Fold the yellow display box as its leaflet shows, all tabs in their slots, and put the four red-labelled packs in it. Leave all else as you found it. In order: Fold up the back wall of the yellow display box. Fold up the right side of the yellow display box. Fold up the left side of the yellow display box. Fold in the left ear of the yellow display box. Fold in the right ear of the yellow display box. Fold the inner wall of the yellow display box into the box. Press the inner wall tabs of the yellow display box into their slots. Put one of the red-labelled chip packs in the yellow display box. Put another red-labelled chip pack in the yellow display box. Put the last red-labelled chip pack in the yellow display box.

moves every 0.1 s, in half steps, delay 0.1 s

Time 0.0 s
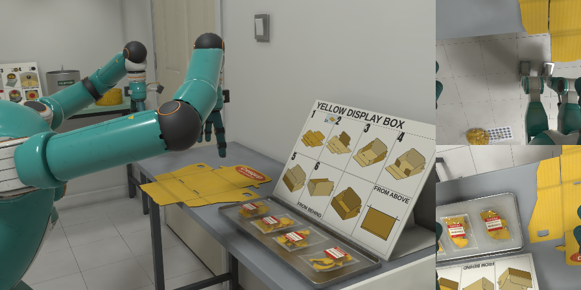C516 R499573520500600499469501595126t500425646i512574647m488574647e482545454 L439579602500600500532500405126t500575645i512426647m488426647e390555646

hold
R500496500 L500496500
R500486500e497488501 L500486500e500486500
R498472499e496474500 L500474500e497474498
R498462499501500498500e495464501 L498464499e497466498
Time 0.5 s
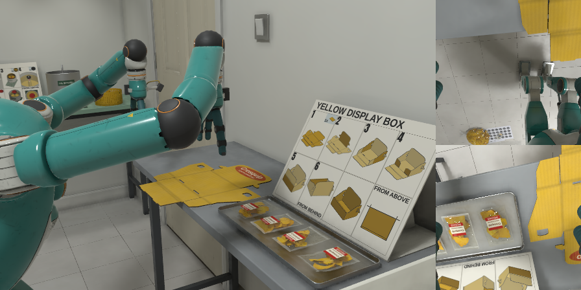C516 R499571520500600499469501595126t500425646i512574647m488574647e482544454 L440577602500600500533500405126t500575645i512426647m488426647e391554646

R500454500e493458503 L498454499501500498500e499462497
R499446502e491450504 L500446500e500452496
R499452502e492452502 L500452500e496454495
R498454499e491452499 L500454500e495454497
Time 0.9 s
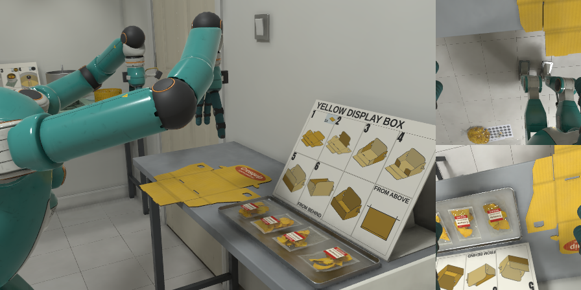C516 R498561520501600500469501595126t500425646i512574647m488574647e481535454 L439568602501600500532500405126t500575645i512426647m488426647e390545645

R500454500e489450498 L500454500e493454496
R500458500501500498500e491454499 L498458499e495458497
R498458499e489454498 L498460499501500498500e495460497
R498460499e489456498 L500462500e493464496
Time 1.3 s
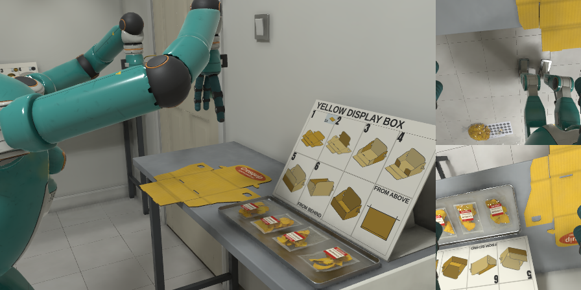C516 R498551519502600500469501595126t500425646i512574647m488574647e479524454 L439557602501600500533500405126t500575645i512426647m488426647e389535644

R500460500e488454500 L500460500e494462494
R500458500e486452501 L500458500e491460495
R498460499e484452500 L498462499e491460495
R497456501501500498500e481450500 L498460499e491458492
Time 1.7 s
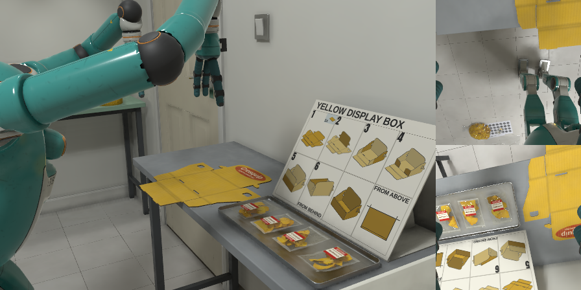C516 R498541519502600500469501595126t500425646i512574647m488574647e476514454 L439548602502600501533500405126t500575645i512426647m488426647e388527643

R500454500e478444501 L500454500501500498500e489452491
R500458500e477446503 L500458500e487456490
R500466500e475452504 L498464499e487460490
R500466500e471452506 L500464500e487460487
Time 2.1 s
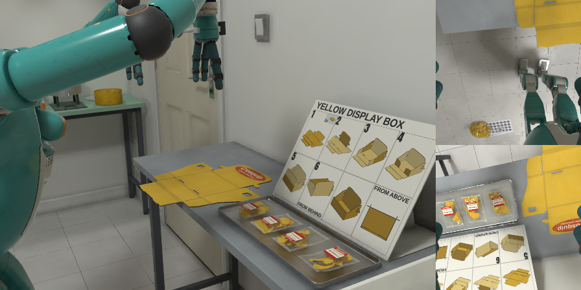C516 R498532519502600500469500595126t500425646i512574647m488574647e471503455 L439539602502600501533500405126t500575645i512426647m488426647e386517641

R502470501e466452510 L502468501499500502500e484460484
R502480501499500502500e461456514 L503480499e482464480
R503496502498500503500e469474517 L504494500499500502500e489478484
R506512501e488496512 L503506502500500504500
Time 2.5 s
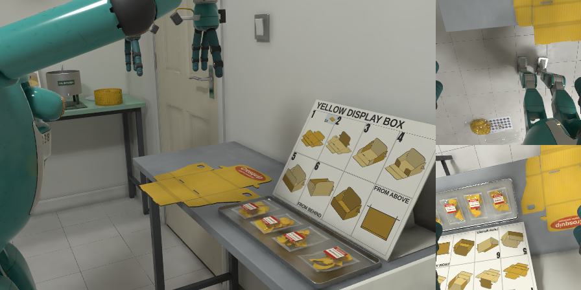C516 R498526519502600500469501595126t500425646i512574647m488574647e464492457 L439532602502600500533500405126t500575645i512426647m488426647e383508637

R506516501 L503510502
R503498502500500500500
L498492499
R496492500
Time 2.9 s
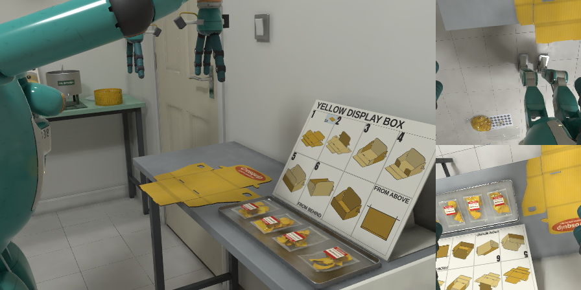C516 R499529520500600499469501595126t500425646i512574647m488574647e463492459 L440534602499600500533500405126t500575645i512426647m488426647e383508636

hold
B502503498
B507508495
B512515492
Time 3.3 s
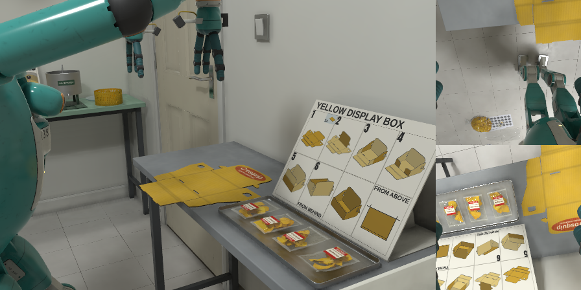C516 R499528520500600499469501595126t500425646i512574647m488574647e463492459 L440534602500600500532501405126t500575645i512426647m488426647e383508637

B517521490
B521526487
B524529484
B527532482
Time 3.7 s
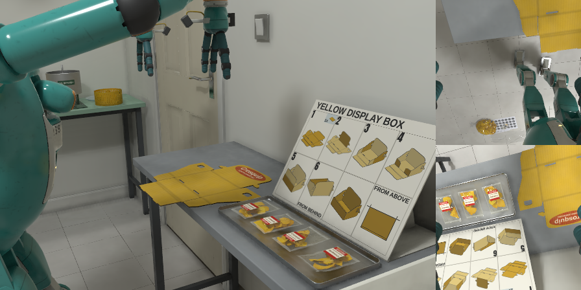C516 R504528527500600499473501596126t500425646i512574647m488574647e465492466 L448534611500600500529500404126t500575645i512426647m488426647e391508646

B529534482
B529535481
B529535481
B528534481
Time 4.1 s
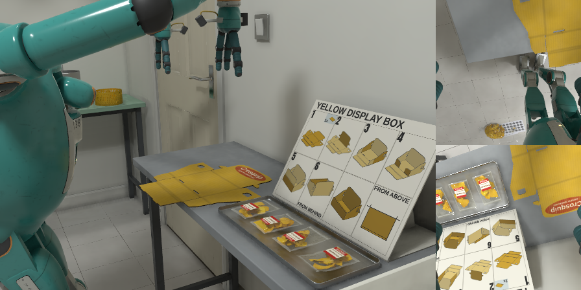C516 R512528537500600499478501598126t500425646i512574647m488574647e470492478 L461534624500600500524500403126t500575645i512426647m488426647e406508662

B526531483
B523528485
B520524487
B516519489
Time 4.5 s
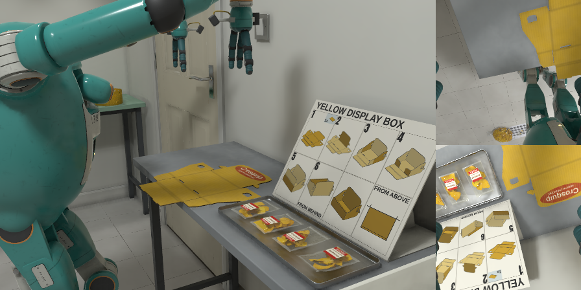C516 R520528545500600499483501599126t500425646i512574647m488574647e475492489 L473534635500600500519500402126t500575645i512426647m488426647e420508676

B512514492
B507508496
hold
hold
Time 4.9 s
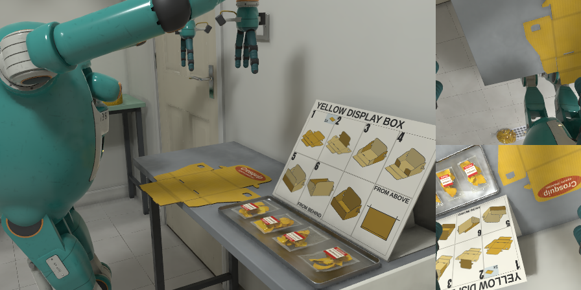C516 R523528549500600499485501599126t500425646i512574647m488574647e477492494 L479534640500600500517500401126t500575645i512426647m488426647e428508682

B500500500 E500501
R500500500 L500500500 E502515
E504542
E508573
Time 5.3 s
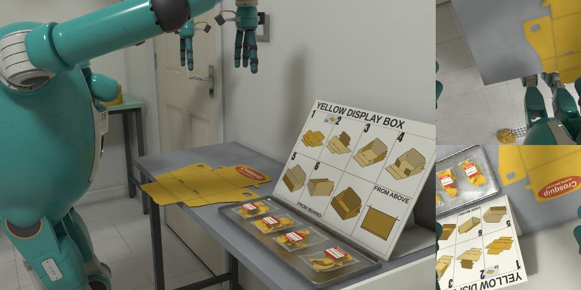C516 R523528548500600499485501599126t500425646i512574647m488574647e477492494 L478534639500600500517500401126t500575645i512426647m488426647e428508682

E510594
E510594
E507572
hold
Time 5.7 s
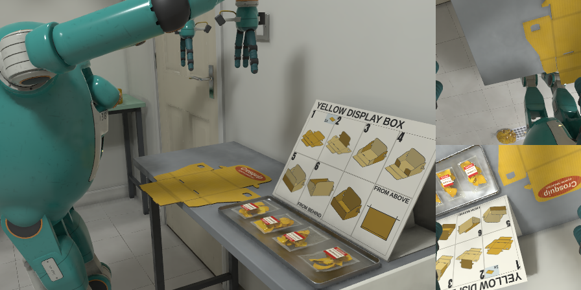C516 R523528548500600499485501599126t500425646i512574647m488574647e478492494 L478534639500600500517500401126t500575645i512426647m488426647e428508682

hold
hold
hold
hold
hold
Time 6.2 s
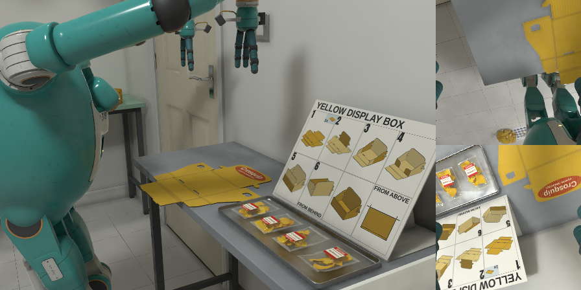C516 R523528548500600499485501599126t500425646i512574647m488574647e478492494 L478534639500600500517500401126t500575645i512426647m488426647e428508682

hold
Rt500498499i500502499m500502499
Rt500491495i500509496m500509496
Rt500482488i500519489m500519489
Rt500477483i500525484m500525484
Rt500480484i500521485m500521485
hold
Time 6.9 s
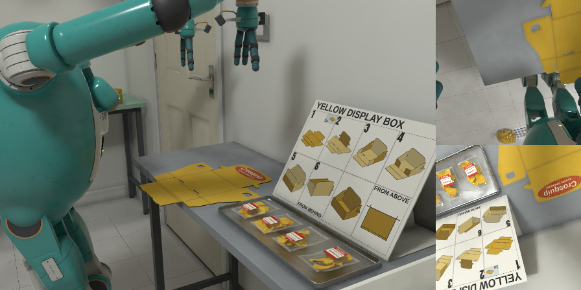C516 R523528548500600499485501599126t500414639i512585641m488585641e478492494 L478534639500600500517500401126t500575645i512426647m488426647e428508682

Rt500495495
hold
hold
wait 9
R490522508502492496500e498500484 L501512498500486500500t500492500i500509500m500509500e494494504
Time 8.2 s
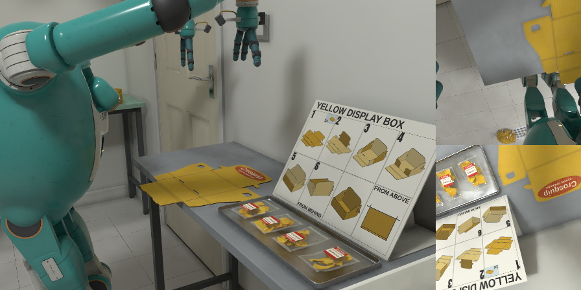C516 R523528548500600499485501599126t500398626i512601630m488601630e478492494 L478534639500600500517500401126t500575645i512426647m488426647e428508682

R480548515504484495500e499508469 L502528496497472501500t500488500i500512500m500512500e488488508
R471574520505478494500 L503542493497460501500t500489500i500511500m500511500e482484510
R464588526506474492500 L505550494497450501500t500491499i500511499m500511499e483484508
R463594529509472491500 L507554494497446501500t500493500i500511500m500511500e486490507
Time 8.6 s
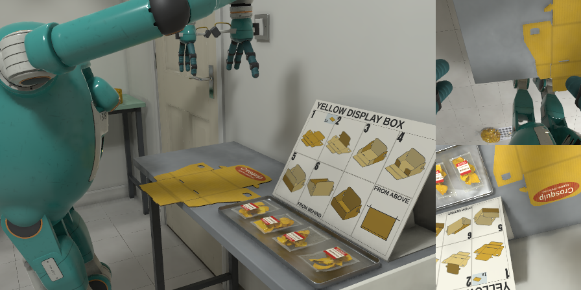C516 R519537551503600501475500597126t500398626i512601630m488601630e478494489 L479539638499600499534500406110t500565646i512437647m488437647e426506683

R463594529509472491500 L505554494496446500500t500494500i500511500m500511500e493504506
R464596527509472491500e505560478 L505556494496446500500t500494500i500512500m500512500e498516505
R464594527509470491500e505564485 L505556494497446501500t500493500i500512497m500512497
R465592530509470491500 L506554492497448501500t500493500i500512493m500512493
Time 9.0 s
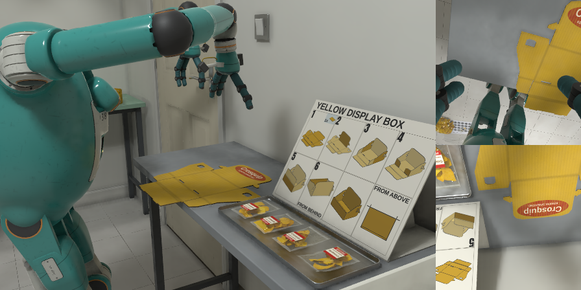C516 R512555557509599507457497590126t500398626i512601630m488601630e479506483 L480550637499600497565498424093t500558646i512448647m488448647e424506685

R464596527507472490500 L504556491497448503500t500492500i500513487m500513487
R464596527507472490500 L505556494496446500500t500491498i500512486m500512486
R463596529509470491500 L505556494496446500500t500491495i500504493m500504493
R465594530508470493500 L505556494497446501500t500491491i500503495m500503495
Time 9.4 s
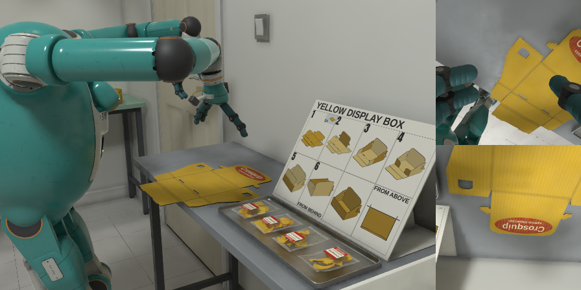C516 R503579564514598516436497577126t500398626i512601630m488601630e479518481 L481563635500600494592498460064t500548645i512467635m488467635e424511685

R466594526508472493500 L506554492497448501500t500490488
R470594524506476492500 L505554494497448501500t500488491i500501499m500501499
R476590520506480492500 L505556494497446501500t500489499i500506498m500506498
R483586514504486495500e492548507 L506554492496446500500t500501500i500501500m500501500
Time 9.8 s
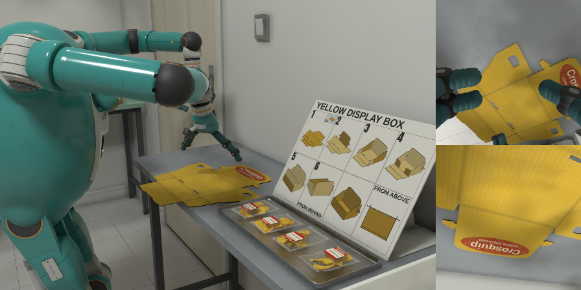C516 R496599570515596524421497561126t500398626i512601630m488601630e478531482 L482575634502600492600498499048t500535634i512469631m488469631e424517685

R488582508503492497500e492542507 L504554491496448500500t500501496
R494570504 L502546495497456501500t500501495
R499556502501498498500 L502532495497468501500t500497498i500503499m500503499
R500532500 L502516496499482502500t500501500i500499500m500499500
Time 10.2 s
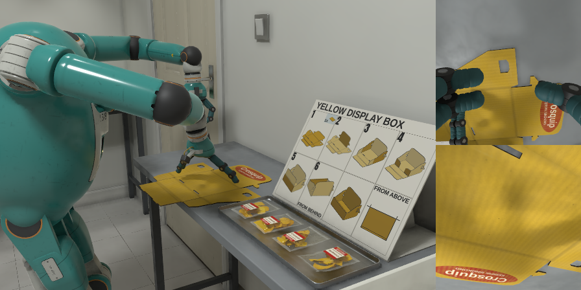C516 R493616572516595528417498555126t500398626i512601630m488601630e476541484 L483587632504599491593499536044t500532631i512471630m488471630e425522685

L500506500500494500500t500498499i500502499m500502499
Lt500500499i500498501m500498501
hold
hold
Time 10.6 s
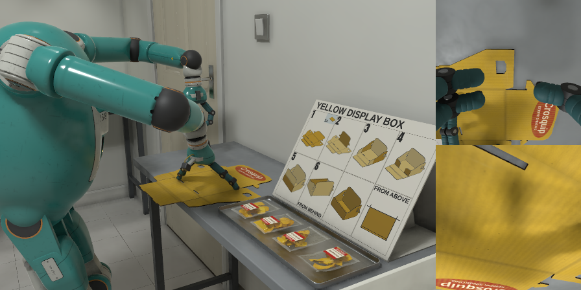C516 R493620572516595528416498555126t500398626i512601630m488601630e476543485 L484589632505599490590500543041t500531630i512472630m488472630e425524685

Li500499500m500499500
R500502500 L500502500
hold
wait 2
R500504500
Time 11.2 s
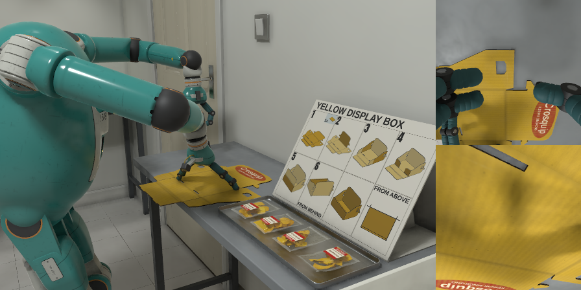C516 R493621572516595528416498555126t500398626i512601630m488601630e476544485 L484589632505599490590500543043t500531630i512470631m488470631e425524685

R500508500
R500510500
R500510500i500502499
R500512500
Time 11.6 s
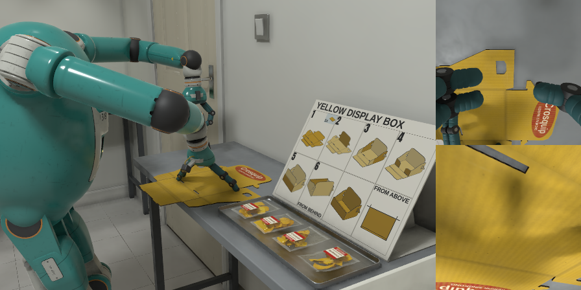C516 R493622572516595528416498555126t500398625i512601629m488601630e475544485 L484589632505599490590500543043t500531630i512470631m488470631e425524685

R500514500i500501499
hold
R498512499i500498501 L502500501
Ri500498501
Ri500498501
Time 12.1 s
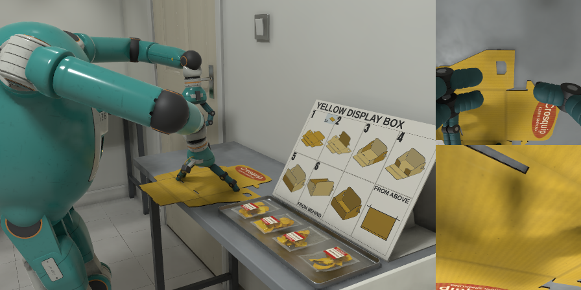C516 R493622572516595528416498555126t500398625i512603628m488601630e475545485 L484589632505599490590500543043t500531630i512470631m488470631e425524685

hold
R496512500i500499501
R488514508500502500500
R476514515500504500500
R461514524499506502500
R454514530499508502500t500501501i500497502
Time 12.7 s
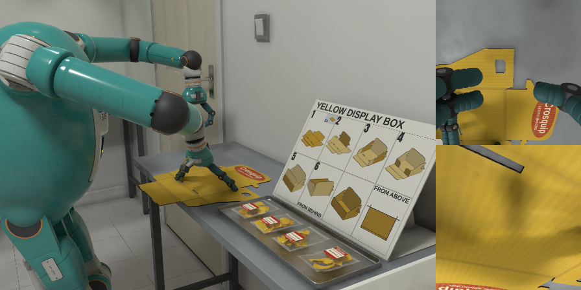C516 R491622574517595528417498556126t500397625i512604627m488601630e475546486 L484589632505599490590500543043t500531630i512470631m488470631e425524685

R451514531499508502500
R457514527500508500500i500496503
R466514522500506500500t500502501
R476514514
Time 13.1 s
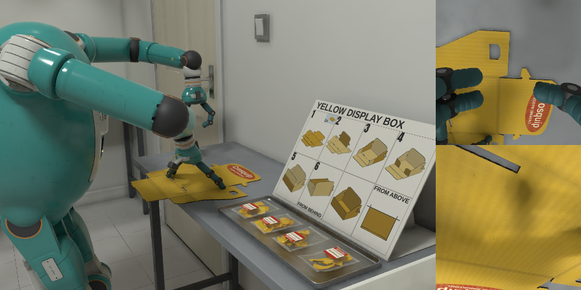C516 R483622580518595527420498560126t500397625i512603628m488601630e475549492 L484589632505599490590500543043t500531630i512470631m488470631e425524685

Rt500503502
R492516503500502500500
R493516501
hold
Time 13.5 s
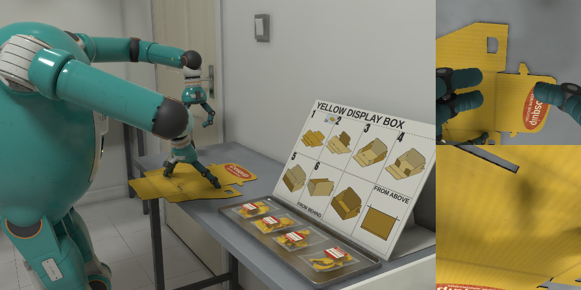C516 R481622582518595527421498561126t500397625i512602628m488601630e474550493 L484589632505599490590500543043t500531630i512470631m488470631e425524685

Rt500503502
hold
L511506494
L533518486501500503500
R494514499 L555530474501502507500
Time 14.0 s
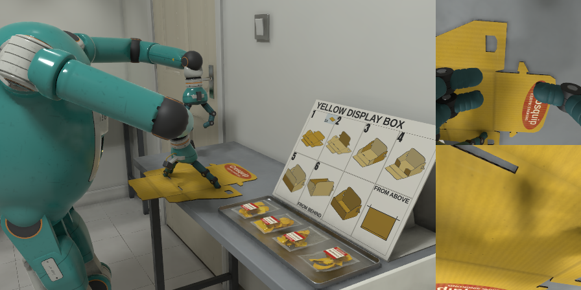C516 R481622582518595527421498561126t500397625i512602628m488601630e474550493 L485590631504599490590500543043t500531630i512470631m488470631e425524684

L573540465500502509500
Rt500503502 L582546460499502506500
L582546460501502507500
L582546460501502507500
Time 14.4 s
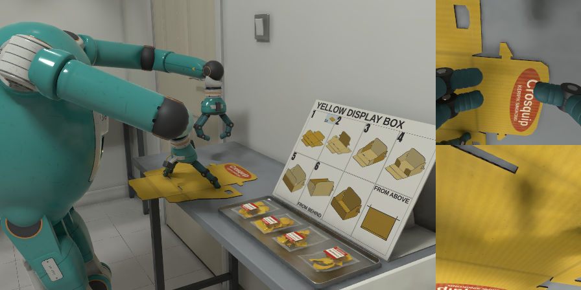C516 R481622582518595527421498562126t500398625i512602629m488601630e474550493 L501599623498599490591506542043t500531630i512470631m488470631e439531672

Rt500504502 L582546460502502505500
L572552467500502504500
L556558473501502503500
Rt500503502 L536560483
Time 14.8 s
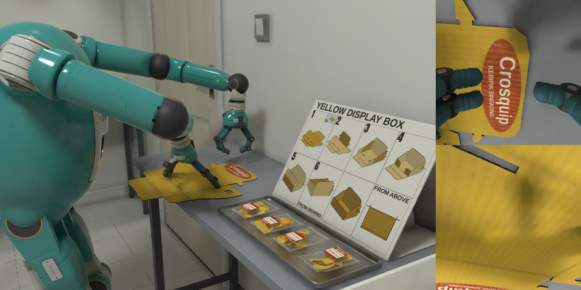C516 R481622581519595527421498562126t500399626i512602628m488601630e474550493 L517610616492599490591512541043t500531630i512470631m488470631e452537650

L519554493500500500500
Rt500502502 L506540501500500500500
L502520501
hold
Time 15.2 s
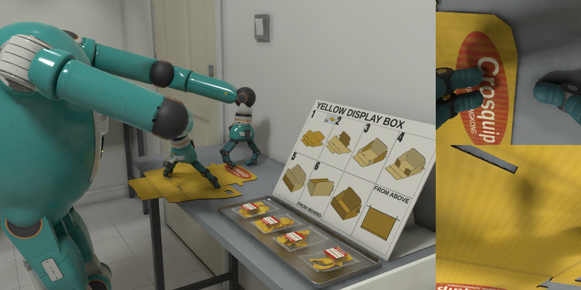C516 R480622582519595527421498562126t500398625i512602629m488601630e474550493 L520620614491599490591512540043t500531630i512470631m488470631e456542637

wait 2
L500502500
hold
Ri500499501 L500504500
hold
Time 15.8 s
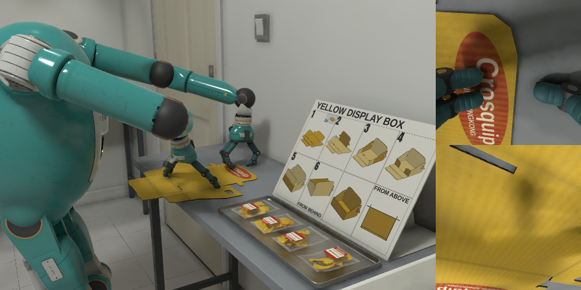C516 R480622582518595527421498562126t500398625i512602629m488601630e474550493 L520620614491599491591512540043t500531630i512470631m488470631e456542637

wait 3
L500504500t500501500
R496516500
L498504499t500501500
L498504499
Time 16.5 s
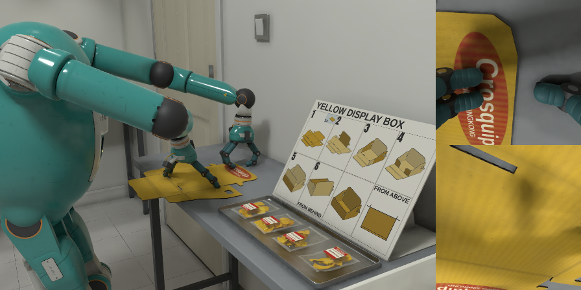C516 R480622582519595527421498562126t500398625i512603628m488601630e474550493 L520620614492599491591511540043t500531629i512470631m488470631e456542637

L496504498
L493504497
L491504496
L489504495
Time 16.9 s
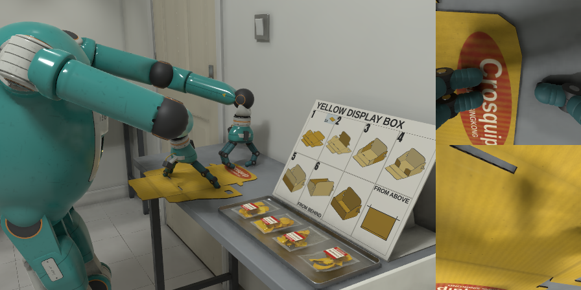C516 R480622582519595527421498562126t500398625i512603628m488601630e474550493 L519620614492599491591511540044t500532629i512470631m488470631e455543638

Ri500497502 L487504494
L486504496
Rt500503503 L485504495
L485502495t500499501
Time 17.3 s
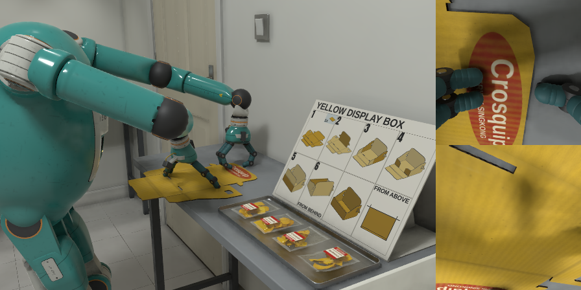C516 R480622582518595527421498562126t500398625i512602629m488601630e474550493 L517620612492599491591511540044t500532629i512470631m488470631e454543641

R496514498 L486502496
hold
Ri500499501 L495506498
Rt500504503 L495506498t500497500
Lt500496500
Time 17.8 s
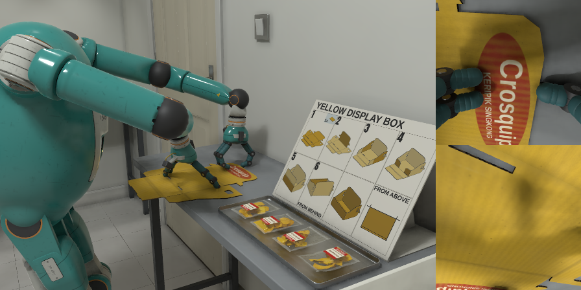C516 R480622582518595527421498562126t500398625i512602628m488601630e474550493 L515620612492599491591511540046t500534630i512470631m488470631e453543644

hold
Rt500504503 Lt500495500
hold
L489504495t500494500
L483502494
L484498493t500493499
R500514500 L490492493
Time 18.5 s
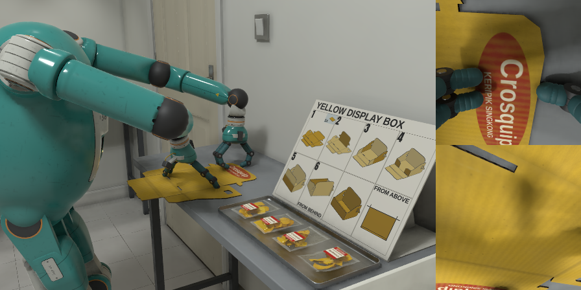C516 R480622581519595526421498562126t500398625i512603628m488601630e474550493 L514620612492599491591511541046t500534631i512470631m488470631e453543645

L493484492t500491497
L493478492
Ri500496503 L491472491t500490496
L487466490t500490495
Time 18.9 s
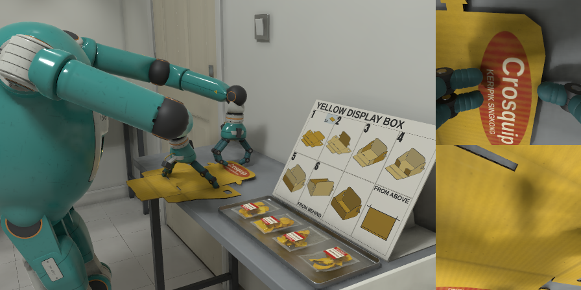C516 R480622581519595526421498561126t500398625i512604628m488601630e474550493 L513616612492599491591511541047t500534632i512470631m488470631e452541647

L483462488t500489495
Rt500503503i500496503 L478460486t500489495
L472458483t500489495
L467458481t500489495
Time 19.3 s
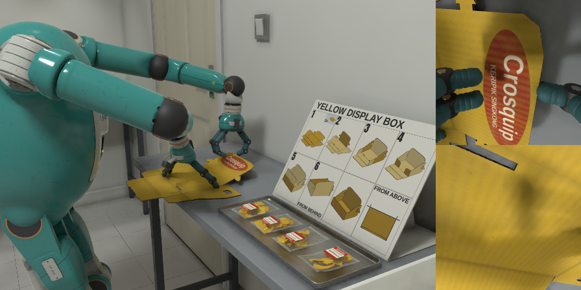C516 R480622582519595526421498561126t500398625i512603628m488601630e474550493 L512608611493599491591510541046t500534630i512470631m488470631e452537651

L462462478t500489496
Ri500496504 L457468479
L455474478
Ri500495504 L459480479t500492500
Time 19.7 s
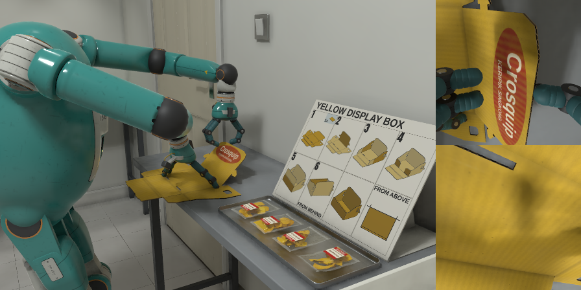C516 R480622582518595527421498561126t500398625i512603628m488601630e474550493 L506598608493599491591510541042t500530626i512470631m488470631e450532656

L492488494t500494502
Ri500493505 L530498511t500497503
R503514499 L548512519t500500504
Rt500504504 L548526519t500506503
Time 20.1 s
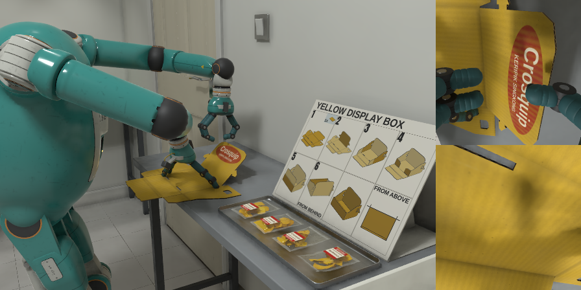C516 R480622582519595527421498561126t500398625i512603628m488601630e474550493 L504594607492599491591511540035t500523627i512470631m488470631e450531657

Ri500494504 L544538520t500507502
L542544519t500507501
L532564512499500502500t500504500
L517586506498500504500
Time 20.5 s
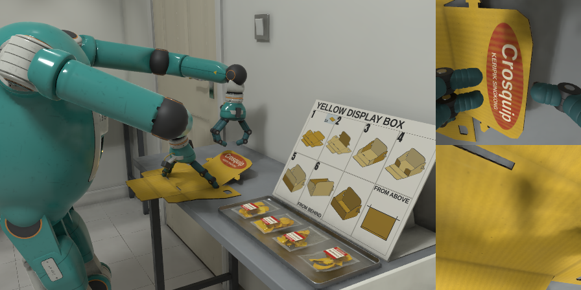C516 R479622582518595527421498561126t500397625i512602629m488601630e474550493 L514601612491599490591512540042t500529629i512470631m488470631e453533650

Rt500505504 L483566490498500504500
L449524477498500504500
Ri500496503 L444484477500500500500
L453466483501500498500
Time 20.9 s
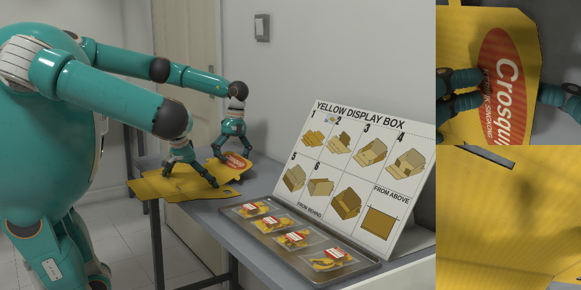C516 R479622582518595527421498561126t500398625i512602629m488601630e474550493 L511613609488599489590515540043t500531629i512470631m488470631e453540648

L462454483500500496500
L462452483499500493500t500498500i500503500m500503500
L460458482495500491500t500498500i500512500m500512500
L460464482491500491500
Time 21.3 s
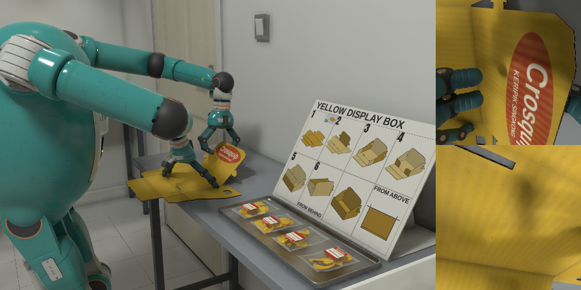C516 R480622582518595527421498561126t500398625i512602628m488601630e474550493 L501604606492599490591511540044t500532630i512471631m488470631e449536658

Rt500505504 L462474483489498491500i500512500m500512500
L464482484488498488500t500498499i500505500m500505500
L465488484490498484500t500494498i500500499m500500499
L469492486492498483500t500487495i500503497m500503497
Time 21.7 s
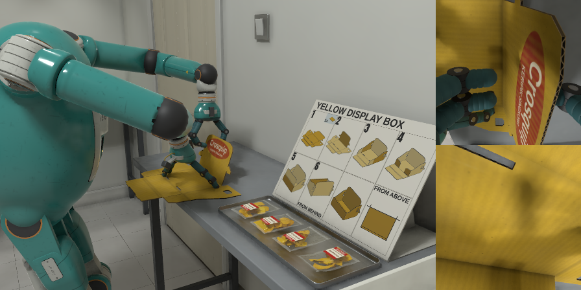C516 R480622582518595527421498561126t500398625i512602628m488601630e474550493 L493598602501599483591506540031t500531630i512483631m488483631e443534666

L469496486495498482500t500482492i500508494m500508494
L471500487497496483500t500483491i500510494m500510494
L480502491499498488500t500485493i500512495m500512495
Lt500489497i500509498m500509498
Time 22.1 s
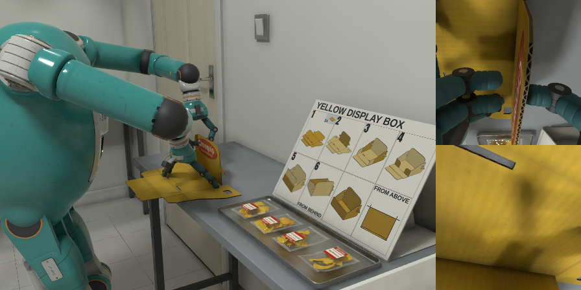C516 R480622582518595527421498562126t500398625i512602628m488601630e474550493 L487596598515597479591495542011t500517624i512489626m488489626e438535672

Rt500506504 Lt500492499i500507499m500507499
Ri500496503 Lt500492499i500507499m500508499
Lt500491497i500509497m500509497
Rt500505504 Lt500490496i500510496m500511496
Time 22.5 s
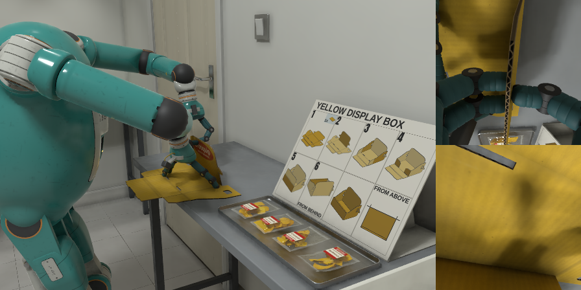C516 R480622582519595527421498562126t500398625i512602628m488601630e474550493 L486596598517596479590493542000t500511624i512494626m488494626e437535673

L502506501t500489496i500510496m500511495
Lt500488495i500511495
Ri500495504 Lm500511494
hold
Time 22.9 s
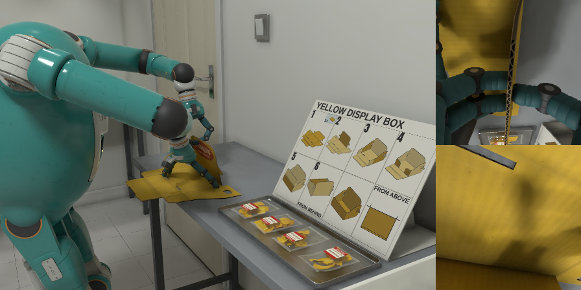C516 R480622582519595527421498562126t500398625i512603628m488601630e474550493 L486595598517596479590493542000t500511625i512495628m488495628e437534673

hold
L500512500
L500514500
Ri500494504
L500516500
hold
Ri500495504
Rt500505504
L500518500
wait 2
R503504499
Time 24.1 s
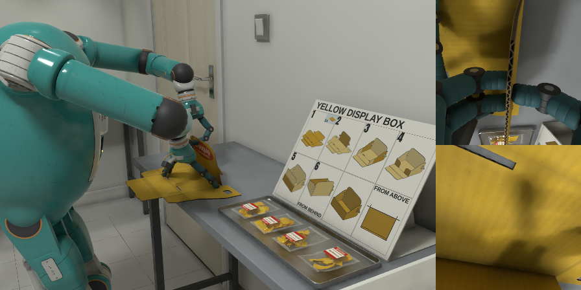C516 R480622582519595527421498562126t500398625i512603628m488601630e474550493 L485595598518596479591492542000t500511625i512495628m488494628e437534673

R503490499
R503470499
R504452500t500502502i500497502 L502516501
R507450490t500497498i500503498
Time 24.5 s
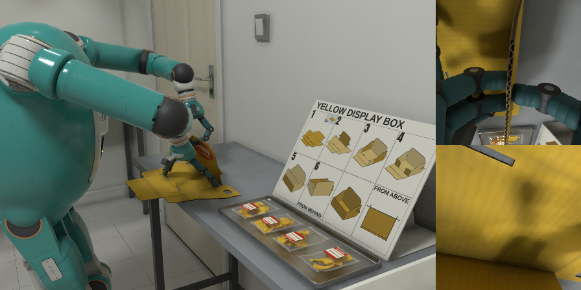C516 R480619582518595527421498562126t500402629i512598632m488601630e475549493 L486595598518596479591492542000t500511625i512495628m488494628e437535673

R510458483t500496497i500504497e508466482
R508476486t500496497i500504497
Ri500502498
R501502498
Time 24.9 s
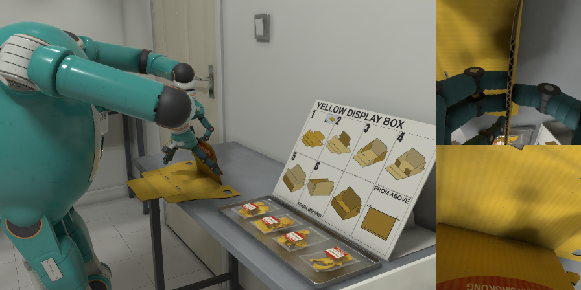C516 R481610579519595527421498562126t500399627i512601630m488601630e476543490 L486595598518596479591492542000t500511625i512495628m488495628e437534673

L498518499
hold
Rt500503503i500497503m500498502
Rt500512510i500488509m500489509
Rt500521516i500478515m500479514
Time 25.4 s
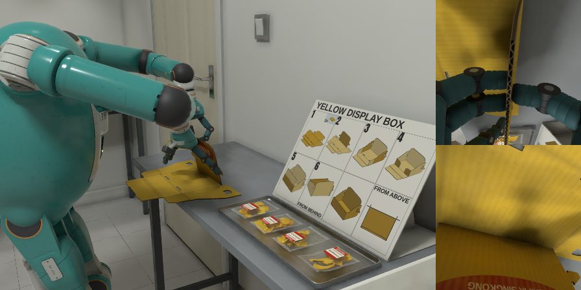C516 R481610579518595527422498562126t500399627i512601630m488600630e476543490 L486595598518596479591492542000t500511625i512495628m488495628e437534673

Rt500523516i500476515m500476515
Rt500517511i500482510m500481510
Rm500490505
hold
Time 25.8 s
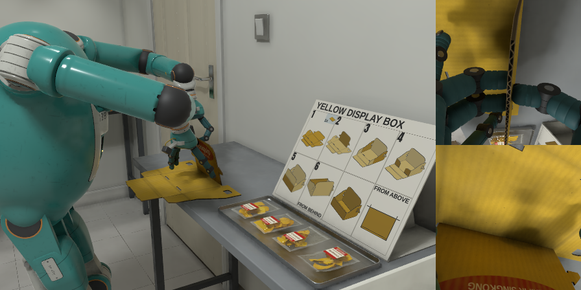C516 R481610579518595527422498562126t500422644i512577645m488577645e476543490 L486595598518596479591492542000t500511625i512495628m488495628e437534673

hold
R512500488497500503500t500505500i500495500m500495500
R522500475495500506500t500512500i500487500m500487500
R529500469494500508500i500488500
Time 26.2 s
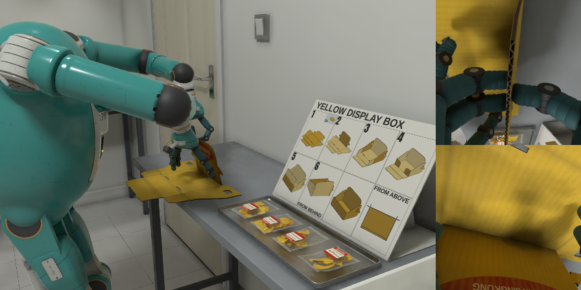C516 R483610577517595525422498562126t500427646i512572647m488572647e477542489 L486595598518596479591492542000t500511625i512495628m488495628e437534673

R528502471496500509500t500510500i500488500m500488500
R529500469496500509500t500507500i500488500m500488500
R527500468494500508500t500506500i500488500m500488500
R529500469494500508500t500506500i500488500m500488500
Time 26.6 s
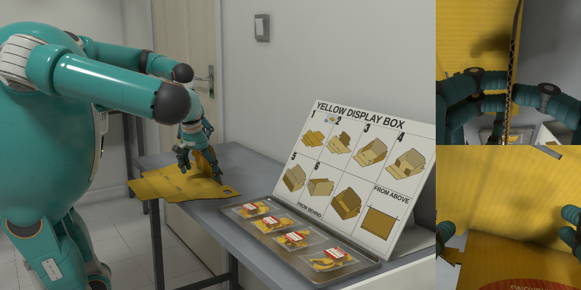C516 R488610571512597522422495562102t500439646i512558647m488558647e477540485 L486595598518596479591492542000t500511625i512495628m488495628e437534673

R528502471494500508500t500506499i500488497m500488497
R527502468494500508500t500507500i500488493m500488493
R527500468494500508500t500508500i500487488m500487488
R529500469494500508500t500509499i500488486m500488486
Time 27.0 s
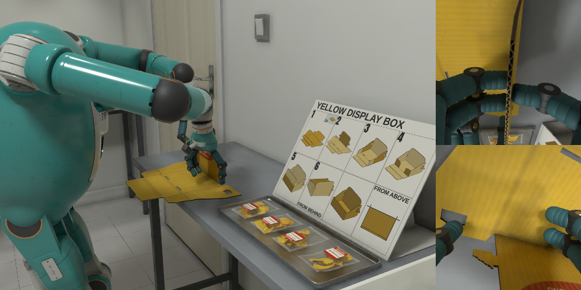C516 R494610563505598517422493562076t500447645i512540642m488540642e477538482 L486595598518596479591492542000t500511625i512495628m488495628e437534673

R528502471494500508500t500510495i500496493m500496493
R527502468496500509500t500510492i500497495m500497495
R527500468496500509500t500510489i500498498m500498498
R527502468494500508500t500511490i500500499m500500499
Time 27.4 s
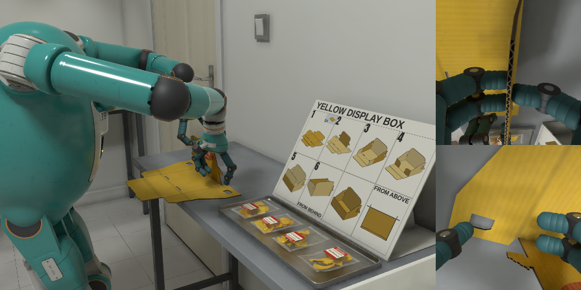C516 R500610557499599514423490563056t500460640i512532632m488532632e476537480 L486595598518596479591492542000t500511625i512495628m488495628e437534673

R528504471494500508500t500510498i500496498m500496498
R528510471494500508500t500498502i500499500m500499500
R525516474495500506500t500499498
R520526480496500505500t500500494
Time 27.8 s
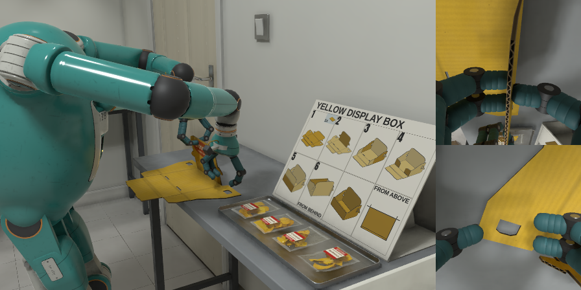C516 R505611550493599509423488563046t500467636i512529630m488529630e476536480 L486595598518596479591492542000t500511625i512495628m488494628e437534673

R513534486497500503500t500505496i500496499m500496499
R508538493t500511496i500491497m500491497
R503536497t500499500i500499500m500499500
R502524501500500500500t500498499i500503501m500503501
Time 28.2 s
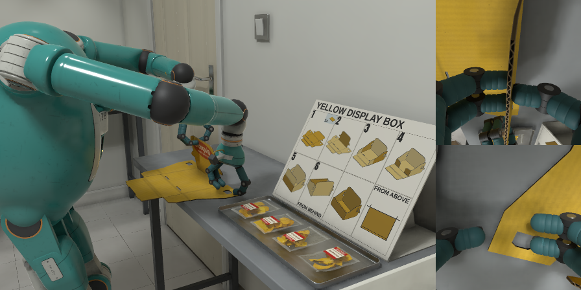C516 R507618547491599507424488563035t500473630i512525629m488525629e476539481 L486595598518596479591492542000t500511625i512495628m488495628e437534673

hold
hold
R501500498m500502500
Ri500501500
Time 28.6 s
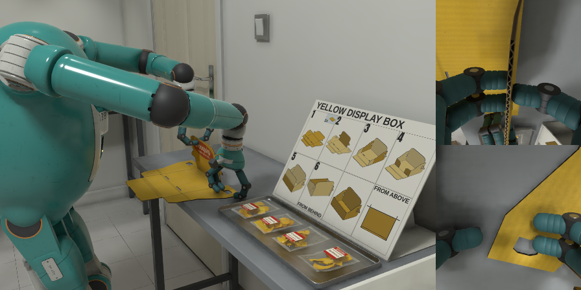C516 R507620548491599507424488563043t500469630i512529631m488529631e476541482 L486595598518596479591492542000t500511625i512495628m488495628e437534673

R500504500
hold
R502504501
R501504503
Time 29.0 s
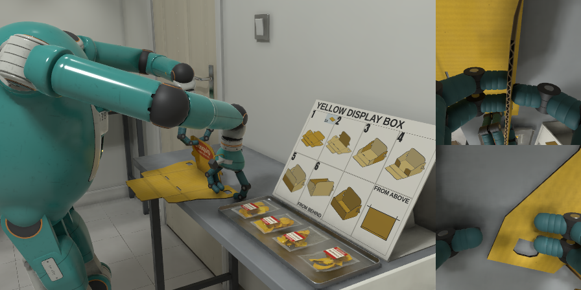C516 R507620547491599507424488563044t500469629i512530631m488530631e476541482 L486595598518596479591492542000t500511625i512495628m488495628e437534673

hold
R498504504
R499504506
R499504508
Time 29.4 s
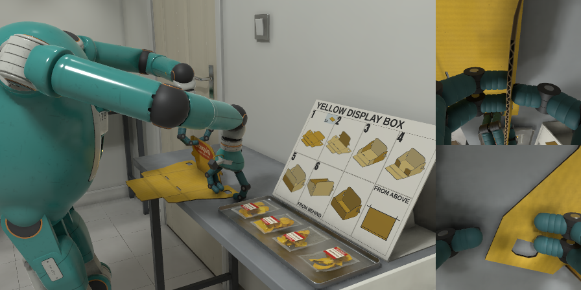C516 R507621548491599507424488563044t500469629i512530631m488530631e476541482 L486595598518596479591492542000t500511625i512495628m488495628e437534673

R498502510
R494502513
R493502515
R493502515
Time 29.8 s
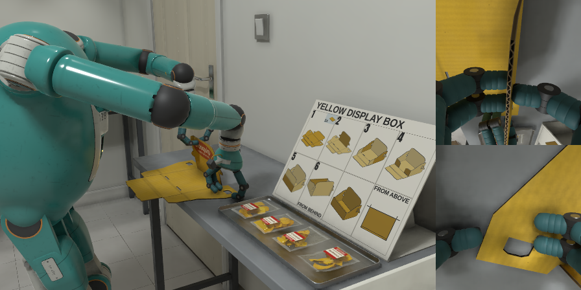C516 R506621551491599507424488563044t500469629i512530631m488530631e476541484 L486595598518596479591492542000t500511625i512495628m488495628e437534673

R496502514
R495504515t500502500
R496504514t500504500
hold
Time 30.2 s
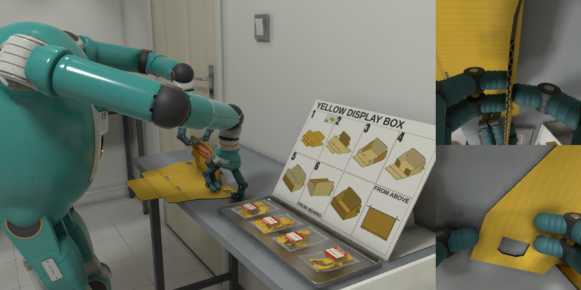C516 R505621552491599507424489564048t500465630i512530631m488530631e476542485 L485595598518596479591492542000t500511625i512495628m488495628e437534673

R497502512t500506499
Rt500507499
Rt500508499
Rt500509499
hold
R495502515505496504500t500510498
R495500520t500510498
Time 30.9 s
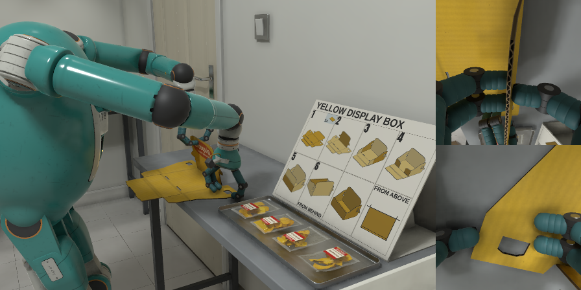C516 R505621552491599507424489564047t500466630i512530631m488530631e476541485 L485595598518596479591492542000t500511625i512495628m488494628e437534673

R493496521
R494492519t500511497
R494486519t500512497
R494480519t500514496
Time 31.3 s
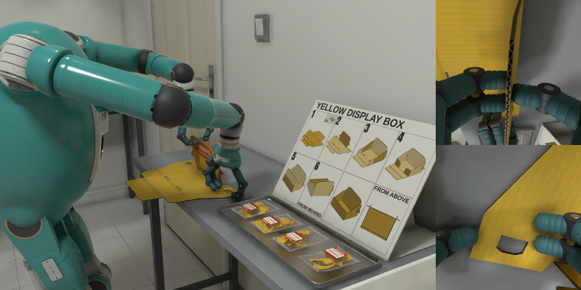C516 R505620552490599507424488564048t500465631i512530631m488530631e476541485 L485595598518596480590492542000t500511625i512495628m488495628e437534673

R492476518t500514495 L501516498
R491474520t500515494
R489472524t500515494
R486470527t500515494
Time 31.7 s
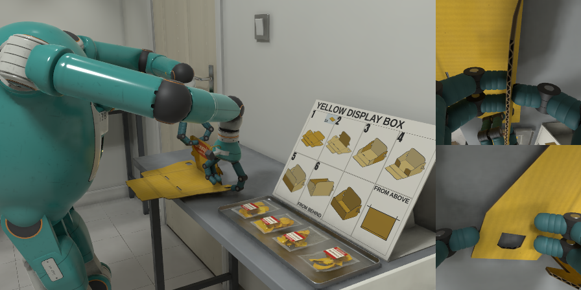C516 R505615553491599507424488564047t500466631i512530631m488530631e477539485 L485595598518596480590492542000t500511625i512495628m488495628e436534673

R483470532
R482474536t500514495
R479478537t500513496
R476480538t500512498
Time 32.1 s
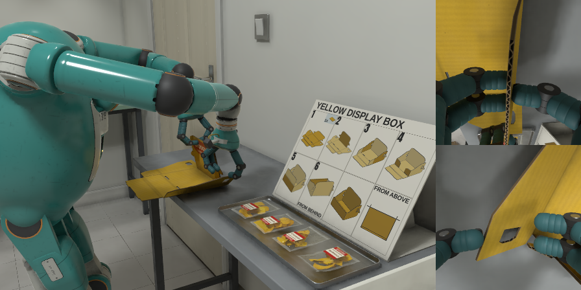C516 R504607556491599508424489564042t500471626i512530631m488530631e478535486 L485595598518596480590492542000t500511625i512495628m488495628e436534673

R475486535t500509501
R480492526t500504504
R495492498t500499506
R511496470t500496507
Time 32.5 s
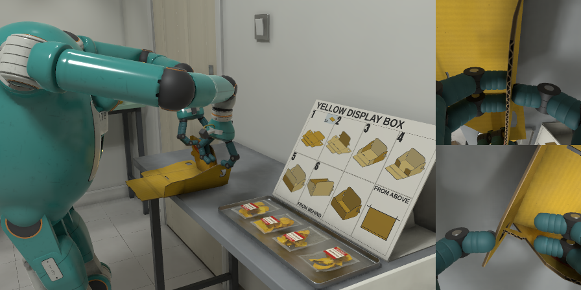C516 R501602562491599508424488563033t500481624i512530631m488530631e479533489 L485595598518596479590492542000t500511625i512495628m488495628e436534673

R526516448502500501500t500494505
R531540441t500491502
R518564455507500503500
R503572484513500506500t500494500
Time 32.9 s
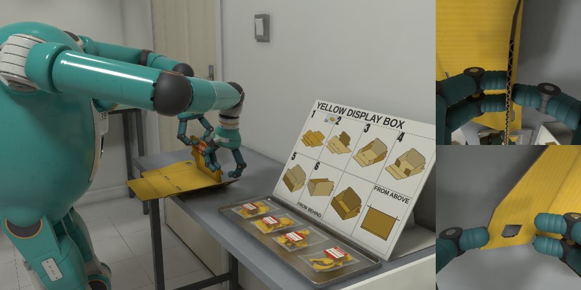C516 R506608551490599510424486563040t500473630i512530631m488530631e477534482 L485595598518596479590492542000t500511625i512495628m488495628e437534673

R486550522511500505500
R474518554
R473490556499504502500
R479474543496508500500
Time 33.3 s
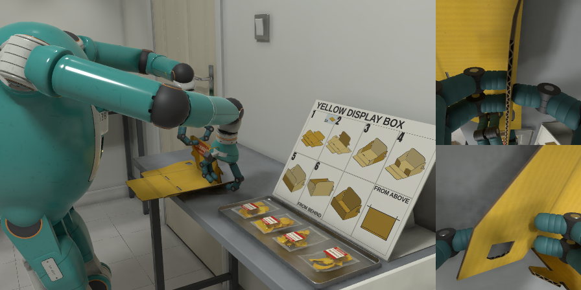C516 R502615558487598516424480562044t500469630i512530631m488530631e476541483 L486595598518596479590492542000t500511625i512495628m488495628e437534673

R482470531496514498500
R480474526498522495500t500502500i500496500m500496500 L501518498
R478480525496528494500t500498500i500488500m500488500
R478484525493530492500i500488500m500488500
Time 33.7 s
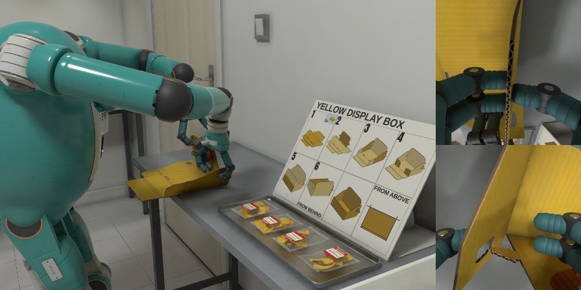C516 R497609564492599515433484572043t500468630i512528631m488529631e477538486 L486595598518596479590492542000t500511625i512495628m488495628e437534673

R481490522491530491500i500488500m500488500
R486496518491530491500t500501500i500495500m500495500
R491498511491528491500t500509498i500498498m500498498
R494498504493522492500t500516494i500495495m500495495
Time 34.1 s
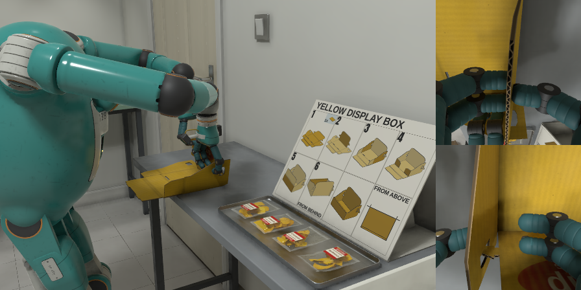C516 R494607568501600509450493586034t500466631i512516631m488517631e478537490 L486595598518596479590492542000t500511625i512495628m488495628e437534673

R498500499495514496500t500520491i500491493m500491493
Rt500514493i500492495m500492495
Rt500513495i500489497m500489497
Rt500510498i500492500m500492500
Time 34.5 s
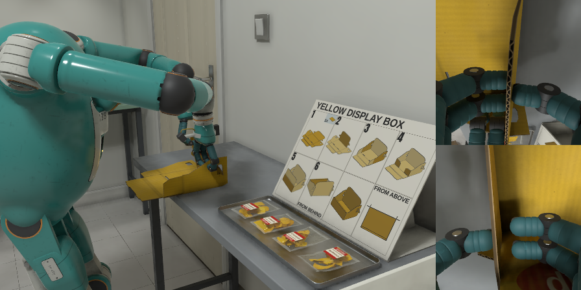C516 R493607568505600506457497590011t500481625i512509624m488509624e479536492 L486595598518596479590492542000t500511625i512495628m488495628e437534673

Rt500509498
R499500508500498500500t500509496i500496500m500496500
Rt500511495i500495499m500495499
Rt500514494i500492498m500492498
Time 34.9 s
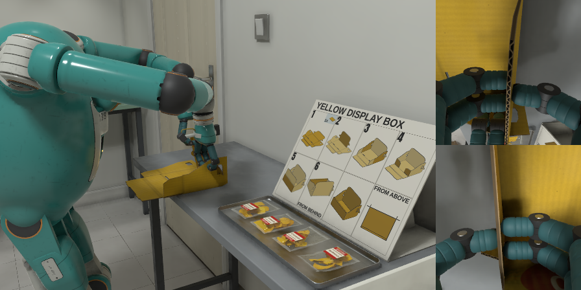C516 R494607567505600505457498590000t500485626i512502625m488502625e479536492 L486595598518596479590492542000t500511625i512495628m488495628e437534673

Ri500492498m500492498
Rt500515493i500491497m500491497
R499504508
R501504503t500516491 L507516503
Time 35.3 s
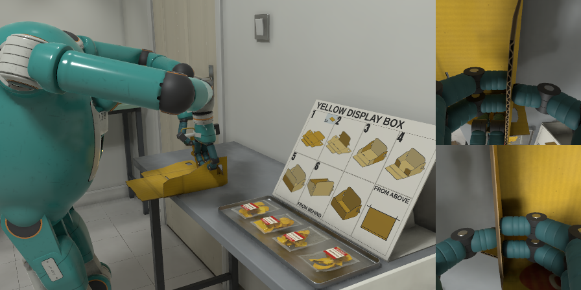C516 R494606567505600505457498590000t500485628i512500627m488500627e479536492 L486595598518596479590492542000t500511625i512495628m488495628e437534673

R503506497i500492495 L516514507
L523512512
L521512512t500491496i500508496m500508496
Lt500497499i500503499m500503499
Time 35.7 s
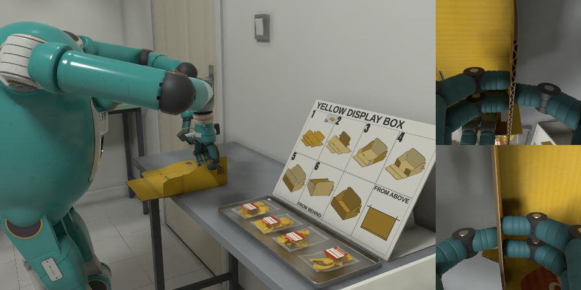C516 R494606567505600506457497590000t500486628i512501627m488501627e479536491 L489595600517596479590493542000t500511626i512495628m488495628e437534673

L505514504t500501499i500499500m500499500
Lt500502499i500498500m500497500
Lt500503500i500497500m500496500
Lt500504501i500496500m500495500
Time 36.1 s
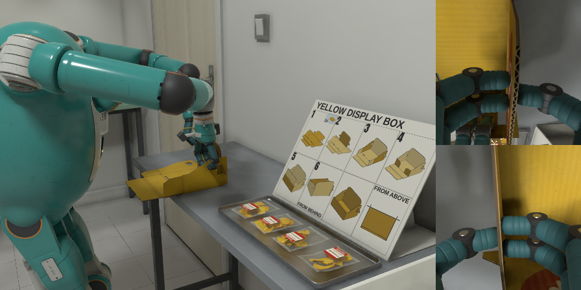C516 R494606567505600506457497590000t500486628i512501627m488501627e479536491 L490596600517596479590494542002t500513625i512494628m488494628e437534673

Lt500513503i500485502m500485502
Lt500518504i500483502m500483502
Lt500518505i500485502m500485502
Lt500506503
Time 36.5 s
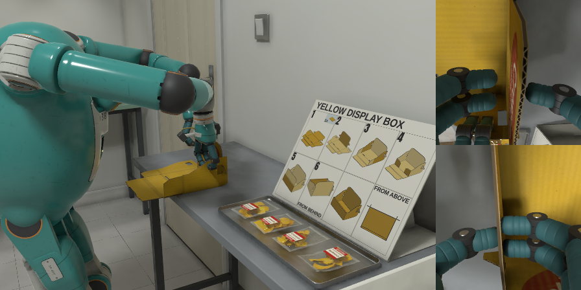C516 R494606567505600506457497590000t500486628i512501628m488501627e479535491 L490596600517596479590493542029t500526628i512480630m488480629e437535673

Lt500499501
Lt500495500
Lt500497499
hold
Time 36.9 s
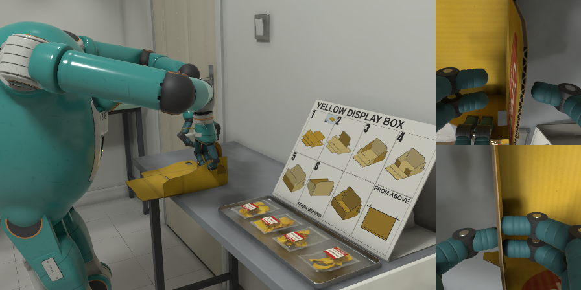C516 R494606567505600506457497590000t500486628i512501628m488501627e479535491 L490596600517596479590493542036t500528630i512475630m488474630e437535673

L500498500t500503500i500496501m500496501
L499476502499498502500t500503500i500495501
L499454508499494502500t500503500
L490450533499480506500i500498500m500498500
L479460561499464513500
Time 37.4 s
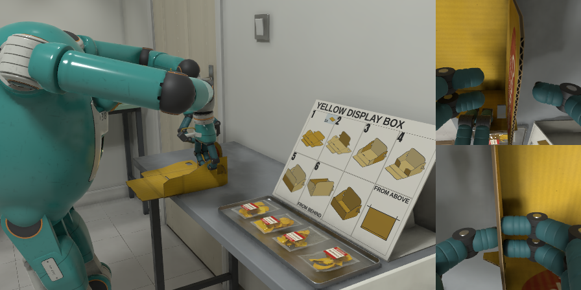C516 R494606567505600506457497590000t500486628i512501628m488501627e479535491 L489591601517596479590494544042t500530630i512471631m488471631e437532673

Ri500490494m500491494 L470480581498452519500
L467498588497446521500
L468512586497444521500
L471522579500444520500
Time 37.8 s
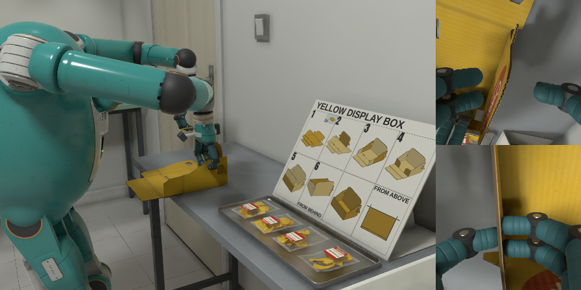C516 R494606567505600506457497590000t500486628i512501628m488501627e479535491 L483586617512598483571504571043t500531630i512470631m488470631e427527682

L477536566500444520500e466496522
L483552554501444518500e476506514
L486568542502444516500
L490570533502444516500
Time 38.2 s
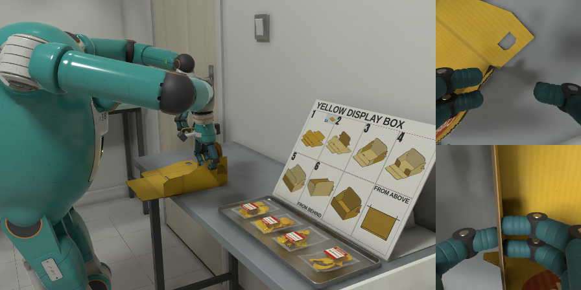C516 R494606567505600506457497590000t500486628i512501628m488501627e479536491 L477593631505599485534512593043t500531630i512470631m488470631e419526688

L491562525502454514500
L494548519502466510500
L497526512502482505500
hold
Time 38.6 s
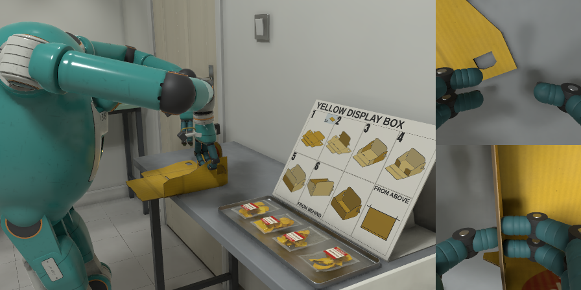C516 R494606567505600506457497590000t500486628i512501628m488501627e479536491 L475606637499599487499513599043t500531630i512470631m488470631e418532688

L502500501500500500500
hold
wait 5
R505508502
R516512507
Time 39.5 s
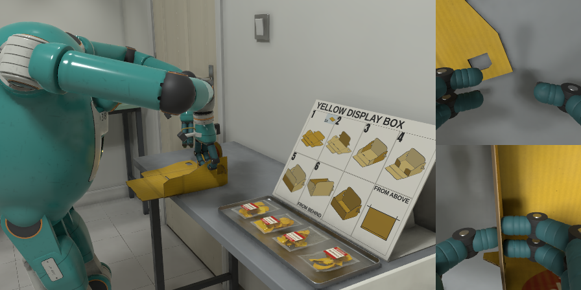C516 R494606567505600506457497590000t500486628i512501628m488501627e479536491 L475607638499599487496512599043t500531630i512470631m488470631e417532688

R527512514
R534514517 L502500501
R537514519
R537514519
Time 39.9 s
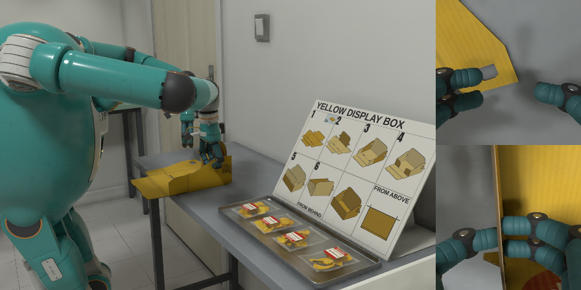C516 R498606570505600506457497590000t500486628i512501627m488501627e479536495 L475607638499599487496512599043t500531630i512470631m488470631e417532688

R534514517500502500500
R531514514
R524514511t500514492m500490494
hold
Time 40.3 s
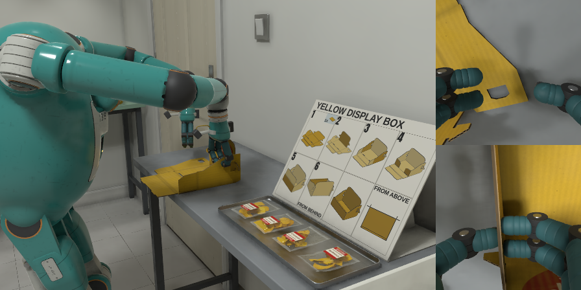C516 R505606574505600505458497591000t500486628i512501627m488501627e479536501 L475607638499599488496512599043t500531630i512470631m488470631e418532688

hold
R503516497
hold
hold
L515512500501500498500
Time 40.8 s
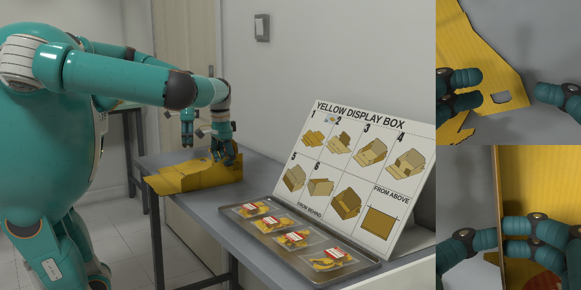C516 R506606575506600506458497591000t500486628i512501627m488501627e479536502 L475607638499599487496512599043t500531630i512470631m488470631e418532688

L528526502
L525538503499502497500
L514546502
L506544501
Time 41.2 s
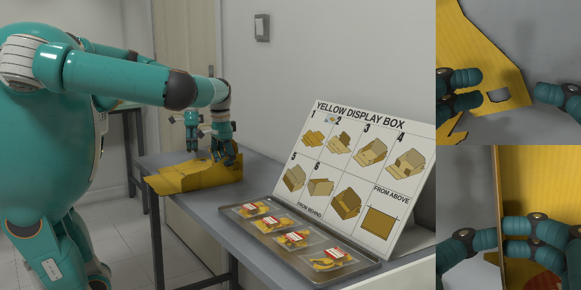C516 R506606575506600506458497591000t500486628i512501627m488501627e479536502 L479613638500599487498513599043t500531630i512470631m488470631e420535686

L503534499
L502518501
L502508501
hold
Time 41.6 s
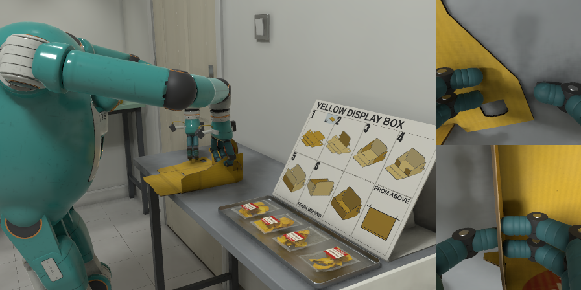C516 R506606575506600506458497591000t500486628i512501627m488501627e479536502 L480619638501599487497513599043t500531630i512470631m488470631e420539684

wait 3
L502504501
L503506499
Ri500490493
L502504496
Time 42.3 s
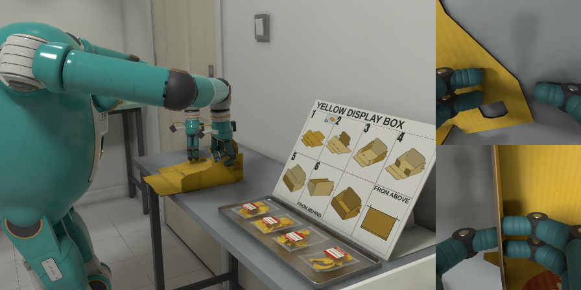C516 R506606575506600506458497591000t500486628i512501627m488501627e479536502 L480620638501599487497513599043t500531630i512470631m488470631e420540684

L504504495
L505504494
L506504492
L505504489
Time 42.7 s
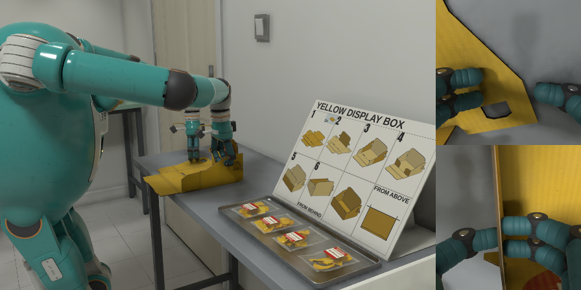C516 R506606575506600506458497591000t500486628i512501627m488501627e479536502 L480620637501599488498513599043t500531629i512470631m488470631e421540684

L506504487
L508504486
L509502484
L510502483
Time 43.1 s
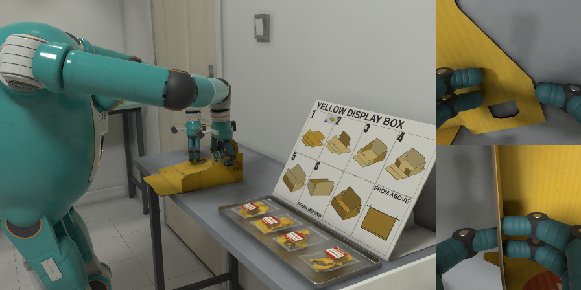C516 R506606575506600506458497591000t500486628i512501627m488501627e479536502 L481620635501599488497512599045t500533629i512470631m488470631e422541682

L510502483
L508502486t500495500
R500516500 Lt500493500
Lt500491499
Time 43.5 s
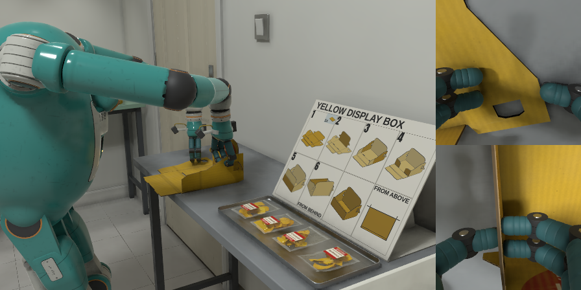C516 R507606575506600505458498591000t500486628i512501627m488501627e479536502 L482620634500599489496511599049t500537630i512470631m488470631e424541682

Lt500490499
Lt500489499
Lt500488498
L508502488t500488498
L510500487t500488497
L513498486496504500500t500487497
L513494486
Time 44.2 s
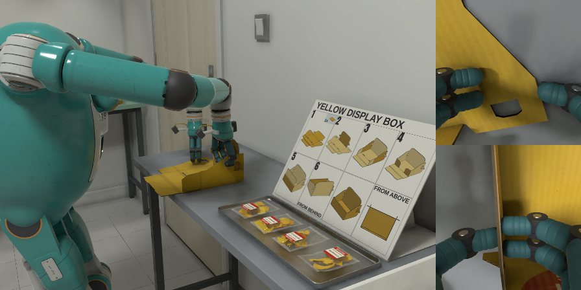C516 R507606574506600505458498591000t500486628i512501627m488501627e479536502 L482620634500599489496511599047t500534631i512470631m488470631e424541681

R497516503501498503500 L510490487t500487496
Rt500515491i500491496m500492496 L508486486
L507482485t500488495
L507476484
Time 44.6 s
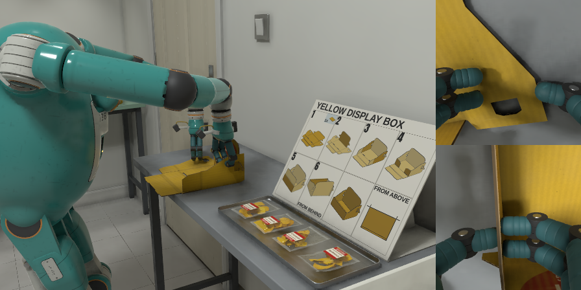C516 R507606574506600505458498591000t500485628i512501627m488501627e479536501 L483618634500599488497512599045t500532631i512470631m488470631e424541681

L508472482
L510470478t500488495
L511468474
L512468473
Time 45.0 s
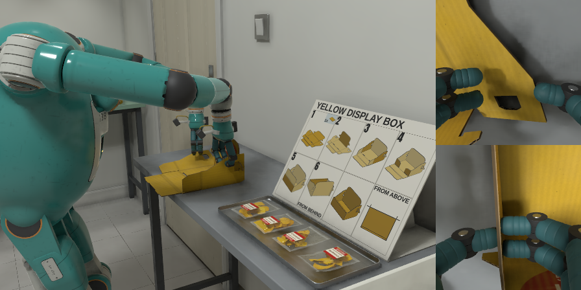C516 R507606574506600505458498591000t500485628i512501627m488501627e479536501 L483612633500599488497512599043t500531629i512470631m488470631e425538682

L513470471
L513474466t500492498
L514478465t500494499
L511482466t500496501
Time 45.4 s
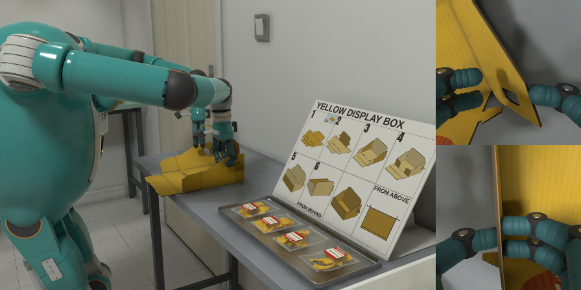C516 R507606574506600505458498591000t500485628i512501627m488501627e479536502 L486605628501599488497512599038t500525625i512470631m488470631e428535681

L511484476t500499502
R496514505 L499478506t500502503
L485484537t500503502
L476512559t500504502
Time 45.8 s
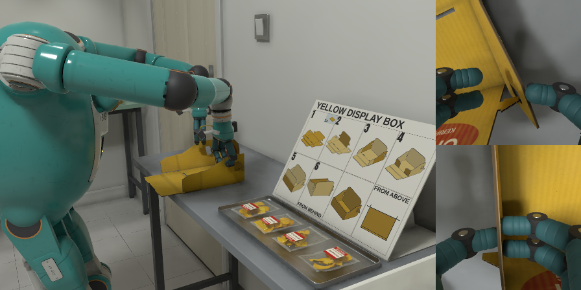C516 R507606574506600505458497591000t500485628i512501627m488501627e479536502 L486601626500599487498513599036t500524628i512470631m488470631e430534679

L475544561498500499500t500505501
L480566539495500498500t500505501
R497516503 L489570510489500495500t500504500
L508550473491500496500
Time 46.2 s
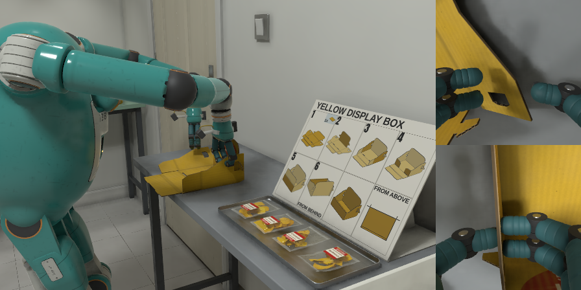C516 R507606574506600505458497591000t500485628i512501627m488501627e479536502 L481610636502599484498516599042t500529630i512470631m488470631e421536685

L524520447495500498500
L527490444
L520472456502500501500
R497516501 L514464465505500498500
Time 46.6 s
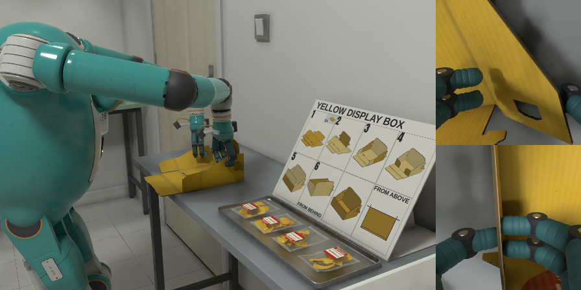C516 R507606574506600506458497591000t500485628i512501627m488501627e479536502 L486613626503598481499519598043t500531629i512470631m488470631e425541681

L509466465509500495500
L507472464510500493500
L506478461507500494500e526488481
L507486466508500497500
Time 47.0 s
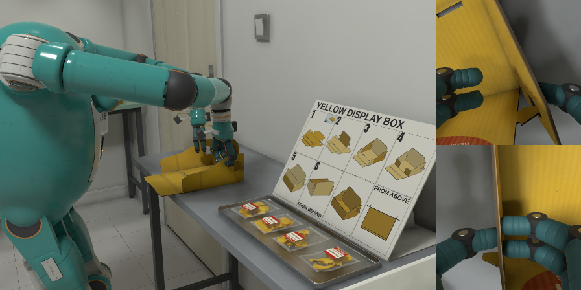C516 R507606574506600505458497591000t500485628i512501627m488501627e479536502 L487606619507599487499514599045t500532630i512470631m488470631e430539678

L508492468510500498500
L508496473507500499500t500496499
L507498479505500498500t500495499
L506500487t500495499
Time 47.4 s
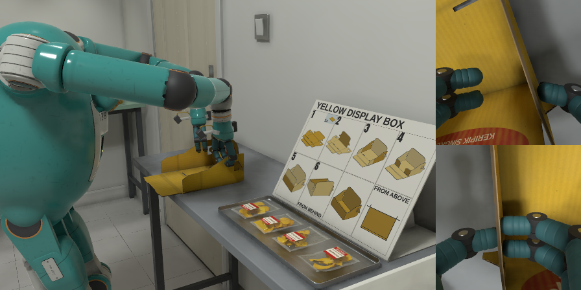C516 R507606574506600506458497591000t500485628i512501627m488501627e479535502 L489604613508599492499508600046t500533630i512470631m488470631e435537673

hold
L505502494500500500500t500494498
L502502495500502500500t500493498
L493498510502510501500t500492498
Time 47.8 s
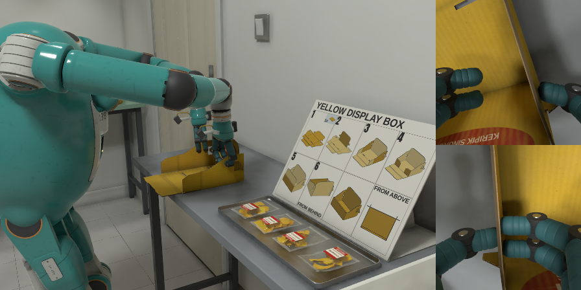C516 R507606574506600505458498591000t500485628i512501627m488501627e479535502 L489604613509599494498506600047t500534630i512470631m488470631e437538672

L482492525502518501500t500492497
L475474526504524500500t500494498
L473458516504530500500t500498499
L473452506504534502500t500503501
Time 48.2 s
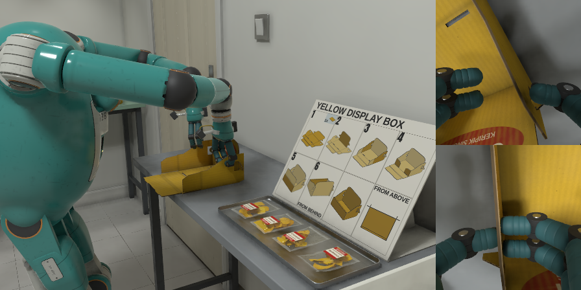C516 R507606574506600506458497591000t500485628i512501627m488501627e479536502 L485600616509600495512503599039t500527628i512470631m488470631e434535675

L471456500502534501500
L464472497501534503500t500504501
L458490496501534507500
L456502496502534510500
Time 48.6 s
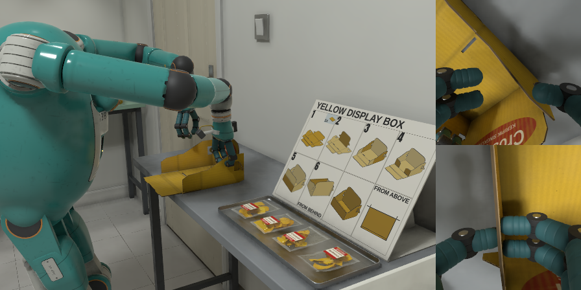C516 R507606574506600506458497591000t500485628i512501627m488501627e479535502 L479592616507600495534502594042t500530629i512470631m488470631e432529679

L454508495502532510500
L452508494503534508500
L452508494501534507500
L454508495500532509500
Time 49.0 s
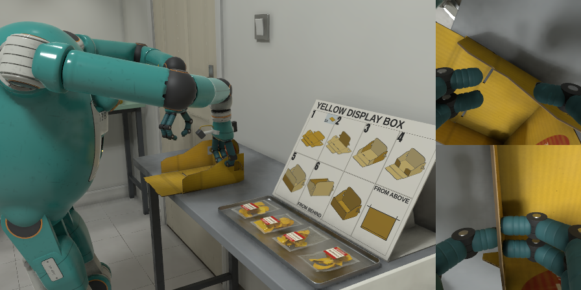C516 R507606574506600506458497591000t500485628i512501627m488501627e479535502 L467593614499600496559504580043t500531629i512470631m488470631e430529680

L452510494502532510500
L451512491502534510500e503500497
L449518486502534510500
L447530476502534510500
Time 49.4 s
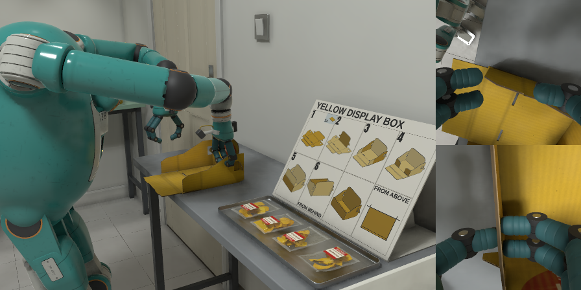C516 R507606574506600506458497590000t500485628i512501627m488501627e479535502 L456595613492600499577507563043t500531629i512470631m488470631e430529680

L444542468501532512500
L451538472501526512500
L464530477501518507500
L480516487500510504500
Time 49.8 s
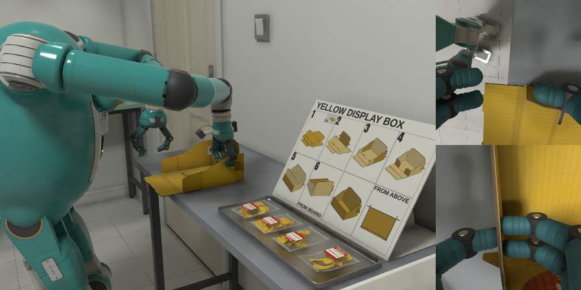C516 R507606574506600506458497590000t500485628i512501627m488501627e479535502 L445603607484599503588513546043t500531629i512470631m488470631e433535676

hold
hold
L502502501
L502506501
L502532496500498500500
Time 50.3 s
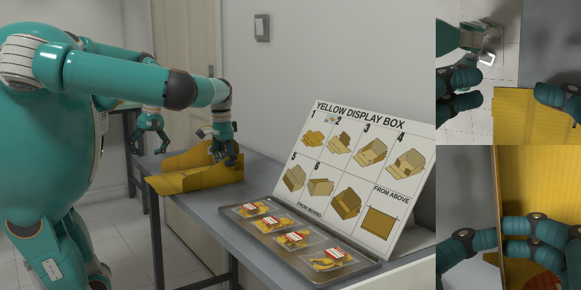C516 R507606574506600506458497590000t500485628i512501627m488501627e479535502 L443604605483599503589514543043t500531629i512470631m488470631e434537675

L504556486500496500500
L511544470500496500500
L520514456
L530500452
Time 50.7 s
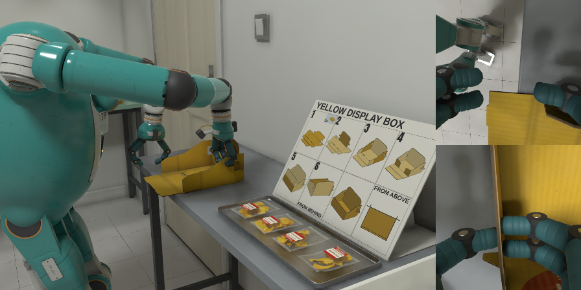C516 R507606574506600505458497590000t500485628i512501627m488501627e479536502 L444612602483598503588514545043t500531629i512470631m488470631e435543671

L540500454
L552500468
L561500486t500501501
L565500507
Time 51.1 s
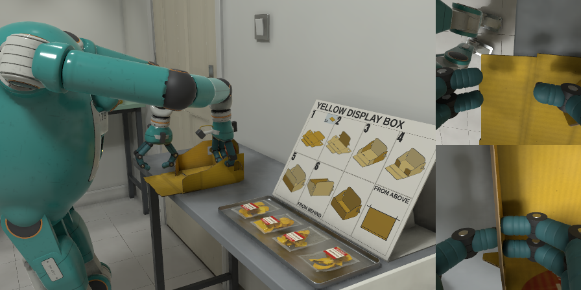C516 R507606574506600506457497590000t500485628i512501627m488501627e479535502 L452612593483599503588514545043t500531629i512470631m488470631e442545662

L562502523
L550502536e502480510
Rt500515492i500491494m500491495 L531502543e494482519
L512502547
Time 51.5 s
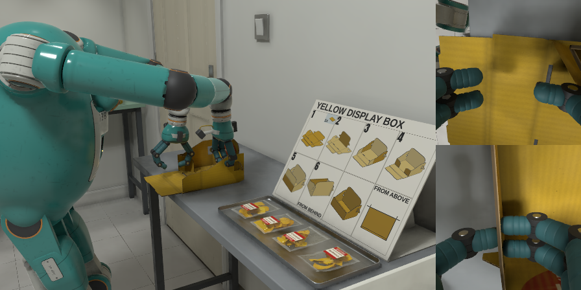C516 R507606575506600506458497591000t500485628i512501627m488501627e479536502 L465612597483599503588514545044t500531630i512470631m488470631e444542661

L498496543t500495500i500504500m500504500
L495478522499500497500t500494500i500505500m500505500
L501458498499504493500i500505500m500505500
L511446496498520490500t500496500i500504500m500504500
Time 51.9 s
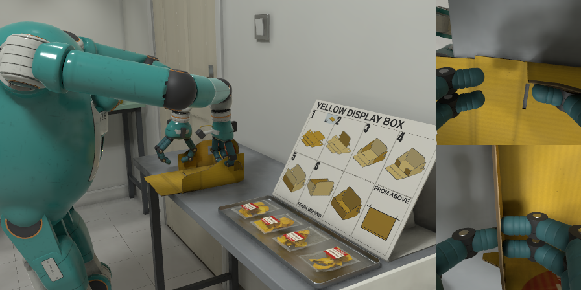C516 R507606575506600506458497591000t500486628i512501627m488501627e479536502 L466610605484599502588513545038t500528630i512473631m488473631e441539667

L518448504495540491500t500501499i500501499m500501499
R498518499 L522460514493554492500t500495497i500506498m500506498
L528470521493562492500t500499500i500501500m500501500
L527474523495566491500t500497499i500503499m500503499
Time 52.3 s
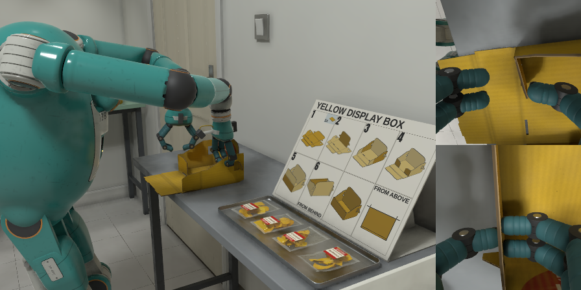C516 R507606575506600506458497591000t500486628i512501627m488501627e479536502 L469600605492600502598508520032t500525629i512476630m488476630e440532670

L528474526495568491500t500493497i500506498m500507498
L528476526495568491500t500501501i500499501m500499501
L530480527496568494500
R497516497 L532490526501568494500
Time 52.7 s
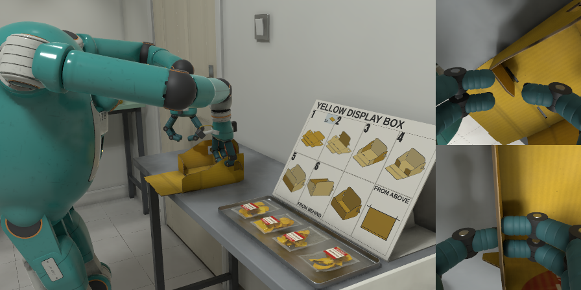C516 R507606575506600506458497591000t500486628i512501627m488501627e479536502 L475594611499600500595501470021t500520627i512481629m488481629e438527673

L536498523502568495500
L538506524505568494500i500499500
L537512521507566494500
L531530518506554496500
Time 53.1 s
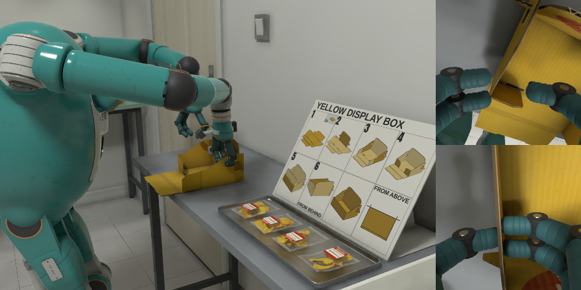C516 R507606575506600506458497591000t500486628i512501627m488501627e479536502 L482593616503600501569498428029t500524630i512478631m488477631e437525675

L523548512503538497500
L510558507503520499500
L504554502501506498500t500495500i500504500m500504500
L502534501t500494500i500505500m500505500
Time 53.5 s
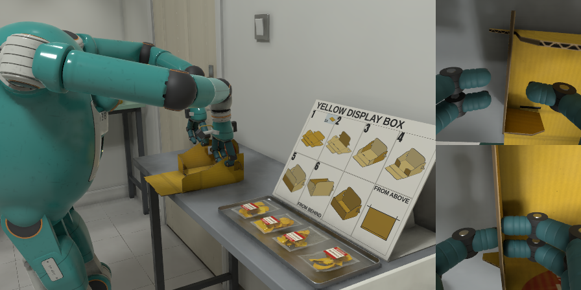C516 R507606575506600506458497591000t500486628i512501627m488501627e479536502 L487602619506600503544500410030t500524630i512477631m488477631e438529673

Li500505500m500505500
Lt500497500i500505500m500505500
Lt500498500i500505500m500505500
Lt500498500i500505500m500505500
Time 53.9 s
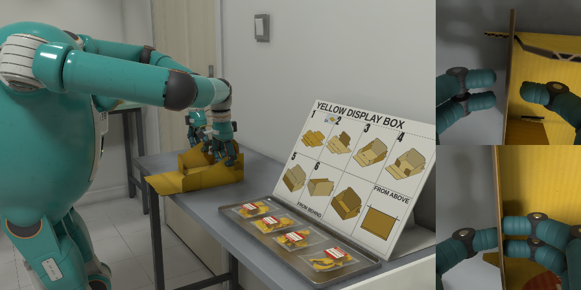C516 R507606575506600506458497591000t500486628i512501627m488501627e479536502 L487606619507600503544500410019t500518630i512482631m488482631e438531673

Lt500497500i500505500m500505500
R498518499 Lt500496500i500505500m500505500
Lt500496500i500505500m500505500
Lt500496500i500505500m500505500
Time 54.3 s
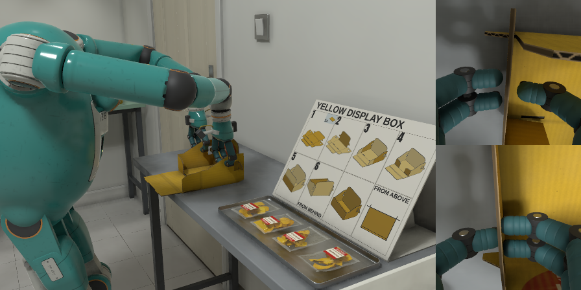C516 R507606575506600506458497591000t500486628i512501627m488501627e479536502 L487606619507600503545500410010t500516630i512488631m488488631e438531673

Lt500496500i500505500m500505500
Lt500496500i500501500m500500499
Lt500495499
R497516497 Lt500495499
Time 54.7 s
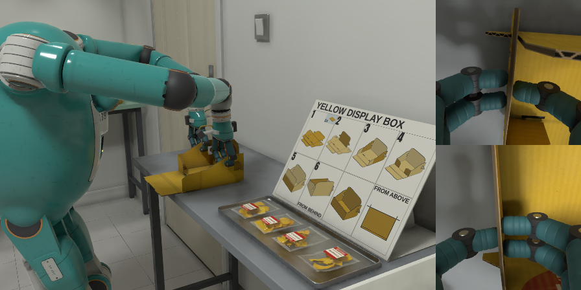C516 R507606575506600506458497591000t500486628i512501627m488501627e479536502 L487606619507600503545500410002t500511630i512492631m488492631e438531673

Lt500500499i500501499m500501500
Lt500495496i500507496m500507497
Lt500490492i500512493m500512494
Lt500485488i500515491m500514491
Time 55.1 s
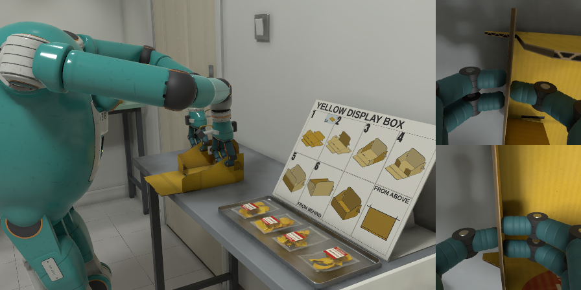C516 R507606575506600506458497591000t500486628i512501627m488501627e479536502 L487606619507600503545500410000t500509629i512492631m488491630e438531673

Lm500513492
L501502498t500485489
L502506495
L504512491
L503516493
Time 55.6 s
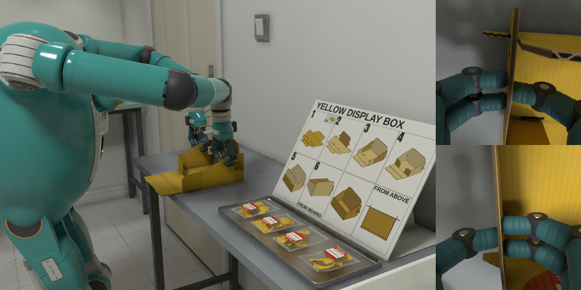C516 R507606575506600506458497591000t500486628i512501627m488501627e479536502 L487606619507600503544500410000t500508629i512493630m488493630e438531673

R498518499 L503518493
L502516495
L502514495
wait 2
R499514497t500508496i500495498m500495498
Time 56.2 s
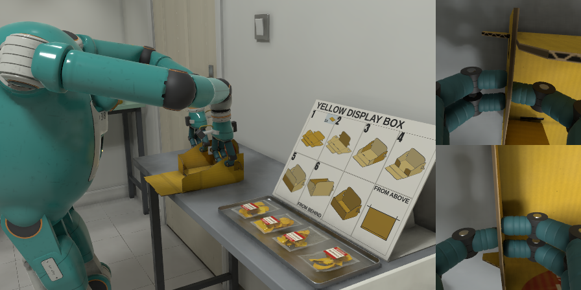C516 R507607575506600506458497591000t500486628i512501627m488501627e479536502 L487607618507600503544500410000t500507628i512492629m488492629e438532672

R499512497t500500501i500499500m500499500
Rt500498500i500501500m500501500 L502512495
R497506497499498502500t500499500
R499480493502488501500t500499500i500502500m500502500
R499452487502476501500t500498499i500503500m500503500
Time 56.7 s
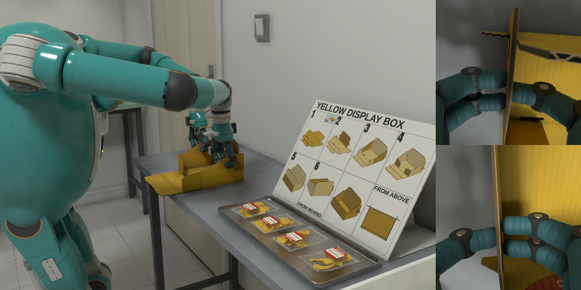C516 R506607574505600505456497590002t500483628i512502628m488502627e479536502 L488607618507600503544500410000t500507628i512493629m488492629e438532672

R491442476501460503500t500489500i500516501m500517502
R478450466500444504500t500480502i500522502m500521502
R467476461498436505500t500484502m500519502 L498514499
R459498460496432505500t500494501i500516502m500516502 L498516499
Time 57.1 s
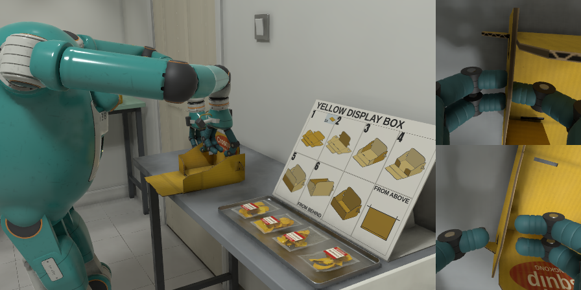C516 R503596569501600507429496570030t500471629i512517629m488517629e480530495 L488607618507600503544500410000t500507628i512493629m488492629e439532672

R456510461495432506500
R458510461495434506500i500506501
R456510461495434506500
R454512460496434505500
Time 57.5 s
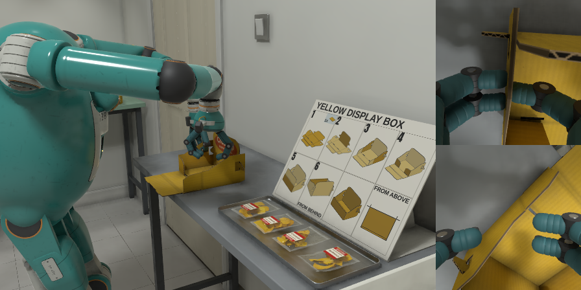C516 R493597560495600502404494527044t500468629i512529630m488529631e479529487 L488607618507600503544500410000t500507628i512492629m488492629e438532672

R452516461495434506500m500501500
R447522463492436507500
R434538466489440506500
R427554472485448504500
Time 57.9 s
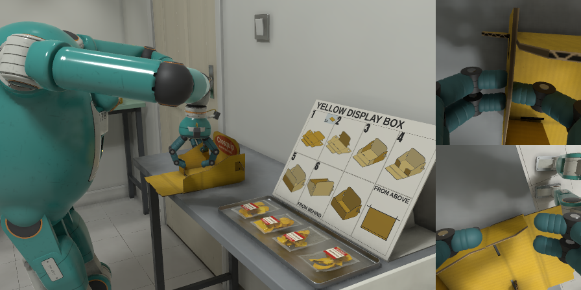C516 R482600551491599494403490480044t500468629i512530631m488530631e478529482 L488607618507600503544500410000t500507628i512493629m488492629e438532672

R445564482487466505500
R468564494494482504500
R473542521497492501500
R470516548
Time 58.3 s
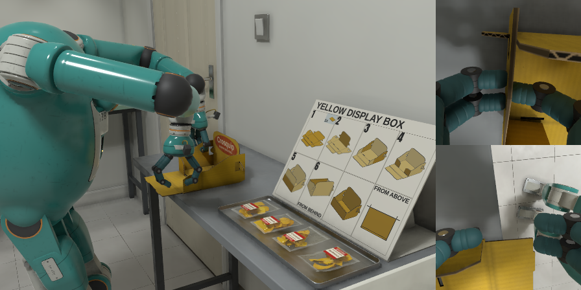C516 R471613548491598485410486459044t500468629i512530631m488530631e478536484 L488607618507600503544500410000t500507628i512492629m488492629e439532672

R478500563
R491500564
R509500563
R527502558
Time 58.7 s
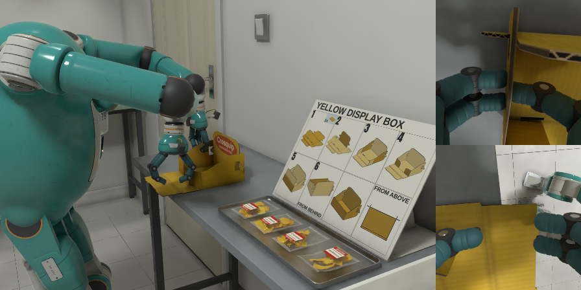C516 R467614561492598485410486459044t500469629i512530631m488530631e478539496 L488607618507600503544500410000t500507628i512493629m488492629e439532672

R545502546
R558502533
R560502514
R554500498
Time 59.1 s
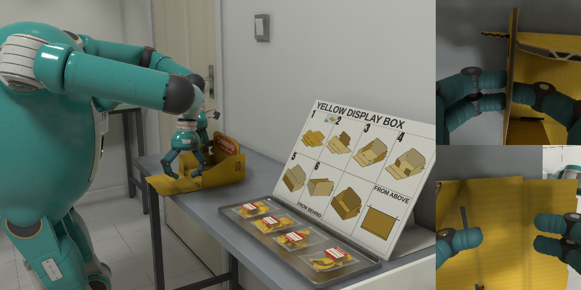C516 R477614570491598484410486459044t500469629i512530631m488530631e478539506 L488607618507600503544500410000t500507628i512492629m488492629e439532672

R544500480
R531498470502500501500
R513480482504500500500
R493460501508500497500
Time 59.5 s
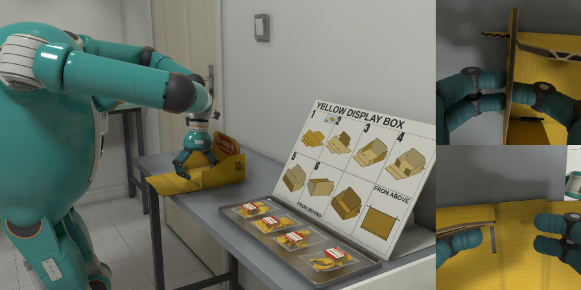C516 R485613566491598485410485458044t500469629i512530631m488530631e478538504 L488607618507600503544500410000t500507628i512492629m488492629e439532672

R469456510516500490500
R447466511524500480500
R429486507534502474500
R418506507538502469500
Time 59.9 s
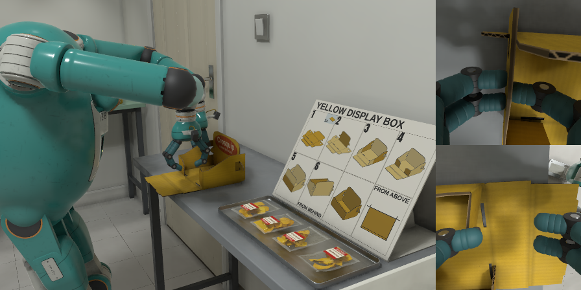C516 R477605568502600500410502457044t500469629i512530631m488530631e479534496 L488607618507600503544500410000t500507628i512492629m488492629e439532672

R411530508535502470500
R412546511530502472500
R429548512522502479500e478566505
R449538510515502485500
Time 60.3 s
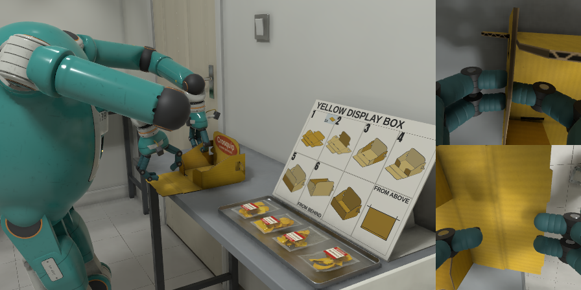C516 R458612570523594524413531463044t500469629i512530631m488530631e476544489 L488607618507600503544500410000t500507628i512492629m488492629e439532672

R476522505
R493510501
R502502501500500500500
hold
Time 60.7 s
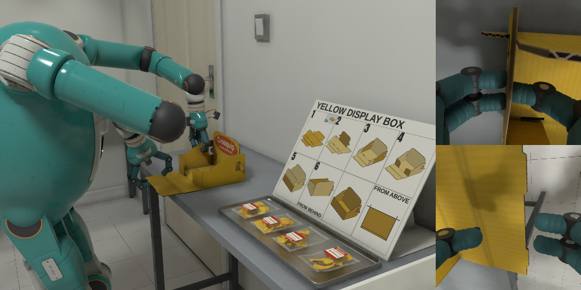C516 R454615571528592528414537465044t500469629i512530631m488530631e473551490 L488607618507600503544500410000t500507628i512493629m488492629e439532672

R503504499 L497516501
R510520498499500497500
R519536497
R517538501
R515530505
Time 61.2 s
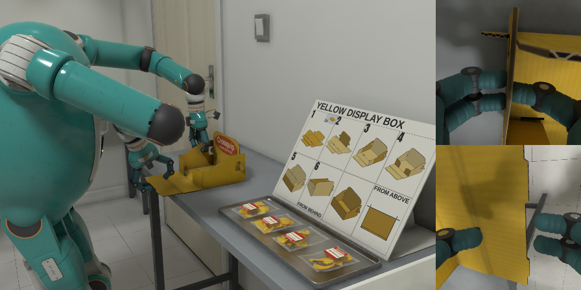C516 R455619571530591528415538465044t500469629i512530631m488530631e472553489 L488607618507600503544500410000t500507628i512493629m488492629e439532672

R520516509
R527502512e508488506
R527478512e515474507
R526456511e515466505
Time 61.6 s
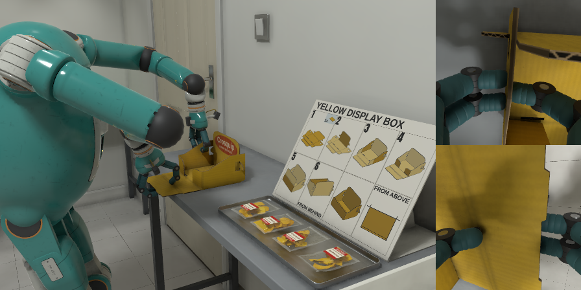C516 R460623573530591528415538465044t500469629i512530631m488530631e472553490 L488607618507600503544500410000t500507628i512492629m488492629e439532672

R529438513e517456506
R534430517e519450506
R543430521e520448509
R552434526m500497499e517448510
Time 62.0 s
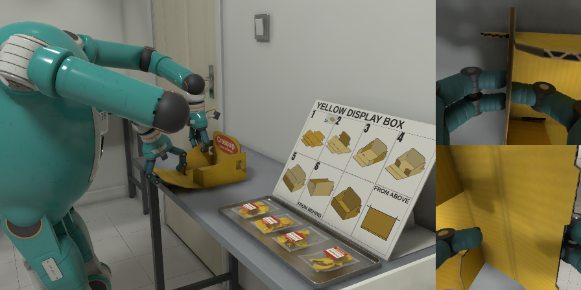C516 R466611576530591528415538465046t500469629i512530631m488533631e476545491 L488607618507600503545500410000t500507628i512492629m488492629e438532672

R563442531m500496499e514452513
R574452535m500495499e510458516
R574466535m500495499e508470517 L497516501
R566478534e507480519
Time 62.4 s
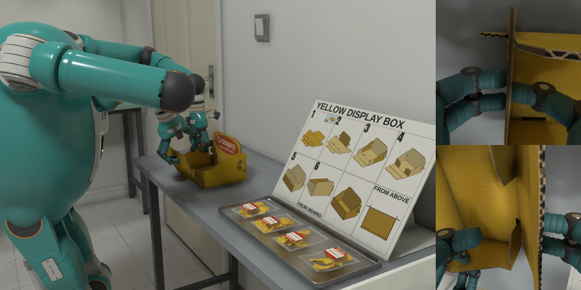C516 R478599581530591528415538465046t500469629i512531631m488532631e479534493 L488607617507600503545499411000t500508628i512492629m488493629e438532672

R559492529i500498500
R555508525m500496499
R547522521
R532530517m500496499
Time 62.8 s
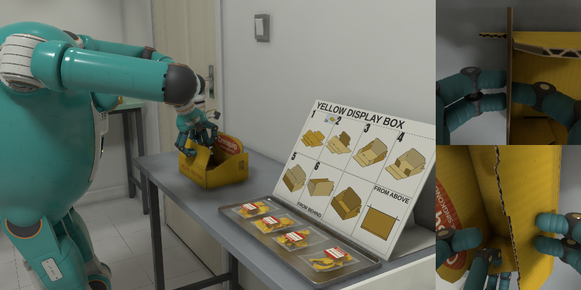C516 R491597587529592527414538465045t500469629i512531631m488531630e480532498 L488607618507600503545499411000t500508628i512492630m488493629e439532672

R502510501501500503500i500497500 L494518499
R471482482500500504500m500501500
R440472462498500504500i500498501m500502501
R420478449m500503501
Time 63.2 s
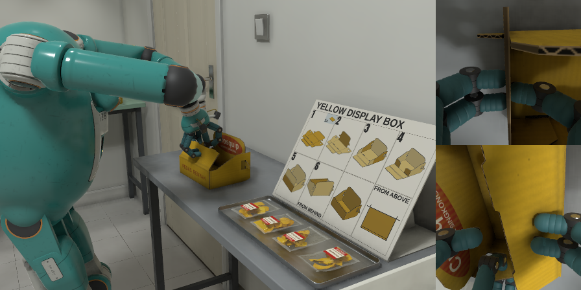C516 R491597587527592527414536465043t500469629i512529630m488527629e480532498 L488607618507600503546499411000t500508628i512491630m488493629e439532672

R412484438i500501500e497490453 L493516501
R409492430e495494452
R409500429
R410512431
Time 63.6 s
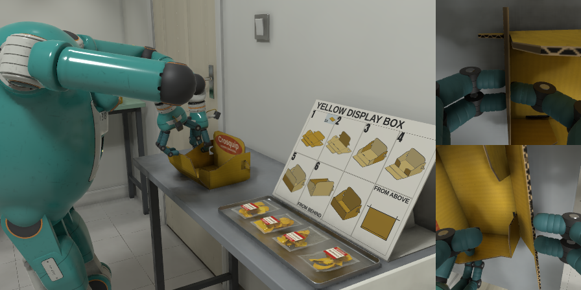C516 R474593575527592527414536465044t500469629i512529630m488530631e479530488 L488607618507600503545499411000t500508628i512492630m488493629e439532672

R428530441
R448548455
R476558471e485536480
R500558489
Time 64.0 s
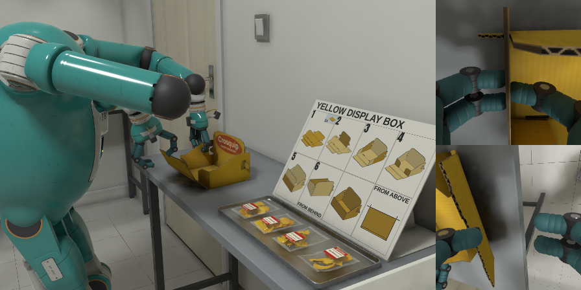C516 R458599563527592527414536465045t500469629i512530630m488530631e476537480 L488607618507600503545499411000t500508628i512492630m488493629e439532672

R528536510
R549508528
R563486535
R568478535e514466517
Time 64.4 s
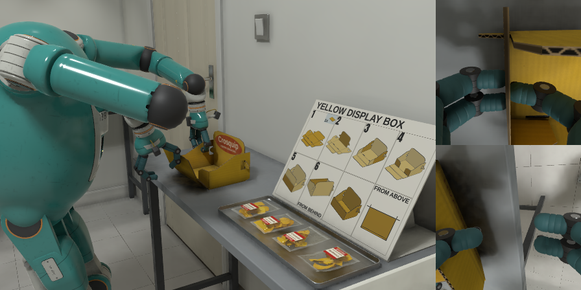C516 R463606564527593527413535465045t500469629i512530630m488530631e475540480 L488607618507600503545499411000t500508628i512492630m488493629e439532672

R569478533e512466516
R566484530e510476516
R560494527e506486516
R556506527
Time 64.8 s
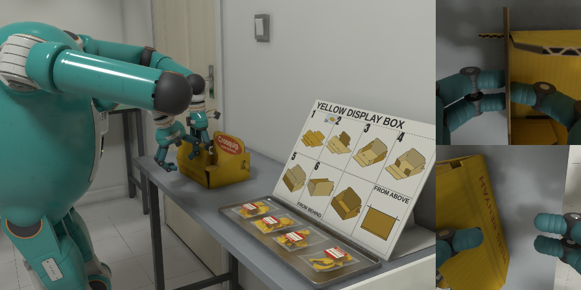C516 R477602571527593527413535464044t500469629i512530630m488530631e478534483 L488607618507600503545499411000t500508628i512492630m488493629e439532672

R550516525
R542528519
R529536513 L496518500
R519540506499500502500
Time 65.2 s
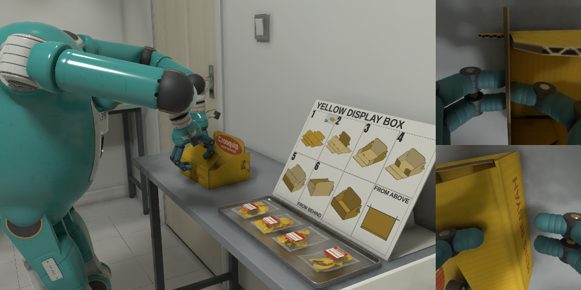C516 R487605576527593527414535464042t500471628i512530630m488530631e478535487 L488607618507600503545499411000t500508628i512492630m488493629e439532672

R510540502493498515500t500496503
R503538497486496527500t500495504
R496532494484494535500t500495505
R490528493484494536500
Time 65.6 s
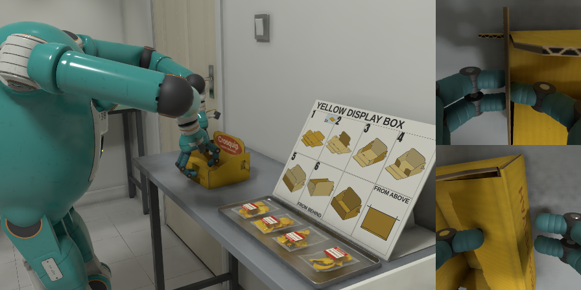C516 R489612577518596523411526462044t500469628i512530630m488530631e478537491 L488607618507600503545499411000t500508628i512492630m488493629e439532672

R486526492484494536500 L496516500
R485522493484496535500
R489514495490498522500t500502501
Rt500503501
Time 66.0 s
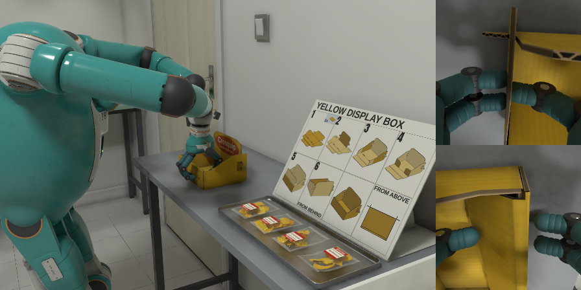C516 R487616575493599512410499457048t500465631i512530630m488530631e478538497 L488607617507600503545499411000t500508628i512493629m488493629e439532672

L497514503
Rt500504500
hold
R496506498498498504500t500501499i500495500m500495500 Lt500490494i500509496m500509496
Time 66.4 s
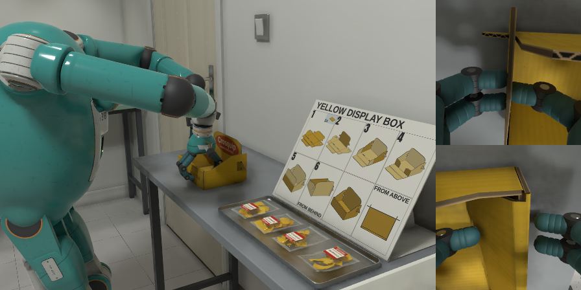C516 R487616575491599511410496457047t500466631i512530630m488530631e478539498 L488607617507600503545499411000t500508628i512493629m488493629e439532672

R497506497498498505500t500500499 L497512503t500498499i500502499m500502499
R499508497497498507500m500495500 L497510503t500501500i500499500m500499500
R501508498497498507500i500495500m500495500 Lt500503500i500497500m500497500
R499508497496498509500i500495500m500495500 L495500502499498502500t500504500i500496500m500496500
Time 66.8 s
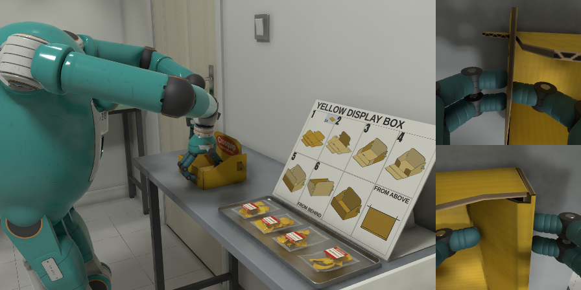C516 R487617575488599510411494456043t500466630i512526630m488526630e478539499 L488607617507600503545499410000t500509628i512493629m488493629e439532672

R502508496497498507500t500502500i500499500m500499500 L494472499495488502500t500506500i500494500m500494500
R503508497499498508500t500504500i500498499m500498499 L493448497492474503500t500515502i500486501m500486501
R503510497499498508500i500498499 L488446488490456507500t500518502i500483501m500483501
R501512498497498507500t500505498i500495498m500496498 L485460480489442510500t500514502m500486501
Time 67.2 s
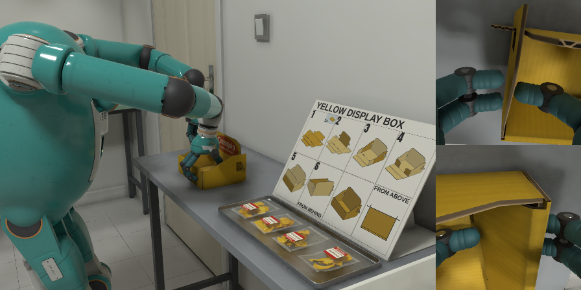C516 R488617575483598508412489454042t500467630i512525631m488525631e478540501 L487601617506600500553497415012t500516628i512486629m488486629e438530673

Rm500495498 L484482473491436511500
Rt500506499i500493498m500493498 L483504470494436513500
R499506497499500502500 L483512468493434515500
Rt500506499i500493498 L483512468493434515500t500500499
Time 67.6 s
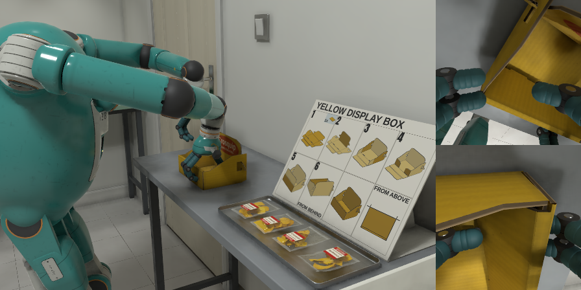C516 R488618575480598507412486454038t500469629i512524630m488524630e478540502 L483596612499600495585498447040t500530630i512473630m488473630e438530673

Rt500507499i500493499m500494499 L483510470493434515500t500499499
Rt500507498i500493498m500493498 L483510470494434513500
Rt500508498i500492498 L481512469494434513500e499512497
Rt500508497i500492498m500493498 L481516469494436513500
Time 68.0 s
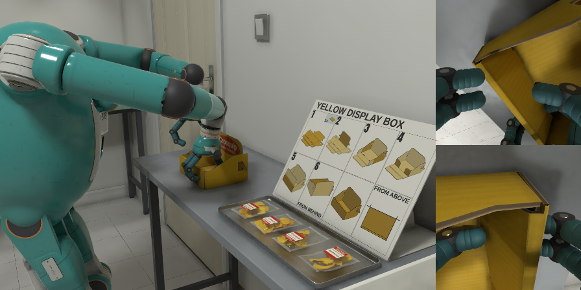C516 R488618575480598507412485454031t500472629i512521629m488520629e478540502 L479598605494599488600506494040t500529629i512472630m488472630e439534671

Rt500508497i500492498m500493498 L484526473494440513500
Rt500508497i500492498m500493498 L486540478493450510500
Rt500508498i500492498m500493499 L491556487498470505500
Rt500509497i500491497m500492498 L496566494499488502500
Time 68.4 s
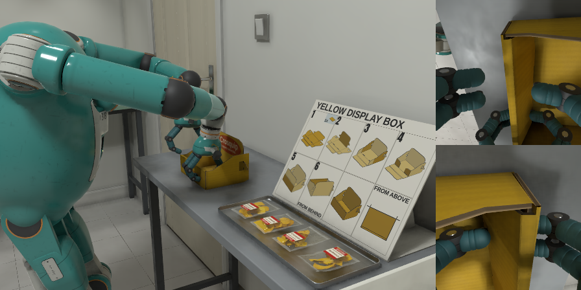C516 R488618575480598507412485454024t500476628i512517629m488517629e478540502 L476604599492598481592515536039t500529629i512472630m488472630e438538670

Rt500510497m500491498 L498566499
Rt500511496i500490497m500490497 L500556500t500495500i500505500m500505500
Rt500512495i500489496m500490496 L500532500t500499500
Lt500500501
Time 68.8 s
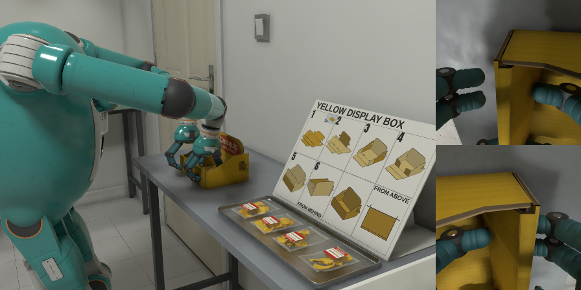C516 R488618575480598507412486454023t500476629i512516630m488516630e478540502 L476616598493598480590515541039t500529629i512473630m488473630e437545668

L494506499499500502500i500505500m500504500
Rt500513494i500488495m500488495 L495504498i500505500m500504500
Lt500499500m500504500
L496502498i500505501m500504501
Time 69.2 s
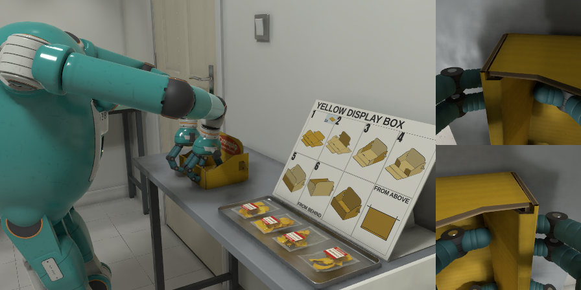C516 R488618575480598507413486453023t500477629i512516630m488516630e478540502 L476618598493598480590515542035t500531630i512479630m488478630e437546668

Rt500514493i500487494m500487494 Li500505501m500504501
Li500505500m500505500
Rt500515493 Li500505500m500505500
Li500506499m500505499
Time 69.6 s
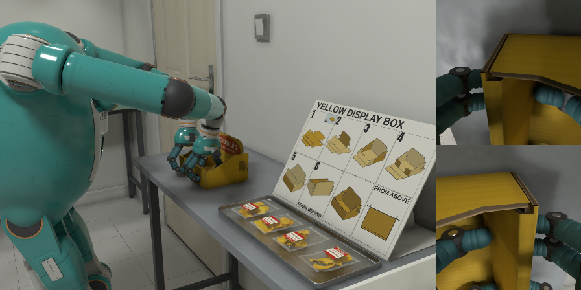C516 R488618575480598507413486453022t500477629i512516630m488516630e478540502 L475618598493598480590515542030t500531629i512484631m488483631e437546668

Rt500516492i500486493m500486493 Li500505500m500505500
Lt500504502i500501500m500505500
Lm500505500
R500506500499502502500 Lt500502502i500502499m500500499
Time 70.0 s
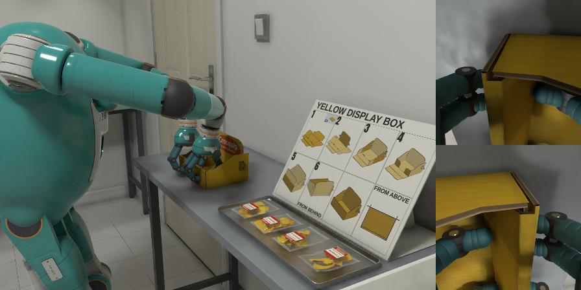C516 R488618574480598507413486453021t500477629i512516630m488516630e478540502 L475618598492598480590516542025t500531629i512488631m488488631e436546668

R500504500500502500500 L500500500502500496500t500492498i500507496m500504497
R500504500501502498500 L500498500502500495500t500484495i500512493m500509494
R499504497502502496500 L499498497502500495500t500481492i500513492m500512493
R499504497502502496500 L499498497502500495500
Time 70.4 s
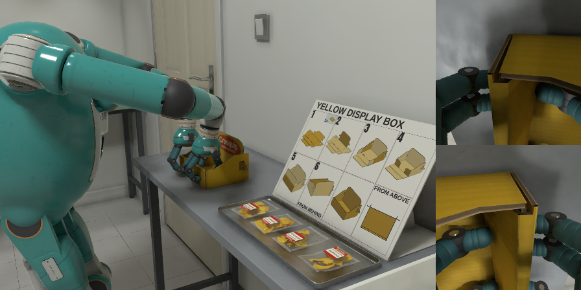C516 R488618575482598508412488454020t500478629i512515630m488515630e478540501 L475618598494598481590513542023t500532631i512491630m488491629e436546668

R499504497502502496500t500517491i500486494m500486494 L498498499502498495500t500484492i500511494
R500504500502502495500t500515493i500488496m500489497 L497500501502498495500t500482490i500515496m500513496
R498502499502502495500t500512495i500491498m500491499 L497500501502498495500t500487493i500512498m500511498
R499502497502502496500t500513494i500489497m500490498 L498500499502500495500t500486493i500513498m500511498
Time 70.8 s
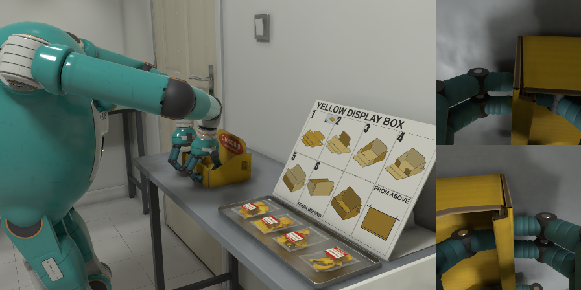C516 R488618575486598511411492454005t500485627i512507627m488508626e478540499 L475618598499599483590508543005t500521628i512499626m488499625e436546669

R499502497502502496500t500514492i500488495m500488496 L498500499502500495500t500483491i500513495m500512496
R498502499502502496500t500515491i500487494m500487494e502492496 L498500499502500496500t500481489m500512494
Re503494499 L498500499501500498500t500480488i500512492
R500502500501500498500t500517490i500487493
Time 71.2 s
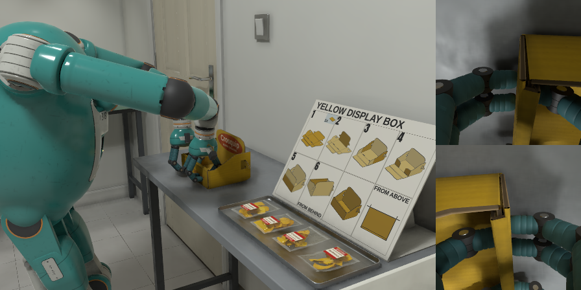C516 R488618574490599512411496455004t500485629i512506629m488507629e478539497 L475618598502599484590505544003t500522630i512501630m488501629e436546669

hold
hold
hold
R500504500
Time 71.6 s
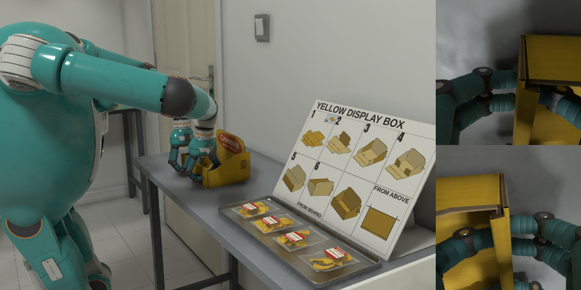C516 R488618574491599513411497455004t500486629i512506629m488507629e478539497 L475618598503599485590504544003t500522630i512501630m488501629e436546669

R500504500499500502500t500514491i500488494m500489494 Lt500482489i500510493m500510494
R500506500498500504500t500513492i500490495m500490495 L500502500499500502500t500484491i500509494m500508495
R500508500497500507500t500511493m500491496 L500504500498502505500t500485492i500508495m500507496
R500510500496498509500i500491496 L500504500497502507500t500486492i500507495
R498510499494498508500t500510494i500492496m500492496 L498504499497502507500
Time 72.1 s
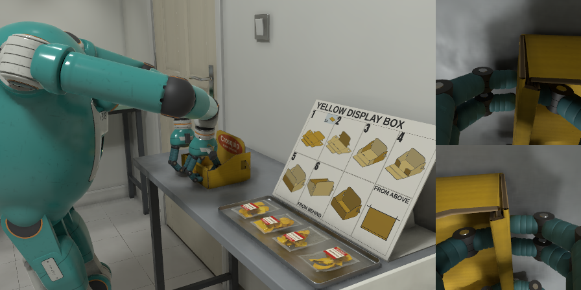C516 R488618574488599512411495455004t500486629i512506629m488507630e478539498 L474618598501599484590507543004t500522631i512501630m488501629e436546669

R498512499495500506500m500492497 L498506499497502507500t500487493i500507496m500506497
R498514499496500509500t500509495i500493497m500493497 L498508499497502507500
R498516499496498509500 L498510499497502507500i500506496
R498516499496498509500 L498512499496502509500t500488494
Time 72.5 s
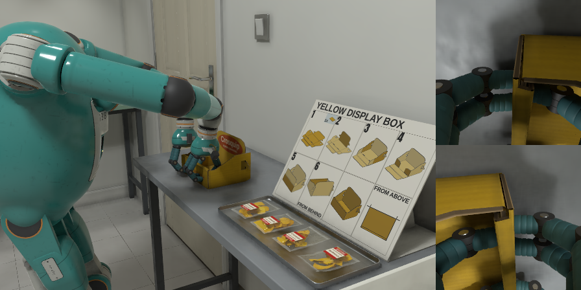C516 R488618574483598509412489455005t500485629i512507629m488507629e478539500 L474618598496598481590512542004t500522630i512501630m488501629e436547669

R496518498496498509500t500509496 L496514498498502510500m500506497
R496520498496498509500 L496514498498502510500i500507497
hold
hold
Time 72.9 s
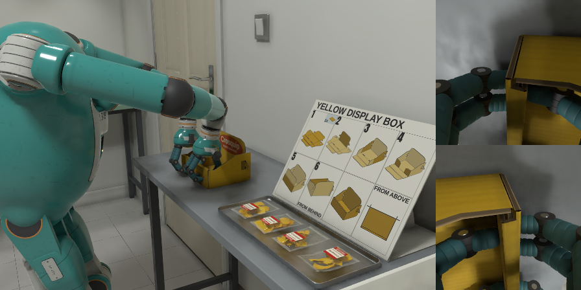C516 R488618574478597507413484454005t500485628i512507629m488507629e478540503 L475619598491597479590517541004t500522629i512500629m488501629e436547668

L495514498
hold
Rt500506498i500494498m500494498 Lt500492497i500506497m500505498
R497512497499502497500t500502499i500498499m500498499 L495510498503500497500t500497499i500502499m500502499
R497508497504502491500t500499500i500501500m500501500 L495506498506498492500t500501500i500499500m500499500
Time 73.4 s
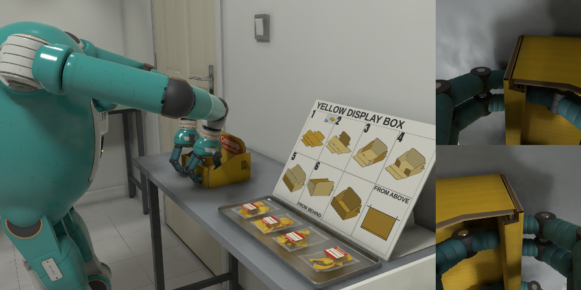C516 R488619575478597506413484454005t500485627i512507629m488508629e478540503 L475619598491597479590517541005t500522629i512500630m488500629e436547668

R497502497506502487500t500498500i500502500m500502500 L496500498508498488500t500502500i500498500m500498500
R499496497507504485500t500497500i500503500m500503500 L498496499507498485500t500503500i500496500m500496500
R500490500507504485500t500496501i500504500m500504500 L500492500507498485500t500504500i500495500m500495500
R499490502506502487500t500495501i500509500m500509500 L500492500506498487500t500506501i500484500m500483500
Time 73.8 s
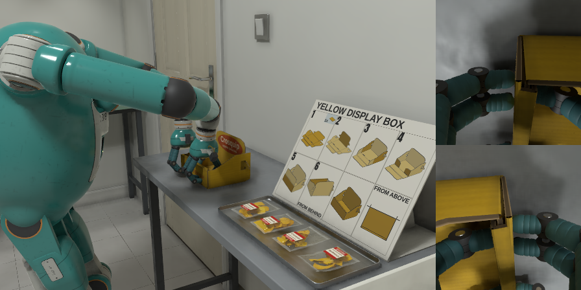C516 R488619574488599511411495455010t500482627i512510629m488510630e478540498 L474618598501599484590506543010t500525629i512497630m488498629e436547669

R497496501506500492500t500498502i500508501m500507501 L500494500504498491500t500502501m500485501
Rt500500501 Lt500497500i500489501
Rm500502501 Lt500493500i500495501
Rt500507501i500496501m500496501 Lt500503501i500504501m500504501
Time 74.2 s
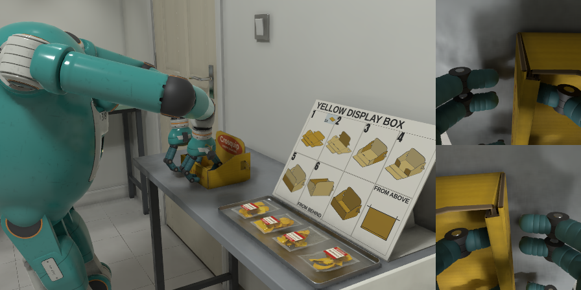C516 R488617574494599514410501455020t500480629i512517630m488517630e478538495 L474617598507599486590500544026t500527630i512483630m488483630e436546669

Rm500495500 Lt500503500
Rt500506500m500495500 Lt500496500i500505500m500505500
Rt500504500i500495500m500495500 Lt500490500i500505500m500506500
Rt500503500i500495500m500495500 Lt500491500i500505500m500505500
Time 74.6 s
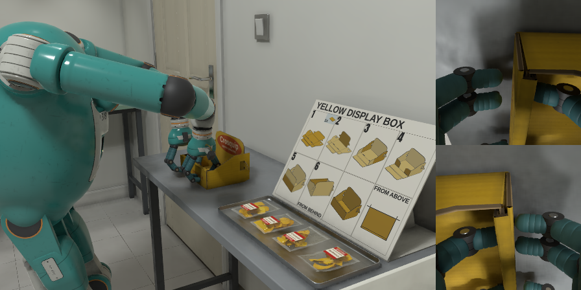C516 R488617574494599514410501455010t500486630i512514631m488513631e478538495 L474617598507599486590500544020t500525630i512487631m488487631e436546669

Rt500498500i500495500m500499500 Lt500493500i500505500m500505500
Rt500499499i500499499m500499499 Lt500501500i500505500m500506500
R500502500t500503497i500498498m500497498 Lt500499499i500501499m500501499
Rt500508496i500496497m500494497 Lt500496497i500502498m500502498
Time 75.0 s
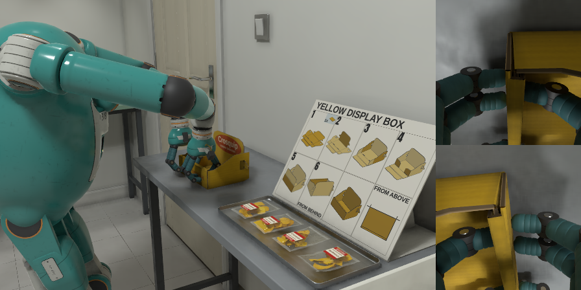C516 R488617574493599514411501455009t500485630i512510631m488511631e478538495 L474617598506599486590500544009t500519630i512492631m488493631e436546669

Rt500510494i500494496m500493496 Lt500492496i500504497m500503497
R500502500499500502500t500508495 L500502500499500502500t500491495i500506496m500505496
R500504500498500504500t500508496m500492497 L500504500498500504500
R500504500497500507500i500494498 L500506500497502507500t500491496i500507497m500507497e503496499
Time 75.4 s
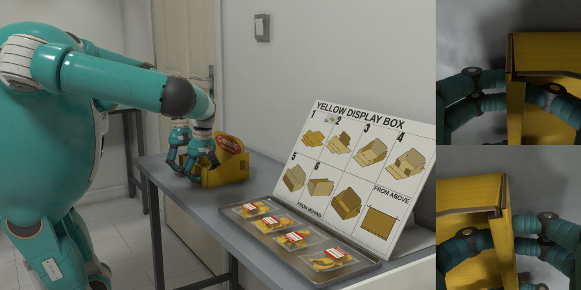C516 R488618574493599514411500455005t500488628i512510630m488510630e478538496 L475617598506599486590501544005t500516628i512493630m488494629e436546669

R500506500496498509500 L500506500496502509500t500492497e503496499
R500508500494498508500m500492496 L500508500496502509500
R500510500494500508500 L498510499496502509500i500508497
R498512499495498511500 L498512499495502511500
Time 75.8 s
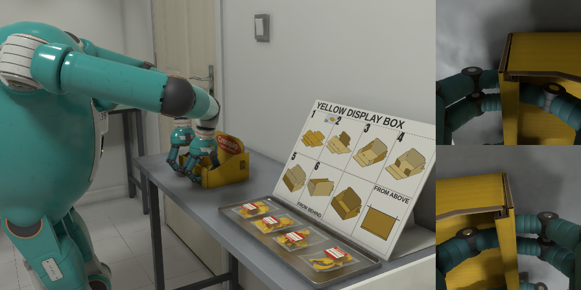C516 R488618574487599511411493455005t500488628i512510630m488511631e478539498 L475618598500599483590507543005t500515628i512493630m488494630e436545669

R498514499495498511500 L498516499495502511500
R498516499495498511500 L497516501495502511500
R498518499495500511500 L497518501497502512500
R498520499496500509500 L497520501497502512500
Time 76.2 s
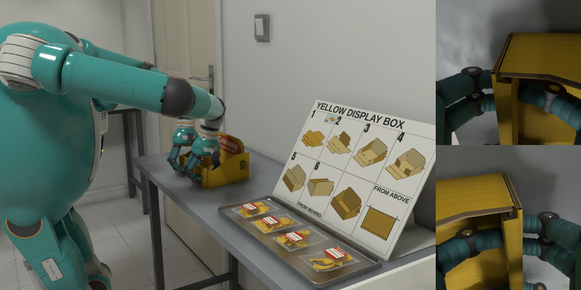C516 R487618574480598508413486454005t500488628i512510630m488511630e478540501 L474618598494598479590515542005t500516628i512493630m488494629e436546669

R498518499495500506500
hold
hold
R496512498t500505498i500494498m500493498 L496512500t500493498i500506498m500505498
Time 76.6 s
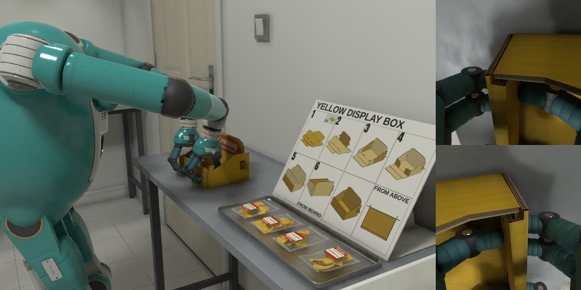C516 R487619574477597506413482454006t500488627i512510630m488511630e477540504 L474618597490597478589518541005t500516628i512493630m488494629e437546668

R499508497t500502499i500498499m500497499 L496510500t500498499i500502499m500502499
Rt500499500i500501500m500501500 L497510501t500501500i500499500m500499500
R498504499t500498500i500502500m500502500 L497504501t500502500i500498500m500498500
R498478499500500500500t500497500i500503500m500503500 L498478499t500503500i500497500m500497500
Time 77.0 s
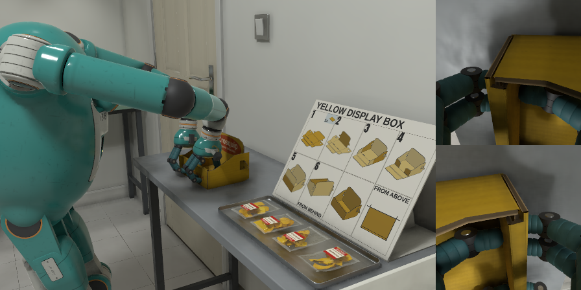C516 R487619574476597505413481454008t500487627i512511630m488512630e478540503 L474619598490597478589519541007t500517628i512492630m488493629e437547668

R500444500t500496501i500505500m500504500 L500444500t500504500i500496500m500496500
R500416500t500487501i500513500m500512500 L500416500t500512501i500484500m500484500
R498406495499502502500t500484502i500517501m500516501 L498406504502504501500t500515502i500481500m500481501
R501412478497516501500 L493410516503516499500t500510501i500483500m500482501
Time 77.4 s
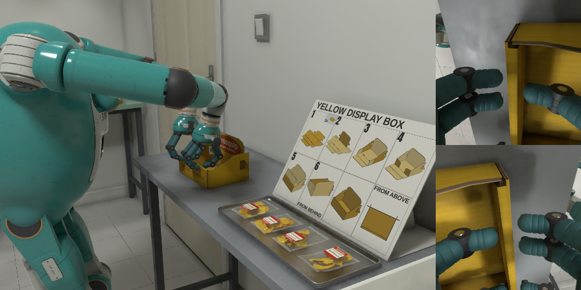C516 R487606574477597506413482454023t500479628i512519630m488519630e479535501 L474605597490597478589518541023t500524628i512484630m488485630e437541670

R501432459496530500500i500508500m500508500 L484426530503530497500
R502462442495542498500 L479452543505542494500
R504488432493550497500 L475476550506550492500t500499500
R505502430492552499500 L474490554506552492500
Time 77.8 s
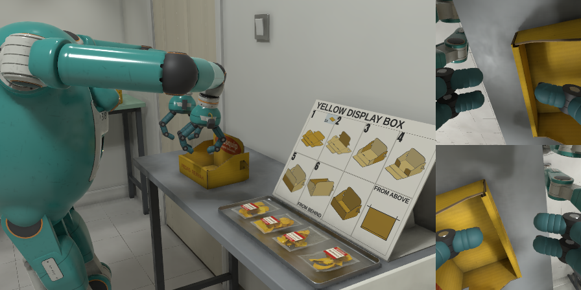C516 R488593564481598508404483478044t500469629i512529631m488530631e480525490 L470591605490598484598513518044t500532629i512470630m488471630e436531675

R505504430492552499500 L475492555506554492500
R504504427492554499500 L475492555506554492500
R504502427493554497500 L473490556506552492500
R506502428493552497500 L471490555505552489500
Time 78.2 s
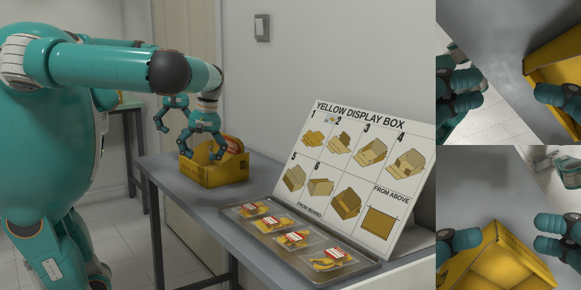C516 R489593549486599509403485518044t500469629i512530630m488530630e477523475 L465589617492599492597506479043t500531629i512470630m488471630e429526681

R505502430493554497500 L474490554505554489500
R505504430492554499500 L474490554506554492500
R505502430492552499500 L474490554506552492500e448464527
R506502428493552497500 L474490554507552490500
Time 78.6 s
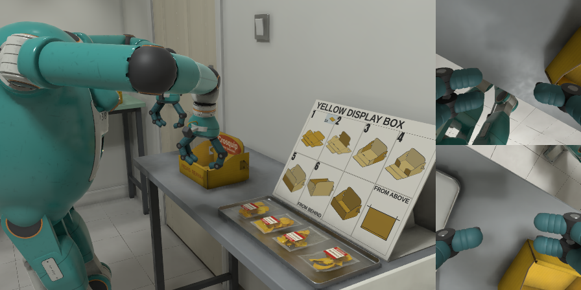C516 R491593534493599508417489555044t500469629i512530630m488530630e472520461 L459586629498600498582501443043t500531629i512470630m488470630e418521688

R503502429493554497500e468480450 L474490554507554490500
R503502429493554497500e468480455 L471490555506554492500
R507500431493552497500e469482457 L473490556506552492500
R505502430493552497500 L473490556505552489500
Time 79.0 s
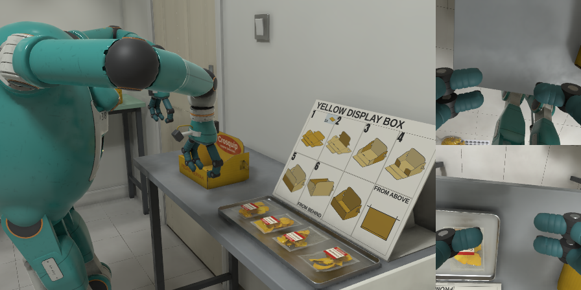C516 R492593518499600505445495584044t500469629i512530630m488530630e465516450 L453584641505600503553499415043t500531629i512470630m488470630e405513694

R506502433493550497500 L474490552505552489500
R506500443495544498500 L478490545506544492500
R502502457496534498500 L483494534504532495500
R502502477498518499500 L491498520501518498500
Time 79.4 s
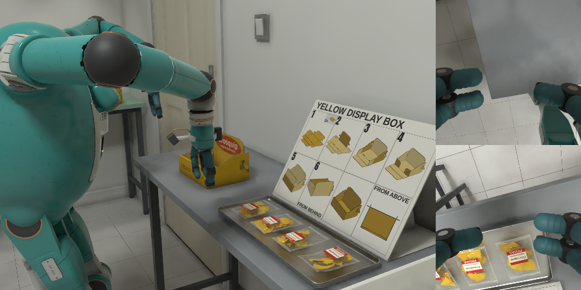C516 R493594505502600500478500597044t500469629i512530630m488530630e458513442 L448582651513599503521501402043t500531629i512470630m488470630e388503696

hold
hold
hold
hold
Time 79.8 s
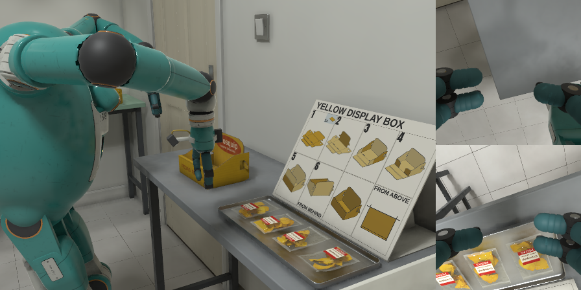C516 R493594503502600500482500598044t500469629i512530630m488530630e456513441 L447581653514599503516500401043t500531629i512470630m488470630e384501696

R500500500t500495506i500506506m500505506
Rt500485513i500519514m500519514
Rt500471516i500534516m500534516
Rt500465511i500537510m500537510
hold
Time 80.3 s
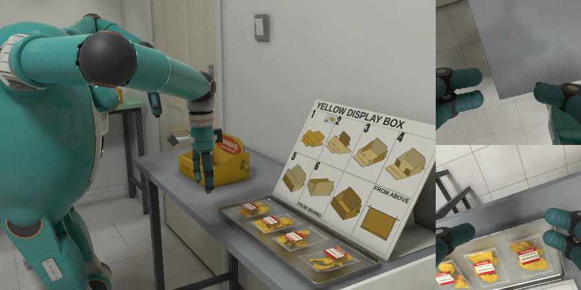C516 R493594503502600500482501598076t500455642i512547644m488547643e456513441 L447581653514599503516500401043t500531629i512470630m488470630e384501696

Rt500484500i500513500m500513500
Rt500492499
Ri500501500
hold
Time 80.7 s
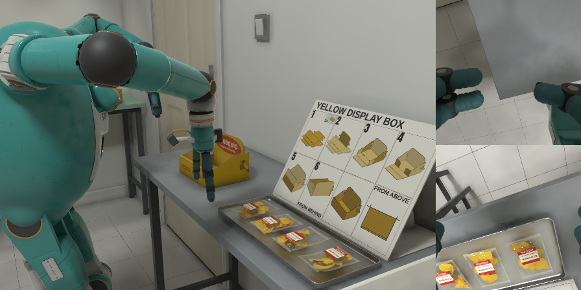C516 R493594503502600500482501598126t500426646i512574647m488574647e456513441 L447581653514599503516500401043t500531629i512470630m488470630e384501696

B501496506
B503490518
B505482530
B506476540
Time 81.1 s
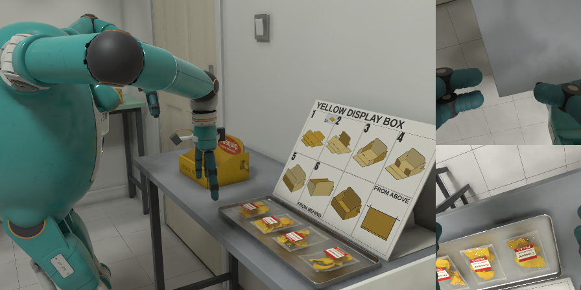C516 R496593504502600500479501598126t500425646i512574647m488574647e460513441 L445582652514599503519500402043t500531629i512470630m488470630e382501694

B508471548
B509468553
B509467554
B509469553
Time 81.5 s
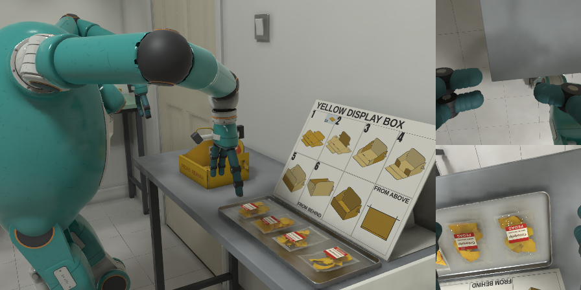C516 R508594509502600500465501594126t500425646i512574647m488574647e480513441 L436581648513599505534500406043t500531629i512470630m488470630e369501681

B508472548
B507476540
B505482530
B503490518
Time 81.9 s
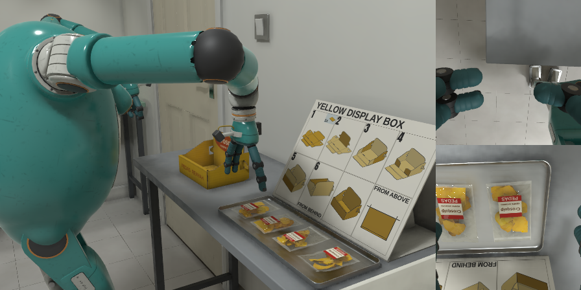C516 R519594515502600501452500588126t500425646i512574647m488574647e502513445 L429581643513599507546500411043t500531629i512470630m488470630e357501666

hold
hold
hold
hold
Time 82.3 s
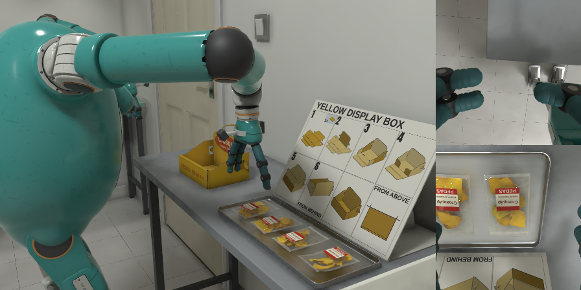C516 R521594517502600501451501587126t500425646i512574647m488574647e507513446 L428581643512599507548500412043t500531629i512470630m488470630e354501663

hold
hold
hold
hold
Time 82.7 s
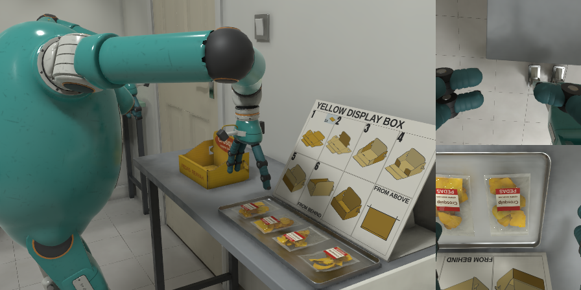C516 R521594516502600501451500587126t500425646i512574647m488574647e506513446 L428581643512599507548500412043t500531629i512470630m488470630e354501663

E488499
E462496
E428492
E400489
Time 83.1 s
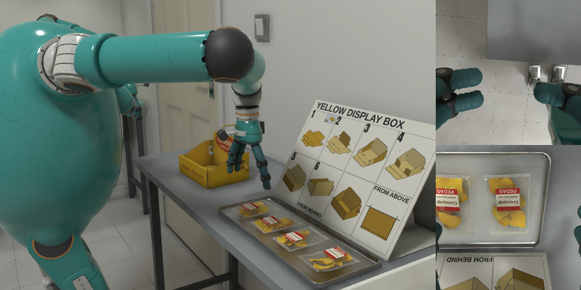C516 R521594516502600501451500587126t500425646i512574647m488574647e506513446 L428581643512599507548500412043t500531629i512470630m488470630e354501663

E385488
E389488
E411491
E445494
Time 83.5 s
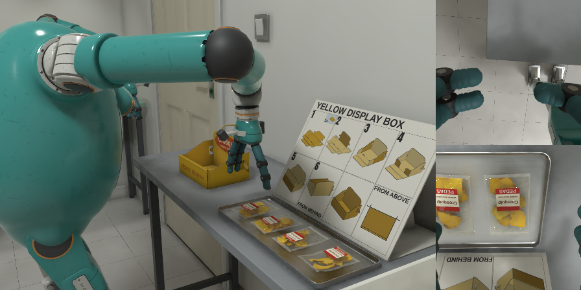C516 R521594516502600501451501587126t500425646i512574647m488574647e506513446 L428581643512599507548500412043t500531629i512470630m488470630e354501663

hold
hold
hold
hold
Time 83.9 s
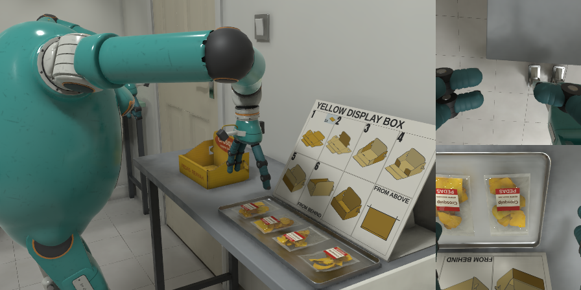C516 R521594516502600501451501587126t500425646i512574647m488574647e506513446 L428581643512599507548500412043t500531629i512470630m488470630e354501663

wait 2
R504508502t500505500i500495500m500495500
R506516502t500512500i500488500m500488500
R506518502t500512500
R508518503t500510499i500489499m500490499
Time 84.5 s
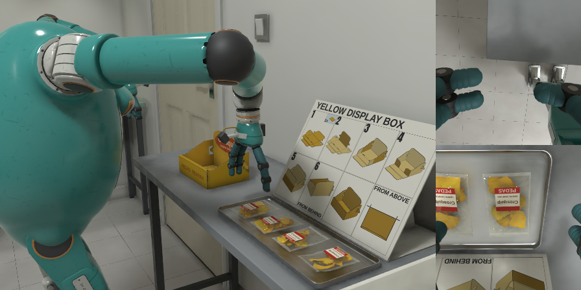C516 R521595517502600501451500587122t500430646i512568647m488569647e507514447 L428581643512599507548500412043t500531629i512470630m488470630e354501663

R508518503t500507499i500489499m500490499
R506520502t500506500i500489500m500489500
R506518504t500505500i500495500m500489500
R506518504t500506500i500494500m500495500
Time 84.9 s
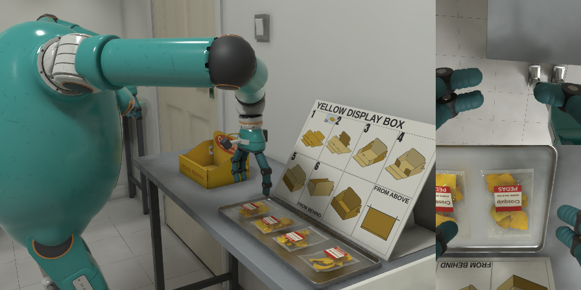C516 R523600517502600500451501587095t500442645i512553646m488554647e507516448 L428581643512599507548500412043t500531629i512470630m488470630e354501663

R508520503t500507500m500496500
R508520503t500498500i500498500
R506524502t500502501i500495501m500494500
R506532502t500503500i500499500m500499500
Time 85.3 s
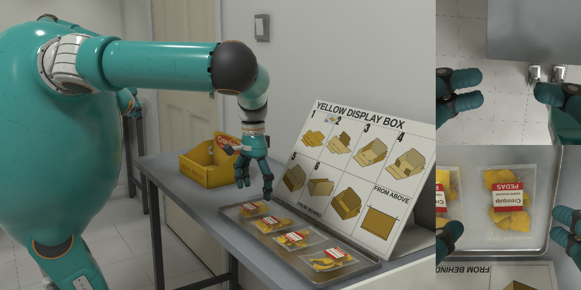C516 R524604518502600501451500587087t500446646i512549646m488549647e508519449 L428581643512599507548500412043t500531629i512470630m488470630e354501663

R506544502t500506500
R504550502t500505500i500497500m500498500
R502542500t500502500i500501500m500501500
R500530500
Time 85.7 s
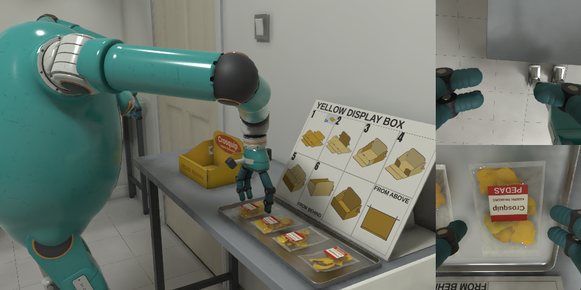C516 R525613519502600500451501587079t500451646i512547647m488547647e509524452 L428581643512599507548500412043t500531629i512470630m488470630e354501663

R500514500i500501500
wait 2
Rt500504500i500496500m500496500
Rt500512500i500488500m500488500
Ri500488500
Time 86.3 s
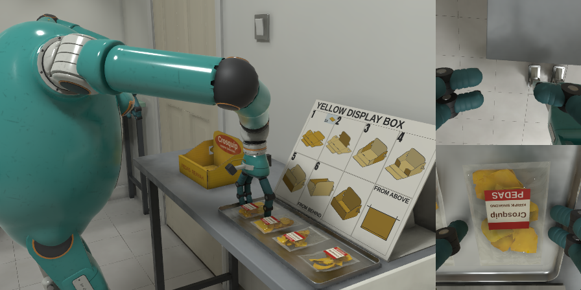C516 R525616519502600501451501587079t500451646i512547647m488547647e509526452 L428581643512599507548500412043t500531629i512470630m488470630e354501663

Rt500509500i500488500m500488500
Ri500495500m500495500
Rt500505500i500495500m500495500
R500496500t500505500i500496500m500496500
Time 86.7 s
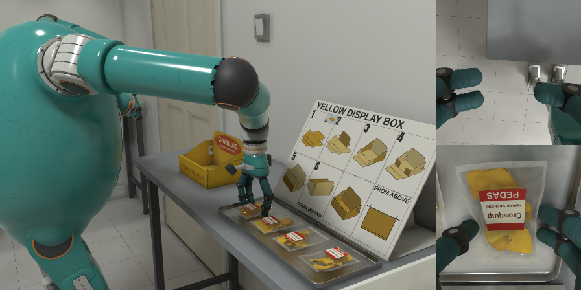C516 R525616519502600501451501587056t500462646i512535647m488535647e509526452 L428581643512599507548500412043t500531629i512470630m488470630e354501663

R500474500t500501500i500499500m500499500
R500446500t500505499i500495499m500495499
R500426500t500510498i500492499m500492499e497454488
R498424500t500513497i500490498m500490498
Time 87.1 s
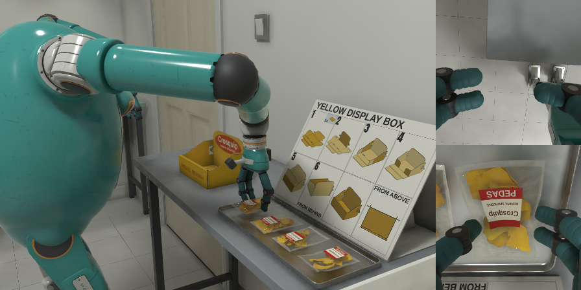C516 R525610519502600501451501587051t500465646i512533647m488533647e509523451 L428581643512599507548500412043t500531629i512470630m488470630e354501663

R500450500500500502500t500511498i500491499m500491499
R500484500t500506499
Rt500502500m500497500
hold
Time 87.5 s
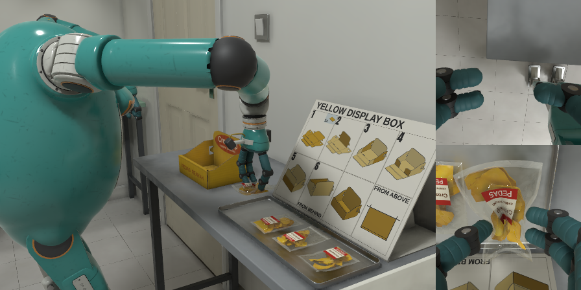C516 R525600519502600501451500587030t500476644i512524646m488523645e508517449 L428582643512599507548500412043t500531629i512470630m488470630e354501663

Rt500500501i500499501
Rt500499501i500500501m500500501
hold
R500498502
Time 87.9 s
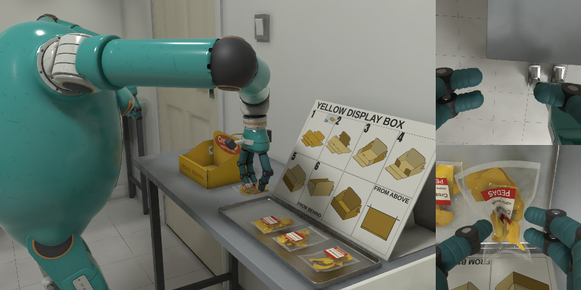C516 R525600519501600501451500587031t500475645i512523646m488523646e508517449 L428581643512599507548500412043t500531629i512470630m488470630e354501663

hold
hold
hold
hold
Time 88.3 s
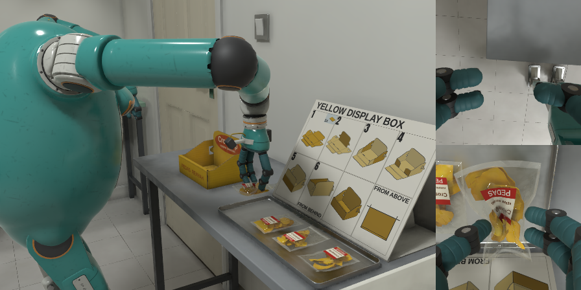C516 R525600519501600501451500587032t500475645i512524647m488523647e508517450 L428581643512599507548500412043t500531629i512470630m488470630e354501663

hold
hold
hold
R486482529502500500500
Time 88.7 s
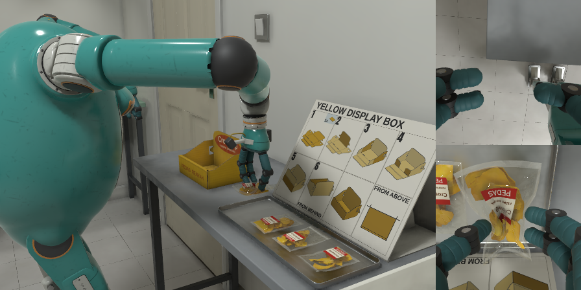C516 R525600519501600501451500587032t500475645i512524647m488523647e508517450 L428581643512599507548500412043t500531629i512470630m488470630e354501663

R470462562504500500500
R458448589504500500500
R453446603504500500500
R448450611506500502500e524490586
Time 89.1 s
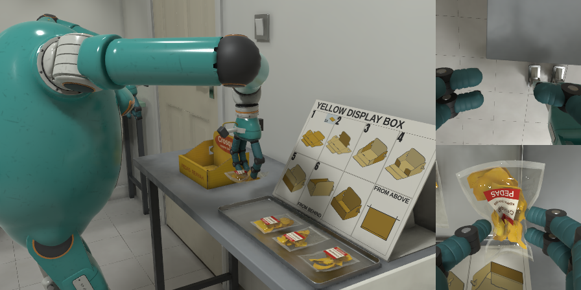C516 R520593530501600503451498587032t500475645i512524647m488523647e511516457 L428581643512599507548500412043t500531629i512470630m488470630e354501663

R446460613506500502500
R446476617506498500500
R444486620508498501500
R444494620508500503500
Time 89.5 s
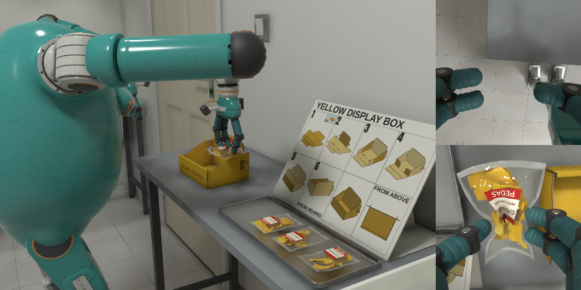C516 R508584555501600507450494587032t500475645i512524647m488523647e515515477 L428581643512599507548500412043t500531629i512470630m488470630e354501663

R444498620508500503500
R444500620508500501500
R448506617508500501500
R465530598506500500500
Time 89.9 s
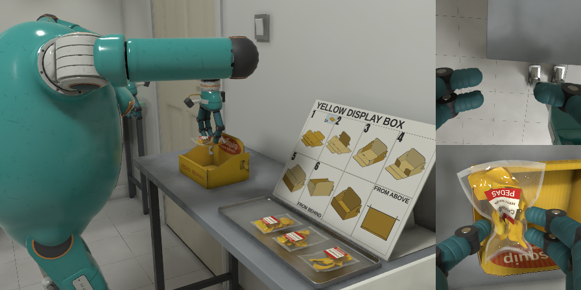C516 R496584581499599512450489586032t500475645i512524647m488523647e513519502 L428581643512599507548501412043t500531629i512470630m488470630e354501663

R487556575506498500500
R505576544e479538537
R515584519
R512582505
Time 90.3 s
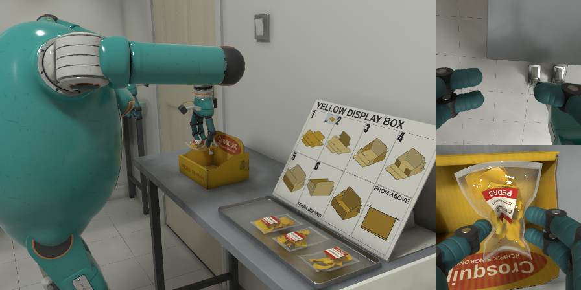C516 R491594598499599515450486585032t500475645i512524647m488523647e507525517 L428581643512599507548500412043t500531629i512470630m488470630e354501663

R504576498
R502564500
R502556500500502498500t500499500
R500534500t500495500i500505500m500505500
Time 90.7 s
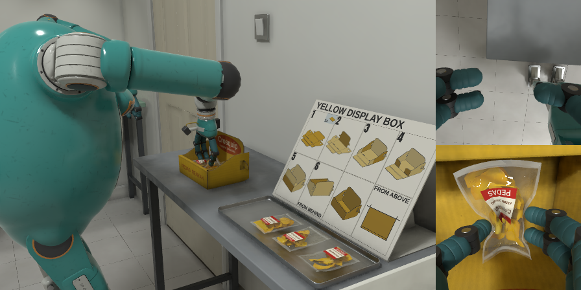C516 R493610599499599516449486585032t500475645i512524647m488523647e505534518 L428581643512599507548500412043t500531629i512470630m488470630e354501663

R500512498500500500500t500487501i500513501m500514501
Rt500482500i500519500m500519500
Rt500484500i500516500m500516500
Rm500510499
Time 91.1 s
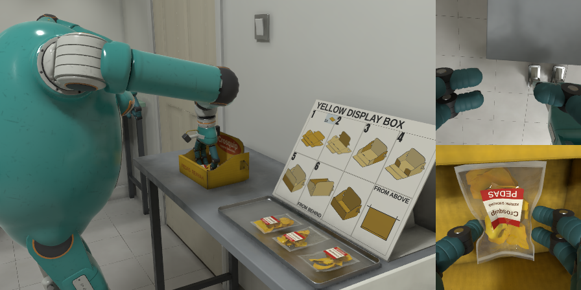C516 R493615599499599515450486585053t500464646i512534647m488534647e504537519 L428581643512599507548500412043t500531629i512470630m488470630e354501663

Rt500496500
hold
hold
hold
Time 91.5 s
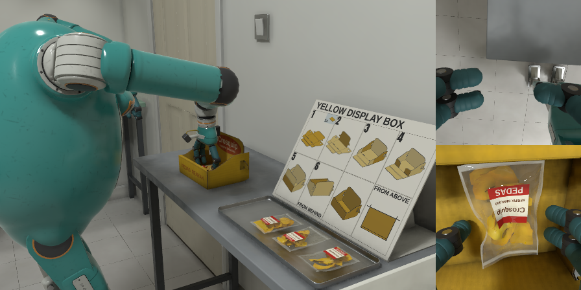C516 R493615599499599515450486585072t500454646i512543647m488543647e504537519 L428581643512599507548500412043t500531629i512470630m488470630e354501663

hold
hold
R498474500
R494444498
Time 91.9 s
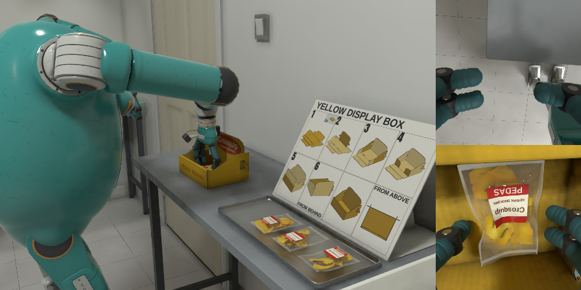C516 R493614599499599515450486585072t500454646i512544647m488544646e504537519 L428581643512599507548500412043t500531629i512470630m488470630e354501663

R492418495
R493408491t500496500i500504500m500504500
R498406478
R509416455t500497500m500504500
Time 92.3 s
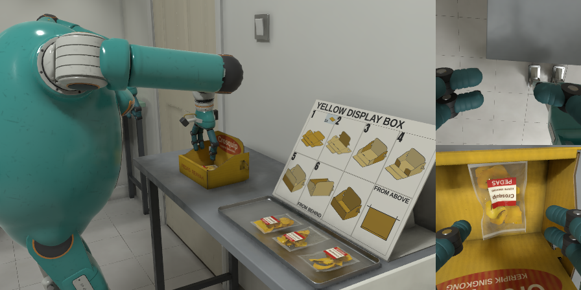C516 R492599598500599516450486585073t500454646i512544647m488544646e507528517 L428581643512599507548500412043t500531629i512470630m488470630e354501663

R528452422496502500500
R543488395494502500500
R550508383494502502500
R552510381494502502500e518488389
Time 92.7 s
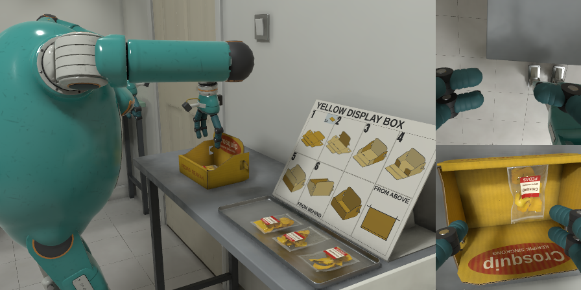C516 R497588582500599514451488586079t500451646i512547647m488548646e513521502 L428582643512599507548500412043t500531629i512470630m488470630e354501663

R550510381494502500500
R550510383494504500500
R550512383494504500500
R552514383494502500500
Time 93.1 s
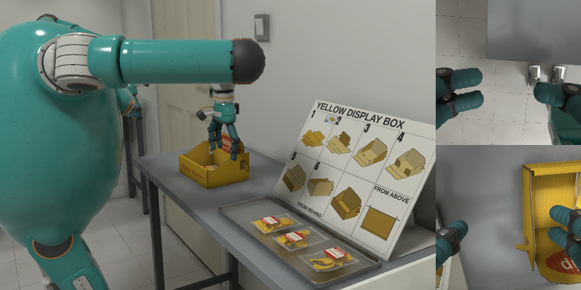C516 R508590557500599510453491588079t500451646i512547647m488548646e515519477 L428581643512599507548500412043t500531629i512470630m488470630e354501663

R550516383494502500500
R550518383494502500500e472482410
R550522383494504500500e470480416
R550522385494504500500
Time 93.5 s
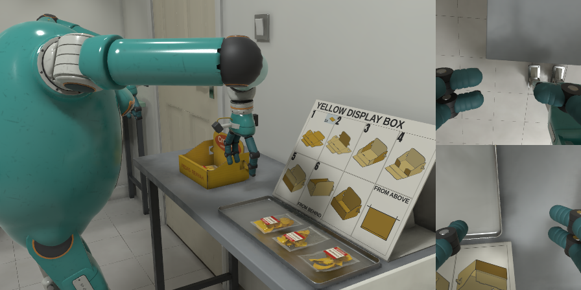C516 R519593531501600506454495589079t500451646i512547647m488548646e510516455 L428581643512599507548500412043t500531629i512470630m488470630e354501663

R550526385494502500500
R550520389494502498500
R541520407
R529516432496502500500
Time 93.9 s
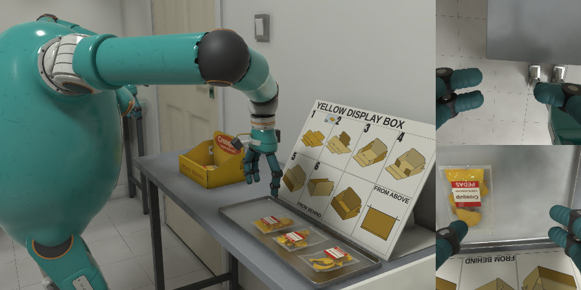C516 R530598506501600503456498590079t500451646i512547647m488548646e503513440 L428581643512599507548500412043t500531629i512470630m488470630e354501663

R516508465
hold
R500500500
hold
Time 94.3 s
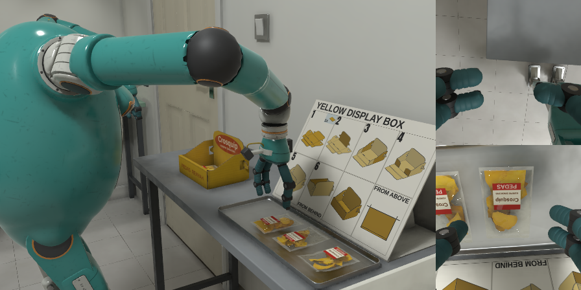C516 R534600497501600501457500590079t500451646i512547647m488548646e500513436 L428581643512599507548500412043t500531629i512470630m488470630e354501663

R500504500
R506526500
R512550503
R510562503
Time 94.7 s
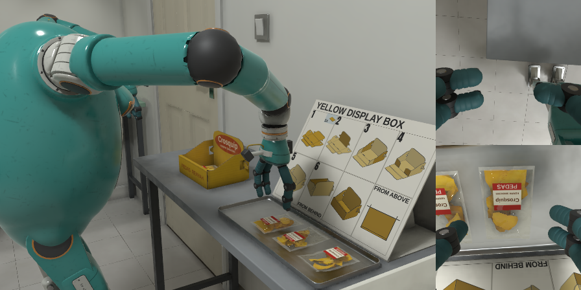C516 R535602497501600501457500590079t500451646i512547647m488548646e501514436 L428581643512599507548500412043t500531629i512470630m488470630e354501663

R506562500500500498500
R500546500e507518513
R500530500
hold
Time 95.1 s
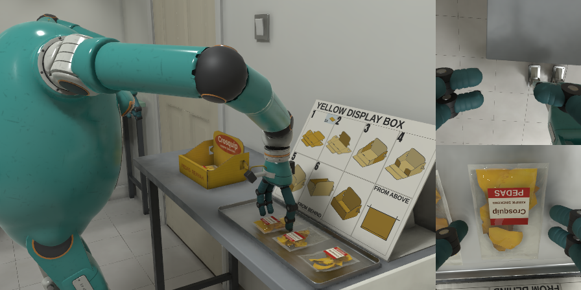C516 R536615497501600501457500590079t500451646i512547647m488548646e503520439 L428581643512599507548500412043t500531629i512470630m488470630e354501663

R498506500
R500500500
Rt500509500i500492500m500491500
Rt500513500i500489500m500488500
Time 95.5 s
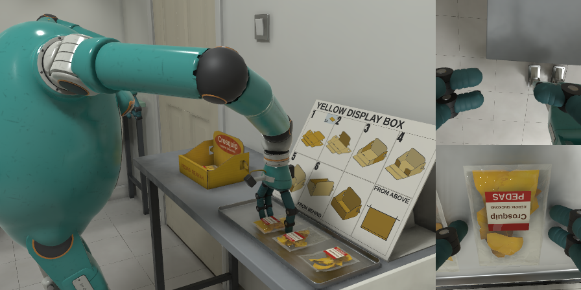C516 R536616497502600501457500590079t500451646i512547647m488548646e503520440 L428581643512599507548500412043t500531629i512470630m488470630e354501663

Ri500489500m500488500
Rt500510500i500489500m500489500
Rt500503500i500496500m500496500
Rt500508498i500493498m500493499
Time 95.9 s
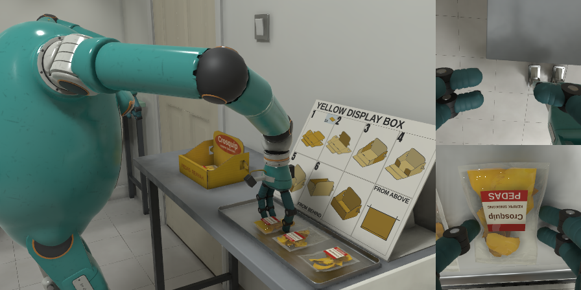C516 R536616497502600501457500590054t500464646i512535647m488535647e503520440 L428581643512599507548500412043t500531629i512470630m488470630e354501663

Rt500513497i500490498m500490498
hold
R500486500t500510498i500492499m500492499
R500460500t500505500m500495500
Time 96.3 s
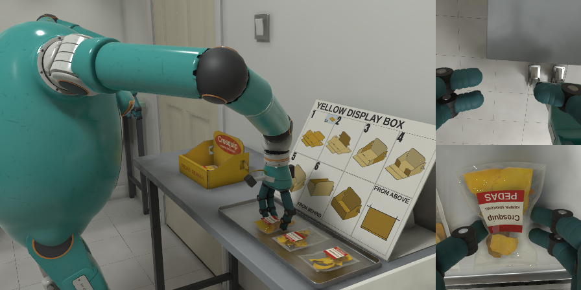C516 R536616497502600501457500590038t500473644i512528646m488528645e503520440 L428581643512599507548500412043t500531629i512470630m488470630e354501663

R500436500t500502500i500497500
R498422500t500500501
R498434500i500499501m500499501
R500468500t500499501m500500501
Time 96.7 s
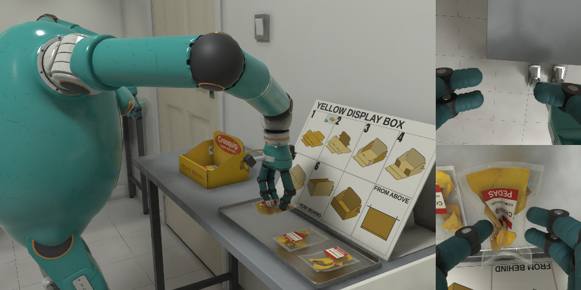C516 R536602497502600501457500590031t500476644i512525646m488524645e501514437 L428581643512599507548500412043t500531629i512470630m488470630e354501663

R500494500
hold
hold
R498498506
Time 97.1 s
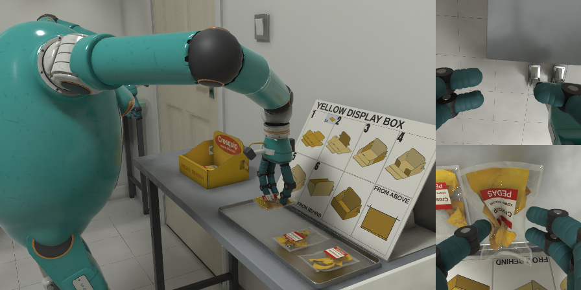C516 R536600497502600501457500590033t500475645i512525646m488524646e501513436 L428581643512599507548500412043t500531629i512470630m488470630e354501663

R486484529498500500500
R474468560498498498500t500500501
R462454586496498498500
R453450601496498498500e534492562
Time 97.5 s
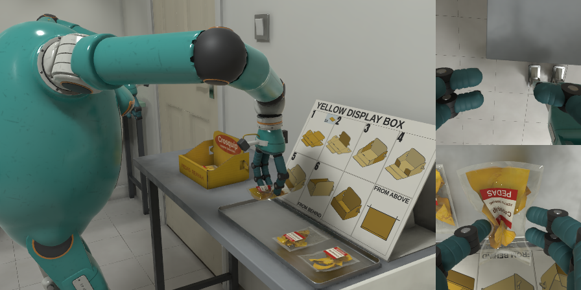C516 R532595506503600500456501590034t500474646i512525646m488524646e503512439 L428581643512599507548500412043t500531629i512470630m488470630e354501663

R450450607496498496500e537490577
R450456611496498496500t500501499
R448472613496498498500
R448482615496498498500
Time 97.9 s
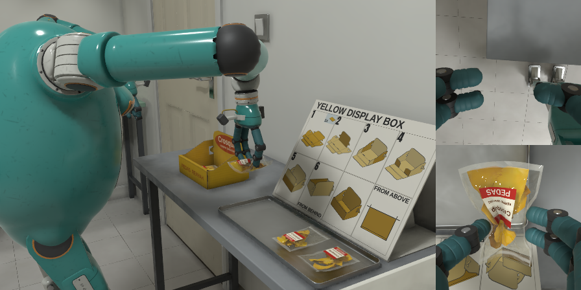C516 R521585529506600497455505589034t500474646i512525646m488524646e510511455 L428582643512599507548501412043t500531629i512470630m488470630e354501663

R446490617496498498500t500501500
R446496619496496496500e513506627
R446500617e501504630
R446500617498498496500
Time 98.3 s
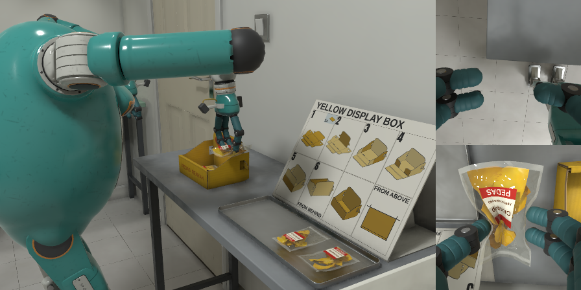C516 R510584554509599494453509588034t500474646i512525646m488524646e515513481 L428581643512599507548501412043t500531629i512470630m488470630e354501663

R448500617496498496500
R450506615496496496500
R465528596
R487556573500498498500
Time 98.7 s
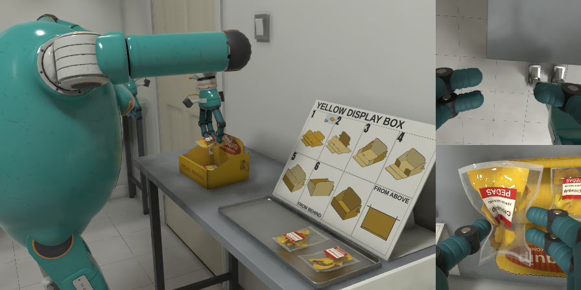C516 R500584576511599492452513587033t500474646i512525646m488524646e510515509 L428581643512599507548501412043t500531629i512470630m488470630e354501663

R505576542500500498500
R513580519
R512578505
R504572500
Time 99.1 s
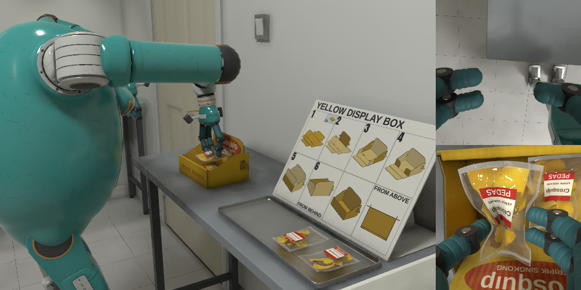C516 R499600587512599491452514587033t500474646i512525646m488524646e505524521 L428581643512599507548500412043t500531629i512470630m488470630e354501663

R502562498
R500552500
R500532500t500496500i500504500m500504500
Rt500487501i500513501m500513501
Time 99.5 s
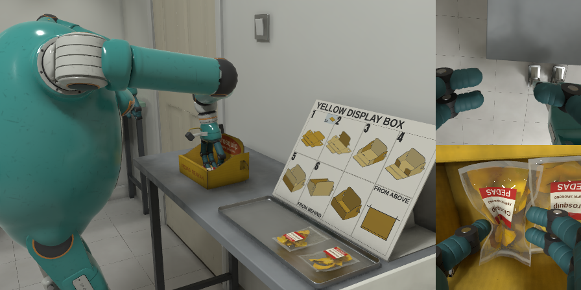C516 R500612587513599491452514587033t500474646i512525646m488524646e503532522 L428581643512599507548500412043t500531629i512470630m488470630e354501663

Rt500482500i500518500m500519500
R500500500t500484499i500516500
Rt500491499
Rm500505500
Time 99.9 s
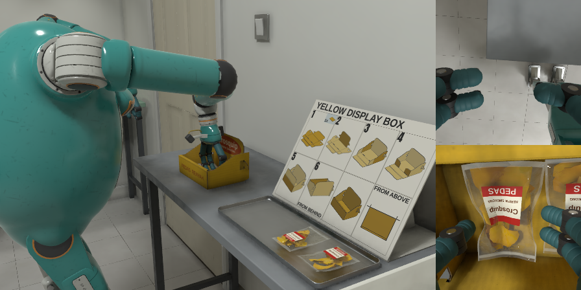C516 R500614587513599491452514586067t500457646i512541647m488541647e503533522 L428581643512599507548500412043t500531629i512470630m488470630e354501663

hold
hold
hold
hold
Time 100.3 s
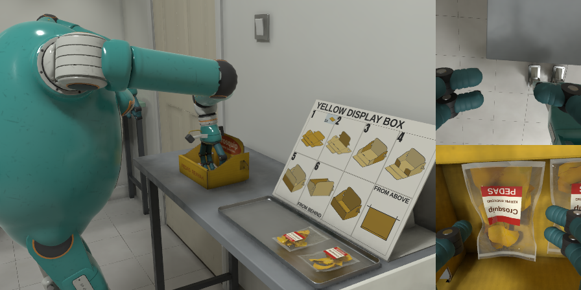C516 R500614587513599491452514586071t500455645i512543647m488544647e503533522 L428581643512599507548500412043t500531629i512470630m488470630e354501663

R500494500
R498472500
R494442498t500496500i500504500m500504500
R492416495
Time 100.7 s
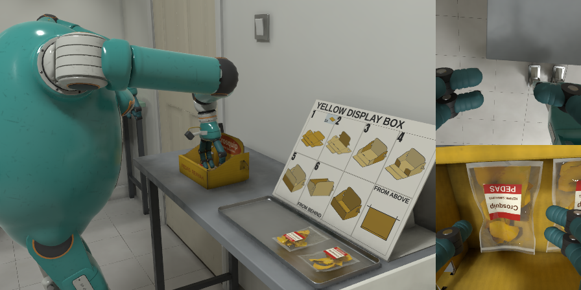C516 R499609587513599492452514586072t500455645i512544647m488544647e503531521 L428581643512599507548500412043t500531629i512470630m488470630e354501663

R493402489t500496500i500504500
R504408464
R521428433500500502500
R537464402502500504500
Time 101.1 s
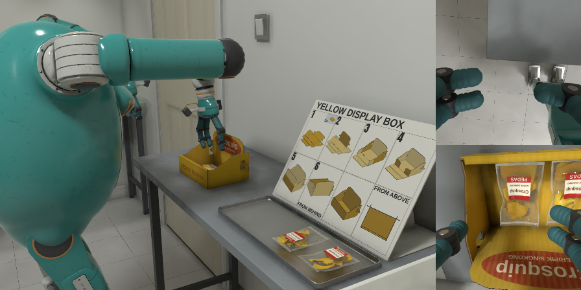C516 R499592584513599492452514587079t500451645i512548647m488547647e507520517 L428581643512599507548500412043t500531629i512470630m488470630e354501663

R550496381502502504500
R555510374502502504500e525490367
R555510376502502504500e513486367
R555510374502500504500
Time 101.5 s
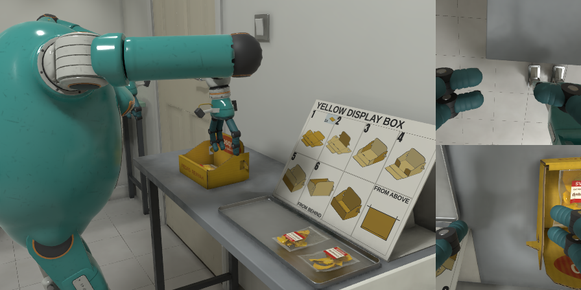C516 R510588557510599494452510587080t500451645i512548647m488547647e515516491 L428581643512599507548500412043t500531629i512470630m488470630e354501663

R553510373502500504500
R555510376504502504500
R555512374504502504500
R555514376
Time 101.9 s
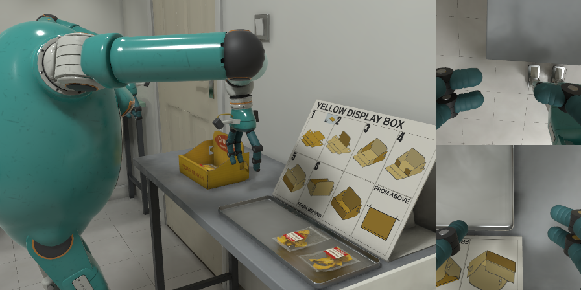C516 R522591529507600497453506588080t500451645i512548647m488547647e513514462 L428581643512599507548500412043t500531629i512470630m488470630e354501663

R553516377502502502500e456480407
R553522377504502504500e454480417
R555522376e455484429
R553526375502500504500e460490441
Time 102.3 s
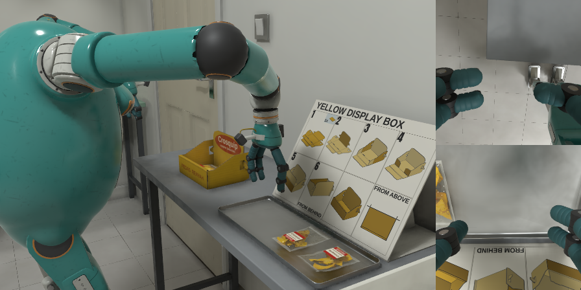C516 R533595502504600499453503588080t500451645i512548647m488547647e503511441 L428581643512599507548500412043t500531629i512470630m488470630e354501662

R552522381504500504500
R545518401
R535512426502502500500
R517508459
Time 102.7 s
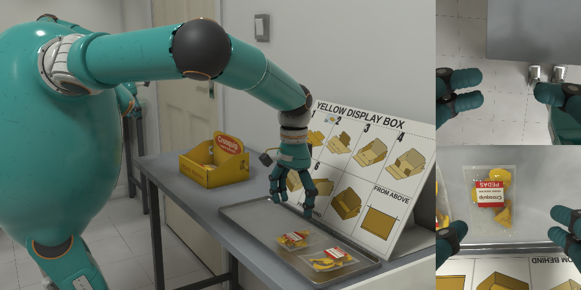C516 R543599479502600501453500588080t500451645i512548647m488547647e496509430 L428581643512599507548500412043t500531629i512470630m488470630e354501663

R505502486
hold
hold
R504516502
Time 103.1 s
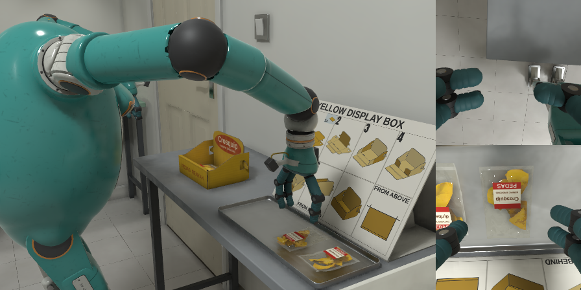C516 R545600475502600501454500589080t500451645i512548647m488547647e495509429 L428581643512599507548500412043t500531629i512470630m488470630e354501663

R508532503500504500500
R508544501
R508548501498504500500
R504548500
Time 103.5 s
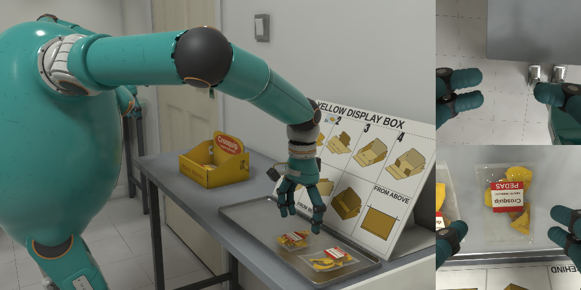C516 R546607476501600501456500590080t500451645i512548647m488547647e496512431 L428581643512599507548500412043t500531629i512470630m488470630e354501663

R502544500
R500534498
R500526500
R500514500
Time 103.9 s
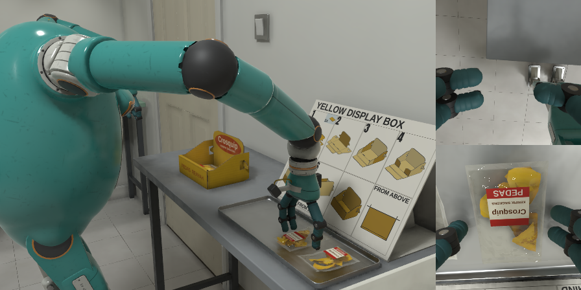C516 R547615476501600500456501590080t500451645i512548647m488547647e499517433 L428581643512599507548500412043t500531629i512470630m488470630e354501663

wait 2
Rt500505500i500496500m500496500
Rt500513500i500488500m500488500
Ri500488500
Rt500511500i500488500m500488500
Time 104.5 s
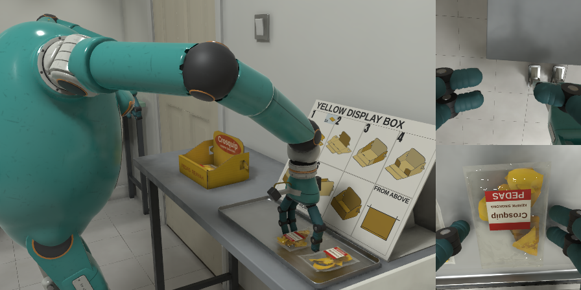C516 R547616476501600500456501590072t500455645i512545647m488544647e499518433 L428581643512599507548500412043t500531629i512470630m488470630e354501663

Rt500502500i500498500m500498500
Rt500506499i500495499m500495499
Rt500511498i500491499m500492499
Rt500512498m500490499
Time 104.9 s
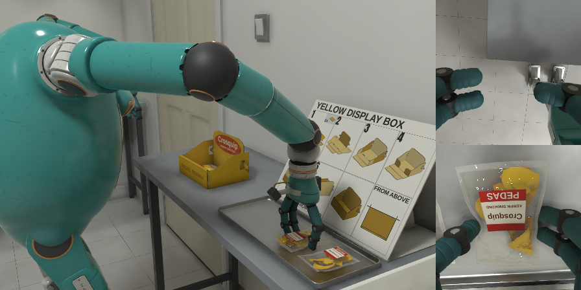C516 R547616476502600500456501590055t500464645i512536647m488535647e499518433 L428581643512599507548500412043t500531629i512470630m488470630e354501663

R500496500t500511498i500491499m500491499
R500474500t500508499i500493499m500492499
R500448500t500504500m500495500
R500428500i500497500
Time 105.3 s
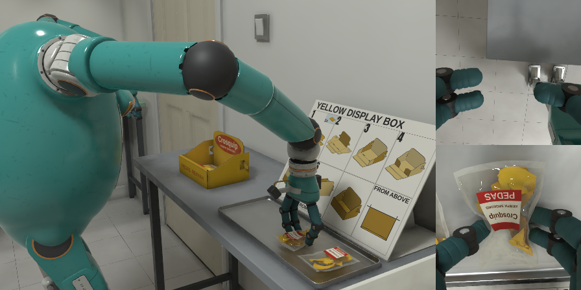C516 R547614476502600500456501590034t500475644i512527646m488526646e498517433 L428581643512599507548500412043t500531629i512470630m488470630e354501663

R498424500t500500501
R500450500i500499501
R500482500t500500501
hold
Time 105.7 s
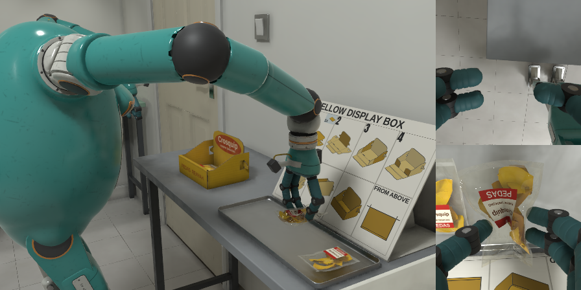C516 R547600476502600500456501590032t500476645i512525646m488524646e496510430 L428581643512599507548500412043t500531629i512470630m488470630e354501663

R500500500
hold
R496498506
R484488535502500500500e504490506
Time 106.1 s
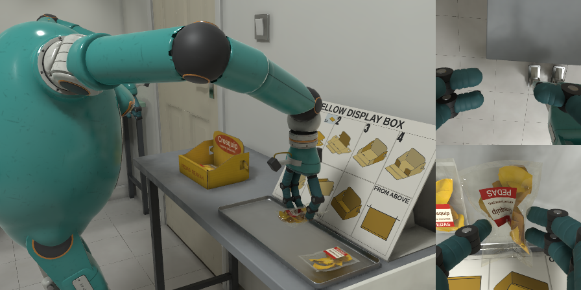C516 R547600476502600500456501590032t500475645i512525646m488524646e496510430 L428581643512599507548500412043t500531629i512470630m488470630e354501663

R469474566504498500500
R458464591
R449460605504498500500
R446458611504498502500
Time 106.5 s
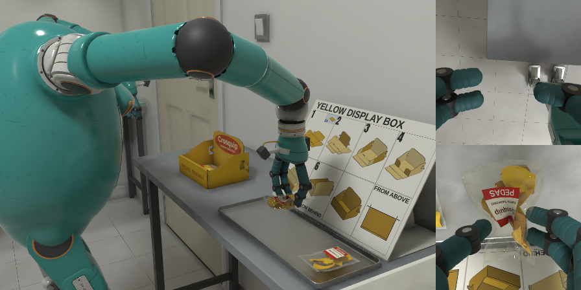C516 R541595488502600502456499590032t500475645i512525646m488524646e497509432 L428581643512599507548500412043t500531629i512470630m488470630e354501663

R446458611504498502500
R446464613504498500500e534498555
R446470615506498500500e536500563
R446480615506498502500e539508575
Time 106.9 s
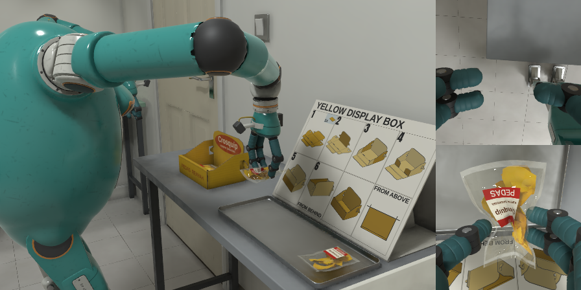C516 R529586513502600505455496589032t500475645i512525646m488524646e504509442 L428581643512599507548500412043t500531629i512470630m488470630e354501663

R444490616504498502500e538514585
R444496616504496502500e536516593
R446496619506496500500
R444502616506498500500
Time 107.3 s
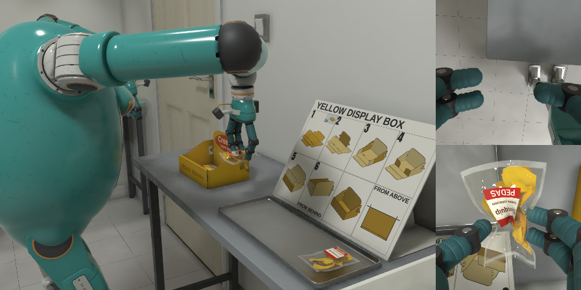C516 R517583538500600508453493588032t500475645i512525646m488524646e512511460 L428581643512599507548501412043t500531629i512470630m488470630e354501663

R444498616506498500500
R444498616
R444500616504498500500
R444500618506498500500
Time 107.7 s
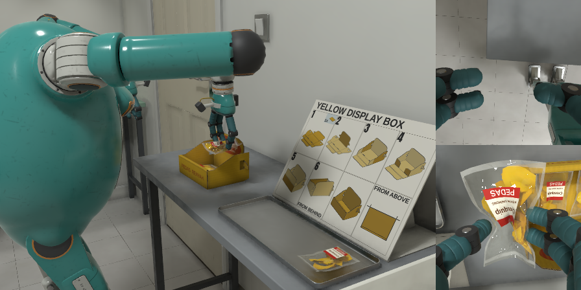C516 R505583563500599511452490587032t500475645i512525646m488524646e515515484 L428581643512599507548501412043t500531629i512470630m488470630e354501663

R446502617506498500500e480506609
R450510613506498500500
R461524602506498500500
R487554569
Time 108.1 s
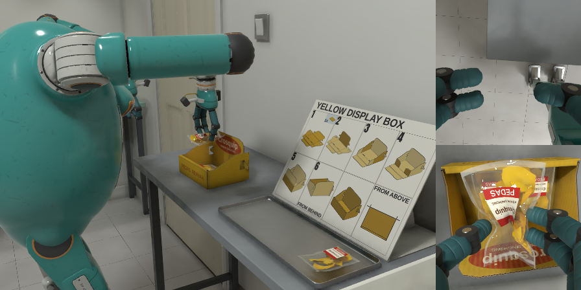C516 R493584589499599514450487586032t500475645i512525646m488524646e511517508 L428581643512599507548501412043t500531629i512470630m488470630e354501663

R509576537
R515584513
R510576505
R504566502
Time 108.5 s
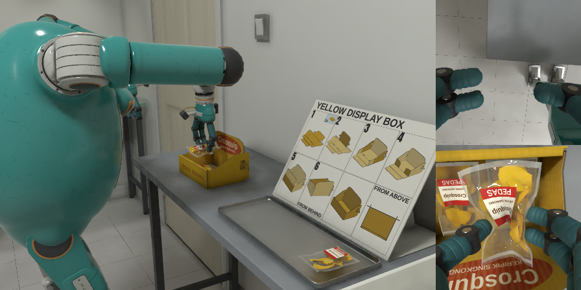C516 R492598599499599515450486585032t500475645i512525646m488524646e506526518 L428581643512599507548500412043t500531629i512470630m488470630e354501663

R502552500t500499500m500501500
R500530500t500494501i500505501m500506501
R502510498t500486501i500513501m500515501
Rt500482500i500518500m500519500
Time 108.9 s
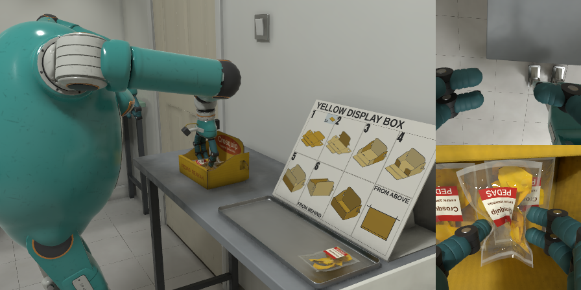C516 R493609599499599516450486585035t500473646i512525647m488525646e505533519 L428581643512599507548500412043t500531629i512470630m488470630e354501663

Rt500485499i500515499
hold
hold
Rt500499500
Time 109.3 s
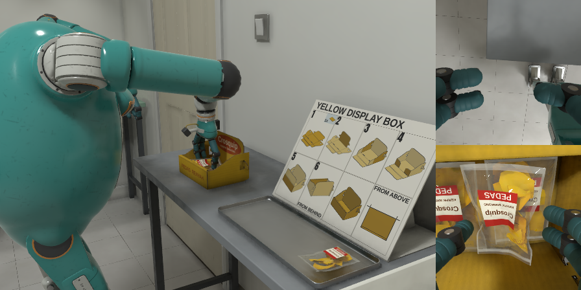C516 R493610599499599516450486585070t500456646i512542647m488542646e505533518 L428581643512599507548500412043t500531629i512470630m488470630e354501663

hold
hold
hold
hold
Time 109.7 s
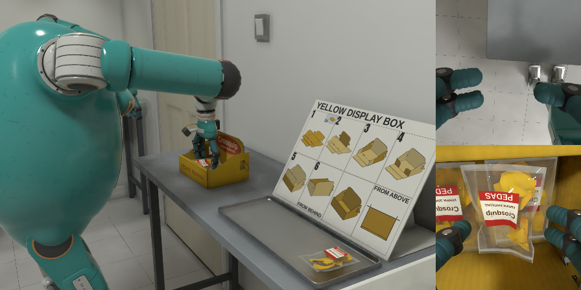C516 R493610599499599516450486585072t500455646i512544646m488544646e505533518 L428581643512599507548500412043t500531629i512470630m488470630e354501663

R496474500
R494446498t500496500i500504500m500504500
R492418493
R493408483
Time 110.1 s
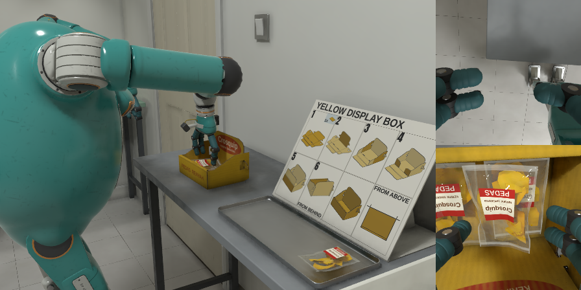C516 R492604599500599516450486585073t500454646i512544646m488544646e506530518 L428581643512599507548500412043t500531629i512470630m488470630e354501663

R509422455498500500500m500502500
R528450420496502502500
R541478397496502502500e531474404
R548498385496502500500e526482392
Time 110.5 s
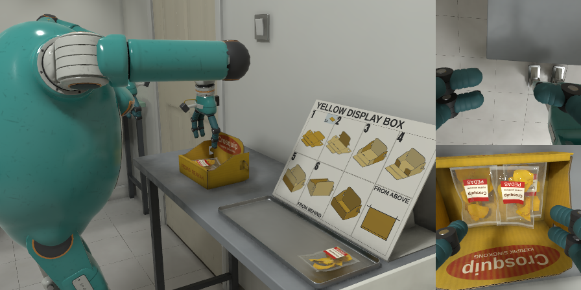C516 R494588589500599515450487586080t500451646i512548646m488547646e511520508 L428582643512599507548500412043t500531629i512470630m488470630e354501663

R552508381496502500500e518488387
R552508381494502500500
R552508381
R552508381496502500500
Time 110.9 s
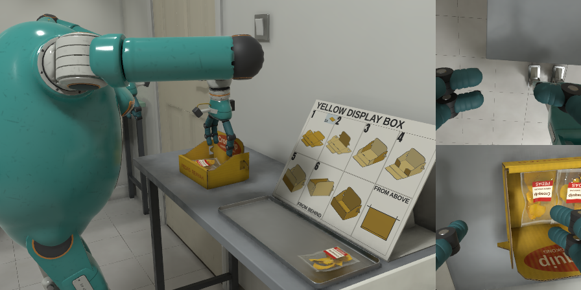C516 R505588564500599513452489587080t500451646i512548646m488548646e515517484 L428582643512599507548500412043t500531629i512470630m488470630e354501663

R552508381496502500500
R552506383496502500500
R552508381494502500500
R552508381e464476411
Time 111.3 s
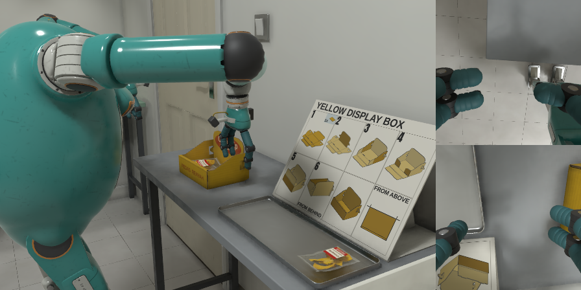C516 R517590538500599510453491588080t500451646i512548646m488548646e512515459 L428581643512599507548500412043t500531629i512470630m488470630e354501663

R552508383496502500500
R552508381496502500500
R550512383496502500500
R552514383496502500500
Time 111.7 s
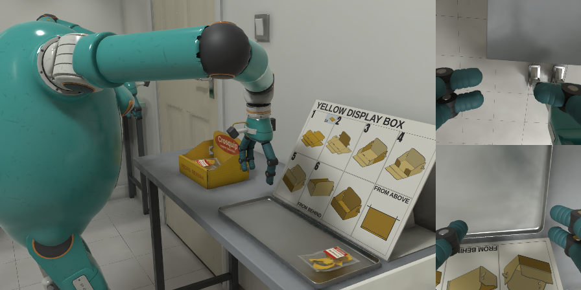C516 R528592512500600507454494588080t500451646i512548646m488548646e503510441 L428581643512599507548500412043t500531629i512470630m488470630e354501663

R552516383496502500500
R552518381496502500500
R552518383496502500500
R552518383496502498500
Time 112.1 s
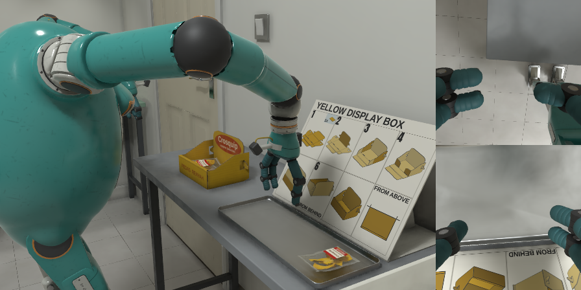C516 R539595487500600505455496589080t500451646i512548646m488548646e495508430 L428581643512599507548500412043t500531629i512470630m488470630e354501663

R550516383496502498500
R548516389496502498500e493498491
R541514407496502500500
R533510430
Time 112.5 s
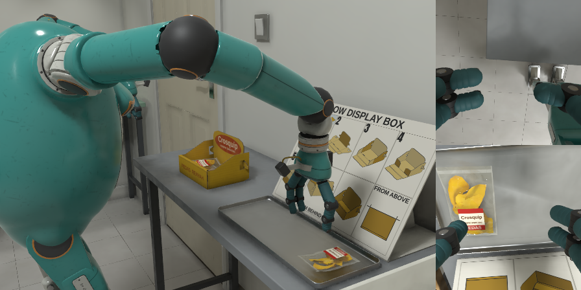C516 R550599461501600503456498590080t500451646i512548646m488548646e492508426 L428581643512599507548500412043t500531629i512470630m488470630e354501663

R517506461
R505502488498500498500
hold
hold
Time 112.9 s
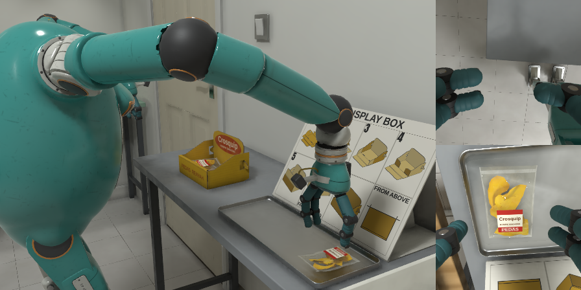C516 R554600452501600501457499590080t500451646i512548646m488548646e492508426 L428581643512599507548500412043t500531629i512470630m488470630e354501663

R506526502498500500500
R510552505
R508566505
R504560502
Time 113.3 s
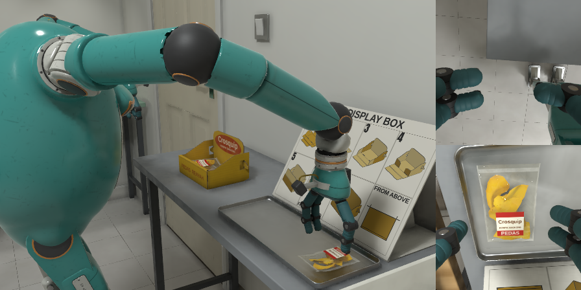C516 R555606452501600500457500590080t500451646i512548646m488548646e494512427 L428581643512599507548500412043t500531629i512470630m488470630e354501663

R500546500
R500530500
R500516500
Rt500509500i500491500m500491500
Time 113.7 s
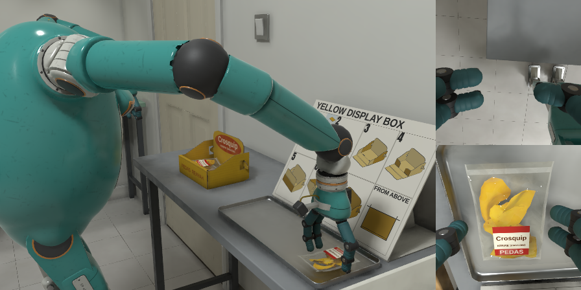C516 R556614453502600500457501590080t500451645i512548646m488548646e496517430 L428581643512599507548500412043t500531629i512470630m488470630e354501663

Rt500513500i500488500m500488500
Ri500488500m500488500
Rt500513500i500489500m500489500
Rt500512500i500495500m500495500
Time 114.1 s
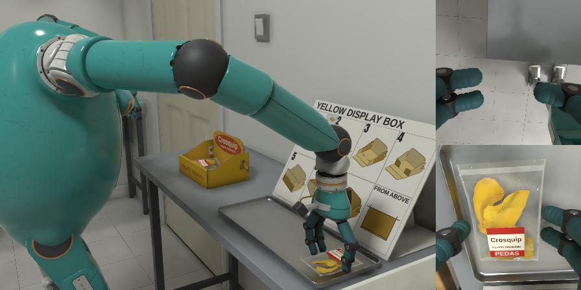C516 R556615452503600498457503590066t500455645i512538646m488538646e496517430 L428582643512599507548500412043t500531629i512470630m488470630e354501663

Rt500513500i500495500m500495500
R495498508t500506500
R500462502t500507499i500492499m500492499
R498432500t500509498i500489498m500489498
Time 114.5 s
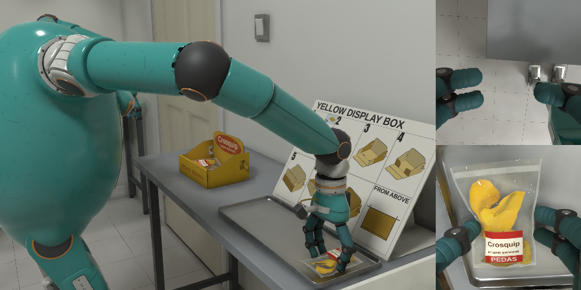C516 R556616453502600499457501590050t500465645i512532646m488532647e496517430 L428582643512599507548500412043t500531629i512470630m488470630e354501663

R498420500m500490498
R500434500t500500501i500504501m500504501
R500504500500500500500 L500500500
hold
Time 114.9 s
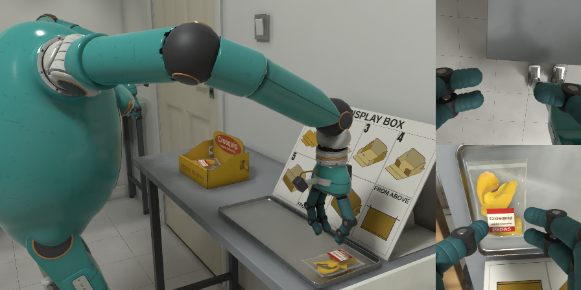C516 R556601453502600500457501590034t500472644i512523645m488523645e493510427 L428581643512599507548500412043t500531629i512470630m488470630e354501663

hold
hold
hold
R500484502
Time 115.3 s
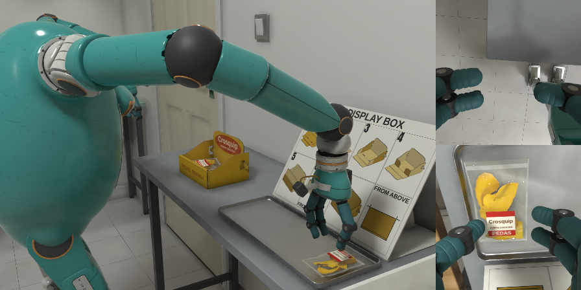C516 R556604453502600500457501590045t500468645i512530647m488530647e493511427 L428581643512599507548500412043t500531629i512470630m488470630e354501662

R500470500
R500476500502500500500
hold
R500502500500500502500
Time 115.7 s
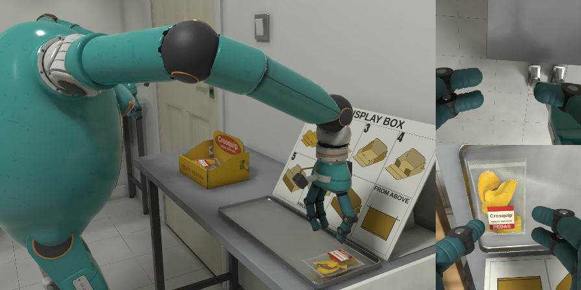C516 R556600453502600501457500590045t500468645i512531647m488531647e492509426 L428581643512599507548500412043t500531629i512470630m488470630e354501663

hold
R500500500
R500500498t500496500i500504500m500504500
R501498488t500487500i500513500m500513500
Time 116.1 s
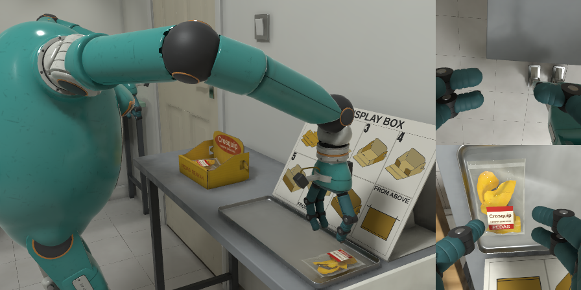C516 R556600453501600501457500590045t500468645i512531647m488531647e492510426 L428581643512599507548500412043t500531629i512470630m488470630e354501663

R501498480t500483500i500517500m500517500
R501498484
hold
hold
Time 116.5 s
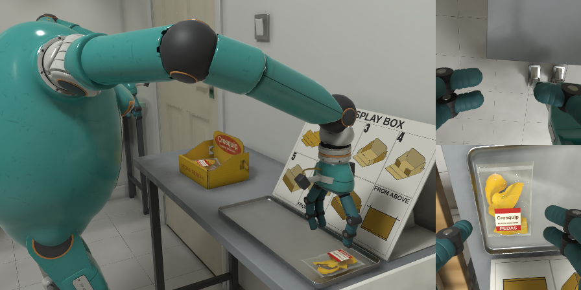C516 R556600450501600501457500590074t500454645i512545647m488545647e492509426 L428581643512599507548500412043t500531629i512470630m488470630e354501663

hold
R502512502t500505500i500496500m500496500
R502526504t500512500i500488500m500488500
R502534506t500505500i500498500m500498500
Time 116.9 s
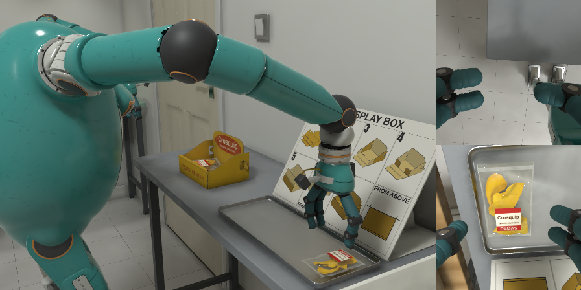C516 R556601450501600501457500590079t500452645i512547647m488547647e492510426 L428581643512599507548500412043t500531629i512470630m488470630e354501662

R502532506500500498500t500501500i500498500m500498500
R502530506t500504500i500495500m500495500
R502530506i500495500m500495500
R500532504t500503500i500497500m500497500
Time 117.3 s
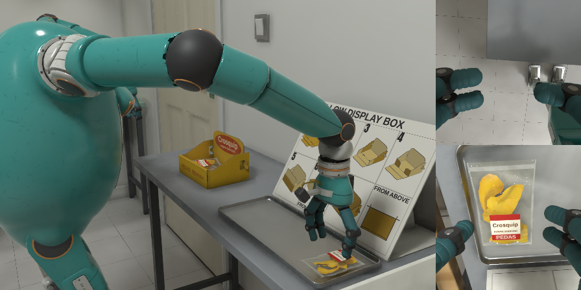C516 R556608451502600501457500590067t500458645i512542647m488542647e494513427 L428581643512599507548500412043t500531629i512470630m488470630e354501663

R500532504t500502500i500498500m500498500
R498522504t500506499i500495499m500495499
R495510508t500503500i500498500m500498500
R493502514t500507499i500495499m500495499
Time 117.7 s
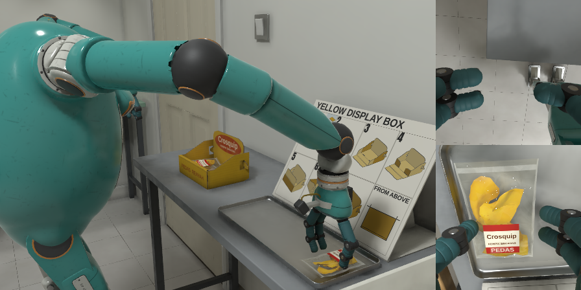C516 R556614452502600501457500590057t500463645i512537647m488537647e495516429 L428581643512599507548500412043t500531629i512470630m488470630e354501663

R493500516t500498500i500501500m500501500
R495498512
R497496508t500496501
R500480502
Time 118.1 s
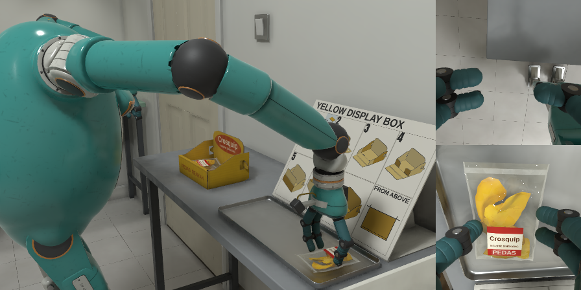C516 R555614455502600501457500590053t500465645i512535646m488535646e495516429 L428581643512599507548500412043t500531629i512470630m488470630e354501663

R500462496t500495500i500504500m500504500
R497454488t500488500i500512500m500512500
R491458481
R491464479
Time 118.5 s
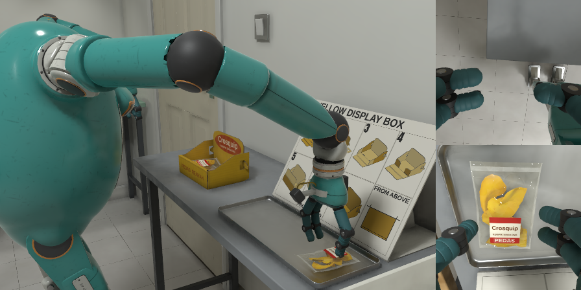C516 R555607454502600501457500590063t500459645i512539646m488539646e493513427 L428581643512599507548500412043t500531629i512470630m488470630e354501663

R491472483i500504500m500504500
R495484490
hold
hold
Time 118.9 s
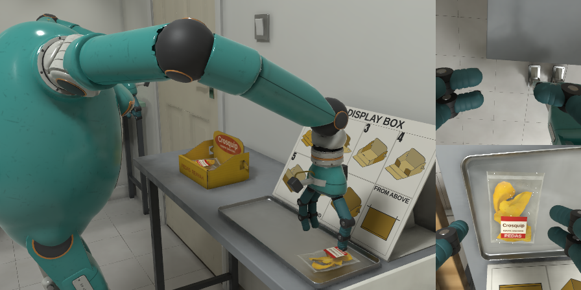C516 R553601450502600501457500590079t500452646i512547646m488547646e490509424 L428581643512599507548500412043t500531629i512470630m488470630e354501663

hold
R511522513500508502500
R519544521500516502500
R515560517500512502500
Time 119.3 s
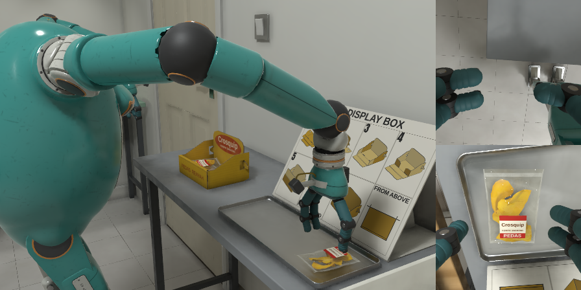C516 R554604452501600501460500592079t500451646i512548646m488548647e491510425 L428581643512599507548500412043t500531629i512470630m488470630e354501663

R508560507500506500500
R502550502
R500532500
R500516500
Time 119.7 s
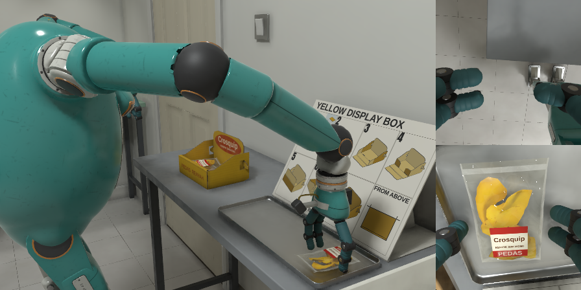C516 R556615454501600501464499593079t500451646i512548646m488548647e496518430 L428581643512599507548500412043t500531629i512470630m488470630e354501663

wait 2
Rt500505500i500496500m500496500
Rt500513500i500488500m500488500
R500496500m500488500
R500474500t500511500i500488500m500488500
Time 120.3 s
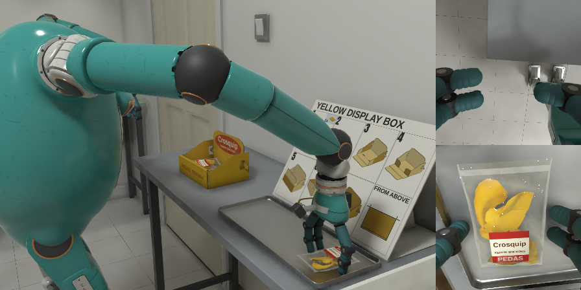C516 R556617454501600501464500593073t500455646i512545646m488544647e496519430 L428581643512599507548500412043t500531629i512470630m488470630e354501663

R500448500t500503500i500498500m500498500
R500428500t500504500i500496500m500496500e485458487
R500424500t500509498i500493499m500493499e485456489 L500500500
R498450498t500512498i500490499m500490499
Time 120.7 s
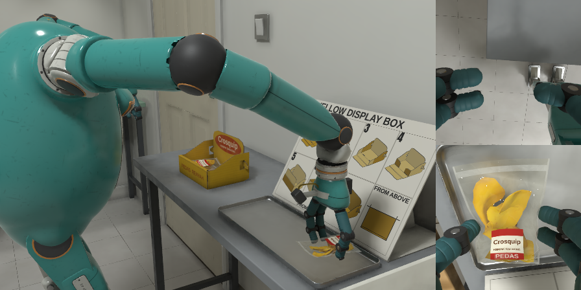C516 R556607454501600501464500593055t500464646i512536647m488536647e494513428 L428581643512599507548500412043t500531629i512470630m488470630e354501663

R498482500t500512498i500490499m500490499
Rt500510498i500491499m500491499
Rt500508499i500492499m500492499
R502500500t500504500i500495500
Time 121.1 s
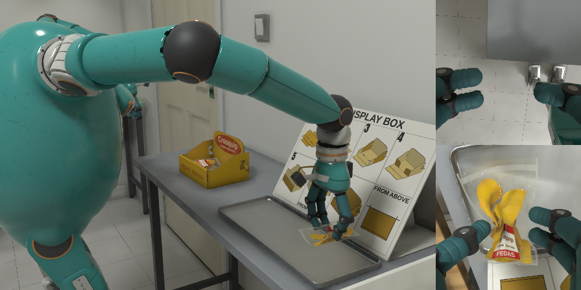C516 R556601454501600501464500593034t500475644i512526646m488526646e493510427 L428581643512599507548500412043t500531629i512470630m488470630e354501663

Rt500501501m500497500
hold
hold
hold
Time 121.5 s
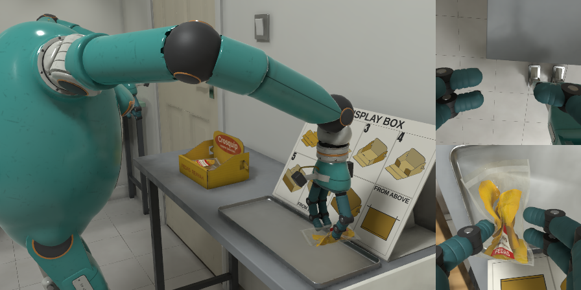C516 R556601454501600501464500593027t500478644i512522646m488522646e493510427 L428581643512599507548500412043t500531629i512470630m488470630e354501663

Rt500500501
R495498508i500500501
R481486537498500498500
R467472572498498498500m500500501
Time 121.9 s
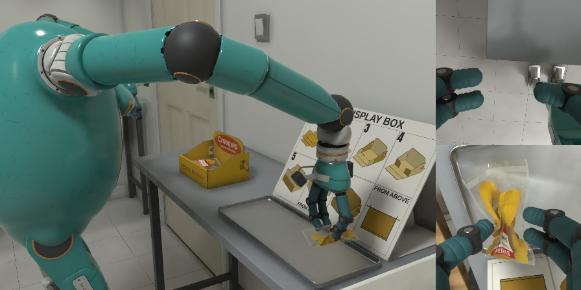C516 R556600455501600501464500593029t500477645i512522646m488522646e493510427 L428581643512599507548500412043t500531629i512470630m488470630e354501663

R455464599498496498500m500499501
R448460613498496498500
R446458619496496498500
R446458619496496498500i500499500
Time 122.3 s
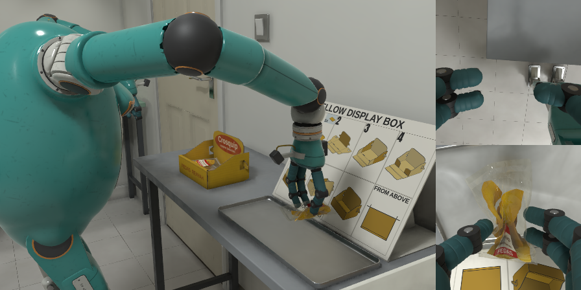C516 R547593474503600499463502593029t500477646i512522647m488523647e493507428 L428581643512599507548500412043t500531629i512470630m488470630e354501663

R444464618498496500500
R444470620498496500500e540502553
R443480624498496498500e547506569
R445488624498496498500e550512582
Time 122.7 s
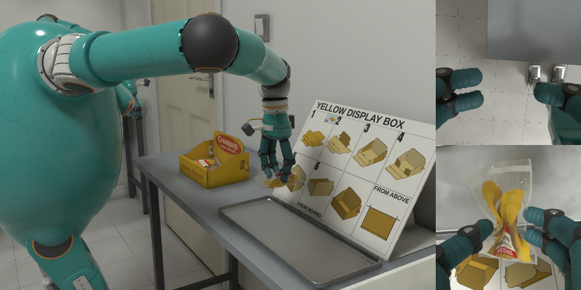C516 R535585500505600497460505591029t500477646i512522647m488522647e500507437 L428581643512599507548500412043t500531629i512470630m488470630e354501663

R443496624498496498500e550518594
R441500624496496498500e547520606
R443498624498496498500e540518615
R443502624498496498500e531518624
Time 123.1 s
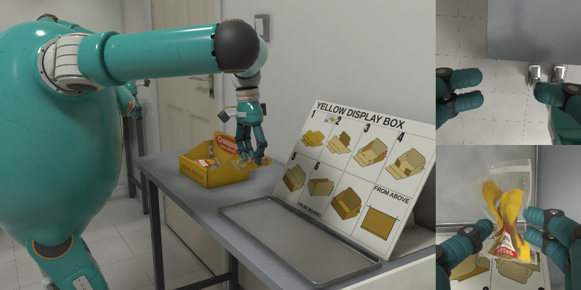C516 R523584527508600495457508590029t500477646i512522647m488522647e511510457 L428581643512599507548501412043t500531629i512470630m488470630e354501663

R443502624498496498500e519516630
R443498624498496498500
R443500624498496498500
R443504624498496496500
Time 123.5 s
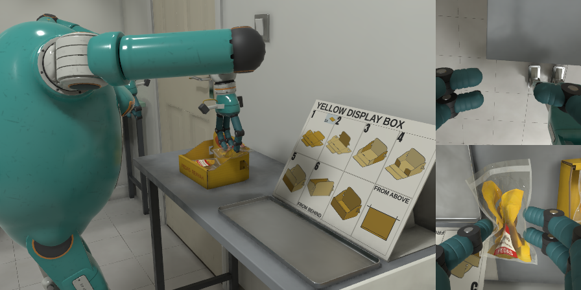C516 R512584550510599494455510589029t500477646i512522647m488522647e515513485 L428581643512599507548500412043t500531629i512470630m488470630e354501663

R443504624498496496500
R452514615498496498500
R478546585498496498500
R505576550
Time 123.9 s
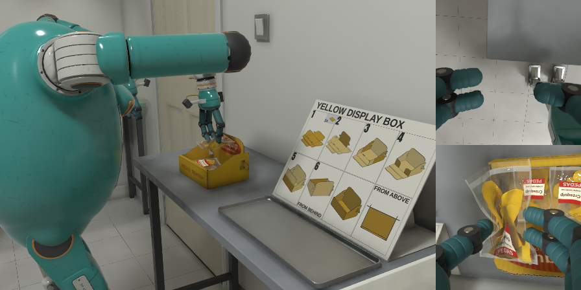C516 R499585580512599491453514587029t500477646i512522647m488522647e509517513 L428581643512599507548501412043t500531629i512470630m488470630e354501663

R514588523
R511582509
R506572502
R502556500
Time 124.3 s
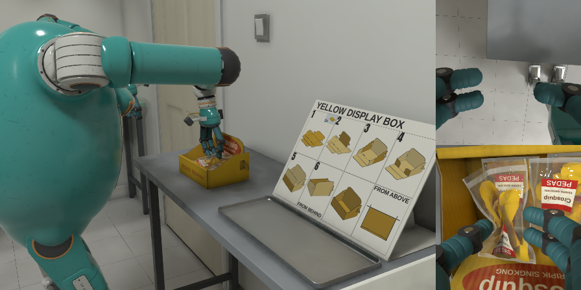C516 R500602587513599491452514586029t500477646i512522647m488522647e505527521 L428581643512599507548501412043t500531629i512470630m488470630e354501663

R500532500t500495500i500506500m500505500
Rt500485500i500515500m500515500
Rt500480500i500521500m500521500
R500502498t500481499
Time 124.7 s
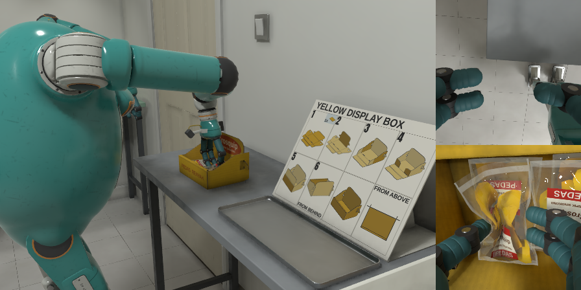C516 R500610588513599491452514586038t500472646i512527647m488527647e504531522 L428581643512599507548500412043t500531629i512470630m488470630e354501663

Rt500489499
Rt500496499
hold
hold
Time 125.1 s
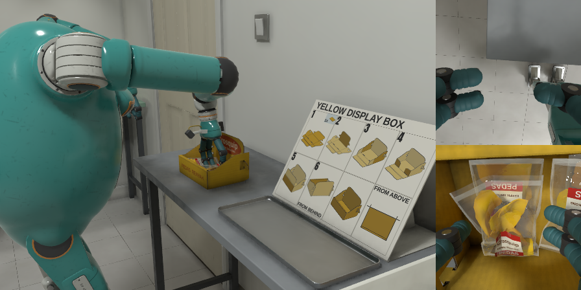C516 R500610587513599491452514586071t500454645i512542647m488543647e504531521 L428581643512599507548500412043t500531629i512470630m488470630e354501663

hold
hold
R498472500t500500501
R494440498
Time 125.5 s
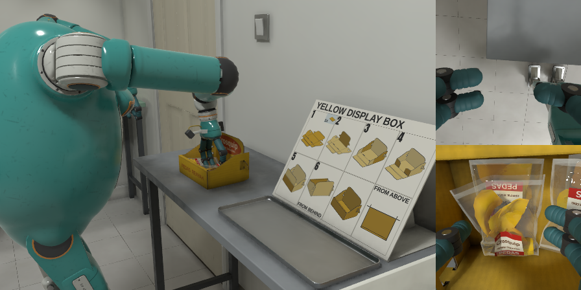C516 R500610587513599491452514586071t500455645i512543647m488543647e504531521 L428581643512599507548500412043t500531629i512470630m488470630e354501663

R490412493
R489404481
R500414448502500502500
R512436413506500502500e539454404
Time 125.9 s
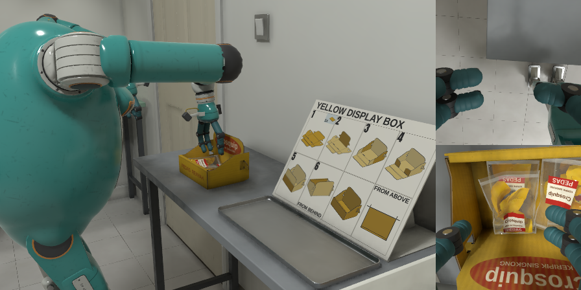C516 R498593585513599492452514586072t500455646i512543647m488543647e507522518 L428581643512599507548500412043t500531629i512470630m488470630e354501663

R522460383506500502500
R527476372506500502500
R527488366508500505500
R527492366508498505500
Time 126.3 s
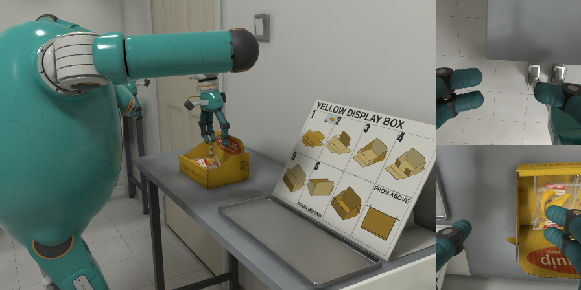C516 R502583563512599497451509587072t500455646i512543647m488543647e514514493 L428581643512599507548500412043t500531629i512470630m488470630e354501663

R527498366508498503500
R527504372506500502500e470480354
R522506391506500502500e462478379
R516506419
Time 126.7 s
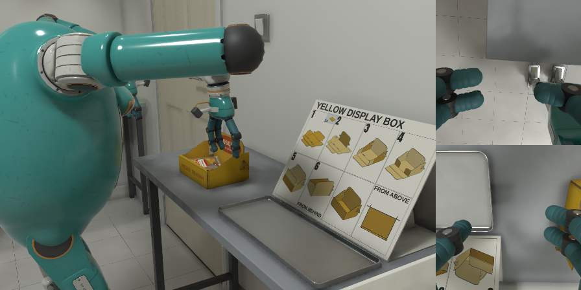C516 R508582534510599503451502587072t500455646i512543647m488543647e512511460 L428581643512599507548500412043t500531629i512470630m488470630e354501663

R509504457
R503502488500500500500
hold
hold
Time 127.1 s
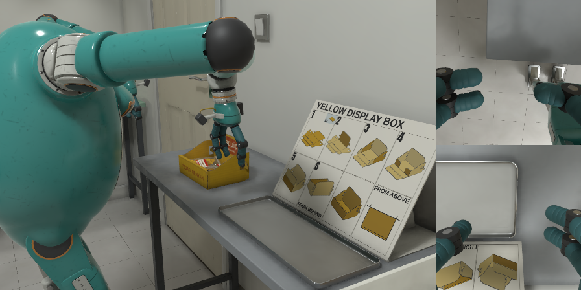C516 R510583523509599505450500587072t500455646i512543647m488543647e507509447 L428581643512599507548500412043t500531629i512470630m488470630e354501663

hold
hold
hold
hold
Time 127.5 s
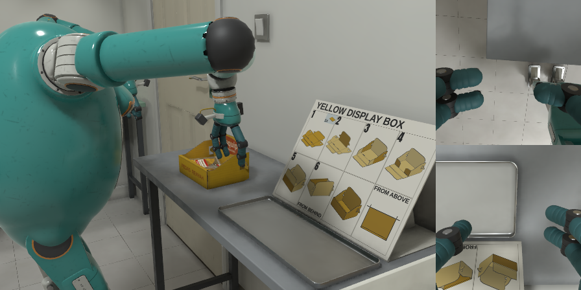C516 R510583524509599505450500587072t500455646i512543647m488543647e507509447 L428581643512599507548500412043t500531629i512470630m488470630e354501663

hold
hold
hold
hold
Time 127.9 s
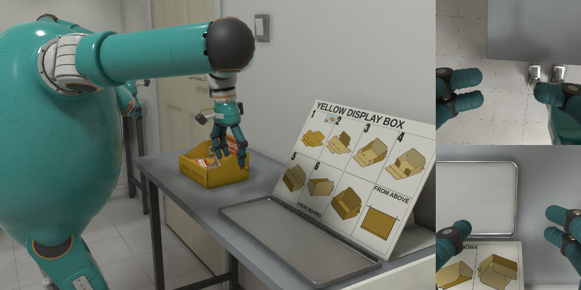C516 R510583524509599505450500587072t500455646i512543647m488543647e507509448 L428581643512599507548500412043t500531629i512470630m488470630e354501663

done
